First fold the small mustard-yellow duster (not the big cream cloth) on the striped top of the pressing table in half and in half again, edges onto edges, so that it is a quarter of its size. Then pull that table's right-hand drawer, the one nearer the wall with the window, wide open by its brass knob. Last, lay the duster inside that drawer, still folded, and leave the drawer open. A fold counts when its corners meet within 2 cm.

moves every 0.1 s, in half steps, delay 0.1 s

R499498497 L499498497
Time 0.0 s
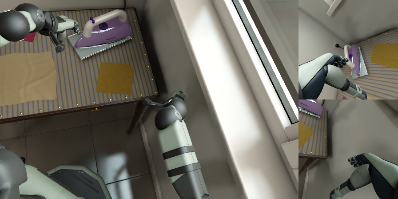C564 R553689329500600500551500586081t513490603i518589604m503590605r489590602e550634242 L461667373500600500448500415080t513510603i518411604m503411605r489410602e393632319

Rm500499500
Ri498500500m500484499r500491501
Ri496500500m500463488r500464495
Ri496500500m501453468r502446473
Ri497500500m502464463r502456456
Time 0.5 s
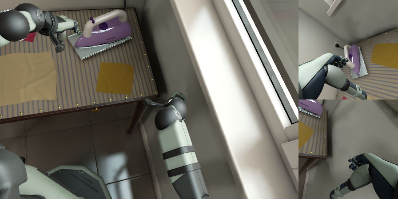C564 R553689329500600500551500586069t513490603i514589604m504553593r489554596e550634242 L461667373500600500448500415080t513510603i518411604m503411605r489410602e393632319

Rm501484473r502480460
Rm501496488
Rm500499494
Rm500500496r500500498
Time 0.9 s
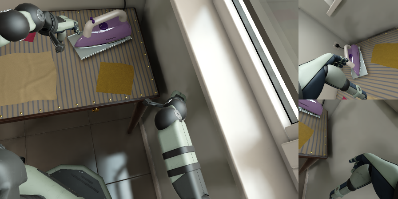C564 R553689329500600500551500586061t513490603i513589604m505537566r491534557e550634242 L461667373500600500448500415080t513510603i518411604m503411605r489410602e393632319

R493504505501494498500t500503501i500497501r500500499
R483510516502486496500t500508502i500493502m500500497r500500498
R470518527501478494500t500503501i500498501m500500499r500500499
R461524536503470490500t500501500i500499500
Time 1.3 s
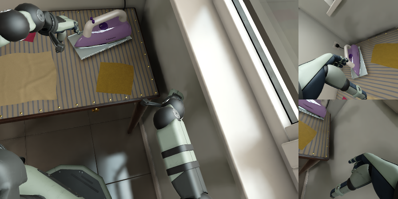C564 R550691333503600501542498591053t513494605i513584605m505537562r491534555e550635244 L461667373500600500448500415080t513510603i518411604m503411605r489410602e393632319

R456526543504466488500t499500500m500500501
R455526544504464488500t499500500i500499500
R456526543503464490500t500502500i500498500
R456526543503464490500t501507502i500493502m500500499
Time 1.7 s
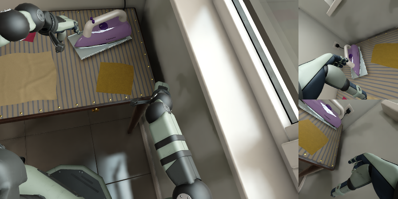C564 R540698343511599504516494599053t512494605i513584605m505537562r491534555e548637251 L461667373500600500448500415080t513510603i518411604m503411605r489410602e393632319

R456528543504464488500t500501500i499498500m501500500
R454528542504464488500t500502500i499497500
R456526543503464490500t500501499m500500501
R456526543503464490500t500502499i500497499e489526544
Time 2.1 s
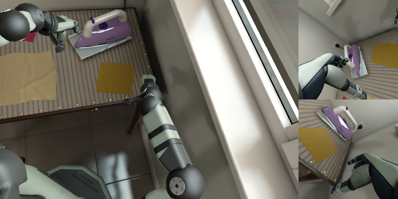C564 R530704353517598510487492599047t513498605i512579606m506537562r491534555e545640260 L461667373500600500448500415080t513510603i518411604m503411605r489410602e393632319

R456528543504466488500t500503500i500497500e487528543
R457528541504466488500t500504500i500497500
R457526541503464490500t500504500i500496500
R456526543503464490500
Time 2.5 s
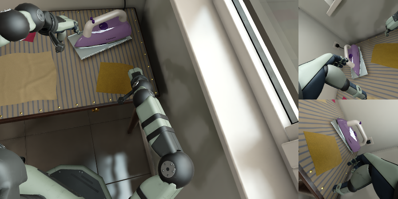C564 R522709362522596516464492593042t513501605i512576605m505537563r491534555e542644267 L461667373500600500448500415080t513510603i518411604m503411605r489410602e393632319

R457528541503464490500t500503500i500496500
R457526541503464490500t500503500i500497500
R459530540504466488500t500503500i500496500
R461536536504466488500t500503500
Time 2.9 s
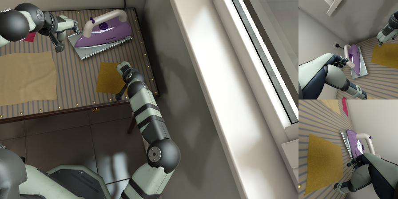C564 R511717374524594525436496577036t513506605i512571605m505537563r491534555e534652278 L461667373500600500448500415080t513510603i518411604m503411605r489410602e393632319

R466542532503468490500t500503500i500497500
R473548527502474492500t500503500i500497500
R478544520503480495500t500504500
R485532512502484496500t500504500
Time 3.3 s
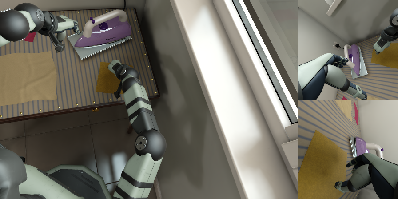C564 R505726380524592531423499563031t513509605i512568605m505537563r491534555e529659284 L461667373500600500448500415080t513510603i518411604m503411605r489410602e393632319

R493518505501490498500t501507499i501492499m500500499
Rt501514498i502485498m500500497r500500498
Rt500501500i500499500m500500499r500500501
Rt499496501i499507501m500500501r500500501
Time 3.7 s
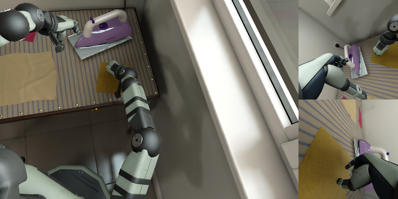C564 R503729382524591533419500558016t513519604i514557604m505537561r491534554e527664287 L461667373500600500448500415080t513510603i518411604m503411605r489410602e393632319

R499498497t499493501
hold
Ri500501500
R500498496
R501496494
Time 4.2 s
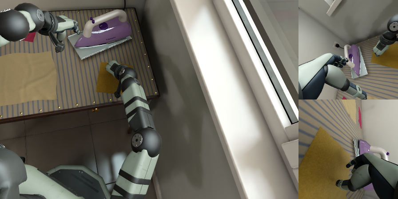C564 R503729382524591533419500559027t512512605i513567606m505537563r491534556e527664287 L461667373500600500448500415080t513510603i518411604m503411605r489410602e393632319

hold
hold
hold
R500506496
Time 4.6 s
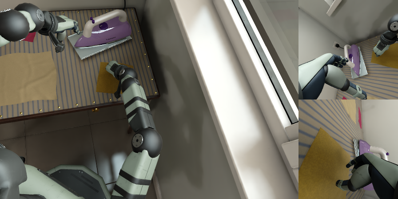C564 R503729381524591533419500559027t512512605i513566605m505537563r491534556e527663287 L461667373500600500448500415080t513510603i518411604m503411605r489410602e393632319

R498518495
R499524493
R499520493
R500512496
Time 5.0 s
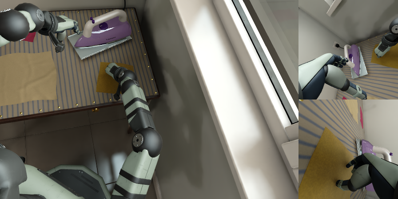C564 R503733381524591533419500559027t512512605i512566605m505537563r491534556e528665287 L461667373500600500448500415080t513510603i518411604m503411605r489410602e393632319

hold
hold
R500510496t502500500
hold
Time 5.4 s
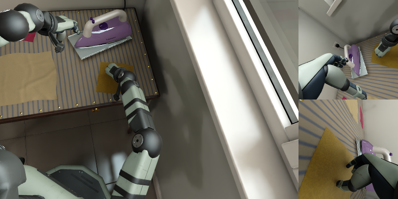C564 R503733381524591534419499559027t511512604i512566605m505537563r491534556e528665287 L461667373500600500448500415080t513510603i518411604m503411605r489410602e393632319

R500508496t503500500
hold
Ri501500500
Rt504500500i502501500
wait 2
R500508491498498499500
R500508482496494498500t504500501
R500510473496488500500
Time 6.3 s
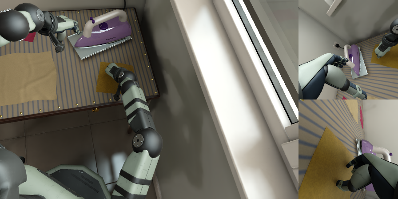C564 R503733380524591534419500558028t512512604i512568605m505537563r491534556e528664286 L461667373500600500448500415080t513510603i518411604m503411605r489410602e393632319

R501512462497482501500
R504514457498480499500i501498500
R505516455498480499500t505499500
R505518455497480501500t505498500i501497500
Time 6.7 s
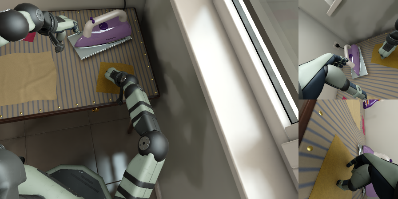C564 R503733375520591536413500549027t511513605i512569605m505537563r491534556e533661284 L461667373500600500448500415080t513510603i518411604m503411605r489410602e393632319

R505520455496480500500i502497501
R504522457496484500500t507497501i502496501
R503522463496488500500
R502522474494490499500t508497500i503495500
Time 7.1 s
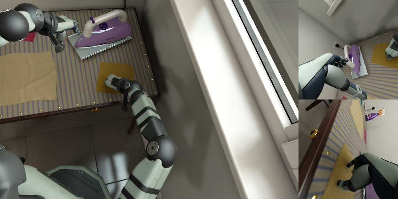C564 R503733366514591540406499535028t510513604i511569605m505537563r491534556e539658279 L461667373500600500448500415080t513510603i518411604m503411605r489410602e393632319

R504522484t504504500i502495500
Rt503509499i502492499m500500498r500500498
Rt503512499i502489499m500500497
Rt504510499r500500497
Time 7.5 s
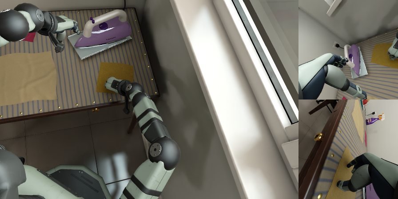C564 R503733365513591540405499533028t510513604i511569605m505537562r491534555e539658279 L461667373500600500448500415080t513510603i518411604m503411605r489410602e393632319

R504518493t503505500m500500497
R504512493t503503500i502492500r500500498
R504506493t503501500i502494500m500500497r500500498
R505498494r500501498
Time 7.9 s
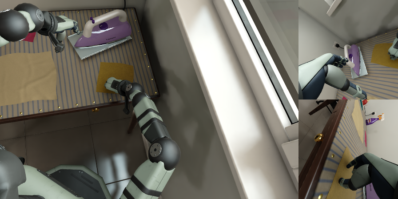C564 R503733365513591539405499532018t510520604i511565605m505537558r491534552e539658279 L461667373500600500448500415080t513510603i518411604m503411605r489410602e393632319

R504486502495508502500m500500499r500501499
R501474516490522506500t501496501i501501500m500500501r500501501
R499474524487528509500t500492501i500504500m500500505r500500505
R499486524487528509500t500492501i500505501m500500505
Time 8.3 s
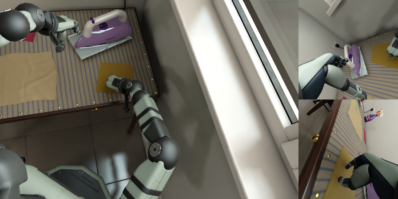C564 R503730366514593534408499540016t513520604i513561605m505537557r491535551e537657279 L461667373500600500448500415080t513510603i518411604m503411605r489410602e393632319

R500496513493518505500i500503500m500500504r500499503
hold
R502498496
R501498498500500500500
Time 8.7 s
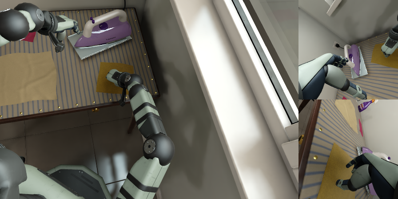C564 R503729369514596526415498552026t513513605i513566605m505537562r491534555e535658281 L461667373500600500448500415080t513510603i518411604m503411605r489410602e393632319

R500498504499506502500
R498498513497514505500
R498496517495518506500
R501496516495518506500
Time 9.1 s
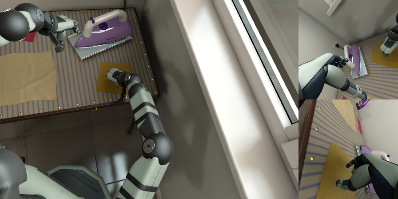C564 R503728372513596523418497558026t513512605i513566605m505537562r491534555e533660283 L461667373500600500448500415080t513510603i518411604m503411605r489410602e393632319

R502498519492522507500
R502500523488528510500
R501502525487530512500
R501502525488528510500
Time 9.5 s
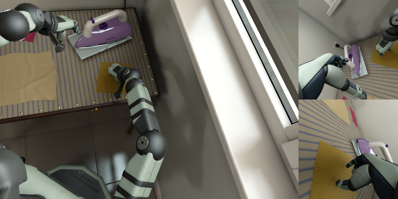C564 R503728376511598515429497570027t513512605i513566605m505537562r491534555e530662285 L461667373500600500448500415080t513510603i518411604m503411605r489410602e393632319

R502500519489524508500
R501500512493518505500
R502500505496510503500
hold
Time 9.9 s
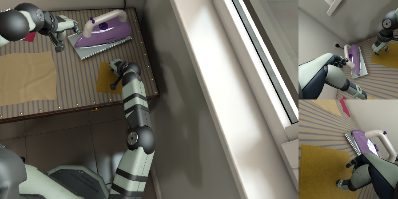C564 R503729381506600505443500582027t513512605i513566605m505537562r491534555e523667289 L461667373500600500448500415080t513510603i518411604m503411605r489410602e393632319

hold
hold
hold
R499502497
R499514497
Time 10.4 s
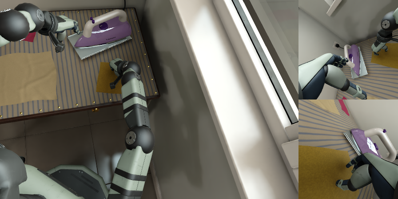C564 R503729381506600504444500583027t513512605i513566605m505537562r491534555e523668289 L461667373500600500448500415080t513510603i518411604m503411605r489410602e393632319

R500524496
R502522496
R502516496
hold
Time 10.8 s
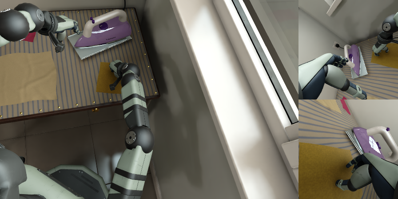C564 R503733381506600504444500583027t513512605i513566605m505537562r491534555e523670290 L461667373500600500448500415080t513510603i518411604m503411605r489410602e393632319

R502512496
R502510496 L502500501
R502508496499498502500
R502508492499494502500t500499500
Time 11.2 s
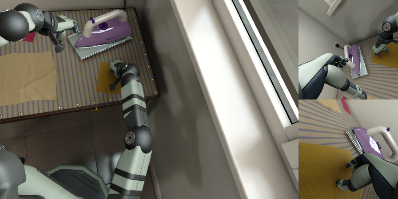C564 R503733381506600504444500583027t513512605i513566605m505537562r491534555e523670290 L461667373500600500448500415080t513510603i518411604m503411605r489410602e393632319

R501506485500490500500
R502506479502486501500i500500501
R501506476500484500500
R500506473500482500500t501497500
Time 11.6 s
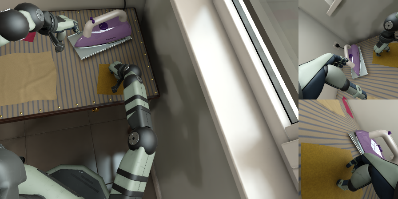C564 R503732378506600505436500577027t512513604i512569606m505537562r491534555e526668289 L461667373500600500448500415080t513510603i518411604m503411605r489410602e393632319

R499506475499484502500i500498500
Rt501499500i501500500
Rt501506500i501495500
Rt501511499i501490499m500500497r500500498
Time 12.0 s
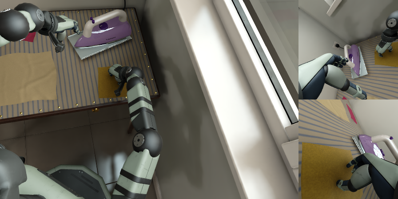C564 R503733376504600506431499572027t512513604i512568606m505537562r491534555e528667288 L461667373500600500448500415080t513510603i518411604m503411605r489410602e393632319

Rt501512499i501489499
Rr500500497
Rm500500497
Ri500498500r500500498
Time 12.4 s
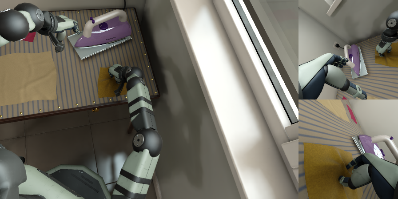C564 R503733376504600506431499572012t513524603i513560605m505537559r491534553e528667288 L461667373500600500448500415080t513510603i518411604m503411605r489410602e393632319

Rm500500497r500500498
Rt500499501m500500499r500501499
Rm500500501
Rt500497501i501500500r500501501
Rt499491501i500504500m500500503r500500503
Rt499486501i500508500m500500505r500499504
Rt500485501
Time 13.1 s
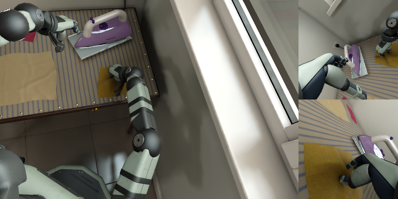C564 R503733375504600506431499572012t513524604i513561605m505537558r491535552e528667288 L461667373500600500448500415080t513510603i518411604m503411605r489410602e393632319

Rt500485500i500506500
Rt500487500r500500501
Rt501489500i500501500
Rt501492500
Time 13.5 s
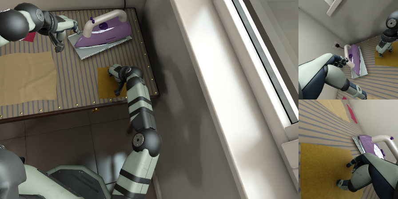C564 R503733375505600505431499572030t512510604i513568605m505537562r491534555e528667288 L461667373500600500448500415080t513510603i518411604m503411605r489410602e393632319

R504504493498498499500t501494500
R503504490
R503504486498496499500i500500501
R501504480498494499500t500503500i501497500
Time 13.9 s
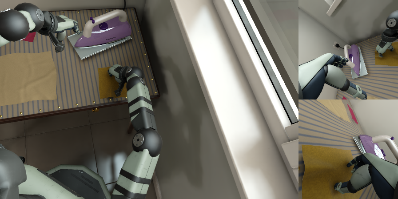C564 R503733375505600505430500572036t513505604i512570605m505537562r491534555e528667287 L461667373500600500448500415080t513510603i518411604m503411605r489410602e393632319

R502504479498492499500t500511500i501490500m500500499r500500499
R503504477498492499500t501520499i503481498m500500497r500500497
R503504477498494499500t501522497i503478496
R502504479498494499500t501514498i502486498m500500497
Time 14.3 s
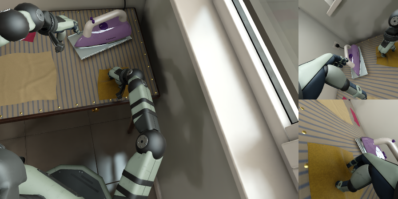C564 R503733371505600505427500568025t513513604i512564605m505537561r491534554e531665286 L461667373500600500448500415080t513510603i518411604m503411605r489410602e393632319

R501502485500494500500t501506499m500500497r500500498
Rt500499501i499501502r500500498
Ri499502502m500500497r500500498
R500502496t500497501r500501498
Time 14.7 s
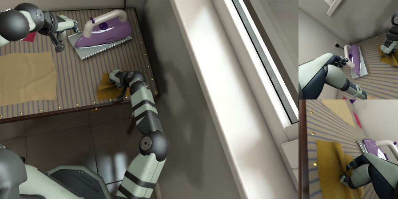C564 R504733369505600505425500566004t513527602i514550603m505537557r491534551e533663284 L461667373500600500448500415080t513510603i518411604m503411605r489410602e393632319

Rm500500499r500501499
Rt500499501m500500501r500501500
Rm500500503r500500502
Rt500499501i499503501m500500502
Rt500496501i499505501m500500502r500499502
Rt500489501i499513502m500500502r500499503
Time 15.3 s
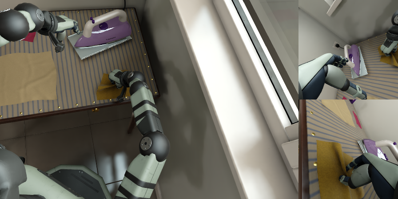C564 R504733369505600505425500566007t513525604i514551604m505537558r491535551e533663284 L461667373500600500448500415080t513510603i518411604m503411605r489410602e393632319

R501504498t500482501i499520501r500499503
Rt500482500i500521500m500500502r500500503
R499504497t500487499i500519499m500500502
Rt500495500i500515499m500500503
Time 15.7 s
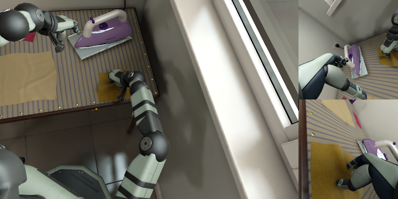C564 R504732369505600505425500566028t513510605i513565605m505536560r491533555e533663284 L461667373500600500448500415080t513510603i518411604m503411605r489410602e393632319

Ri500510499
hold
R499502497i500498501
R498502499t500502500i500494501
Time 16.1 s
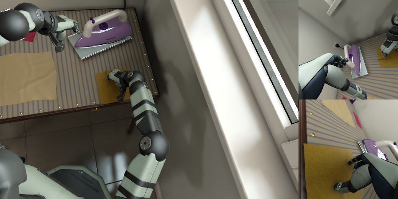C564 R503733369505600505425501566041t512504605i513580604m505536562r491534555e532663285 L461667373500600500448500415080t513510603i518411604m503411605r489410602e393632319

R497502501t501509500i500487501m500500498r500500499
R496502503t501518499i501479500m500500497r500500497
R495504502t502525497i502474498
R496504500t502519497i502481497m500500497
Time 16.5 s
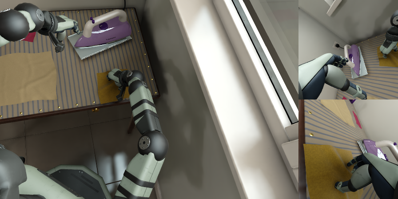C564 R503732370505600505425500566029t512511605i513569605m505537561r491534554e532664285 L461667373500600500448500415080t513510603i518411604m503411605r489410602e393632319

R497504501t501511497i501488497m500500497r500500498
R497502501t500503500i500497500r500500498
R495500502t499498501i499502501m500500497r500500498
R495500502t499496502i499504502r500500498
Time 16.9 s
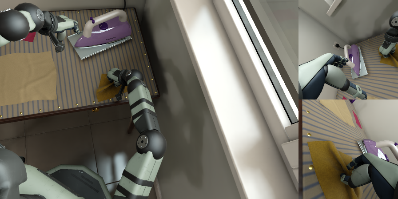C564 R502733371505600505425500566001t514530602i514550603m505537557r491534551e531665286 L461667373500600500448500415080t513510603i518411604m503411605r489410602e393632319

Rt499497501m500501498r500501498
R497502501m500500501r500501499
R497502501m500500502r500501501
Rt499498501i499503501m500500503r500500502
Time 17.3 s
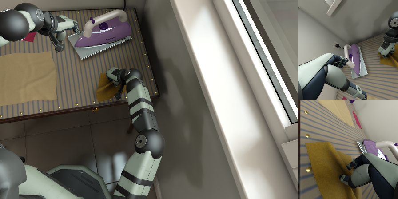C564 R501733371505600505425501566006t513526603i514552604m505537555r491535549e530665286 L461667373500600500448500415080t513510603i518411604m503411605r489410602e393632319

Rm500500503r500499503
hold
Rm500500502r500500502
Rm500500502
Rt500496501i500505501r500500501
R501502498t500498500i500504501m500500502r500500502
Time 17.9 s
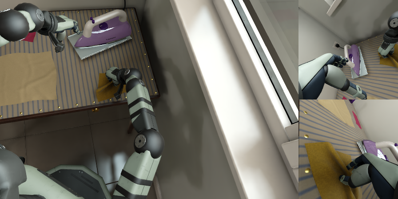C564 R501733372505600505425501566009t513524604i513555605m506537561r491534554e529665286 L461667373500600500448500415080t513510603i518411604m503411605r489410602e393632319

Rt500494501i500506501
Rt500491500i500509500m500500502r500500502
Rt500486500i499514500
R500502496t500482500i499518500
Rt500480499i499520499
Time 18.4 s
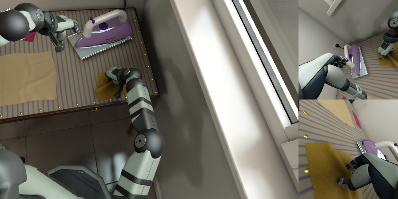C564 R501733371505600505425500566027t513512604i513566605m506536562r491534555e529665286 L461667373500600500448500415080t513510603i518411604m503411605r489410602e393632319

Rt500481498i500520498
Rt500494499i501515498
Ri501509499
Rt500504501i500497501
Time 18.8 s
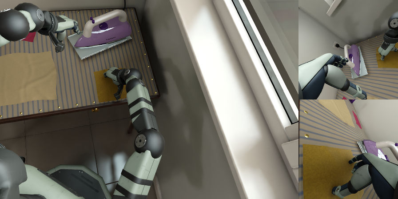C564 R500733371505600505425501566051t513497603i513586603m506536563r491534556e529665286 L461667373500600500448500415080t513510603i518411604m503411605r489410602e393632319

Ri500493502
R501498498t500509501i500486502m500500499r500500499
Rt500516501i500482502m500500497r500500497
Rt501519500i501480501
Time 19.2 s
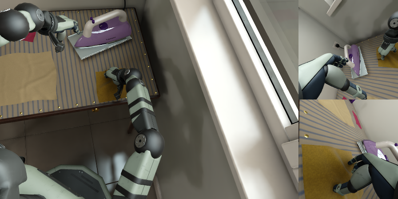C564 R501733372505600505425500566041t513503604i513578605m506537562r491534555e529665286 L461667373500600500448500415080t513510603i518411604m503411605r489410602e393632319

Rt501512500i501486500m500500497
Rt501505499i501493499m500500497r500500498
Rt500506499i500493499r500500498
Rt500503499i500495499m500500497r500500498
Rt499500500i500498500m500500499
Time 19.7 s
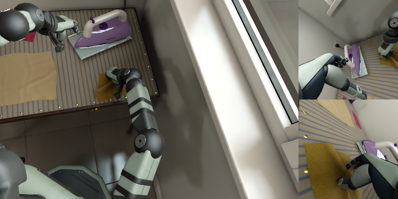C564 R500732372505600505425500566019t513519604i513563605m506537558r491534552e529665286 L461667373500600500448500415080t513510603i518411604m503411605r489410602e393632319

Rt499491501i499507501m500500501r500500501
Rt499482501i499516501m500500505r500500504
Rt500481500i500519500m500500505r500500505
Ri500517499m500500504
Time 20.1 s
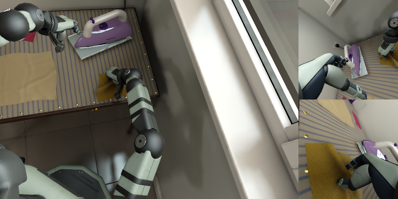C564 R501732371505600505425500566026t512513605i512565606m506536558r491534552e530665286 L461667373500600500448500415080t513510603i518411604m503411605r489410602e393632319

Ri501512498
Ri501508499
hold
Rt500499500i500501500
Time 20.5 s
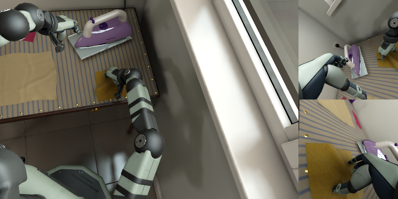C564 R501733372505600505425500566048t513500604i513583605m506536562r491534556e529665286 L461667373500600500448500415080t513510603i518411604m503411605r489410602e393632319

Ri500499500
Ri500498500
Ri500497500
Ri500496501
Ri500496501
hold
R502500496i500496501
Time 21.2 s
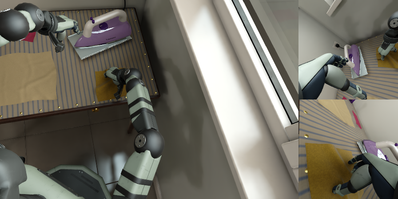C564 R501733372505600505425500566048t513499604i513581605m506536562r491534556e529665286 L461667373500600500448500415080t513510603i518411604m503411605r489410602e393632319

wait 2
R502494496i500497500
R502488496500502500500i500497500
R499482497504514505500
R497478496508526511500i500501500
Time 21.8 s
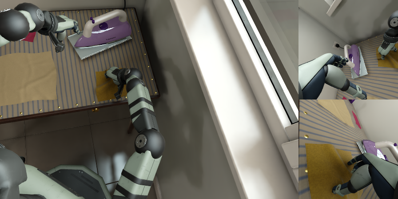C564 R501732371505600505425500566046t513499604i513578605m506536562r491534556e530664286 L461667373500600500448500415080t513510603i518411604m503411605r489410602e393632319

R497482496511530514500i500502500
R494488499512528513500
R494492499511522510500
R495494497507516508500
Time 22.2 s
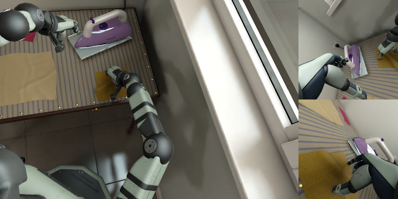C564 R500728372497599512441489580047t513499604i513579605m506536562r491534556e535661282 L461667373500600500448500415080t513510603i518411604m503411605r489410602e393632319

hold
hold
R501498498500500500500
hold
R499502497
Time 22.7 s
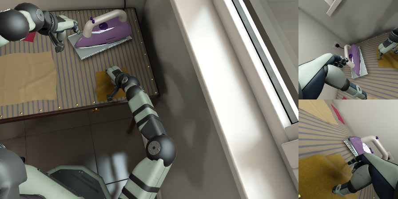C564 R499728372495599515447485584047t513499604i513579605m506536562r491534556e537661281 L461667373500600500448500415080t513510603i518411604m503411605r489410602e393632319

R499510497
R501518498
R501518498
R501514498
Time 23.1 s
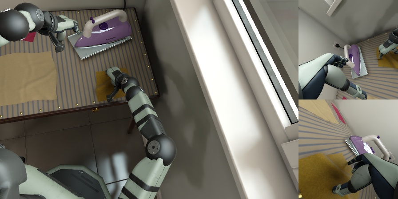C564 R499730372495599515447485584047t513499604i513579605m506536562r491534556e537662282 L461667373500600500448500415080t513510603i518411604m503411605r489410602e393632319

R499508497
R500508496
R502508492
R504506488
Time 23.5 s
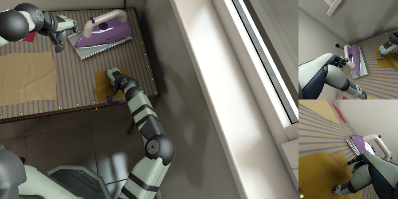C564 R498731372495599515447485584047t512499604i513579605m506536562r491534556e537663282 L461667373500600500448500415080t513510603i518411604m503411605r489410602e393632319

R506506483t501500501
R507506477
R508506475t502497500
R508508475t503495500
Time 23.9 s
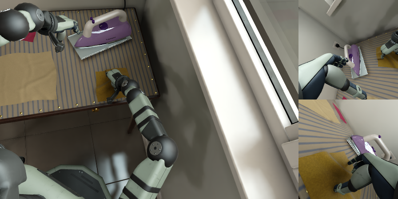C564 R499731369495599515447485583043t511503605i513579605m506536562r491534556e539661280 L461667373500600500448500415080t513510603i518411604m503411605r489410602e393632319

R508508475t503495499
R508508475t503494499
R508508475t503494499
R508508475t503493499
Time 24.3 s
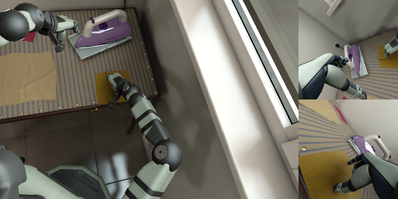C564 R501731365495599515447485584044t512502605i513579605m506536562r491534556e543659277 L461667373500600500448500415080t513510603i518411604m503411605r489410602e393632319

R506506479
R505508482t503494499
R504508488t502495499
hold
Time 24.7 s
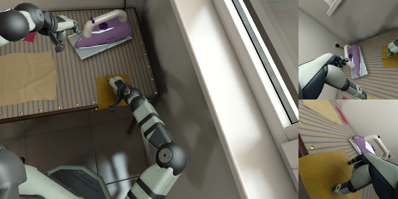C564 R502731361495599515447485583047t513499604i513579605m506536562r491534556e544658275 L461667373500600500448500415080t513510603i518411604m503411605r489410602e393632319

hold
R503502495
R503498495
R502494496t501498500
R502486496502502501500t500499500i500501500
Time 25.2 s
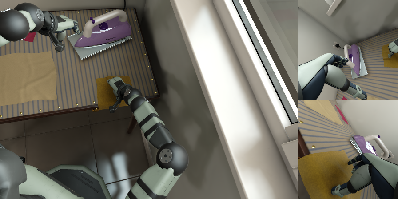C564 R502731361495599514447485584050t514495604i513579605m506536562r491534556e545658275 L461667373500600500448500415080t513510603i518411604m503411605r489410602e393632319

R500474496509504505500t499502501
R501466489517508506500t498505501i500498500
R507476472524512510500t498506501i500497500
R512488454529514513500t499508501i500494501m500500498r500500498
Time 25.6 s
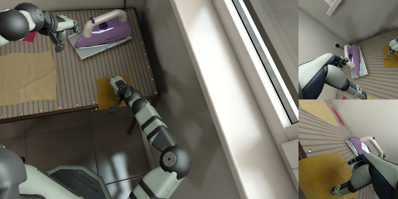C564 R502726360492597524452476584048t513498605i513579605m506536562r491534556e550656269 L461667373500600500448500415080t513510603i518411604m503411605r489410602e393632319

R513498444531514514500t500502500i500498500m499500500r500499500
R512502441532514512500t500503500i500496500m500500501
R511504438532516512500r500500501
R510504440531516514500t500504500i500497500
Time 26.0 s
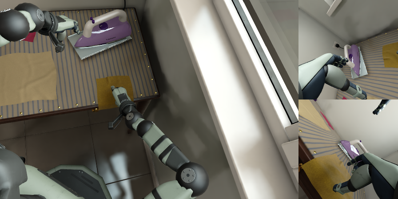C564 R505725348487587547465452580040t513503605i513574606m505536562r491533555e563662258 L461667373500600500448500415080t513510603i518411604m503411605r489410602e393632319

R510510445531514514500t500502500i500496500e551584461
R508518450531514514500t500502500e544608471
R507538461529514513500t500502500e526632489
R504554475530514511500i500500499
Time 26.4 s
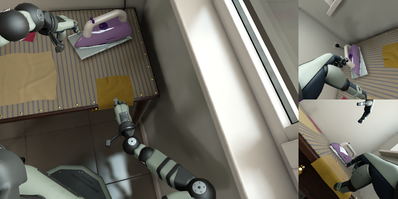C564 R506727338485574565478433571036t513505605i513571606m506536563r491534556e570677252 L461667373500600500448500415080t513510603i518411604m503411605r489410602e393632319

R501556498529514510500t500502500
R495550518523510507500t500501500i500498500m500500499
R490528537513506505500t500505499i500493500m500500498r500500498
R491510549t500500499i500501501m499500500r501500500
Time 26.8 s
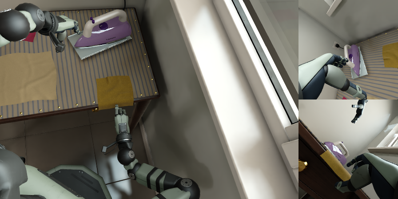C564 R507737338487559580490419558034t513507605i513570605m506536563r491534556e568704255 L461667373500600500448500415080t513510603i518411604m503411605r489410602e393632319

R493502541t500500499i500503500m500500501r500500501
R495498527t500501500i500501500m500500501r500500501
R498496513
R498492499i500499500
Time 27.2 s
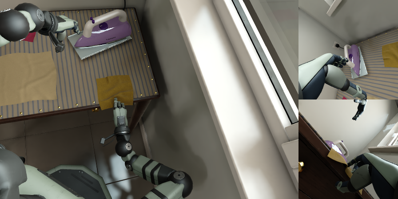C564 R506739347487557581492418557031t513509604i513569605m505536562r492534556e564704261 L461667373500600500448500415080t513510603i518411604m503411605r489410602e393632319

R498490495t500504500i500496500
R500490496t500504500i500496500m500500499r500500499
R499492497t500501500i500499500m499500500r500500499
R499492497t500503500i500498500m499500500r500499500
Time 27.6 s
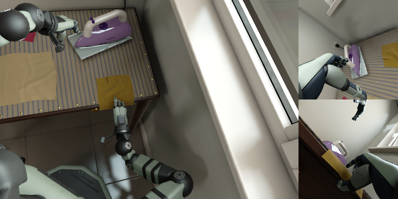C564 R506737347487557581492418557025t513513604i513565605m505536562r492534555e565703261 L461667373500600500448500415080t513510603i518411604m503411605r489410602e393632319

R500492496t500504500i500495500m500500501r500500501
R501494494t500506500i500495500
R501494494i500495500
R501492494t500505500i500495500
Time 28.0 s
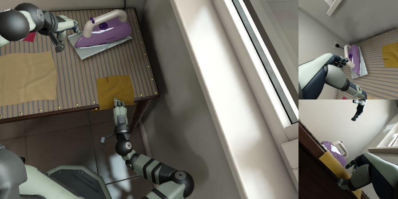C564 R506736346487557581492418557019t513517604i513561605m505536563r492534556e565702261 L461667373500600500448500415080t513510603i518411604m503411605r489410602e393632319

R501492494i500495500
R501494494t500505500i500495500
R503492490i500495500
R502492487t500504500i500495500
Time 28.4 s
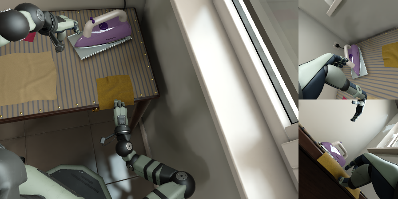C564 R506735346487557581492418557013t513521604i513556605m505536563r492534556e566702260 L461667373500600500448500415080t513510603i518411604m503411605r489410602e393632319

R500494491t499504500i500495500
Rt499504500
Rt500502500i500499500
Rt501504499i501494499m500500499r500500499
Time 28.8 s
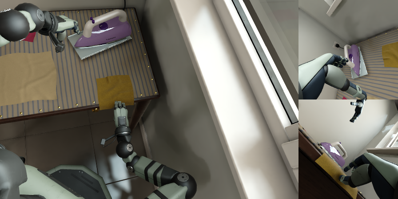C564 R506733344487557581492418557005t513526604i513551606m505536563r492534556e566701259 L461667373500600500448500415080t513510603i518411604m503411605r489410602e393632319

Rt500501500i500498500
Rt500504500i501495500
Ri500496500
Rt500504500i501495500
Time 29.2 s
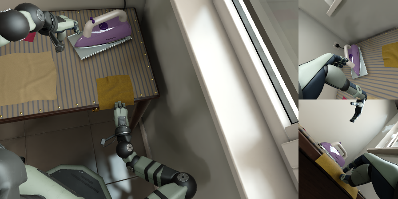C564 R506733344487557581492418557000t513529604i514547606m505536562r492534555e566701259 L461667373500600500448500415080t513510603i518411604m503411605r489410602e393632319

Rt500504500
Rt499504500
Rt500504500
Rt500501500i500497499
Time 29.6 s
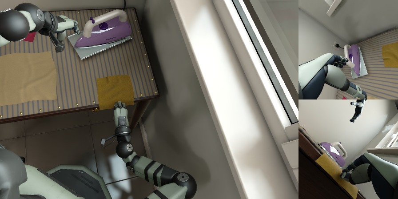C564 R506733344487557581492418557000t513533605i514544606m505536562r492534555e566701259 L461667373500600500448500415080t513510603i518411604m503411605r489410602e393632319

Rt501506498i501492497m500500499r500500499
Rt501504498i501494498m500500497r500500497
hold
Rm500500497
Rr500501498
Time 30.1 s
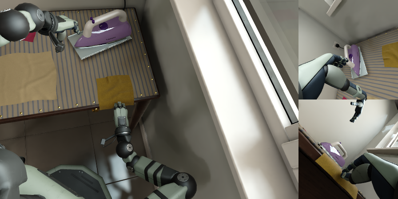C564 R506733344487557581492418557000t513533604i515542605m505537558r492534552e566701259 L461667373500600500448500415080t513510603i518411604m503411605r489410602e393632319

R498498499
Rt500504499m500500499
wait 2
R505502491500498500500t500503499i500497499
R508504484500496500500t500502499i499500500m500500502r500499502
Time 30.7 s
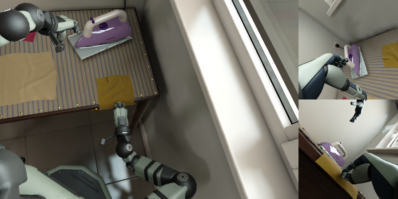C564 R507734344487557581491418557000t512533604i515542605m505537557r492535551e567701259 L461667373500600500448500415080t513510603i518411604m503411605r489410602e393632319

R507504481t500497500i499507501m500500504r500499504
R503504486t500499500i499504500m500500505r500499504
R502506492t500496500i499506500
R500506496t501500500i499503500
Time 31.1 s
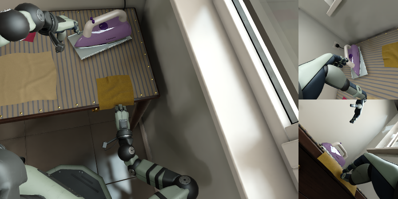C564 R508735341486558581491418557000t512531604i514544606m505536562r492534555e568701257 L461667373500600500448500415080t513510603i518411604m503411605r489410602e393632319

R500504500t500498500i499507500
R499504502t500501500i500503499
R499504502t500498500i500505499
R499504502t500499500i500502500
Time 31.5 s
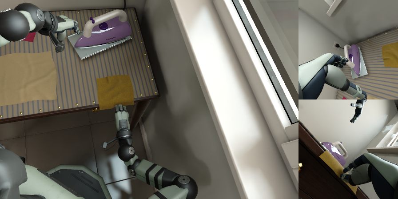C564 R508736342486558581491418557000t513530604i514548605m505537563r492534555e567702257 L461667373500600500448500415080t513510603i518411604m503411605r489410602e393632319

R498504504t500496500i499505500
R497504505t500498500i499503500
R495504509t500495500i499505500
R495504513t500498500i500502500
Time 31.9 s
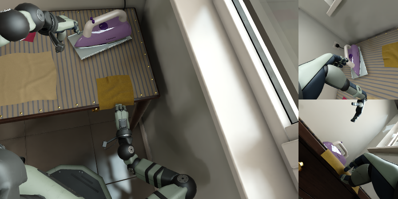C564 R507737343486557581491418557005t512527604i513552605m505537563r492534555e567703259 L461667373500600500448500415080t513510603i518411604m503411605r489410602e393632319

R496504516t500495500i500505500
R494508520t500498500i499504500
R494510524t500495500i499509501
R493510523t500493500i499514501
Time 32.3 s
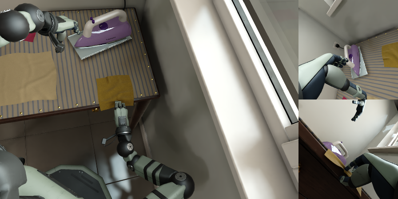C564 R507737346486557581491418556008t512523604i513551603m505537563r492534555e565703260 L461666373500600500448500415080t513510603i518411604m503411605r489410602e393632319

R494510521t500490500i499521502
Rt501499500i499519504
R494506517t501498500i499524504
R493504514t500501500i498527504
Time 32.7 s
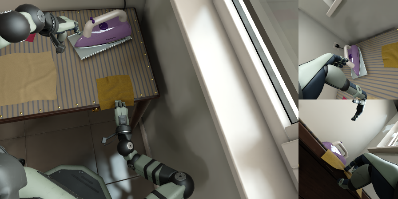C564 R507737347485556581492417556013t513517604i514549601m505537563r492534555e565703261 L461666372500600501448500415080t513510603i518411604m503411605r489410602e393632319

R492500512t500497500i499533503e499500502
R493498510t499500500i498532504
R495494511t500501500i498534503 L497500501
R494492512t500504500i498520504
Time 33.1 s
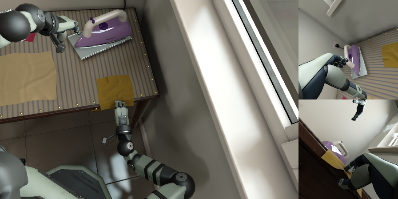C564 R507737346486558580491418557015t512516604i514551603m505537563r492534555e566703260 L461666373500600500448500415080t513510603i518411604m503411605r489410602e393632319

R494490512501500498500t500505500i498508503
R493488510t500508499i499503501m500500498r500500498
R495488506t500508499i499502502m500500497
R495490502i499504502r500500497 L496500498
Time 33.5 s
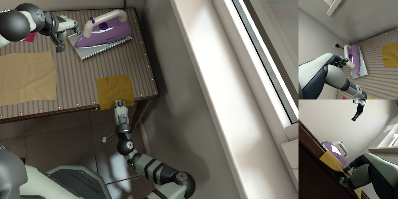C564 R506736347486558581491418557006t513522604i514546602m505537562r492534554e566702260 L461667373500600500448500415080t513510603i518411604m503411605r489410602e393632319

R496490498t500505499i499504502m500500497
R498490495t501505499i500503501m500500497r500500498 L496498498
R502490492r500500498
R501492489i500499500m500500497r500500498
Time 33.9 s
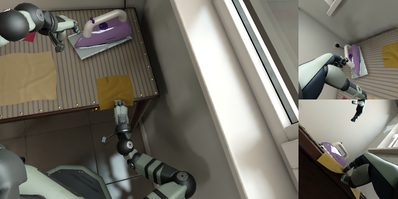C564 R506734346486557581490418557000t513529603i514547603m505537558r492534551e566701260 L461667373500600500448500415080t513510603i518411604m503411605r489410602e393632319

Rt500502500r500501498
Rt499495502i498507502m500499500r500501500
R501498498t499498502i499504502m500500506r500500506
Rt500499501i500502501r500499505
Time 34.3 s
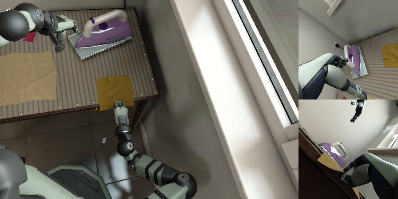C564 R506734346486557581490418557002t513528604i513550604m505536556r492535550e567700259 L461667373500600500448500415080t513510603i518411604m503411605r489410602e393632319

Rt500500501i500501500r500500504
Rt500501500i500501500
Rt500505498i500496499r500501500
Rt500503500i500499501r500500501
Rt500504500i500497500
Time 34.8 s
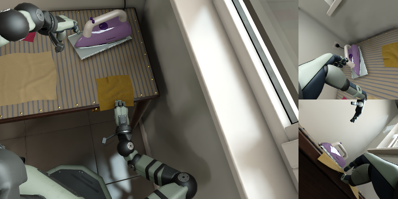C564 R507733346486557581490418557000t513530604i513549605m505537562r492534555e567700259 L461667373500600500448500415080t513510603i518411604m503411605r489410602e393632319

Ri500497501
Rt500504500i501495500
Rt500504500i501495500
Rt500504500i501494499
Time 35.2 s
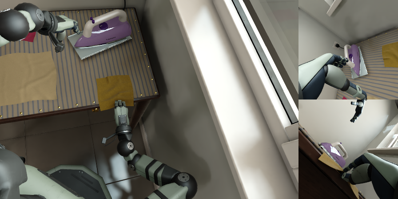C564 R507733346486557581490418557000t513533604i514546606m505537562r492534556e567700259 L461667373500600500448500415080t513510603i518411604m503411605r489410602e393632319

Rt500505500
Rt500506500i501494499
Rt500507499i501494498
hold
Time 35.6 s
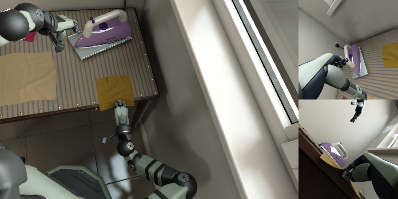C564 R507733346486557581490418557000t513535606i514545606m505537562r492534556e567700259 L461667373500600500448500415080t513510603i518411604m503411605r489410602e393632319

Rt501510497i501491497r500500499
Rt501514496i501489496m500500497r500500497
hold
hold
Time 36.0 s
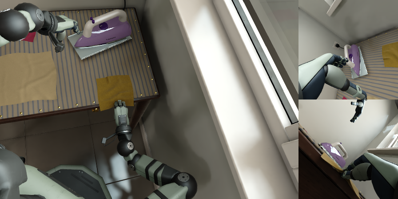C564 R506733346486557581490418557000t511533606i514542605m505537560r492534554e567700259 L461667373500600500448500415080t513510603i518411604m503411605r489410602e393632319

Rt503515496m500500497r500500498
Rr500500498
Rt504516496i502490496m500500497r500500498
Rr500500498
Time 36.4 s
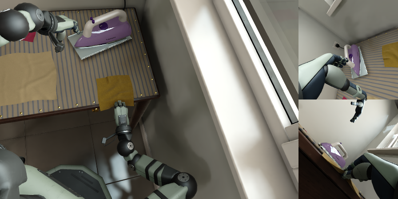C564 R506733346486557581490418557000t510533606i514542605m505537558r492534552e567700259 L461667373500600500448500415080t513510603i518411604m503411605r489410602e393632319

Rm500500497r500500498
R498498499 L499498497
Rr500501498
hold
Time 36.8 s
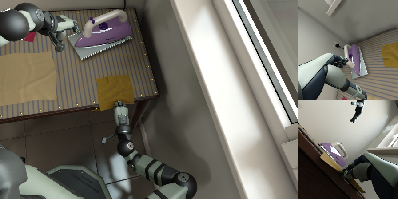C564 R506734346486558581490418557000t510535605i515543605m505538555r492534550e567700259 L461667373500600500448500415080t513510603i518411604m503411605r489410602e393632319

hold
hold
Rr500501500
hold
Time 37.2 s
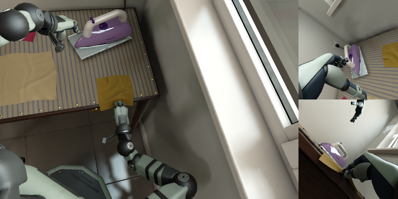C564 R506733346486557581490418557000t509536605i515543606m505538555r492535548e567700259 L461667373500600500448500415080t513510603i518411604m503411605r489410602e393632319

hold
hold
hold
hold
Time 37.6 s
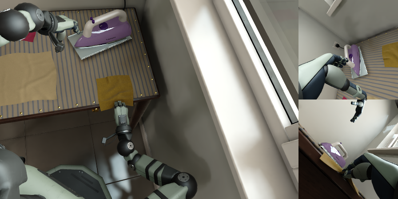C564 R506733346486557581490418557000t509536605i515542605m505538555r492536548e567700259 L461667373500600500448500415080t513510603i518411604m503411605r489410602e393632319

hold
hold
hold
hold
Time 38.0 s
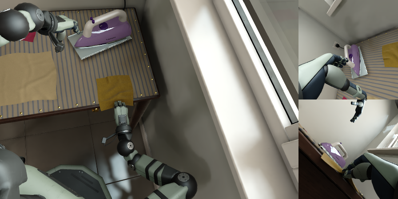C564 R506733346486557581490418557000t509536605i515543605m505538555r492536548e567700259 L461667373500600500448500415080t513510603i518411604m503411605r489410602e393632319

hold
hold
hold
hold
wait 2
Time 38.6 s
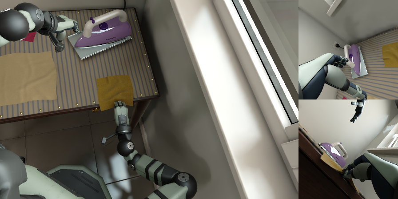C564 R507733346486557581490418557000t508536605i515542605m505538555r492536548e567700259 L461667373500600500448500415080t513510603i518411604m503411605r489410602e393632319

hold
hold
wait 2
R498488504490498497500
R497476510478498495500
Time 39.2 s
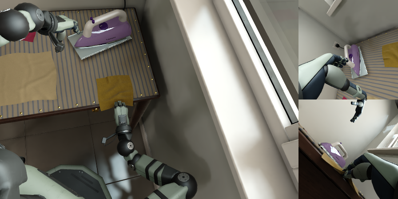C564 R506734346486559580490419558000t508536605i515541605m505538555r492536548e567697259 L461667373500600500448500415080t513510603i518411604m503411605r489410602e393632319

R495466518471498494500
R494462526470500493500
R493464532468500493500
R493466539467500494500
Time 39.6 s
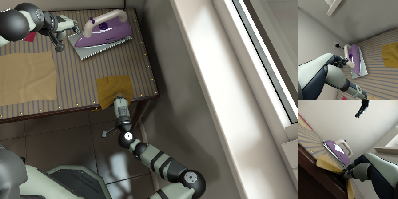C564 R505727351488574566486433573000t508537605i515542605m505538555r492536548e565676261 L461667373500600500448500415080t513510603i518411604m503411605r489410602e393632319

R493476544465500493500
R492486546466502492500
R492494547466502492500
R492502547465500493500
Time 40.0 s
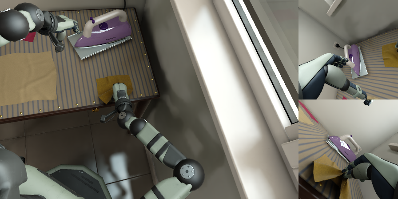C564 R504723359492588548483452586000t508537605i515542605m505538555r492536548e557665267 L461667373500600500448500415080t513510603i518411604m503411605r489410602e393632319

R492512543465500493500
R493520537468500493500
R492522529471500492500
R495526522471498492500
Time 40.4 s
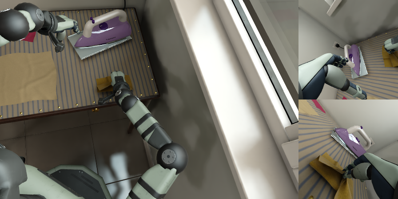C564 R502727369498598520481479596000t508537605i515542605m505538555r492536548e540662280 L461667373500600500448500415080t513510603i518411604m503411605r489410602e393632319

R496522516472498493500
R497516510478500495500
R499508502487500498500
hold
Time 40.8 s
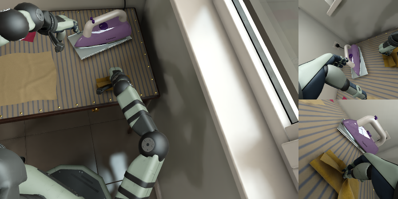C564 R501731372502600501479499598000t508537605i515543605m505538554r492536548e530664285 L460667373500600500448500415080t513510603i518411604m503411605r489410602e393632318

hold
R501500498
hold
hold
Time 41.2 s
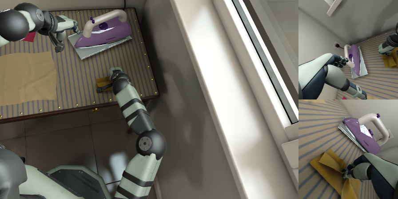C564 R501731372502600501479500598000t508537605i515543605m505538554r492536548e530664286 L461667373500600500448500415080t513510603i518411604m503411605r489410602e393632318

hold
hold
hold
hold
R502488492509500505500
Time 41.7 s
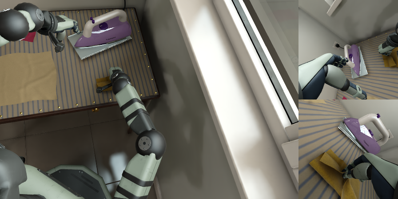C564 R501731372502600501479500598000t508537605i515543605m505538554r492536548e530664286 L461667373500600500448500415080t513510603i518411604m503411605r489410602e393632319

R505476485521500508500
R507464477529500510500
R507460468532500507500e569496457
R507464459533502506500e569502452
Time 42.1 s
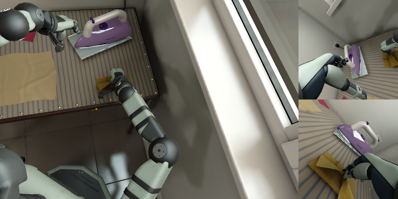C564 R502725368496598520480479596000t508537605i515542605m505538555r492536548e543661278 L461667373500600500448500415080t513510603i518411604m503411605r489410602e393632318

R508472454532502507500e564504450
R509482451532500507500
R510492449532500507500
R511506447532500507500
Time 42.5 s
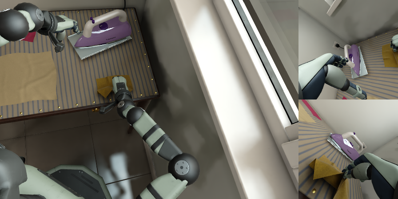C564 R504720359492589544483455588000t508537605i515542605m505538554r492536548e557663266 L461667373500600500448500415080t513510603i518411604m503411605r489410602e393632318

R509518446533500506500
R508530453533500506500
R506536458532500507500
R507542465530502507500
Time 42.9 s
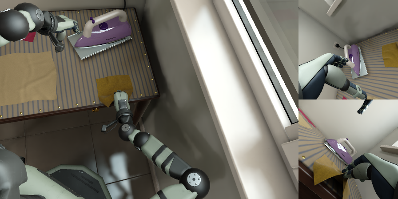C564 R505725349487575565486434574000t508537605i515542605m505538554r492536548e567678259 L461667373500600500448500415080t513510603i518411604m503411605r489410602e393632319

R507544472531502505500
R505538482529500504500
R502528487527500505500
R499516493517500502500
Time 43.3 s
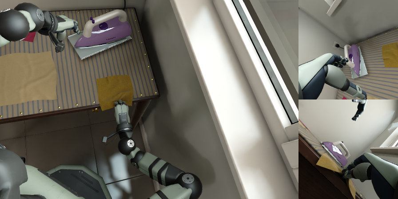C564 R507733345486560579490420559000t508537605i515542605m505538554r492536548e568698259 L461667373500600500448500415080t513510603i518411604m503411605r489410602e393632319

hold
hold
hold
hold
R499490502
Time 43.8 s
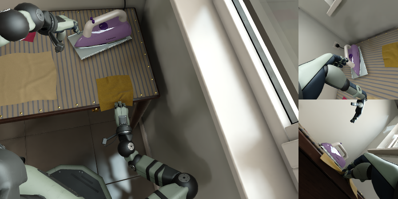C564 R507733345486557581490418557000t508537605i515542605m505538554r492536548e567700259 L461667373500600500448500415080t513510603i518411604m503411605r489410602e393632319

R498480508
R495474515496500500500
R493470523487498498500e502452505
R492470529478498495500
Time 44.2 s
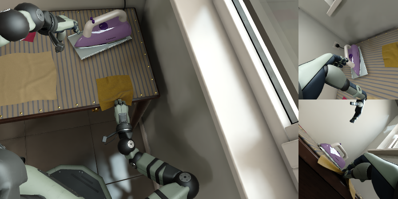C564 R506730347485559580490419558000t508537605i515542605m505538554r492536548e567696260 L461667373500600500448500415080t513510603i518411604m503411605r489410602e393632319

R493474535470498493500
R493478539465498493500
R494484542462500492500
R494494542461500493500
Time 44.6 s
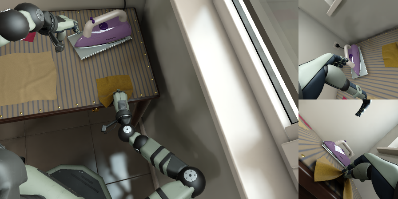C564 R504725356487577563484436575000t508537605i515542605m505538554r492536548e563674264 L461667373500600500448500415080t513510603i518411604m503411605r489410602e393632319

R493502541461500493500
R493508537460500491500
R494514533462500492500
R495516527462500492500
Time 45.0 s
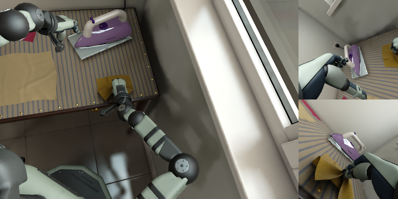C564 R503726365492593537481462591000t507537605i515542605m505538554r492536548e551665274 L461667373500600500448500415080t513510603i518411604m503411605r489410602e393632319

R495516522462500492500
R496514516463500493500
R497514510468498493500
R498506504479500496500
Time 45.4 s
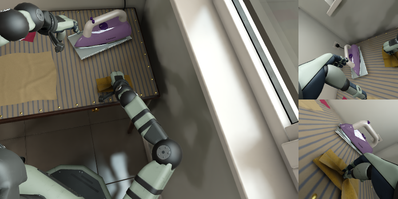C564 R502730368497599512480487597000t507537605i515542605m505538554r492536548e541664280 L461667373500600500448500415080t513510603i518411604m503411605r489410602e393632319

R498500499494500499500
R502498496
hold
hold
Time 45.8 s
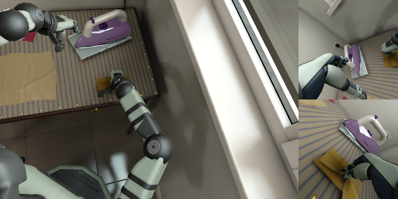C564 R502731369499600503479497598000t507537605i515542605m505538554r492536548e536663283 L461667373500600500448500415080t513510603i518411604m503411605r489410602e393632319

hold
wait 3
Rt506510497i501491496
Rt505502499i499498499m500499503r500499503
Rt505493500i498507500r500499504
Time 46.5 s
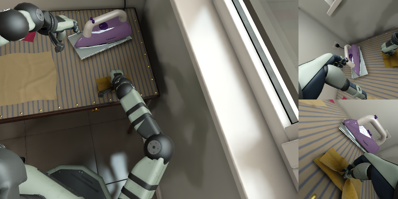C564 R502731369499600503479496598000t508537605i516542605m505538554r492536548e536663283 L461667373500600500448500415080t513510603i518411604m503411605r489410602e393632319

Rt505489500i497511500m500499506r500499505
Rt506489499i498511500m500500506r500499504
Rt503493499m500500504r500499503
Rt501497500i500502500r500499502
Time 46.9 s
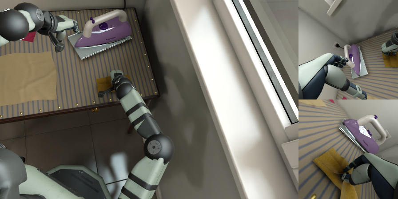C564 R502731369499600503479496598005t513527604i513552605m505537561r492534554e536663283 L461667373500600500448500415080t513510603i518411604m503411605r489410602e393632319

hold
R502498501504502500500t500498500i500502500
R503496508513504500500t499498500
R503494515521504499500t499497500i499504500
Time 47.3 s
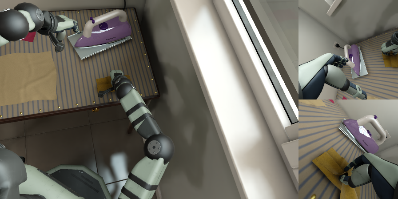C564 R502731369499600505480495598007t513525604i513553605m505537562r492534555e536663283 L461667373500600500448500415080t513510603i518411604m503411605r489410602e393632319

R501496516524504497500t500497500i500504500
R499496515525508495500t500496500i500504500
R498496517521510495500t500496500i500503500
R497494519519510494500i500503500e493516510
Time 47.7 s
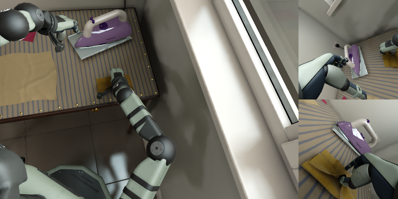C564 R502730374502598522483479596013t513522604i513557605m505537562r492534555e538665282 L461667373500600500448500415080t513510603i518411604m503411605r489410602e393632319

R499494520517510493500t500497500i500503500
R500496518514512494500t500497500i500503500
R501498516513512493500t500497500
R501498512508510493500
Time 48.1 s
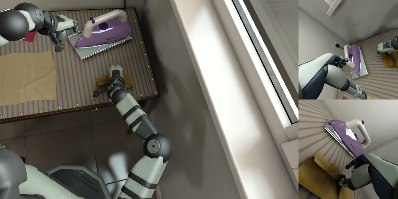C564 R502729379509594533490468594019t512518604i513561605m505537562r492534555e536667284 L461667373500600500448500415080t513510603i518411604m503411605r489410602e393632318

R501496507
R502496501503502499500
Ri500501500
hold
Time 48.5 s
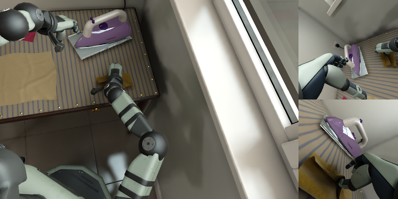C564 R502729381513592537494464593021t512516604i513562605m505537562r492534555e533667286 L461667373500600500448500415080t513510603i518411604m503411605r489410602e393632318

hold
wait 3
R501500494t501503500i500498500
R501500489
R501500489t500507499i500494499m500500498r500501498
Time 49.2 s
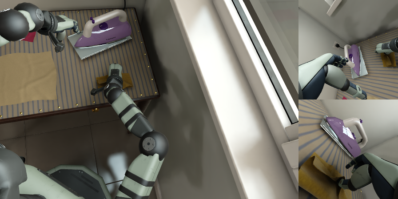C564 R502730381513592537494464593020t513517604i513562605m505537562r492534555e534667285 L461667373500600500448500415080t513510603i518411604m503411605r489410602e393632318

R502500492t500502500i500499500m500500501r500501500
R502500492t500503500i500497500m500500501r500500501
R500500491t500502501i500496501
R501500489t500503501i500492501
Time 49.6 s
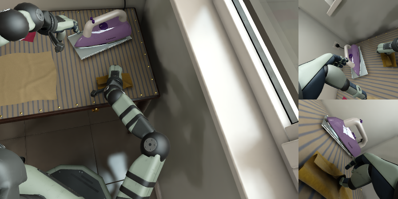C564 R502730379513592537494464593014t513521604i513559605m505537562r492534555e535667285 L461667373500600500448500415080t513510603i518411604m503411605r489410602e393632318

R503502490t500504500i500491500
R502502492t500505500i500495500
R499500493t500505500i501494500
R499500493t500505500i501495500
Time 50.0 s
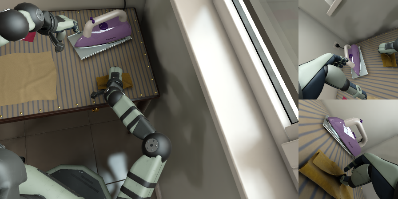C564 R502730378513592537494464593006t513526605i513551606m505537562r492534556e535667284 L461667373500600500448500415080t513510603i518411604m503411605r489410602e393632318

R501500494t500505500i501494500
R501500494t500505500i501494499
Rt500505500i501494499
Rt500505500i501495499
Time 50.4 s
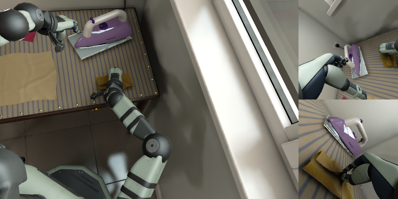C564 R502731377513592537494464593000t513531605i514544606m505537562r492534556e536666284 L461667373500600500448500415080t513510603i518411604m503411605r489410602e393632318

Rt499506500i500495499
Rt499508499
Rt500508499i500498499
Rt501509497i501493498m500500499r500500499
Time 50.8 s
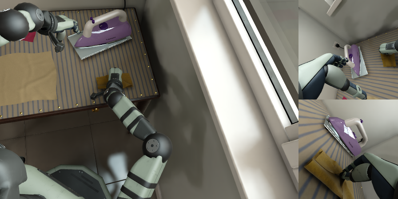C564 R502731377513592537494464593000t512532606i514544606m505537562r492534556e536666284 L461667373500600500448500415080t513510603i518411604m503411605r489410602e393632318

Rt502511496i502489496m500500497r500500497
Rt501511496i502487496
Rt501512496m500500497
Rm500500497r500500498
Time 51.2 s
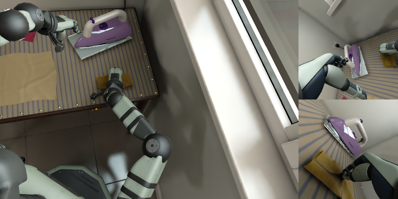C564 R502731377513592537494464593000t512533606i514544606m505537559r492534553e536666284 L461667373500600500448500415080t513510603i518411604m503411605r489410602e393632318

Rr500500498
Rm500500497r500500498
Rr500500498
Rm500500498r500500498
Rm500500498r500501498
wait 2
Rr500501499
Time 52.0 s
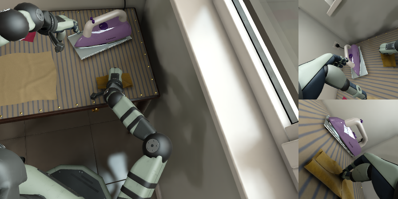C564 R502731377513592537494464593000t512533606i514544606m505537554r492535548e536666284 L461667373500600500448500415080t513510603i518411604m503411605r489410602e393632318

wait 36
R502486492504498502500
R502474487510496503500
R506464480515496505500
R506460471517496506500
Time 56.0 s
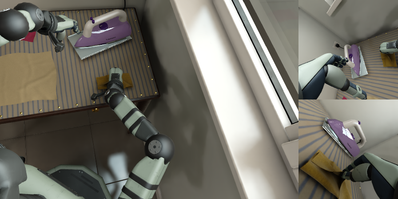C564 R502727376511590541492459591000t512533606i514544606m505537554r492536548e540664281 L461667373500600500448500415080t513510603i518411604m503411605r489410602e393632318

R507462463518494505500
R507468459520494506500
R508476454519494507500
R508484450519492507500e549508462
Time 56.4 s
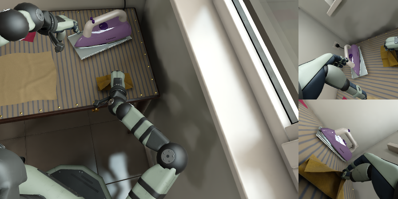C564 R504719368505584554491447584000t512533606i514544606m505537554r492536548e549661273 L461667373500600500448500415080t513510603i518411604m503411605r489410602e393632318

R507496447520492506500e551518461
R508506445520494506500
R508516448519494507500
R507526452519492507500
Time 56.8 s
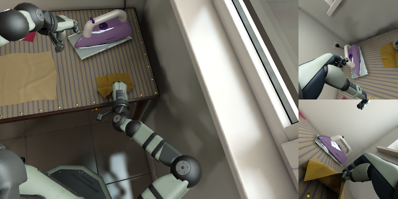C564 R505719357498575566490434575000t512533606i514543606m505537554r492536548e559665266 L461667373500600500448500415080t513510603i518411604m503411605r489410602e393632319

R507534456519492507500
R507538461519492507500
R507540470517492506500
R504540475518494505500
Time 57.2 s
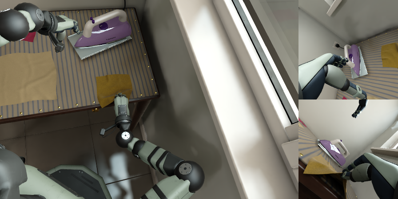C564 R506725349491567574490426566000t512533606i514543606m505537554r492536548e562675265 L461667373500600500448500415080t513510603i518411604m503411605r489410602e393632319

R503536481516496504500
R500528487512496504500
R499516493508496502500
hold
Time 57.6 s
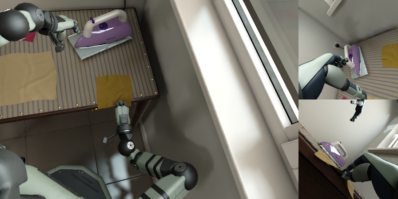C564 R507733345486558580490418557000t512533606i514543606m505537554r492536548e563691266 L461667373500600500448500415080t513510603i518411604m503411605r489410602e393632319

hold
hold
hold
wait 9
R504498497
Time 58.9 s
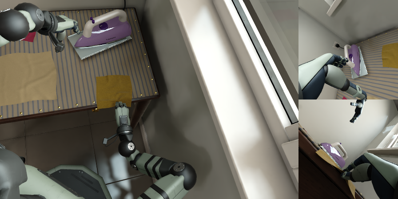C564 R507733345486557581490418556000t512533606i514543606m505537554r492536548e563691266 L461667373500600500448500415080t513510603i518411604m503411605r489410602e393632319

R508498497500496500500
R511500497500494500500
R513500497500496500500
R511498497500496500500
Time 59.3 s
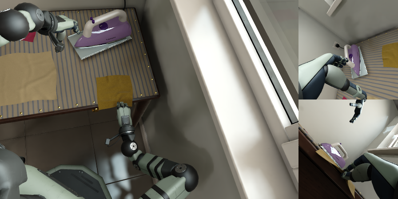C564 R510733345483557580488418556000t512533606i514543606m505537554r492536548e564689265 L461667373500600500448500415080t513510603i518411604m503411605r489410602e393632319

R509498496500496500500
R505500498
R501500498500498500500
hold
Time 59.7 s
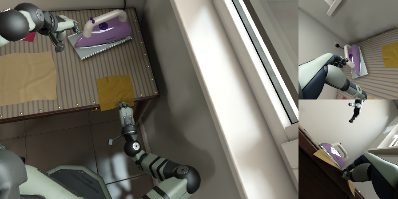C564 R511733345481557580487418556000t512533606i514543606m505537554r492536548e565688264 L461667373500600500448500415080t513510603i518411604m503411605r489410602e393632319

hold
hold
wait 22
L499496497
R501500498e501504498 L499490497e504492502
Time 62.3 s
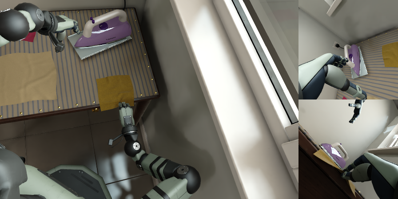C564 R511733345481557580487418556000t511533606i514543606m505537554r492536548e565688264 L461667373500600500448500415080t513510603i518411604m503411605r489410602e393632319

Re500504500 L499482497e503482504
R499500497e495500504 L501474498e503476504
Re495498506 L501470498e504470502
Re493496505 L499466497e502466501
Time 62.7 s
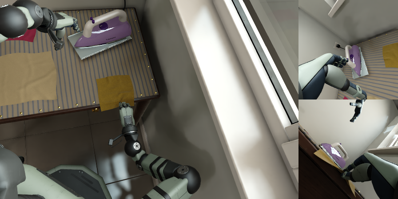C564 R511733345481557580487418556000t511533606i514543606m505537554r492536548e565688264 L461663373500600500448500415080t513510603i518411604m503411605r489410602e393628319

Re492494507 L500462496e501464503
Re490494506 L499460497e503462504
Re491494504 L499462497e504462502
Re491494504 L499466497e504466502
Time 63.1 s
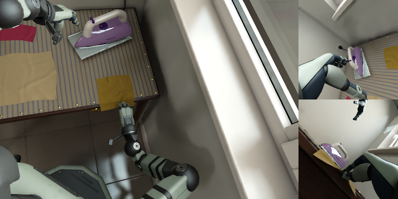C564 R511733345481557580487418556000t511533606i514543606m505537554r492536548e563686265 L461654373500600500448500415080t513510603i518411604m503411605r489410602e393618319

Re492494503 L499468497e504470502
R499498497e495496502 L499474497e504474502
Re495496502 L501480498e504482502
L499488497e504490502
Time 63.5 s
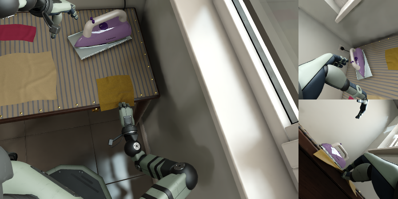C564 R511734345481557580487418556000t511533606i514543606m505537554r492536548e561685266 L461648373500600500448500415080t513510603i518411604m503411605r489410602e393613319

L499494497
hold
hold
hold
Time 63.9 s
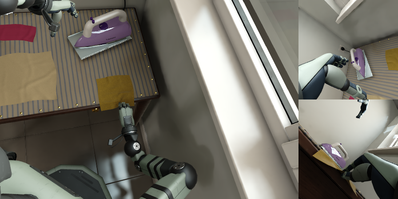C564 R511734345481557580487418556000t511533606i514543606m505537554r492536548e561685266 L461647373500600500448500415080t513510603i518411604m503411605r489410602e393612319

hold
Lm500503500
Li498500500m500520498r500513501
Li496500500m501543483r500537494
Li496500500m502547463r502553471
Li497500500m501530463r502541456
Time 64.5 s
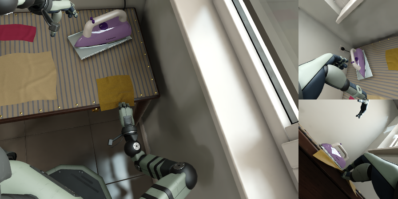C564 R511734345481557580487418556000t511533606i514543606m505537554r492536548e561685266 L461647373500600500448500415076t513510603i516411604m504433602r489426603e393612318

Lm501511477
hold
Lm500501495r500501494
L502500496t500499500i500501500r500500496
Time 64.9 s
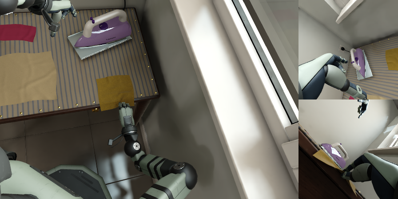C564 R511733345481557580487418556000t511533606i514543606m505537554r492536548e561685266 L461647373500600500448500415060t513511603i513411604m505463566r491467559e393612318

L508516493501500498500t500496501i500504501
L519534489503502495500t500497501i500503501
L530556486505502494500t500499500i500501500
L540574482506502492500t500498501i500501501
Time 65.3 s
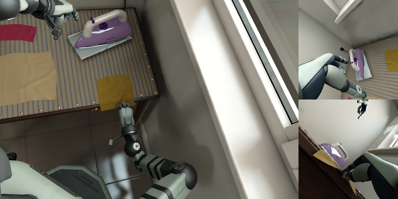C564 R511733345481557580487418556000t511533606i514543606m505537554r492536548e561685266 L463651372502600501447502415056t513508604i513414605m505464562r491467556e391614320

L544582480507502490500
L544582480506502488500t500497500i500503500
L544580480505502489500t500495501i500506501
L544580480507502490500t499500500i500501500
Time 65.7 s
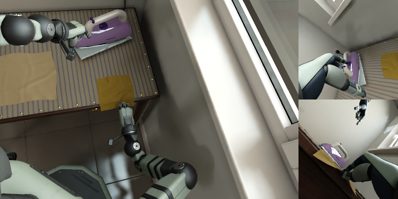C564 R511734345481557580487418556000t511533606i514543606m505537554r492536548e561685266 L474671369510599506447511416052t513505605i513417605m505464562r491467556e391620327

L544582480507502490500t500498500i500501500e531526536
L544582480507502490500t500493501i500508501m500500499r500500499e537530537
L543582477507502490500t500501500i499500500m501500500
L540580473508502488500t500500499i500502499
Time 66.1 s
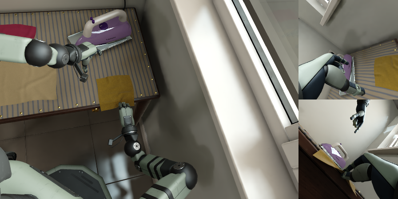C564 R511734345481557580487418556000t511533606i514543606m505537554r492536548e561685266 L484689365517598512447519418045t513500605i513422606m505464562r491466555e400626334

L535576462511502483500t500500499i500500499m500500501
L528572449514504478500i500503499r500500501
L520568438517506475500t500497500i500502500
L516564434518504473500t500496500i500506500
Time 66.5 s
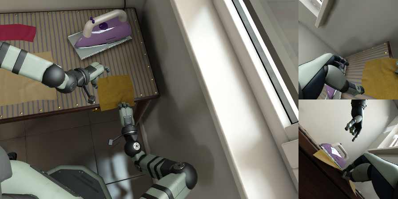C564 R511733345481557580487418556000t511533606i514543606m505537554r492536548e561685266 L492706356530593519448533421044t513501605i513424605m505464563r491467555e411633340

L511556438517504475500t501485500i501516500m500500498r500499498e574558527
L511548447515504479500t500499500i500501500m500500499r501500500e556588531
L510544454513504480500t500499500i500497500m500500501e535610533
L505550464513504480500i499493500m500500501r500500501e554584514
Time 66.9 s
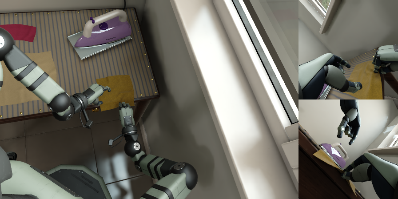C564 R511733345481557580487418556000t511533606i514543606m505537554r492536548e561685266 L495718345545585528452549427030t513492605i513434605m505463561r492466555e422644345

L499556475514502482500e578550493
L500556482513502484500e582540485
L496556491510502485500e571544484
L494548499507502490500e549540487
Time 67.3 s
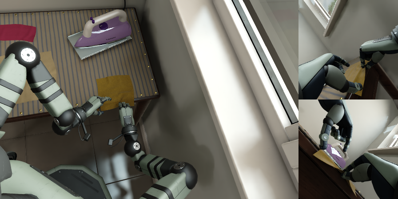C564 R511733345481557580487418556000t511533606i514543606m505537554r492536548e561685266 L496730340557575534459562433036t513494605i512427605m505464563r492466556e435659346

L495534502505502494500e531532491
L496516500
L499504497501500498500
hold
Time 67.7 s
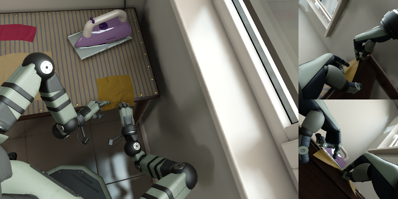C564 R511733345481557580487418556000t511533606i514543606m505537554r492536548e561685266 L495737340561570536461567436036t513494605i512427605m505464563r492466556e442667344

hold
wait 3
L497498496
hold
hold
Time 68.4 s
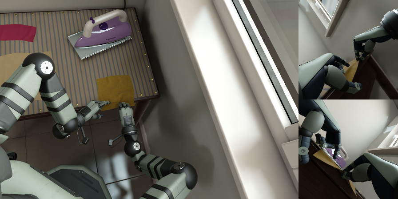C564 R511733345481557580487418556000t511533606i514543606m505537554r492536548e561685266 L495737339561570536462567436036t513494605i512427605m505464563r492466556e442667344

L501502512
L503506524
L500504527
L495500522i500502500
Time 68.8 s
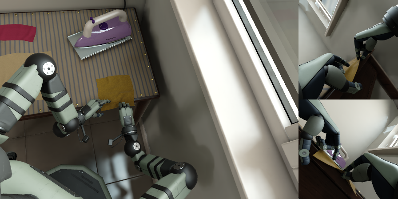C564 R511733345481557580487418556000t511533606i514543606m505537554r492536548e561685266 L496738342562570536462567436036t513494605i512427605m505464563r492466556e445665342

L494498512i500501500
L495496502t500495500i501506500m500500498r500500499
L496494495t500493500i501507500m500500497r500500497
L496494494t500494500i500505500
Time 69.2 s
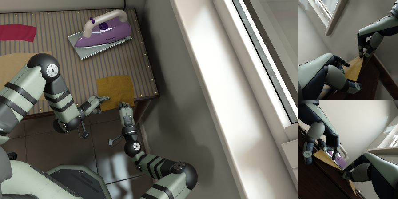C564 R511733345481557580487418556000t511533606i514543606m505537554r492536548e561685266 L495738345562570536461567436035t513494605i513429605m505463562r492466555e447663341

L496494494t500502500i499500500m500500502r500500501
L496494494t499500500i500502500
L496494494t500497500i500505500m500500502
L497494492t500494500
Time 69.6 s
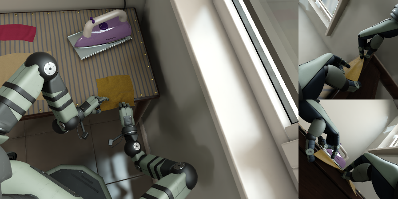C564 R511733345481557580487418556000t511533606i514543606m505537554r492536548e561685266 L494737345562570536462567436029t513490605i513433605m505464562r492466555e445663342

L497494492i500505500
L496496491t500495500i500505500
L495496493t500495500i500505500
L496494494t500494500i500505500
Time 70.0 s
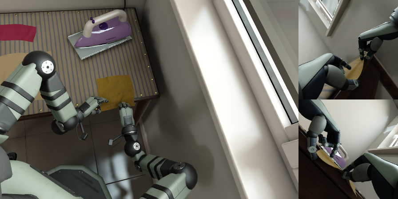C564 R511733345481557580487418556000t511533606i514543606m505537554r492536548e561685266 L494736343562570536462567436020t513485605i513440605m505464562r492466555e443663343

L497494492t500494500i500505500
L497494492t500494500i500505500
L497494492t500494500i500505500
L496494494t499494500i500506500
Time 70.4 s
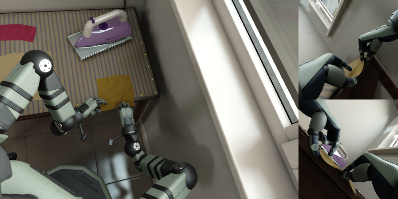C564 R511733345481557580487418556000t511533606i514543606m505537554r492536548e561685266 L493735342561570536462567436011t513478605i513446606m505464562r492466555e442663344

L496494494t499494500i500506500
L496494494t500494500i501506500
L496496494t500494500i501506500
Lt500493499i501506499
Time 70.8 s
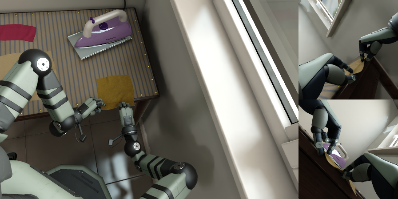C564 R511733345481557580487418556000t511533606i514543606m505537554r492536548e561685266 L493734341561570536462567436001t512471605i513452606m505464562r492466555e440663344

L499498497t500493500i501506499
L499498497t500494499i501506498
Lt500493499
Li500504499
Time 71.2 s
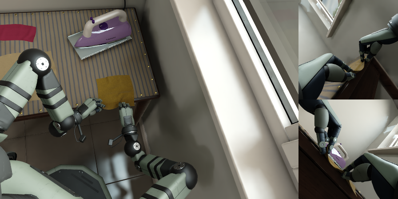C564 R511733345481557580487418556000t511533606i514543606m505537554r492536548e561685266 L493734341562570536462567436000t513466606i514455606m505464562r492466555e440663344

Lt501490497i501509497m500500498r500500499
Lt501489496i502510496m500500497r500500497
Li502511496
Lm500500497
R500502500t502509497i501493497m500500502r500499502 Lm500500497r500500498
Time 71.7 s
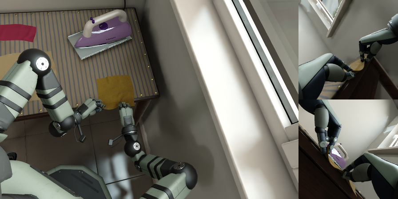C564 R511733345481557580487418556000t511533606i514543606m505537554r492536548e561685266 L493734341561570536462567436000t513465605i514455606m505464560r492466553e440663344

R499504502t502505498i501497499m500500505r500499504 Lr500500498
R497504505t502499499i500503500m500501506r500498507 Lm500500497r500500498
R499504506t502501499i500501500m500500505r500499505 Lr500500498
R503504508t501498499i499504500m500500504r500500503 Lr500499498
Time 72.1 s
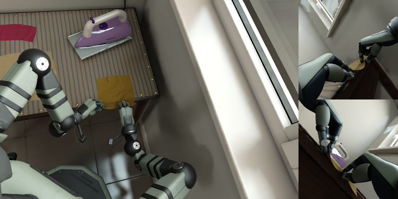C564 R511735346481557580487418556000t512533605i514545606m505537559r492534553e560686266 L493734341561570536462567436000t513466605i514455606m505463556r492466550e440663344

R504504509t501499500i499502500r500500501 Lm500499499
R510504507t501495499i499505499 Lm500499499r500499499
R517504506t500498500i500502500 Lr500499499
R522502509t499495500i499506500
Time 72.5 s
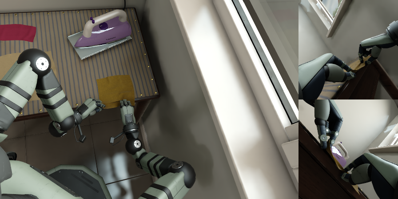C564 R513736348481557580487418556000t513530604i514547604m505537562r492534555e560686266 L493734341562570536462567436000t512466605i514455606m505463554r492465549e440663344

R525502508i499506501
R527502509t500494500i498512501
R527500509t500493500i498516501
R525500508t500493500i498520501
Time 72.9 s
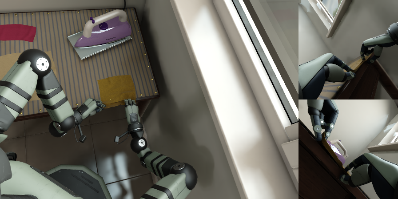C564 R518736349481557580487418556006t513524604i514549603m505537562r492534555e561685265 L493734341562570536462567436000t512465605i514455606m505462554r492464548e440663344

R521498508t500499500i498516502
R515494505t500499500i497516502
R510492503t500503500i497511502
R502494496t500503500i500498500
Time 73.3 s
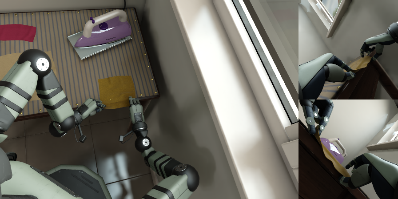C564 R522736350481557580487418556017t512522604i512565605m505537562r492534555e562684264 L493734341561570536462567436000t512465605i514455606m505462554r492464548e440663344

R502492492t500504500i501492500
R500490491t500504500i501490500
R500490491t500504500i501489500
R500492491t500504500i501490500
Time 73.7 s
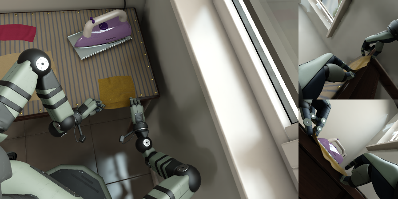C564 R522734349481557580487418556008t513526604i513556605m505537562r492534555e563683264 L493734341561570536462567436000t512465605i514455606m505462554r492464548e440663344

R500494491t500504500i500495500
R500492491t500504500i500495500
R500492491t500504500i500495500
Rt500504500i501495500
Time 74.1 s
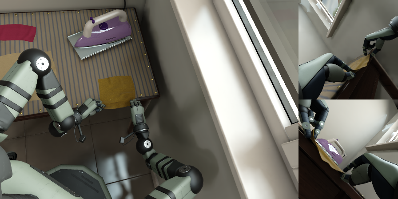C564 R523733347481557580487418556000t513531604i513547606m505537562r492534555e564681263 L493734341561570536462567436000t512465605i514455606m505462554r492464548e440663344

Rt500504500i501495500
R498498499t500504500i501495499
Rt500505500i501495499
Rt500506499i501494498
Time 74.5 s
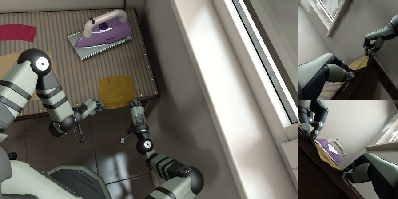C564 R523733347481557580487418556000t513533605i514545606m505537562r492534555e564681262 L493734341561570536462567436000t512465605i514455606m505462554r492464548e440663344

Rt500507499
Rt500506498
Rt500510496i501489496m500500498r500500498 Le518484491
Rt501510496m500500497 Le537464481
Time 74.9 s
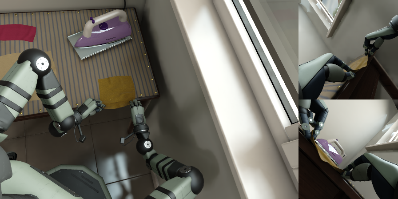C564 R523733347481557580487418556000t512535605i514545606m505537562r492534555e564681262 L493734341562570536462567436000t512465605i514455606m505462554r492464548e441661344

Rr500500497 Le543462473
Ri502490497m500500497 Le543462473
Rr500500498 L498498499e543468468
Rm500500497r500500498 Le544470466
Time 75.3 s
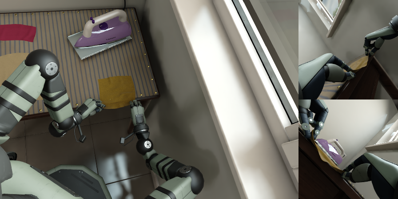C564 R523733347481557580487418556000t511534605i514543606m505537558r492534552e564681262 L493734340562570536462567436000t512465605i514455606m505462554r492464548e450654338

Rr500500498 Le542474465
Rm500500497r500500498 L498498499e545478460
Rr500501498 Le543484459
L498498499e541490460
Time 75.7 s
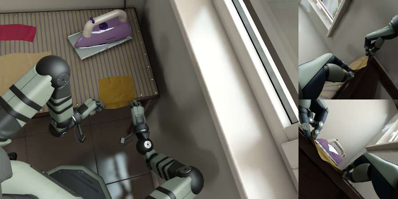C564 R523733347481557580487418556000t512534605i515543606m505537555r492534550e564681262 L493734341562570536461567436000t512465605i514455606m505462554r492464548e457650332

R499492502492500498500 L498492504496496500500e523480472
R496480507482500495500r500501499 L497482505486494502500
R494468512474498494500 L495472511477492502500
R494462517471498492500 L494466517474490502500
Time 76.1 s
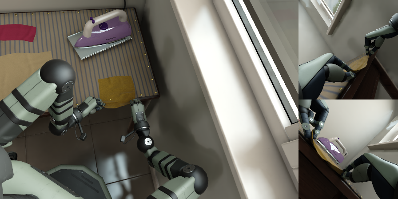C564 R522730349482567572484426565000t512534605i515543606m505537555r492535548e565671263 L492731342560574531463560429000t512465605i514455606m505462554r492464548e460641326

R494462524469498491500 L495464522472490502500
R493462532466498492500 L494464529471492503500
R493464537464498491500 L493470537471492503500
R493470539465498489500 L493474539471490503500e473450477
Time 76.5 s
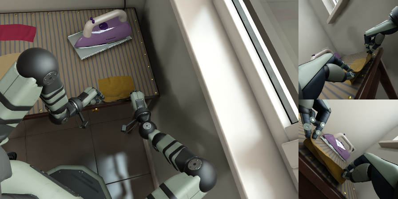C564 R521723354486582556479442579000t512535605i515543606m505537555r492535548e563654264 L491724347556580520467544417000t512466605i514455606m505462554r492464548e454629322

R493480544467498490500 L493482541471490503500e441462515
R489488548466500492500 L488492546471490503500e450476515
R490498546464500491500 L489500544471490503500
R493506541465498489500 L493506541471490503500
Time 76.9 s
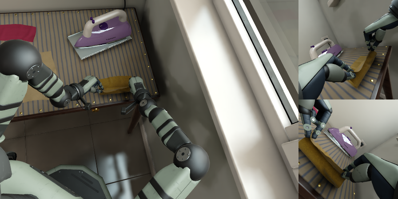C564 R520721364493595529474470592000t512535605i515543606m505537555r492535548e548641274 L490722358553585504474521406000t512466605i514455606m505462554r492464548e445619321

R492512538467498490500 L492514538473490504500
R493520535469498491500 L492522534473492504500
R493524530469498491500 L494526529474492502500
R494530524469500491500 L494528524474490502500
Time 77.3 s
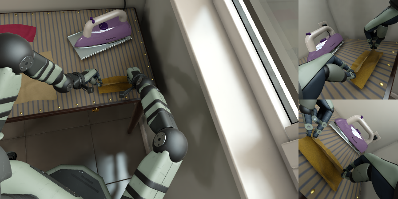C564 R518725372500600504471496596000t512535605i515543606m505537555r492535548e535645284 L488726365551585490480500402000t512466605i514455606m505462554r492464548e441621326

R495528518471500492500 L495528518476490503500
R495522513472498493500 L499524511476492503500
R496512507482498495500 L500514504483494503500
hold
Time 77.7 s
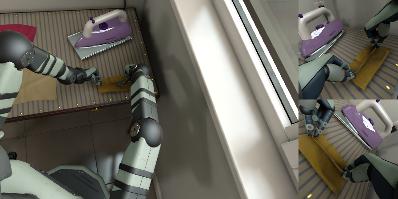C564 R518730375505599484471517594000t512535605i515543606m505537555r492535548e523655291 L487732369550584478486483402000t512466605i514455606m505462554r492464548e439625329

R501498494498500499500
L500498496
hold
R501500498
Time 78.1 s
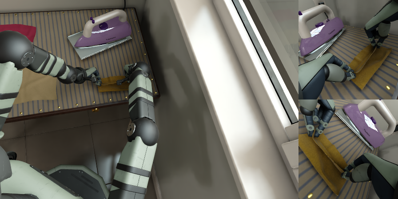C564 R518730375505598483471518594000t512535605i515543606m505537555r492535548e523656291 L487732368550584478487483402000t512466605i514455606m505462554r492464548e439625329

hold
L501498498
hold
L502498496
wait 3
R501496494 L502498492
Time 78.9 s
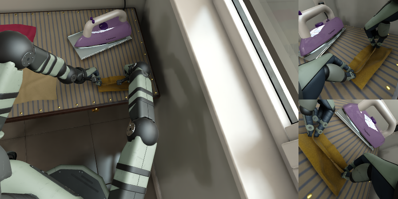C564 R518730375505598483471518594000t512535605i515543606m505537555r492535548e523656291 L488732368550584478487483402000t512466605i514455606m505462554r492464548e440625329

R501496489502500501500 L502496487
R503498486506500501500 L502496483505500498500
R504498488512500504500 L502496483513500497500
R501498494517500506500t501506498i500495498m500500501r500500502 L502498492517500497500t501493498i501506498m500501502r500501502
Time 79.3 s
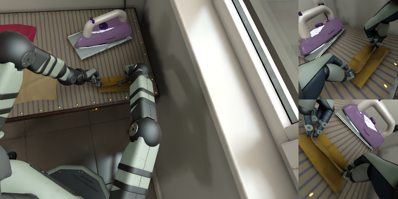C564 R518730374505599485471516594000t512535605i515543606m505537555r492535548e525653290 L488732366551584480486484402000t512466605i514455606m505462554r492464548e440624329

R500498500520500506500t501503499i499497499m500500505r500499505 L502498501521500497500t501496499i500504499m500500505r500502505
R497498505520500506500t501497500i499503500m500499507r500498507 L499500506521500499500t501502499i500498500m500500505r500502506
R495498509518500505500t502500500i500501500 L499500511519500498500t501499499i500501500m500500505r500501505
R496498512518500505500t502497499i499504499m500500504 L497498514518500496500t501503499i500497499m500500504r500500503
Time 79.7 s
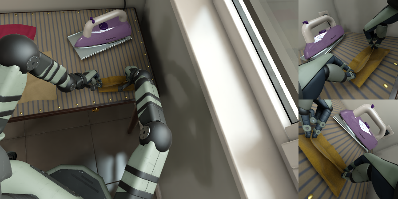C564 R518730375500600501471499596000t511533605i514544606m505536560r492534554e532651287 L488732367552585493486501401000t512467605i514455606m505463559r492466553e444626328

R495498515517500506500t502501499i500502499 L496496516517500497500t501498499i500499499
R495498515517500506500t502497499i500505498 L495496518519500498500t500502499i499496498
R495496515518500505500t500499500i499503500 L495496518519500498500t500501500i500497500
R495494518516500504500t499495501i499505501 L495496518517500497500t500505500i499495501
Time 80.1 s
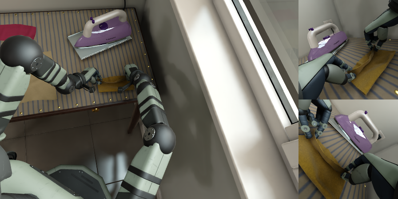C564 R517730379496599512471487595000t513532604i514546604m505537563r492533555e534653287 L488731371554584503486513402000t513467604i514454605m505463562r492466555e445628329

R495494518513500505500i499504501 L495494518513500497500
R495488515510500503500t500493500i500506500 L495486518510500498500t500507500i499494500
R495478513506500501500t500499500i500501500 L497478514t500502500i500498500
R495466509504500502500t500497500i500503500 L500468509503500499500t500504500i500496500
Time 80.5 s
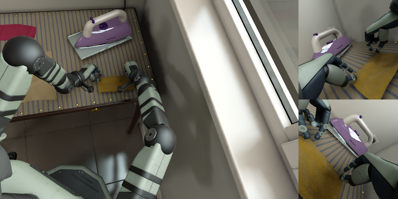C564 R515728383493597522471477593005t512527605i513552605m505537563r492533555e535655287 L487730376555583512486523404004t513472604i513449605m505463562r492466555e445629330

R497460501 L500462504t500502500i500498500
R500462496t500495500i499505500 L501462498t500505500i500495500
R501470494t500492500i499508500 L501470494t500507500i500492500
R502482496t500490500i500510500 L501484494t500510500i500490500
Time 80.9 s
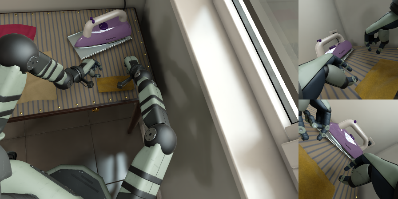C564 R515720385493597523472476593011t512523605i513556605m505537563r492533555e535650286 L487722377555582513487524404011t513477604i513444605m505463562r492466555e442623326

Rt500491500i500508500 Lt500509500i499491500
Ri500505500 L501498498
hold
hold
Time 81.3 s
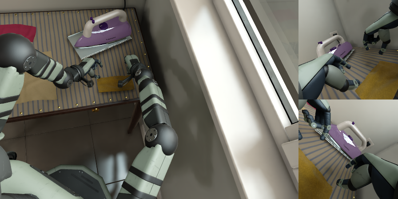C564 R515719385493597523472476593024t512514605i513565605m505537563r492533555e535650286 L487720377555582513487524404024t513486604i512435605m505463562r492466555e442622326

hold
R496502491499492497500 L487486495498504504500
R489504486496484494500i500501500 L471472494497508510500
R481506479494478490500 L458456494495512513500
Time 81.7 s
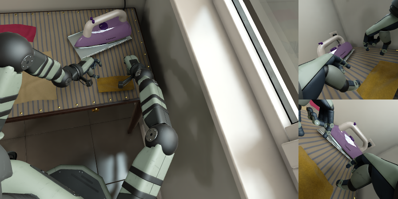C564 R515720384493597522467477592026t512513605i513565605m505537563r492533555e535650286 L485719377554584511484523404026t512487604i512434605m505463562r492466555e441621325

R477510475492472489500e495508504 L447448493492514516500
R478512473492470489500t500499500 L444444492491516518500
R480512474495470488500i500501500 L446444491493518519500
R479510476495468488500 L446444491493516519500
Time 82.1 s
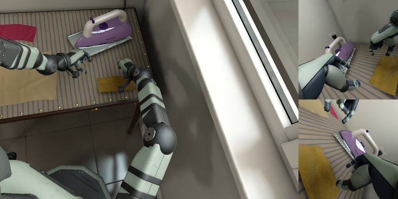C564 R510722379498599516447485584027t512512605i513566605m505537563r492533555e534650286 L473707375543590501471515406026t512487604i512434605m505463562r492466555e430611319

R478512473492468489500t500499500 L445444492493516519500
R478512473492470489500 L445444492493516519500
R479510476492472489500 L448448492494516517500e478480464
R483508480494476490500 L459458493493512514500
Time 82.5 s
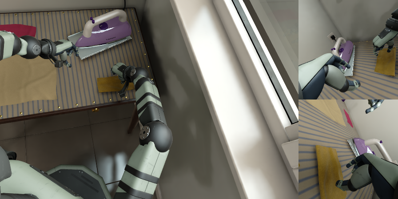C564 R505725373503599511428495569028t512512605i512567605m505537563r492533555e531649287 L460695374529595492458505409026t512487604i512434605m505463562r492466555e421603309

R490506484496484494500 L473470495495508511500
R496502491 L488484496
R498498495500498500500
R499498497
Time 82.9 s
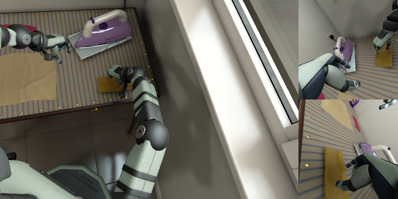C564 R503726371506599509421500561028t512511605i512567605m505537563r492533555e528649288 L455690373523597488453500412026t512487604i512434605m505463562r492466555e419601304

hold
R502502496 L499498497
R502516496
R500532496
R500532496
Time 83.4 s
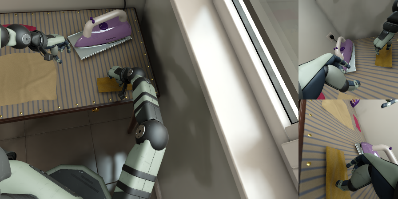C564 R503729371506599509421500561028t512511605i512567605m505537563r492533555e528651288 L455690373523597488453500411026t512487604i512434605m505463562r492466555e419601304

R501524498
R501514498
hold
hold
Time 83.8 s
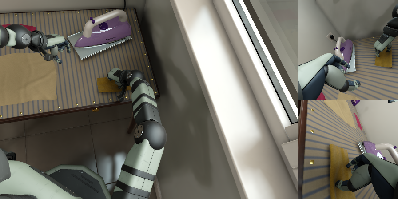C564 R503733371506599509421499562029t512511605i512567605m505537563r492533555e528654289 L455690373523597488453500411026t512487604i512434605m505463562r492466555e419601304

R502508496i500501500
R501506494498506499500
R502506492500514500500
R503504490499524502500
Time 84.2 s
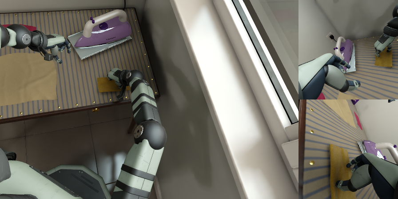C564 R503733371507599509424500565028t511511605i512568605m505537563r492533555e528652289 L455690373523597488453500411026t512487604i512434605m505463562r492466555e419601304

R502504487499530502500t502500500
R502504487500532500500
R502504487500532500500t503500500
R502502487500532500500i500499501
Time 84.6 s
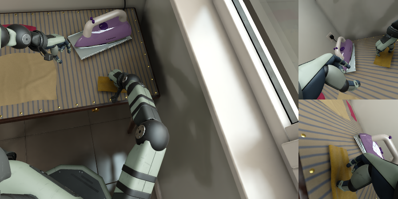C564 R503733369508599507441499581028t511512604i512569605m505537563r492533555e528647288 L455690373523597488453500411026t512487604i512434605m505463562r492466555e419601304

R502504487500534500500t504499500
R502504487500534500500i501498500
R504504488498532499500t502501500i501499500
R504504488498532499500t500501500m500500499
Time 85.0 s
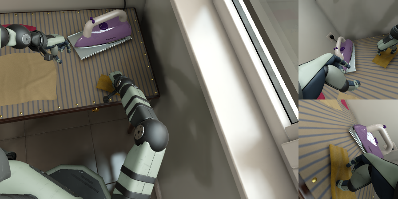C564 R504733367509599505461499592028t513512604i513569606m505537563r492533555e527644287 L455690373523597488453500411026t512487604i512434605m505463562r492466555e419601304

R502504487500530500500t500502500r500501499
R501504489500520500500m500500498
hold
hold
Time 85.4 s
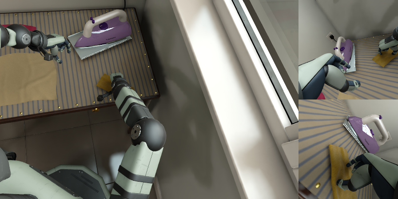C564 R504733366510599503477499597026t512514604i513569606m505537561r492534554e524642287 L455690373523597488453500411026t512487604i512434605m505463562r492466555e419601304

hold
R503504495497506501500
R503504495496516500500
R502504492496524498500
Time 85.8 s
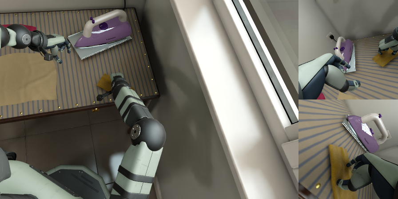C564 R504733366510600502483500598026t512515604i513570606m505537561r492534554e523642287 L455690373523597488453500411026t512487604i512434605m505463562r492466555e419601304

R503504490498530499500
R504504488498534499500
R505502489498534499500
R503504490498534499500
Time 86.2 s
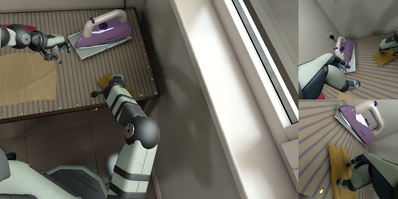C564 R504733365510599499503500600026t513515604i513570606m505537561r492534554e520642288 L455690373523597488454500411026t512487604i512434605m505463562r492466555e419601304

R503504490498534499500
R504502488498534499500
R504504488498534499500
R503504490498534499500
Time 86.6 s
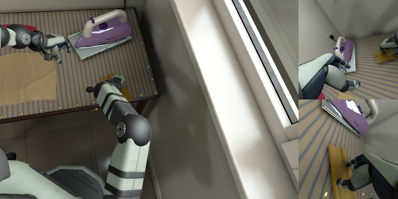C564 R505733363510599497531500595026t513515604i513570606m505537561r492534554e514643290 L455690373523597488453500411026t512487604i512434605m505463562r492466555e419601304

R503502490498534499500
R504502488498534499500
R504504488498534499500e483532511
R503504490500534500500e489540512
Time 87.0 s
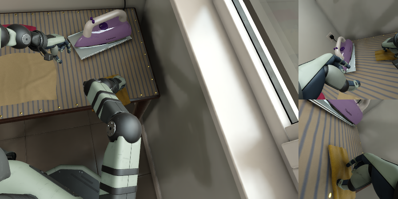C564 R505733362510599494551500586026t513515604i513569606m505537561r492534554e509646291 L455690373523597488453500411026t512487604i512434605m505463562r492466555e419601304

R504502488499532502500e493546514
R503504490497520501500
hold
R501504494498502499500
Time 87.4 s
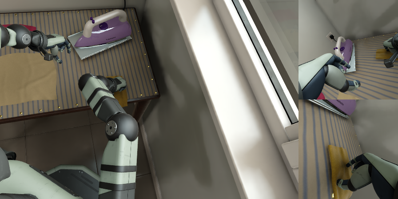C564 R506733362508599493566500575026t513515604i513569606m505537561r492534554e508653293 L455690373523597488454500411026t512487604i512434605m505463562r492466555e419601304

hold
hold
R501500494
R501496494
R500490496
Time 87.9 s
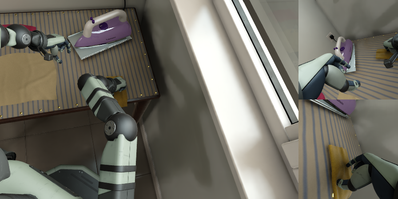C564 R506733361508599492567500575026t513515604i513569606m505537561r492534554e507653293 L455690373523597488453500411026t512487604i512434605m505463562r492466555e419601304

R499486497
R501482494507494499500
R503478490514488498500t500496500i499499499m500500502r500499501
R505476487519484498500
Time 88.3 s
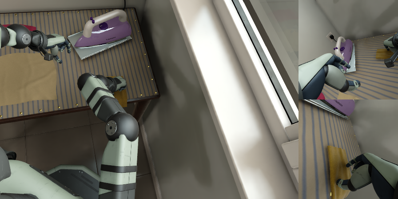C564 R506730361509599494565499576025t513515604i513568606m505537561r492534554e509650292 L455690373523597488453500411026t512487604i512434605m505463562r492466555e419601304

R505474482522480496500i500500499
R505480478525476495500i500501500e552474482
R506490476526476498500e552482482
R507496472526476498500
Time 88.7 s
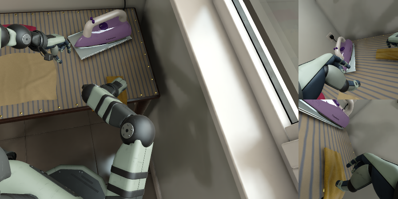C564 R507725358511598515551481584029t513511604i513568605m505537563r492533555e522641287 L455690373523597488453500411026t512487604i512434605m505463562r492466555e419601304

R508500471527476496500t500499500
R507500472526476498500
R507500472524476497500i500501500
R507500472525476495500
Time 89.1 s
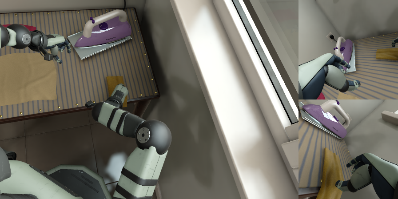C564 R508725353509593536534463587030t513510604i513568605m505537563r492533555e530639284 L455690373523597488453500411026t512487604i512434605m505463562r492466555e419601304

R507500472527476496500t500499500
R506502474524478497500
R505504478521480497500
R504500484516486499500e465484507
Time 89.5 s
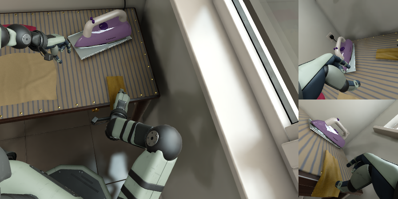C564 R510726348504584554517447583031t513510604i513569605m505537563r492533555e530636282 L455690373523597488453500411026t512487604i512434605m505463562r492466555e419601304

R502496492e518506496
Re561528486
Re575540480
R501500498e572546478
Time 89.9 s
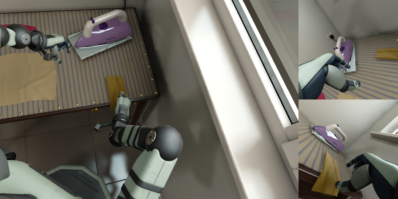C564 R510725347502581558514442581031t513509604i513569605m505537563r492533555e540640279 L455690373523597488453500411026t512487604i512434605m505463562r492466555e419601304

Re565550477
R499498497500500500500e560554475
Re557560471
R501500498e551566470
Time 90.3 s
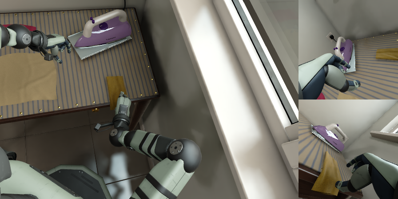C564 R510725347502581558514442581031t513509604i513569605m505537563r492533555e554653273 L455690373523597488453500411026t512487604i512434605m505463562r492466555e419601304

Re545570469 L501498498
R499500497e539576468
R497502496502498501500e525566472
R499504493507490499500e504520497
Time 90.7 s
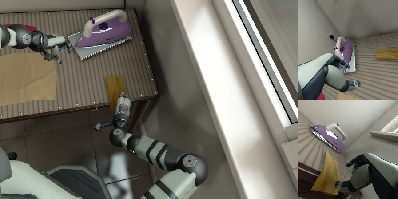C564 R510725347501581558514442580031t513509604i513569605m505537563r492533555e561665268 L455690373523597488453500411026t512487604i512434605m505463562r492466555e419601304

R502506487515484497500e488500514 Le503502504
R505512487522482496500t500499500i500501500e486520518
R505526485524478497500
R508534484527476496500
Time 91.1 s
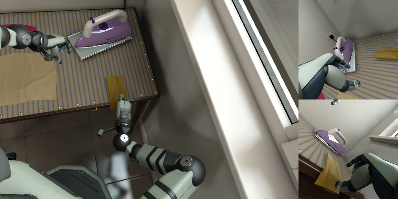C564 R511728345495574567504433574031t513509604i513569605m505537563r492533555e561672269 L455690373523597488454500411026t512487604i512434605m505463562r492466555e419601304

R505542487529476497500
R500542491524480497500e495574488
R501532494517484497500e500558482
R502520496512490499500e500534487
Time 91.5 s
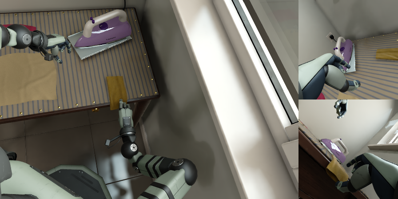C564 R511736343486561578490421560032t513509604i513570605m505537563r492533555e560686267 L455690373523597488453500411026t512487604i512434605m505463562r492466555e419601304

hold
R499500497
hold
hold
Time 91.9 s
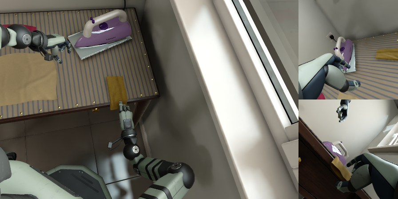C564 R511738343483558580489418556032t513509604i513570605m505537563r492533555e560688266 L455690373523597488453500411026t512487604i512434605m505463562r492466555e419600305

R495500515e497508501
R491502531501500498500e495514502
R490502533e489512508
R492498525t500502500i500498500
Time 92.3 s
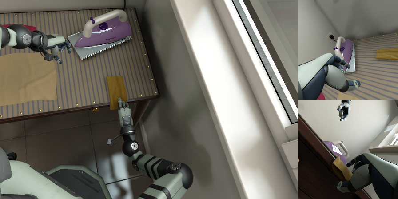C564 R510738347484557580488418556032t513509604i513570605m505537563r492533555e559690266 L455690373523597488453500411026t512487604i512434605m505463562r492466555e419601304

R495496513t500504500i500496500m500500499
R499494502t500507500i500494500m500500497r500501498
R500492496t500503500i500498500m499500500r500501500
R501492494t500502500i500498500m500500501r500500501
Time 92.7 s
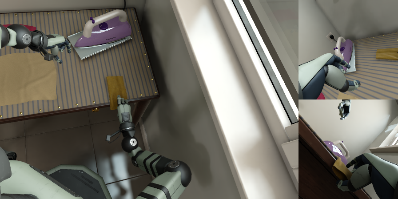C564 R509737350484558580488418556025t513514604i513565605m505537561r492534554e558689268 L455690373523597488453500411026t512487604i512434605m505463562r492466555e419601304

R501492494t500506500i500494500m500500499r499500500
R501492494t500502500i500497500m500500501r500500501
R500492496t500504500i500495500
R500492496t500504500i500496500
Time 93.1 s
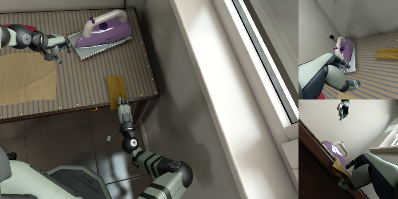C564 R510736349484558580488418556020t513517604i513561605m505536562r492534555e559688267 L455690373523597488453500411026t512487604i512434605m505463562r492466555e419601304

R501494494
R501494494t500504500i500496500
R500492491t500504500i500496500
R501492489t500504500i500496500
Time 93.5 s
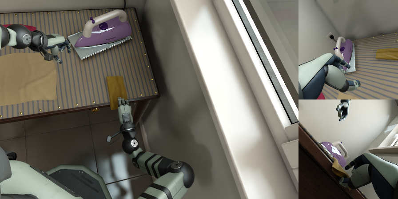C564 R510735348484558580488418556013t513521604i513557605m505536563r492534556e560687267 L455690373523597488453500411026t512487604i512434605m505463562r492466555e419601304

R502492487t500504500i500495500
R504492488t500504500i500495500
R501492489t500504500i500495500
R500494491t500504500i501495500
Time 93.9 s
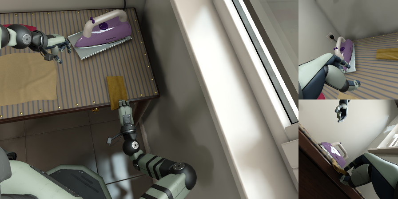C564 R510733346484558580488418556005t513526604i513551605m505536563r492534556e561686265 L455690373523597488453500411026t512487604i512434605m505463562r492466555e419601304

R501496494t500504500i501495500
R500496496t500504500i501495500
Rt499504500i500495500
Rt499504500i500495499
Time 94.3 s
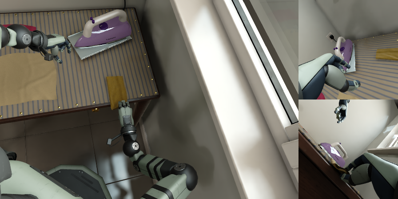C564 R510733345484558580488418556000t513531604i514546606m505537563r492534556e561685265 L455690373523597488453500411026t512487604i512434605m505463562r492466555e419601304

Rt500504500i501494499
Rt500505500i501495498
Rt500506500i501495499
Ri500498499
Rt501508497i501494498m500500499r500500499
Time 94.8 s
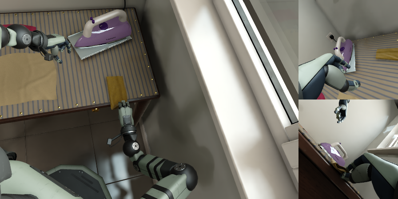C564 R511733345484558580488418556000t512532606i514544606m505537563r492534556e561685265 L455690373523597488453500411026t512487604i512434605m505463562r492466555e419601304

Rt502511496i502490497m500500497r500500497
hold
Rm500500497
Rm500500497r500500498
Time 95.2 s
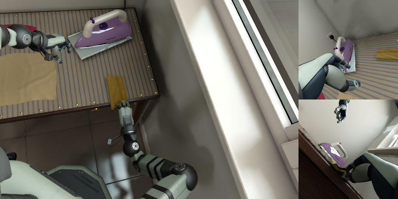C564 R511733345484558580488418556000t512533605i516543606m505537560r492534553e561685265 L455690373523597488453500411026t512487604i512434605m505463562r492466555e419601304

Rr500500498
R499490502491500500500m500500497r500500498
R499478506479500496500r500500498
R496468512471500494500m500500497r500500498
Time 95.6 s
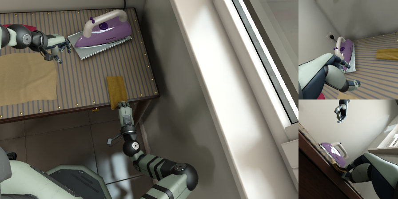C564 R510732345484560578488420559000t512533605i516543606m505537557r492534551e562683265 L455690373523597488453500411026t512487604i512434605m505463562r492466555e419601304

R494464517470500493500
R494462526468500493500m500501498r500501499
R493462532467500494500
R493466535465500493500r500501499
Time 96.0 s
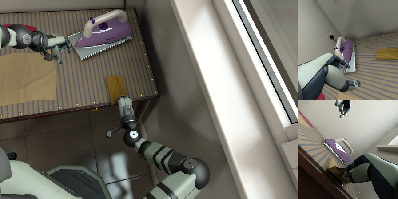C564 R509725349487577563484436575000t512533605i516543606m505537554r492534549e562662267 L455690373523597488453500411026t512487604i512434605m505463562r492466555e419601304

R492472538463500493500
R493482541463502493500
R493490541466502492500
R493498541466502492500t501510497
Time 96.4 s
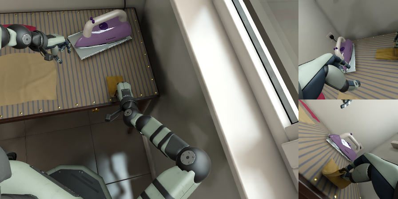C564 R508720357491591541481459589000t512533605i516543606m505538554r492535548e553645271 L455690373523597488453500411026t512487604i512434605m505463562r492466555e419601304

R493506541465502493500
R493514537465500493500
R493520532467500494500
R494524529468502493500
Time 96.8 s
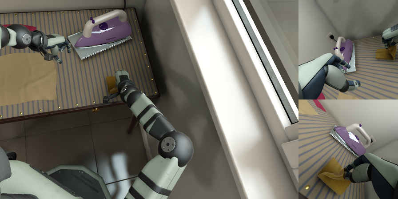C564 R506722366497599515480485597000t512534605i516543606m505538554r492535548e540643280 L455690373523597488454500411026t512487604i512434605m505463562r492466555e419601304

R495528522468500493500
R495524515470500493500
R497520510474500494500
R498512504484500496500
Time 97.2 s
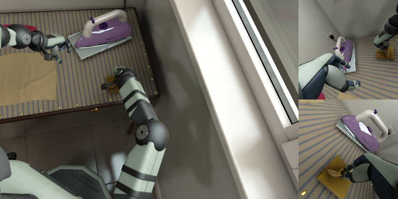C564 R505729371502599488481513597000t512534605i516543606m505538554r492535548e522651290 L455690373523597488454500411026t512487604i512434605m505463562r492466555e419601304

R500502500
hold
hold
hold
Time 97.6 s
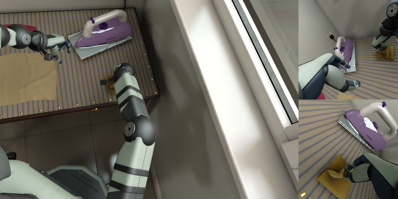C564 R505730372503598483481517597000t512534605i516543606m505538554r492535548e520652291 L455690373523597488453500411026t512487604i512434605m505463562r492466555e419601304

hold
Re503516504
Re507524504
Re507526504
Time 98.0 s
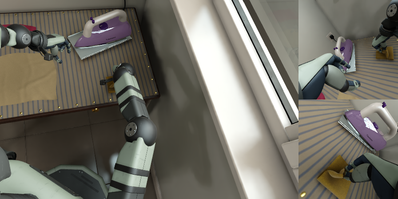C564 R505729372503599483481517597000t512534605i516543606m505538554r492535548e522654291 L455690373523597488454500411026t512487604i512434605m505463562r492466555e419601304

R500500496e504528505
Re503528504
Re500530504
R500498496e495530504
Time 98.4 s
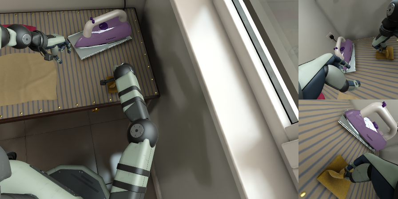C564 R505730372503599483481517597000t512534605i516543606m505538554r492535548e523660292 L455690373523597488453500411026t512487604i512434605m505463562r492466555e419601304

Re494526504
R500500496498500499500e492528507
Re487524507
R498500495e488522505
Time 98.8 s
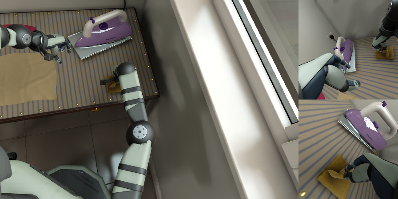C564 R505730372504598483481518597000t512534605i516543606m505538554r492535548e522665293 L455690373523597488453500411026t512487604i512434605m505463562r492466555e419601304

Re492522503 Le502502505
Re493522501
Re493520501
R500498496e487532503 Le502500505
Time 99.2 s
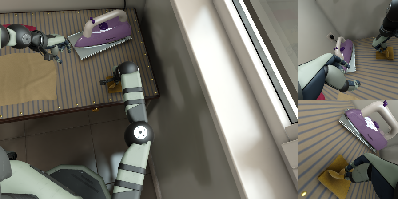C564 R505730372504598483481518597000t512534605i516543606m505538554r492535548e522667293 L455690373523597488453500411026t512487604i512434605m505463562r492466555e419601304

R499498497499508493500e471530503
R500508496496514487500
R494502504497516483500
R493494510500518482500e433490508
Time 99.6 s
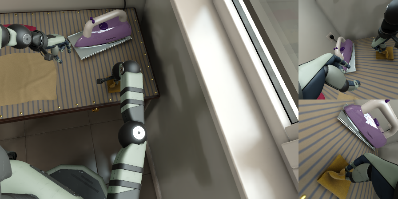C564 R504730373510598481491520598000t512534605i516543606m505538554r492535548e513669294 L455690373523597488453500411026t512487604i512434605m505463562r492466555e419601304

R490496506500518482500e461508502
R494506499497518483500e490530502
R501502498497514487500e501532498
hold
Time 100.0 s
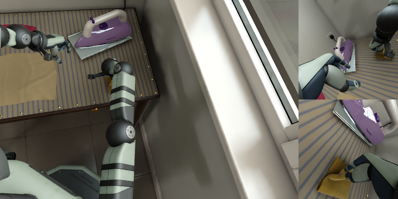C564 R503730375518596479505521598000t512534605i516543606m505538554r492535548e509672295 L455690373523597488454500411026t512487604i512434605m505463562r492466555e419601304

hold
hold
hold
hold
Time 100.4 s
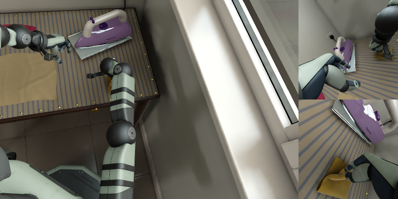C564 R503730375519596478507521598000t512534605i516543606m505538554r492535548e509674295 L455690373523597488453500411026t512487604i512434605m505463562r492466555e419601304

R503498495
R504498493
hold
hold
R502496496503500499500
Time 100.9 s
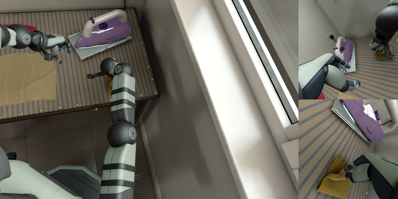C564 R504730375519596478507521598000t512534605i516543606m505538554r492535548e509674295 L455690373523597488453500411026t512487604i512434605m505463562r492466555e419601304

R503496499513500497500t502508497i500492497m500500501
R502498501521500497500t501505498i499496498m500499504r500499503
R498498504526500498500t501499499i498502499m500500505r500498506
R494496504527500496500t501500500i499501500m500500505r500499507
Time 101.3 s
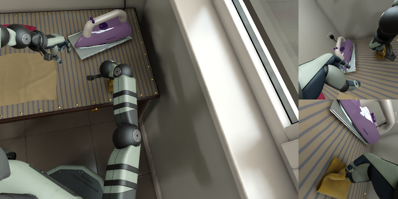C564 R504730376521597489507510599000t511534605i515544606m505537556r492535550e518682292 L455690373523597488453500411026t512487604i512434605m505463562r492466555e419601304

R488496505523498494500t502497500i499504500m500500505
R486498511519496494500
R485498512516496495500t501495500i499505500
R485498512513496496500t500499500i500501500
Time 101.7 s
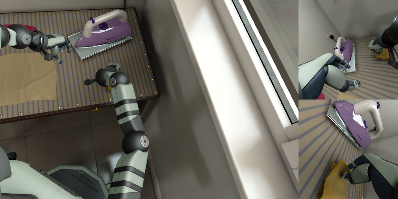C564 R501729379525597505505493600000t513531605i513548606m505537562r492534556e522686290 L455690373523597488453500411026t512487604i512434605m505463562r492466555e419601304

R483498511513496497500t500496500i500503500
R482496513512494499500t500499500i500501500
R485498512509494500500t499495500i499505500
R487498509504496500500t500493500i499507500
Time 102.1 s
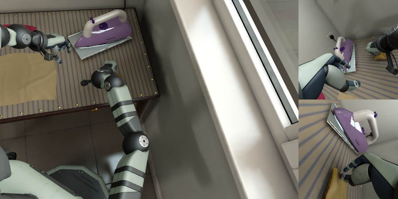C564 R498729382526595514502485599003t513528605i513550605m505537562r492534556e522687290 L455690373523597488453500411026t512487604i512434605m505463562r492466555e419601304

R491498504t500490500i500510500
Rt500490500i500511500
R502498496502500501500
Rt500496500
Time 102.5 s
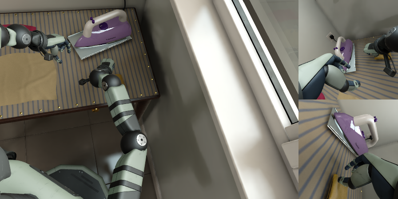C564 R496729384526595516500483599019t513518605i513561606m505537562r492534556e521686291 L455690373523597488453500411026t512487604i512434605m505463562r492466555e419601304

hold
hold
R500486496t500499500
R501474494
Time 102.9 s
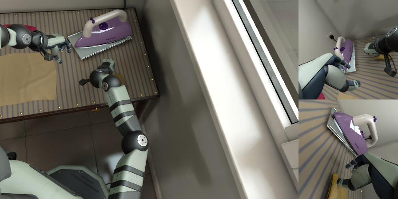C564 R496729384526595517500483598022t512516605i513564606m505537562r492534556e522686291 L455690373523597488453500411026t512487604i512434605m505463562r492466555e419601304

R504464488502498501500t500498500i500501500e508498497
R503460481505496503500
R505474460515492505500i500501500
R508490441525488508500t500499500i500501500
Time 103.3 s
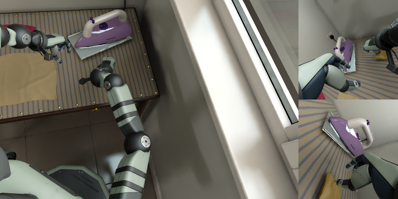C564 R496721381524595521498479598024t512514605i513565605m505537562r492534556e529688288 L455690373523597488453500411026t512487604i512434605m505463562r492466555e419601304

R509502430530484511500t500499500i500501500
R506506427529482513500t500499500e597528428
R503506428528482512500i500501500e589516426
R502506429529482510500t501499500i500501500e579502428
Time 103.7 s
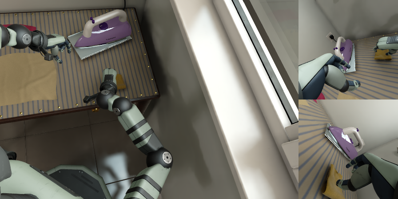C564 R497722367513589544489458590026t512513605i513566605m505537562r492534556e551694273 L455690373523597488453500411026t512487604i512434605m505463562r492466555e419601304

R502508429529482513500i500501500e568498429
R505506428529482513500t500498500i500501500e552506432
R507506429530484511500i500501500e538520434
R508508432530484511500i500501500e525534434
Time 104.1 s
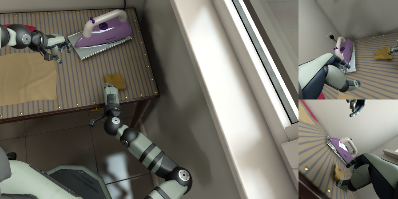C564 R497723353500580560483440578027t513512605i513566605m505537562r492534556e561694261 L455690373523597488453500411026t512487604i512434605m505463562r492466555e419601304

R507506434530482511500t500499500i500501500e520536429
R504508435530482511500t500499500i500502500
R501514440530484511500
R499522450530484511500i500501500
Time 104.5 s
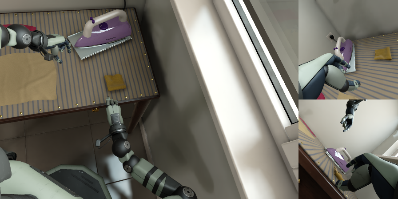C564 R499724337483562577480421558029t513511605i513568605m505537562r492534556e566703243 L455690373523597488453500411026t512487604i512434605m505463562r492466555e419601304

R491534464530484511500
R485546477530484511500
R480552486530482511500
R478558491530482511500
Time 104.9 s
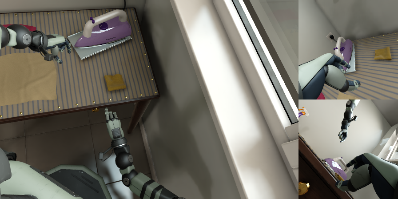C564 R497731331470543585481410539030t513510605i513569605m505537562r492534556e563710240 L455690373523597488453500411026t512487604i512434605m505463562r492466555e419601305

R478558495529484513500
R478558495529484513500
R479556501529484510500e404574507
R486554506527486509500e385574502
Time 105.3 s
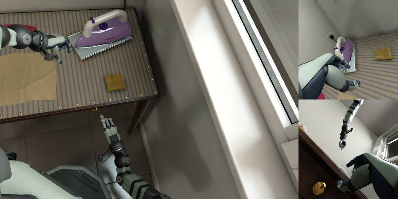C564 R492743330456520588486402515030t513510605i513569605m505537562r492534556e550723242 L455690373523597488453500411026t512487604i512434605m505463562r492466555e419601304

R492546507521488508500e386556507
R496534507513492505500
R500520504
hold
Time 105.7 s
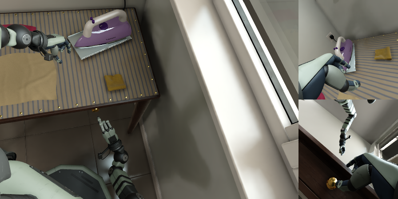C564 R490752332447503585491400498030t513510605i513569605m505537562r492534556e526736244 L455690373523597488454500411026t512487604i512434605m505463562r492466555e419601304

R501500498
hold
hold
hold
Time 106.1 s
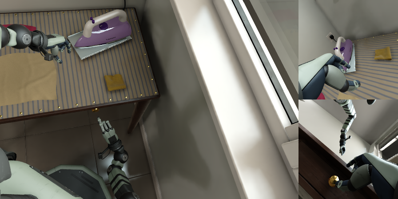C564 R490754332447503585491400498030t513510605i513569605m505537562r492534556e524736244 L455690373523597488453500411026t512487604i512434605m505463562r492466555e419601304

hold
R499498502
hold
hold
R499498497
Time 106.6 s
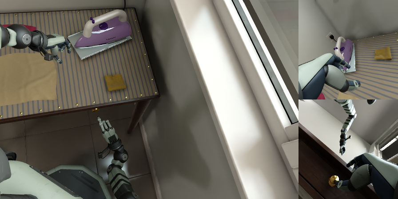C564 R490754332447503585491400498030t513510605i513569605m505537562r492534556e524736245 L455690373523597488454500411026t512487604i512434605m505463562r492466555e419601304

hold
R499498502
R494500512
R490504524
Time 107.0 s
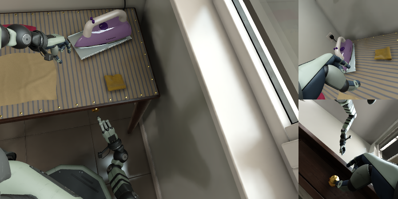C564 R489754333447503585491400498030t513510605i513569605m505537562r492534556e523736245 L455690373523597488453500411026t512487604i512434605m505463562r492466555e419601304

R485506533
R482506540
R481506542
R485504535
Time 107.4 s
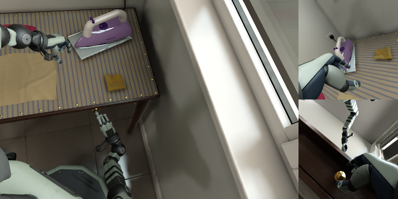C564 R485755342447503585491400498030t513510605i513569605m505537562r492534556e511735254 L455690373523597488454500411026t512487604i512434605m505463562r492466555e419601304

R489502526
R495502515
R497500505
hold
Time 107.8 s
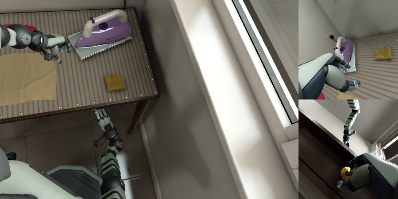C564 R484756346447503585491400498030t513510605i513569605m505537562r492534556e508732258 L455690373523597488454500411026t512487604i512434605m505463562r492466555e419601304

hold
Rt500503500i500497500
Rt500507500i500493500
Rt500510500i500490500
Rt500511500i500489500
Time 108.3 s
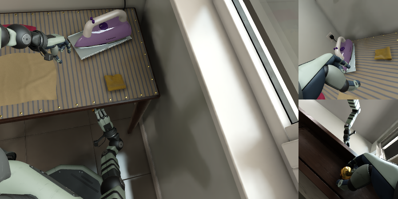C564 R483756347447503585491400498021t513516605i513563606m505537562r492534556e508732259 L455690373523597488453500411026t512487604i512434605m505463562r492466555e419601304

Rt500511500i500489500
Rt500506499i500496499
Rt501512496i502486495m500500499r500500498
Rt502522492i504476491m500500497
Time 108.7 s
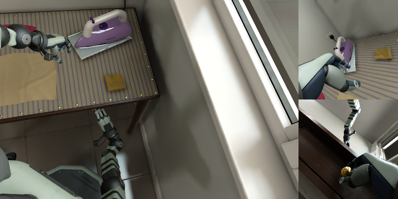C564 R483756347447503585491400498015t513520605i513559605m505537562r492534555e508732259 L455690373523597488454500411026t512487604i512434605m505463562r492466555e419601304

Rt503526490i505472489r500500497
Ri504475490m500500497
Rt503526490i505474490m500500497r500500498
Rr500500498
Rm500500497r500500498
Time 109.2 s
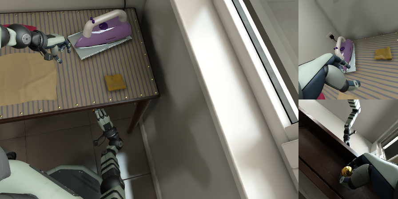C564 R483756347447503585491400498011t513523604i512556604m505537557r492534552e507732259 L455690373523597488454500411026t512487604i512434605m505463562r492466555e419601304

R504498488
R506498480m500500498r500500498
R509498469m500500498r500500498
R512498454
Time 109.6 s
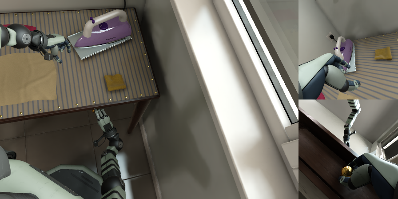C564 R483756346448503585491400498012t513522604i512556605m505537555r492534550e508733258 L455691373523597488453500411026t512487604i512434605m505463562r492466555e419601304

R517498441t502526490m500501498r500501498
R518498429
R520498421e562514435
R523498411
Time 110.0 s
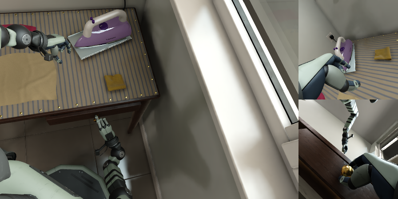C564 R487756334448503585491400498011t513523604i513554604m505538553r492535548e516736249 L455690373523597488453500412026t512487604i512434605m505463562r492466555e419601304

R525498403i504477490r499501499
R525498398e563496424
R524498400e555492418
R522498399e544490419
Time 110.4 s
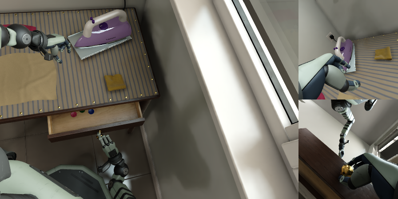C564 R492756312448503585491400499010t514523604i518553604m505539552r491536547e534736229 L455690373523597488453500411026t512487604i512434605m505463562r492466555e419601305

R522498399e534488425
R521498401e526486423
R522498404e518484424
R522498404e510482424
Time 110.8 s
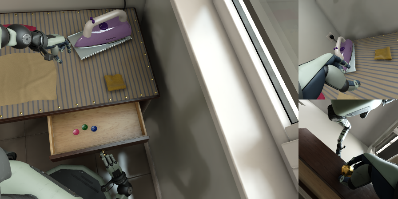C564 R497756293448503585491400499010t514523604i518553604m505539552r491536547e540734216 L455690373523597488453500411026t512487604i512434605m505463562r492466555e419601304

R522498404e504480426
R520498403e496480424
R519496415t503525491i499479491e491482435
R513496439e489488456
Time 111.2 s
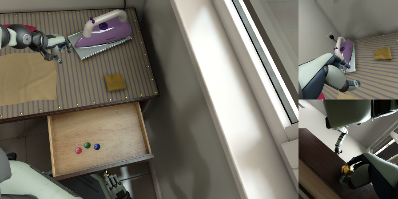C564 R502756273448503585491400499010t514523604i518553604m505539552r491536547e541729199 L455690373523597488453500411026t512487604i512434605m505463562r492466555e419601305

R507498465e492494476
Ri503481492e496498491
hold
R498498499
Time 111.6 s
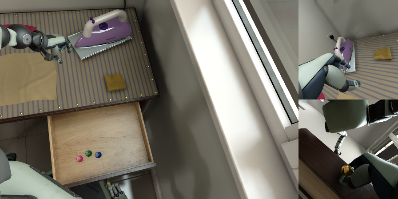C564 R504756266448503585491400498010t514522604i513552604m505539551r491536547e540727192 L455690373523597488453500411026t512487604i512434605m505463562r492466555e419601305

hold
Rt501515496i502489497
R498500499t500501500i500499500m500500501
Rt500499500i500501500
hold
Rt500500499i500499499
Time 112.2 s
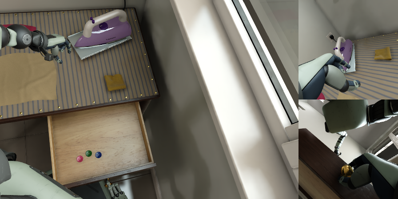C564 R504756266447503585491400498014t514520604i513555604m505539552r491536547e539728192 L455690373523597488453500411026t512487604i512434605m505463562r492466555e419601305

Rt500499500i500500499
Rt500496500i500503500
Rt499491500i500510501m500498504r500499504
R499500497t499491500i500515501m500498508r501498505
R502500487i500510501m500499510r501498506
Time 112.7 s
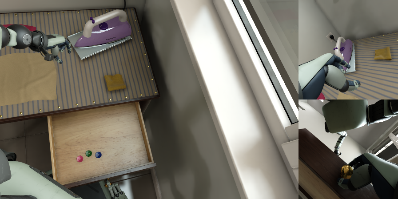C564 R504756266447503585491400498025t513513604i513564605m505537555r491535550e539728192 L455690373523597488453500411026t512487604i512434605m505463562r492466555e419601305

R509494478498500499500m500500508r500499505
R521480472496500498500e528468472
R529460474492502498500i500499500m500500501r500500502e557444473
R537434490485502495500e594410487
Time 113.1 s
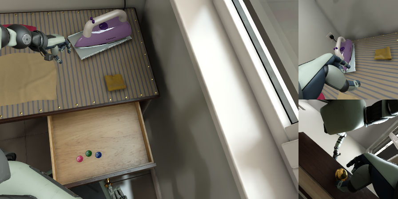C564 R508752261448506585490400502032t513508604i513569605m505537563r491534555e545721187 L455690373523597488453500411026t512487604i512434605m505463562r492466555e419601305

R539418511479504492500t500503501e607384501
R532420530474506489500e589382502
R520432548471506487500e563394501
R507446566469506486500
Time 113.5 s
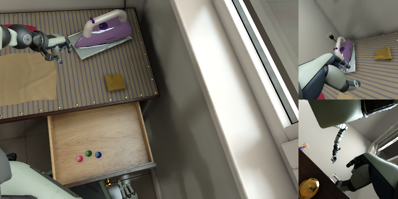C564 R515736267453527584483404521029t513511605i513568605m505537563r492534555e565696187 L455690373523597488453500411026t512487604i512434605m505463562r492466555e419601305

R498458580467506485500
R494464587466506487500
R494466591466506487500
R493466593466506487500
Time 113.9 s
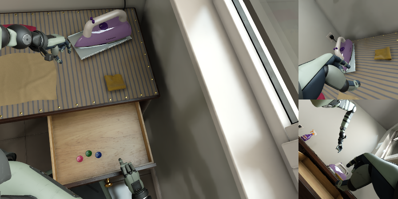C564 R515729283459549577476413543029t513511605i513568605m505537563r492534555e568688189 L455690373523597488453500411026t512487604i512434605m505463562r492466555e419601305

R493466593466506487500
R491468592466506487500
R490470594469506486500e515532573
R491476597471508487500e512538596
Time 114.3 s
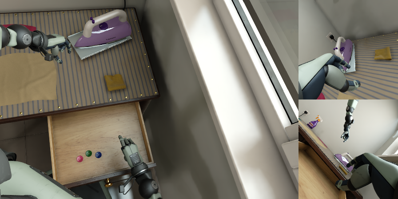C564 R513723303468571563470430565029t513511605i513568605m505537563r492534555e572689197 L455690373523597488454500411026t512487604i512434605m505463562r492466555e419601305

R490482598472508488500e510528622
R485488600472506488500e505514640
R482492601472506488500e494502648
R481494598474506489500e482486646
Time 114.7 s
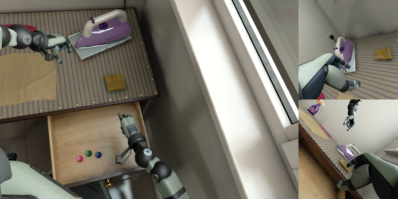C564 R511721328479587545468451581029t513511605i513568605m505537563r492534555e573695231 L455690373523597488454500411026t512487604i512434605m505463562r492466555e419601305

R481496598474504489500e471474640
R481498598474504489500e455468636
R481498598474506489500
R481498598474506489500
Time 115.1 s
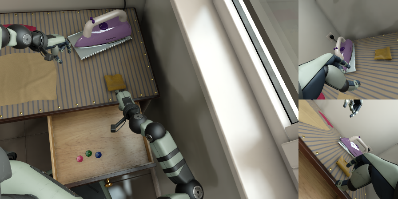C564 R507721350488595527468470590029t513511605i513568605m505537563r492534555e564688261 L455690373523597488454500411026t512487604i512434605m505463562r492466555e419601304

R481500594472504488500t500501499i500498500
R483508586472504488500t500504499i501495500m500500499
R486516571474506489500t499499500i500499500m500500499
R490518546480506490500t500502500i500499500m499500500
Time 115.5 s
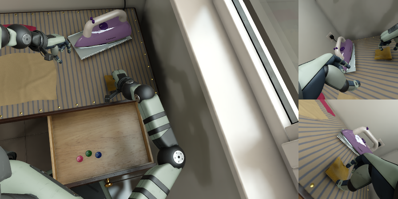C564 R503723369497600506470493595025t513513604i513565605m505537562r492534555e544676283 L455690373523597488454500411026t512487604i512434605m505463562r492466555e419601304

R494514524486504493500t500507499i500493499m500500499
R501506507t500501500i499500500m500500501
R503500499t499500500i500501500
Rm500500501
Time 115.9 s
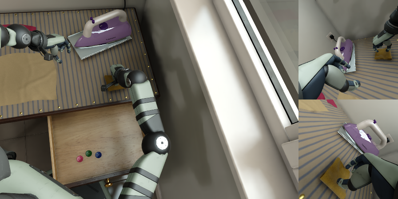C564 R502725372500600499471500596022t513516604i513563605m505537562r492534555e536673287 L455690373523597488454500411026t512487604i512434605m505463562r492466555e419601304

Rt500499500
R501506498
R500524500
R501536498500498500500
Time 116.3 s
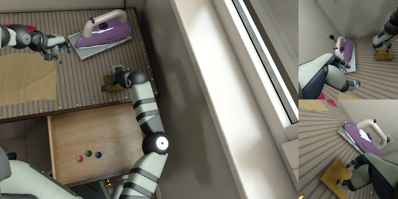C564 R503726372500600500472500596024t513514604i513565605m505537563r492534555e537673287 L455690373523597488453500411026t512487604i512434605m505463562r492466555e419601304

R501536498
R501528498
R499518497
hold
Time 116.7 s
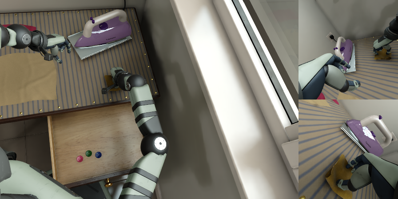C564 R503732373500600501471499596024t512513604i513563605m505537563r492534555e536676287 L455690373523597488453500411026t512487604i512434605m505463562r492466555e419601304

R502514496
R502512496
hold
Rt500501500i499503501
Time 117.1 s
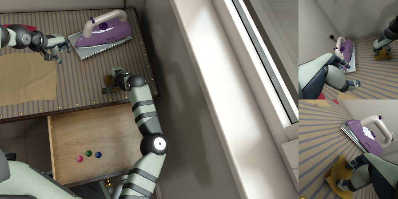C564 R503732373500600501471499596024t513513604i513563605m505537563r492534555e536676287 L455690373523597488453500411026t512487604i512434605m505463562r492466555e419601305

hold
Rt500502500
Rt500503500i500499500
R502510496t500502500
R502508496t501509499i501492499m500500498r500500499
Rt501515498i502486498m500500497r500500497
R501506494t501518496i502483496
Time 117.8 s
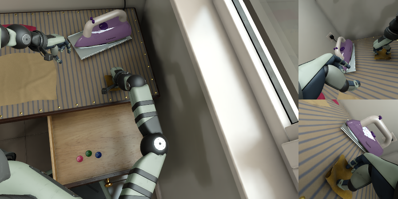C564 R503732373500600501471499596019t513517604i513560605m505536562r492534554e536676287 L455690373523597488454500411026t512487604i512434605m505463562r492466555e419601305

Rt501515496i502485496m500500497
Rt501510497i501490497m500500497r500500498
Rt501506499i501494499r500500498
R500502496t501506499m500500497r500500498
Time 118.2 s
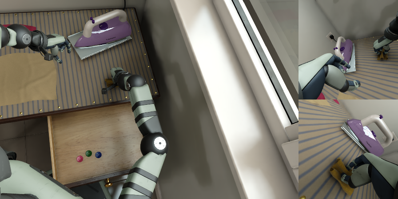C564 R503733373500600500471500596000t513531601i514546602m505537558r492534551e536676287 L455690373523597488453500411026t512487604i512434605m505463562r492466555e419601304

Rt501507498i501493498r500500498
R500504496m500500497r500500498
R500506496t500506499i500494499r500501498
Rt500503500i500497500m500501498
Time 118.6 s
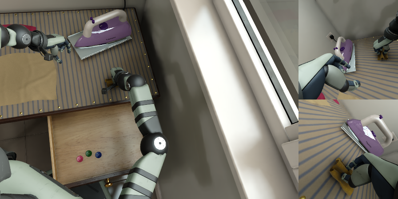C564 R503732373500600500471500596000t513531602i514546603m505537554r492534549e536676287 L455690373523597488453500411026t512487604i512434605m505463562r492466555e419601304

Rt500501501i500499501r500501499
Rt501505499i501496499r500501499
Rt501510497i501491497
Rt501512496i501489496
R503506495i502489496r500501500
R503506495
Rt502513495i502489495
Ri502488495
hold
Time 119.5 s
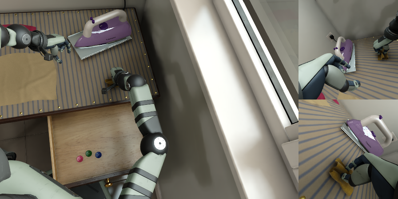C564 R503732373500600500471500596000t513531603i515545604m505538553r492536547e536676287 L455690373523597488453500411026t512487604i512434605m505463562r492466555e419601304

hold
R500506496
R501502494
R501490489
R503474486
R505458482
R507452470
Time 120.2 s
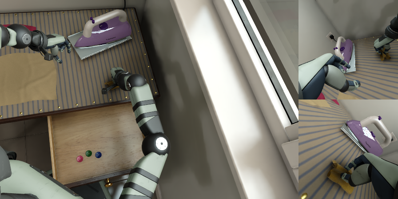C564 R503730372500600500471500596000t513532603i515545604m505538553r492536547e537675287 L455690373523597488453500411026t512487604i512434605m505463562r492466555e419601304

R509460446
R514474429
R516488416e561514455
R517496410e559522449
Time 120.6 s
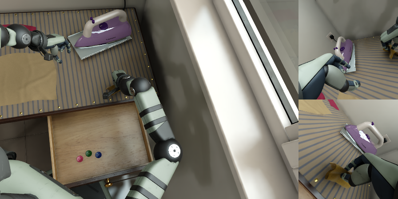C564 R505721359500600500471500596000t513532603i515545604m505538553r492536547e551673278 L455690373523597488453500411026t512487604i512434605m505463562r492466555e419601304

R516500407e553518449
R515502409500500500500e550508447
R514508411e549494444
R514520415
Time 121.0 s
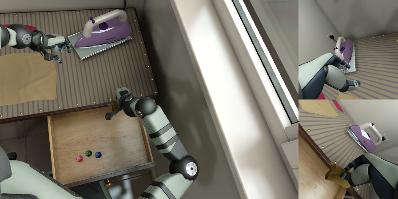C564 R509722339500600501471499596000t513532603i515545604m505538553r492536547e563675266 L455690373523597488453500411026t512487604i512434605m505463562r492466555e419601304

R510542436
R508562457
R506572476
R503570486e502548479
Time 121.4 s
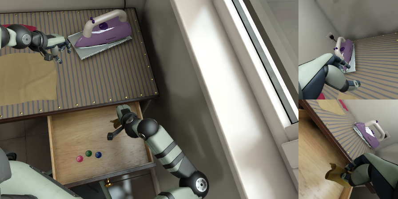C564 R512733327500600500471500596000t513532603i515545604m505538553r492536547e568682257 L455690373523597488453500411026t512487604i512434605m505463562r492466555e419601304

R500556491e499542484
R501536494
R502516496
hold
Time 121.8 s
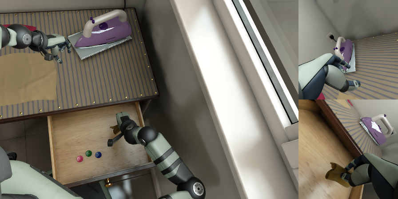C564 R512744325500600500471500596000t513532603i515545604m505538553r492536547e568688254 L455690373523597488453500411026t512487604i512434605m505463562r492466555e419601304

hold
hold
R495510493
R491522487
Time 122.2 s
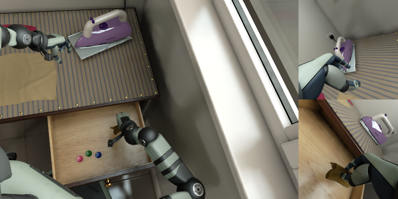C564 R512745325500600500471500596000t513532603i515545604m505538553r492536547e568688254 L455690373523597488453500411026t512487604i512434605m505463562r492466555e419601304

R488532480
R487538478
R490536479
R497530480e498524481
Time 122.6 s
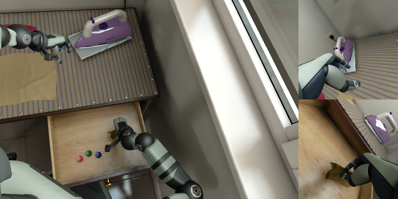C564 R509753321500600500471500596000t513532603i515545604m505538553r492536547e567693252 L455690373523597488453500411026t512487604i512434605m505463562r492466555e419601304

R501522480
R503518481
R503514486
R503510490
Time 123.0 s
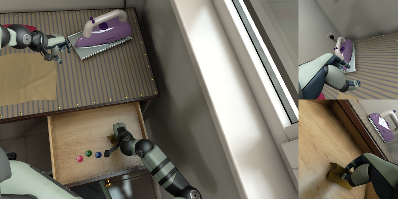C564 R510757317500600500471500596000t513532603i515545604m505538553r492536547e568696248 L455690373523597488453500411026t512487604i512434605m505463562r492466555e419601305

hold
hold
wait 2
R498500499
R498502499
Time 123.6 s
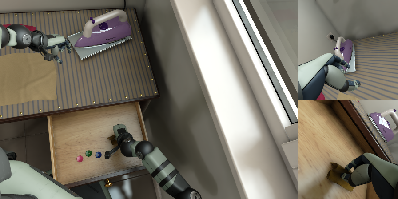C564 R510758317500600500471500596000t513532603i515545604m505538553r492536547e568696247 L455690373523597488453500411026t512487604i512434605m505463562r492466555e419601305

R499504497
hold
R501502498
hold
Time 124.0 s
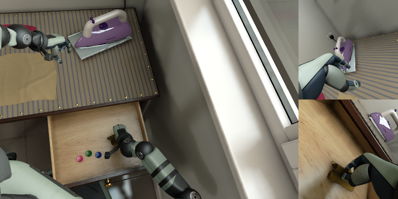C564 R510759317500600500471500596000t513532603i515545604m505538553r492536547e568696247 L455690373523597488453500411026t512487604i512434605m505463562r492466555e419601305

hold
hold
R498502499
R498504499
R501506498
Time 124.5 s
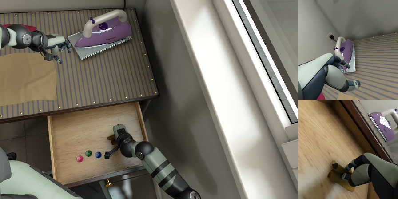C564 R510759317500600500471500596000t513532603i515545604m505538553r492536547e568697247 L455690373523597488453500411026t512487604i512434605m505463562r492466555e419601305

R501506498
hold
hold
hold
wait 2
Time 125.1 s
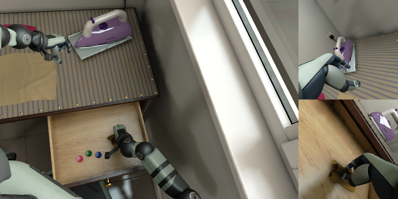C564 R510760317500600501471499596000t513532603i515544604m505538553r492536547e568697246 L455690373523597488453500411026t512487604i512434605m505463562r492466555e419601305

R500500500
hold
R499500497
R499500497
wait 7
Rt501509497i500492497m500500501r500499501
Rt500496500i498506500m500499504r500499504
Rt500484501i498518501m500500505r500498506
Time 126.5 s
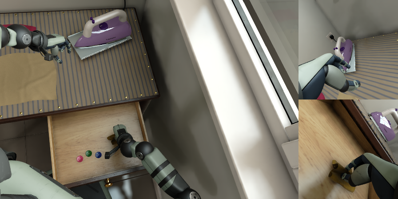C564 R510760317500600500471500596000t512531603i515545604m505537554r492535549e568697246 L455690373523597488453500411026t512487604i512434605m505463562r492466555e419601305

Rt500481501i498521501m500499507
R500498500t500483501i498521501r500499504
Rt500489500i499516500m500500504r500499503
Rt500497500i499510500r500500502
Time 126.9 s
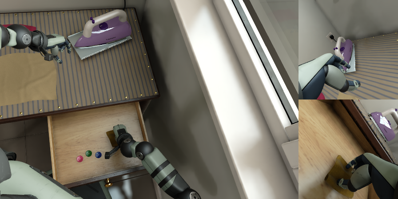C564 R510759317500600500471500596025t512514604i513566605m505536561r492534554e568697246 L455690373523597488453500411026t512487604i512434605m505463562r492466555e419601305

hold
Rt500501501i500505500
Rt500504500i500499500
Ri501497500m500500499r500500499
Ri501496501
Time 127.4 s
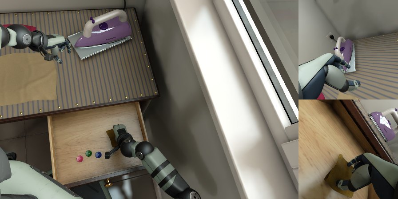C564 R510760317500600500471500596028t513514604i512572605m505537562r492534555e568697247 L455690373523597488453500411026t512487604i512434605m505463562r492466555e419601305

hold
R499500497r500500499
Ri500498500
hold
R499498497m500500499
R498494499
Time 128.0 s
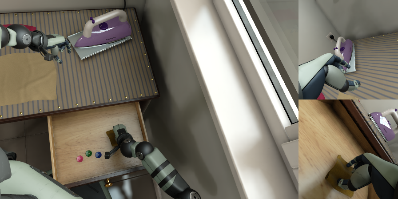C564 R510759317500600500471499596025t513516604i513569605m505537561r492534554e568697246 L455690373523597488453500411026t512487604i512434605m505463562r492466555e419601305

R500488500
R500484500
R500472500t500496501i500498500m500500502r500500502
R498452499i500499500
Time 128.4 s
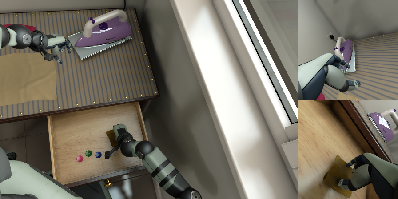C564 R510757317500600500471500596024t513516604i513568605m505537560r492534554e569694248 L455690373523597488453500411026t512487604i512434605m505463562r492466555e419601305

R496430503
R493412510t500499500e501450534
R490402520t500499500e493442544
R487402525e490438546
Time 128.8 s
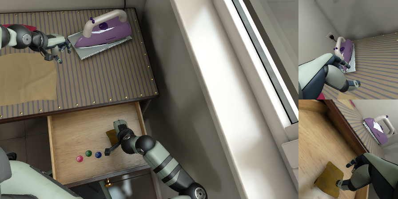C564 R510743318500600501471499596027t512512605i513567605m505537562r492534556e569687252 L455690373523597488453500411026t512487604i512434605m505463562r492466555e419601305

R486418522e486448540
R489442517e491456527
R494468508e495468515
R499488502
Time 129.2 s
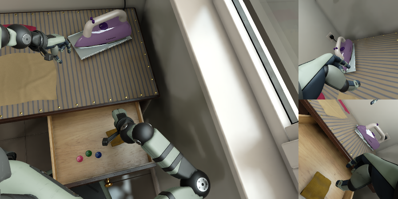C564 R507726323500600500471500596028t512512605i513567605m505537562r492534556e567675260 L455690373523597488454500411026t512487604i512434605m505463562r492466555e419600305

hold
hold
R486502497502500492500e488482519
R469504495506500483500e473462540
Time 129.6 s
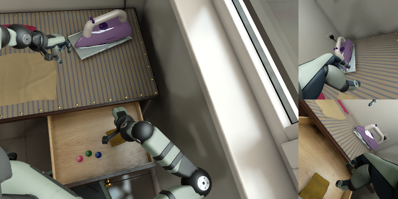C564 R507724323501600500471500596028t512512605i513567605m505537562r492534556e566671262 L455690373523597488454500411026t512487604i512434605m505463562r492466555e419601304

R454506494508500475500e449452568
R443510493509500469500e417444588
R440508494509498464500e390434592
R441508492509498464500e370432584
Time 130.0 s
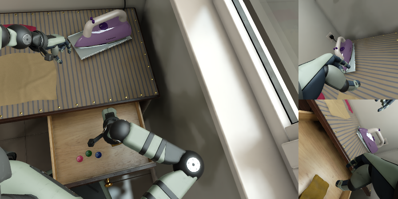C564 R498726322518598505471500596028t512512605i513567605m505537562r492534556e555663274 L455690373523597488454500411026t512487604i512434605m505463562r492466555e419601305

R441508492511500465500e346430569
R444508492512500468500e328430547
R456506493509500473500e356448523
R471506494506500480500e402472508
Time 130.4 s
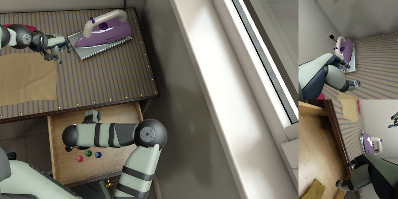C564 R485728322546588514470500595028t512512605i513567605m505537562r492534556e515644290 L455690373523597488453500411026t512487604i512434605m505463562r492466555e419601304

R488504494e450490501
R497500496501500498500
hold
hold
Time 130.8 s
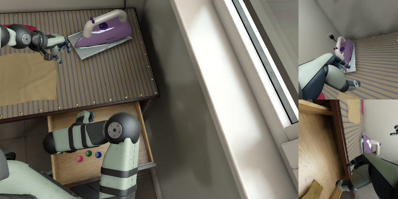C564 R483729321551585515471501596028t512512605i513567605m505537562r492534556e508643290 L455690373523597488453500411026t512487604i512434605m505463562r492466555e419600305

hold
hold
R500500496
hold
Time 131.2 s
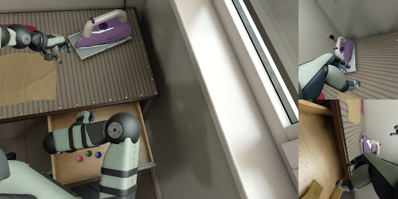C564 R483729321551585515471501596028t512512605i513567605m505537562r492534556e508643290 L455690373523597488453500411026t512487604i512434605m505463562r492466555e419600305

hold
hold
hold
hold
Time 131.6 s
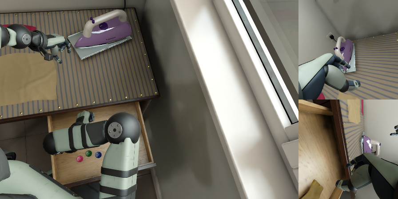C564 R483729321551585515471501596028t512512605i513567605m505537562r492534556e508643290 L455690373523597488454500411026t512487604i512434605m505463562r492466555e419600305

hold
hold
hold
hold
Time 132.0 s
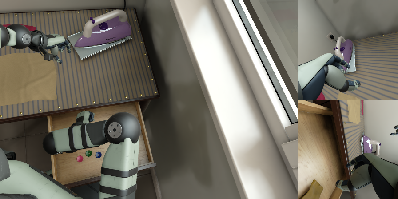C564 R483729321551585515471501596028t512512605i513567605m505537562r492534556e508643290 L455690373523597488454500411026t512487604i512434605m505463562r492466555e419600305

done
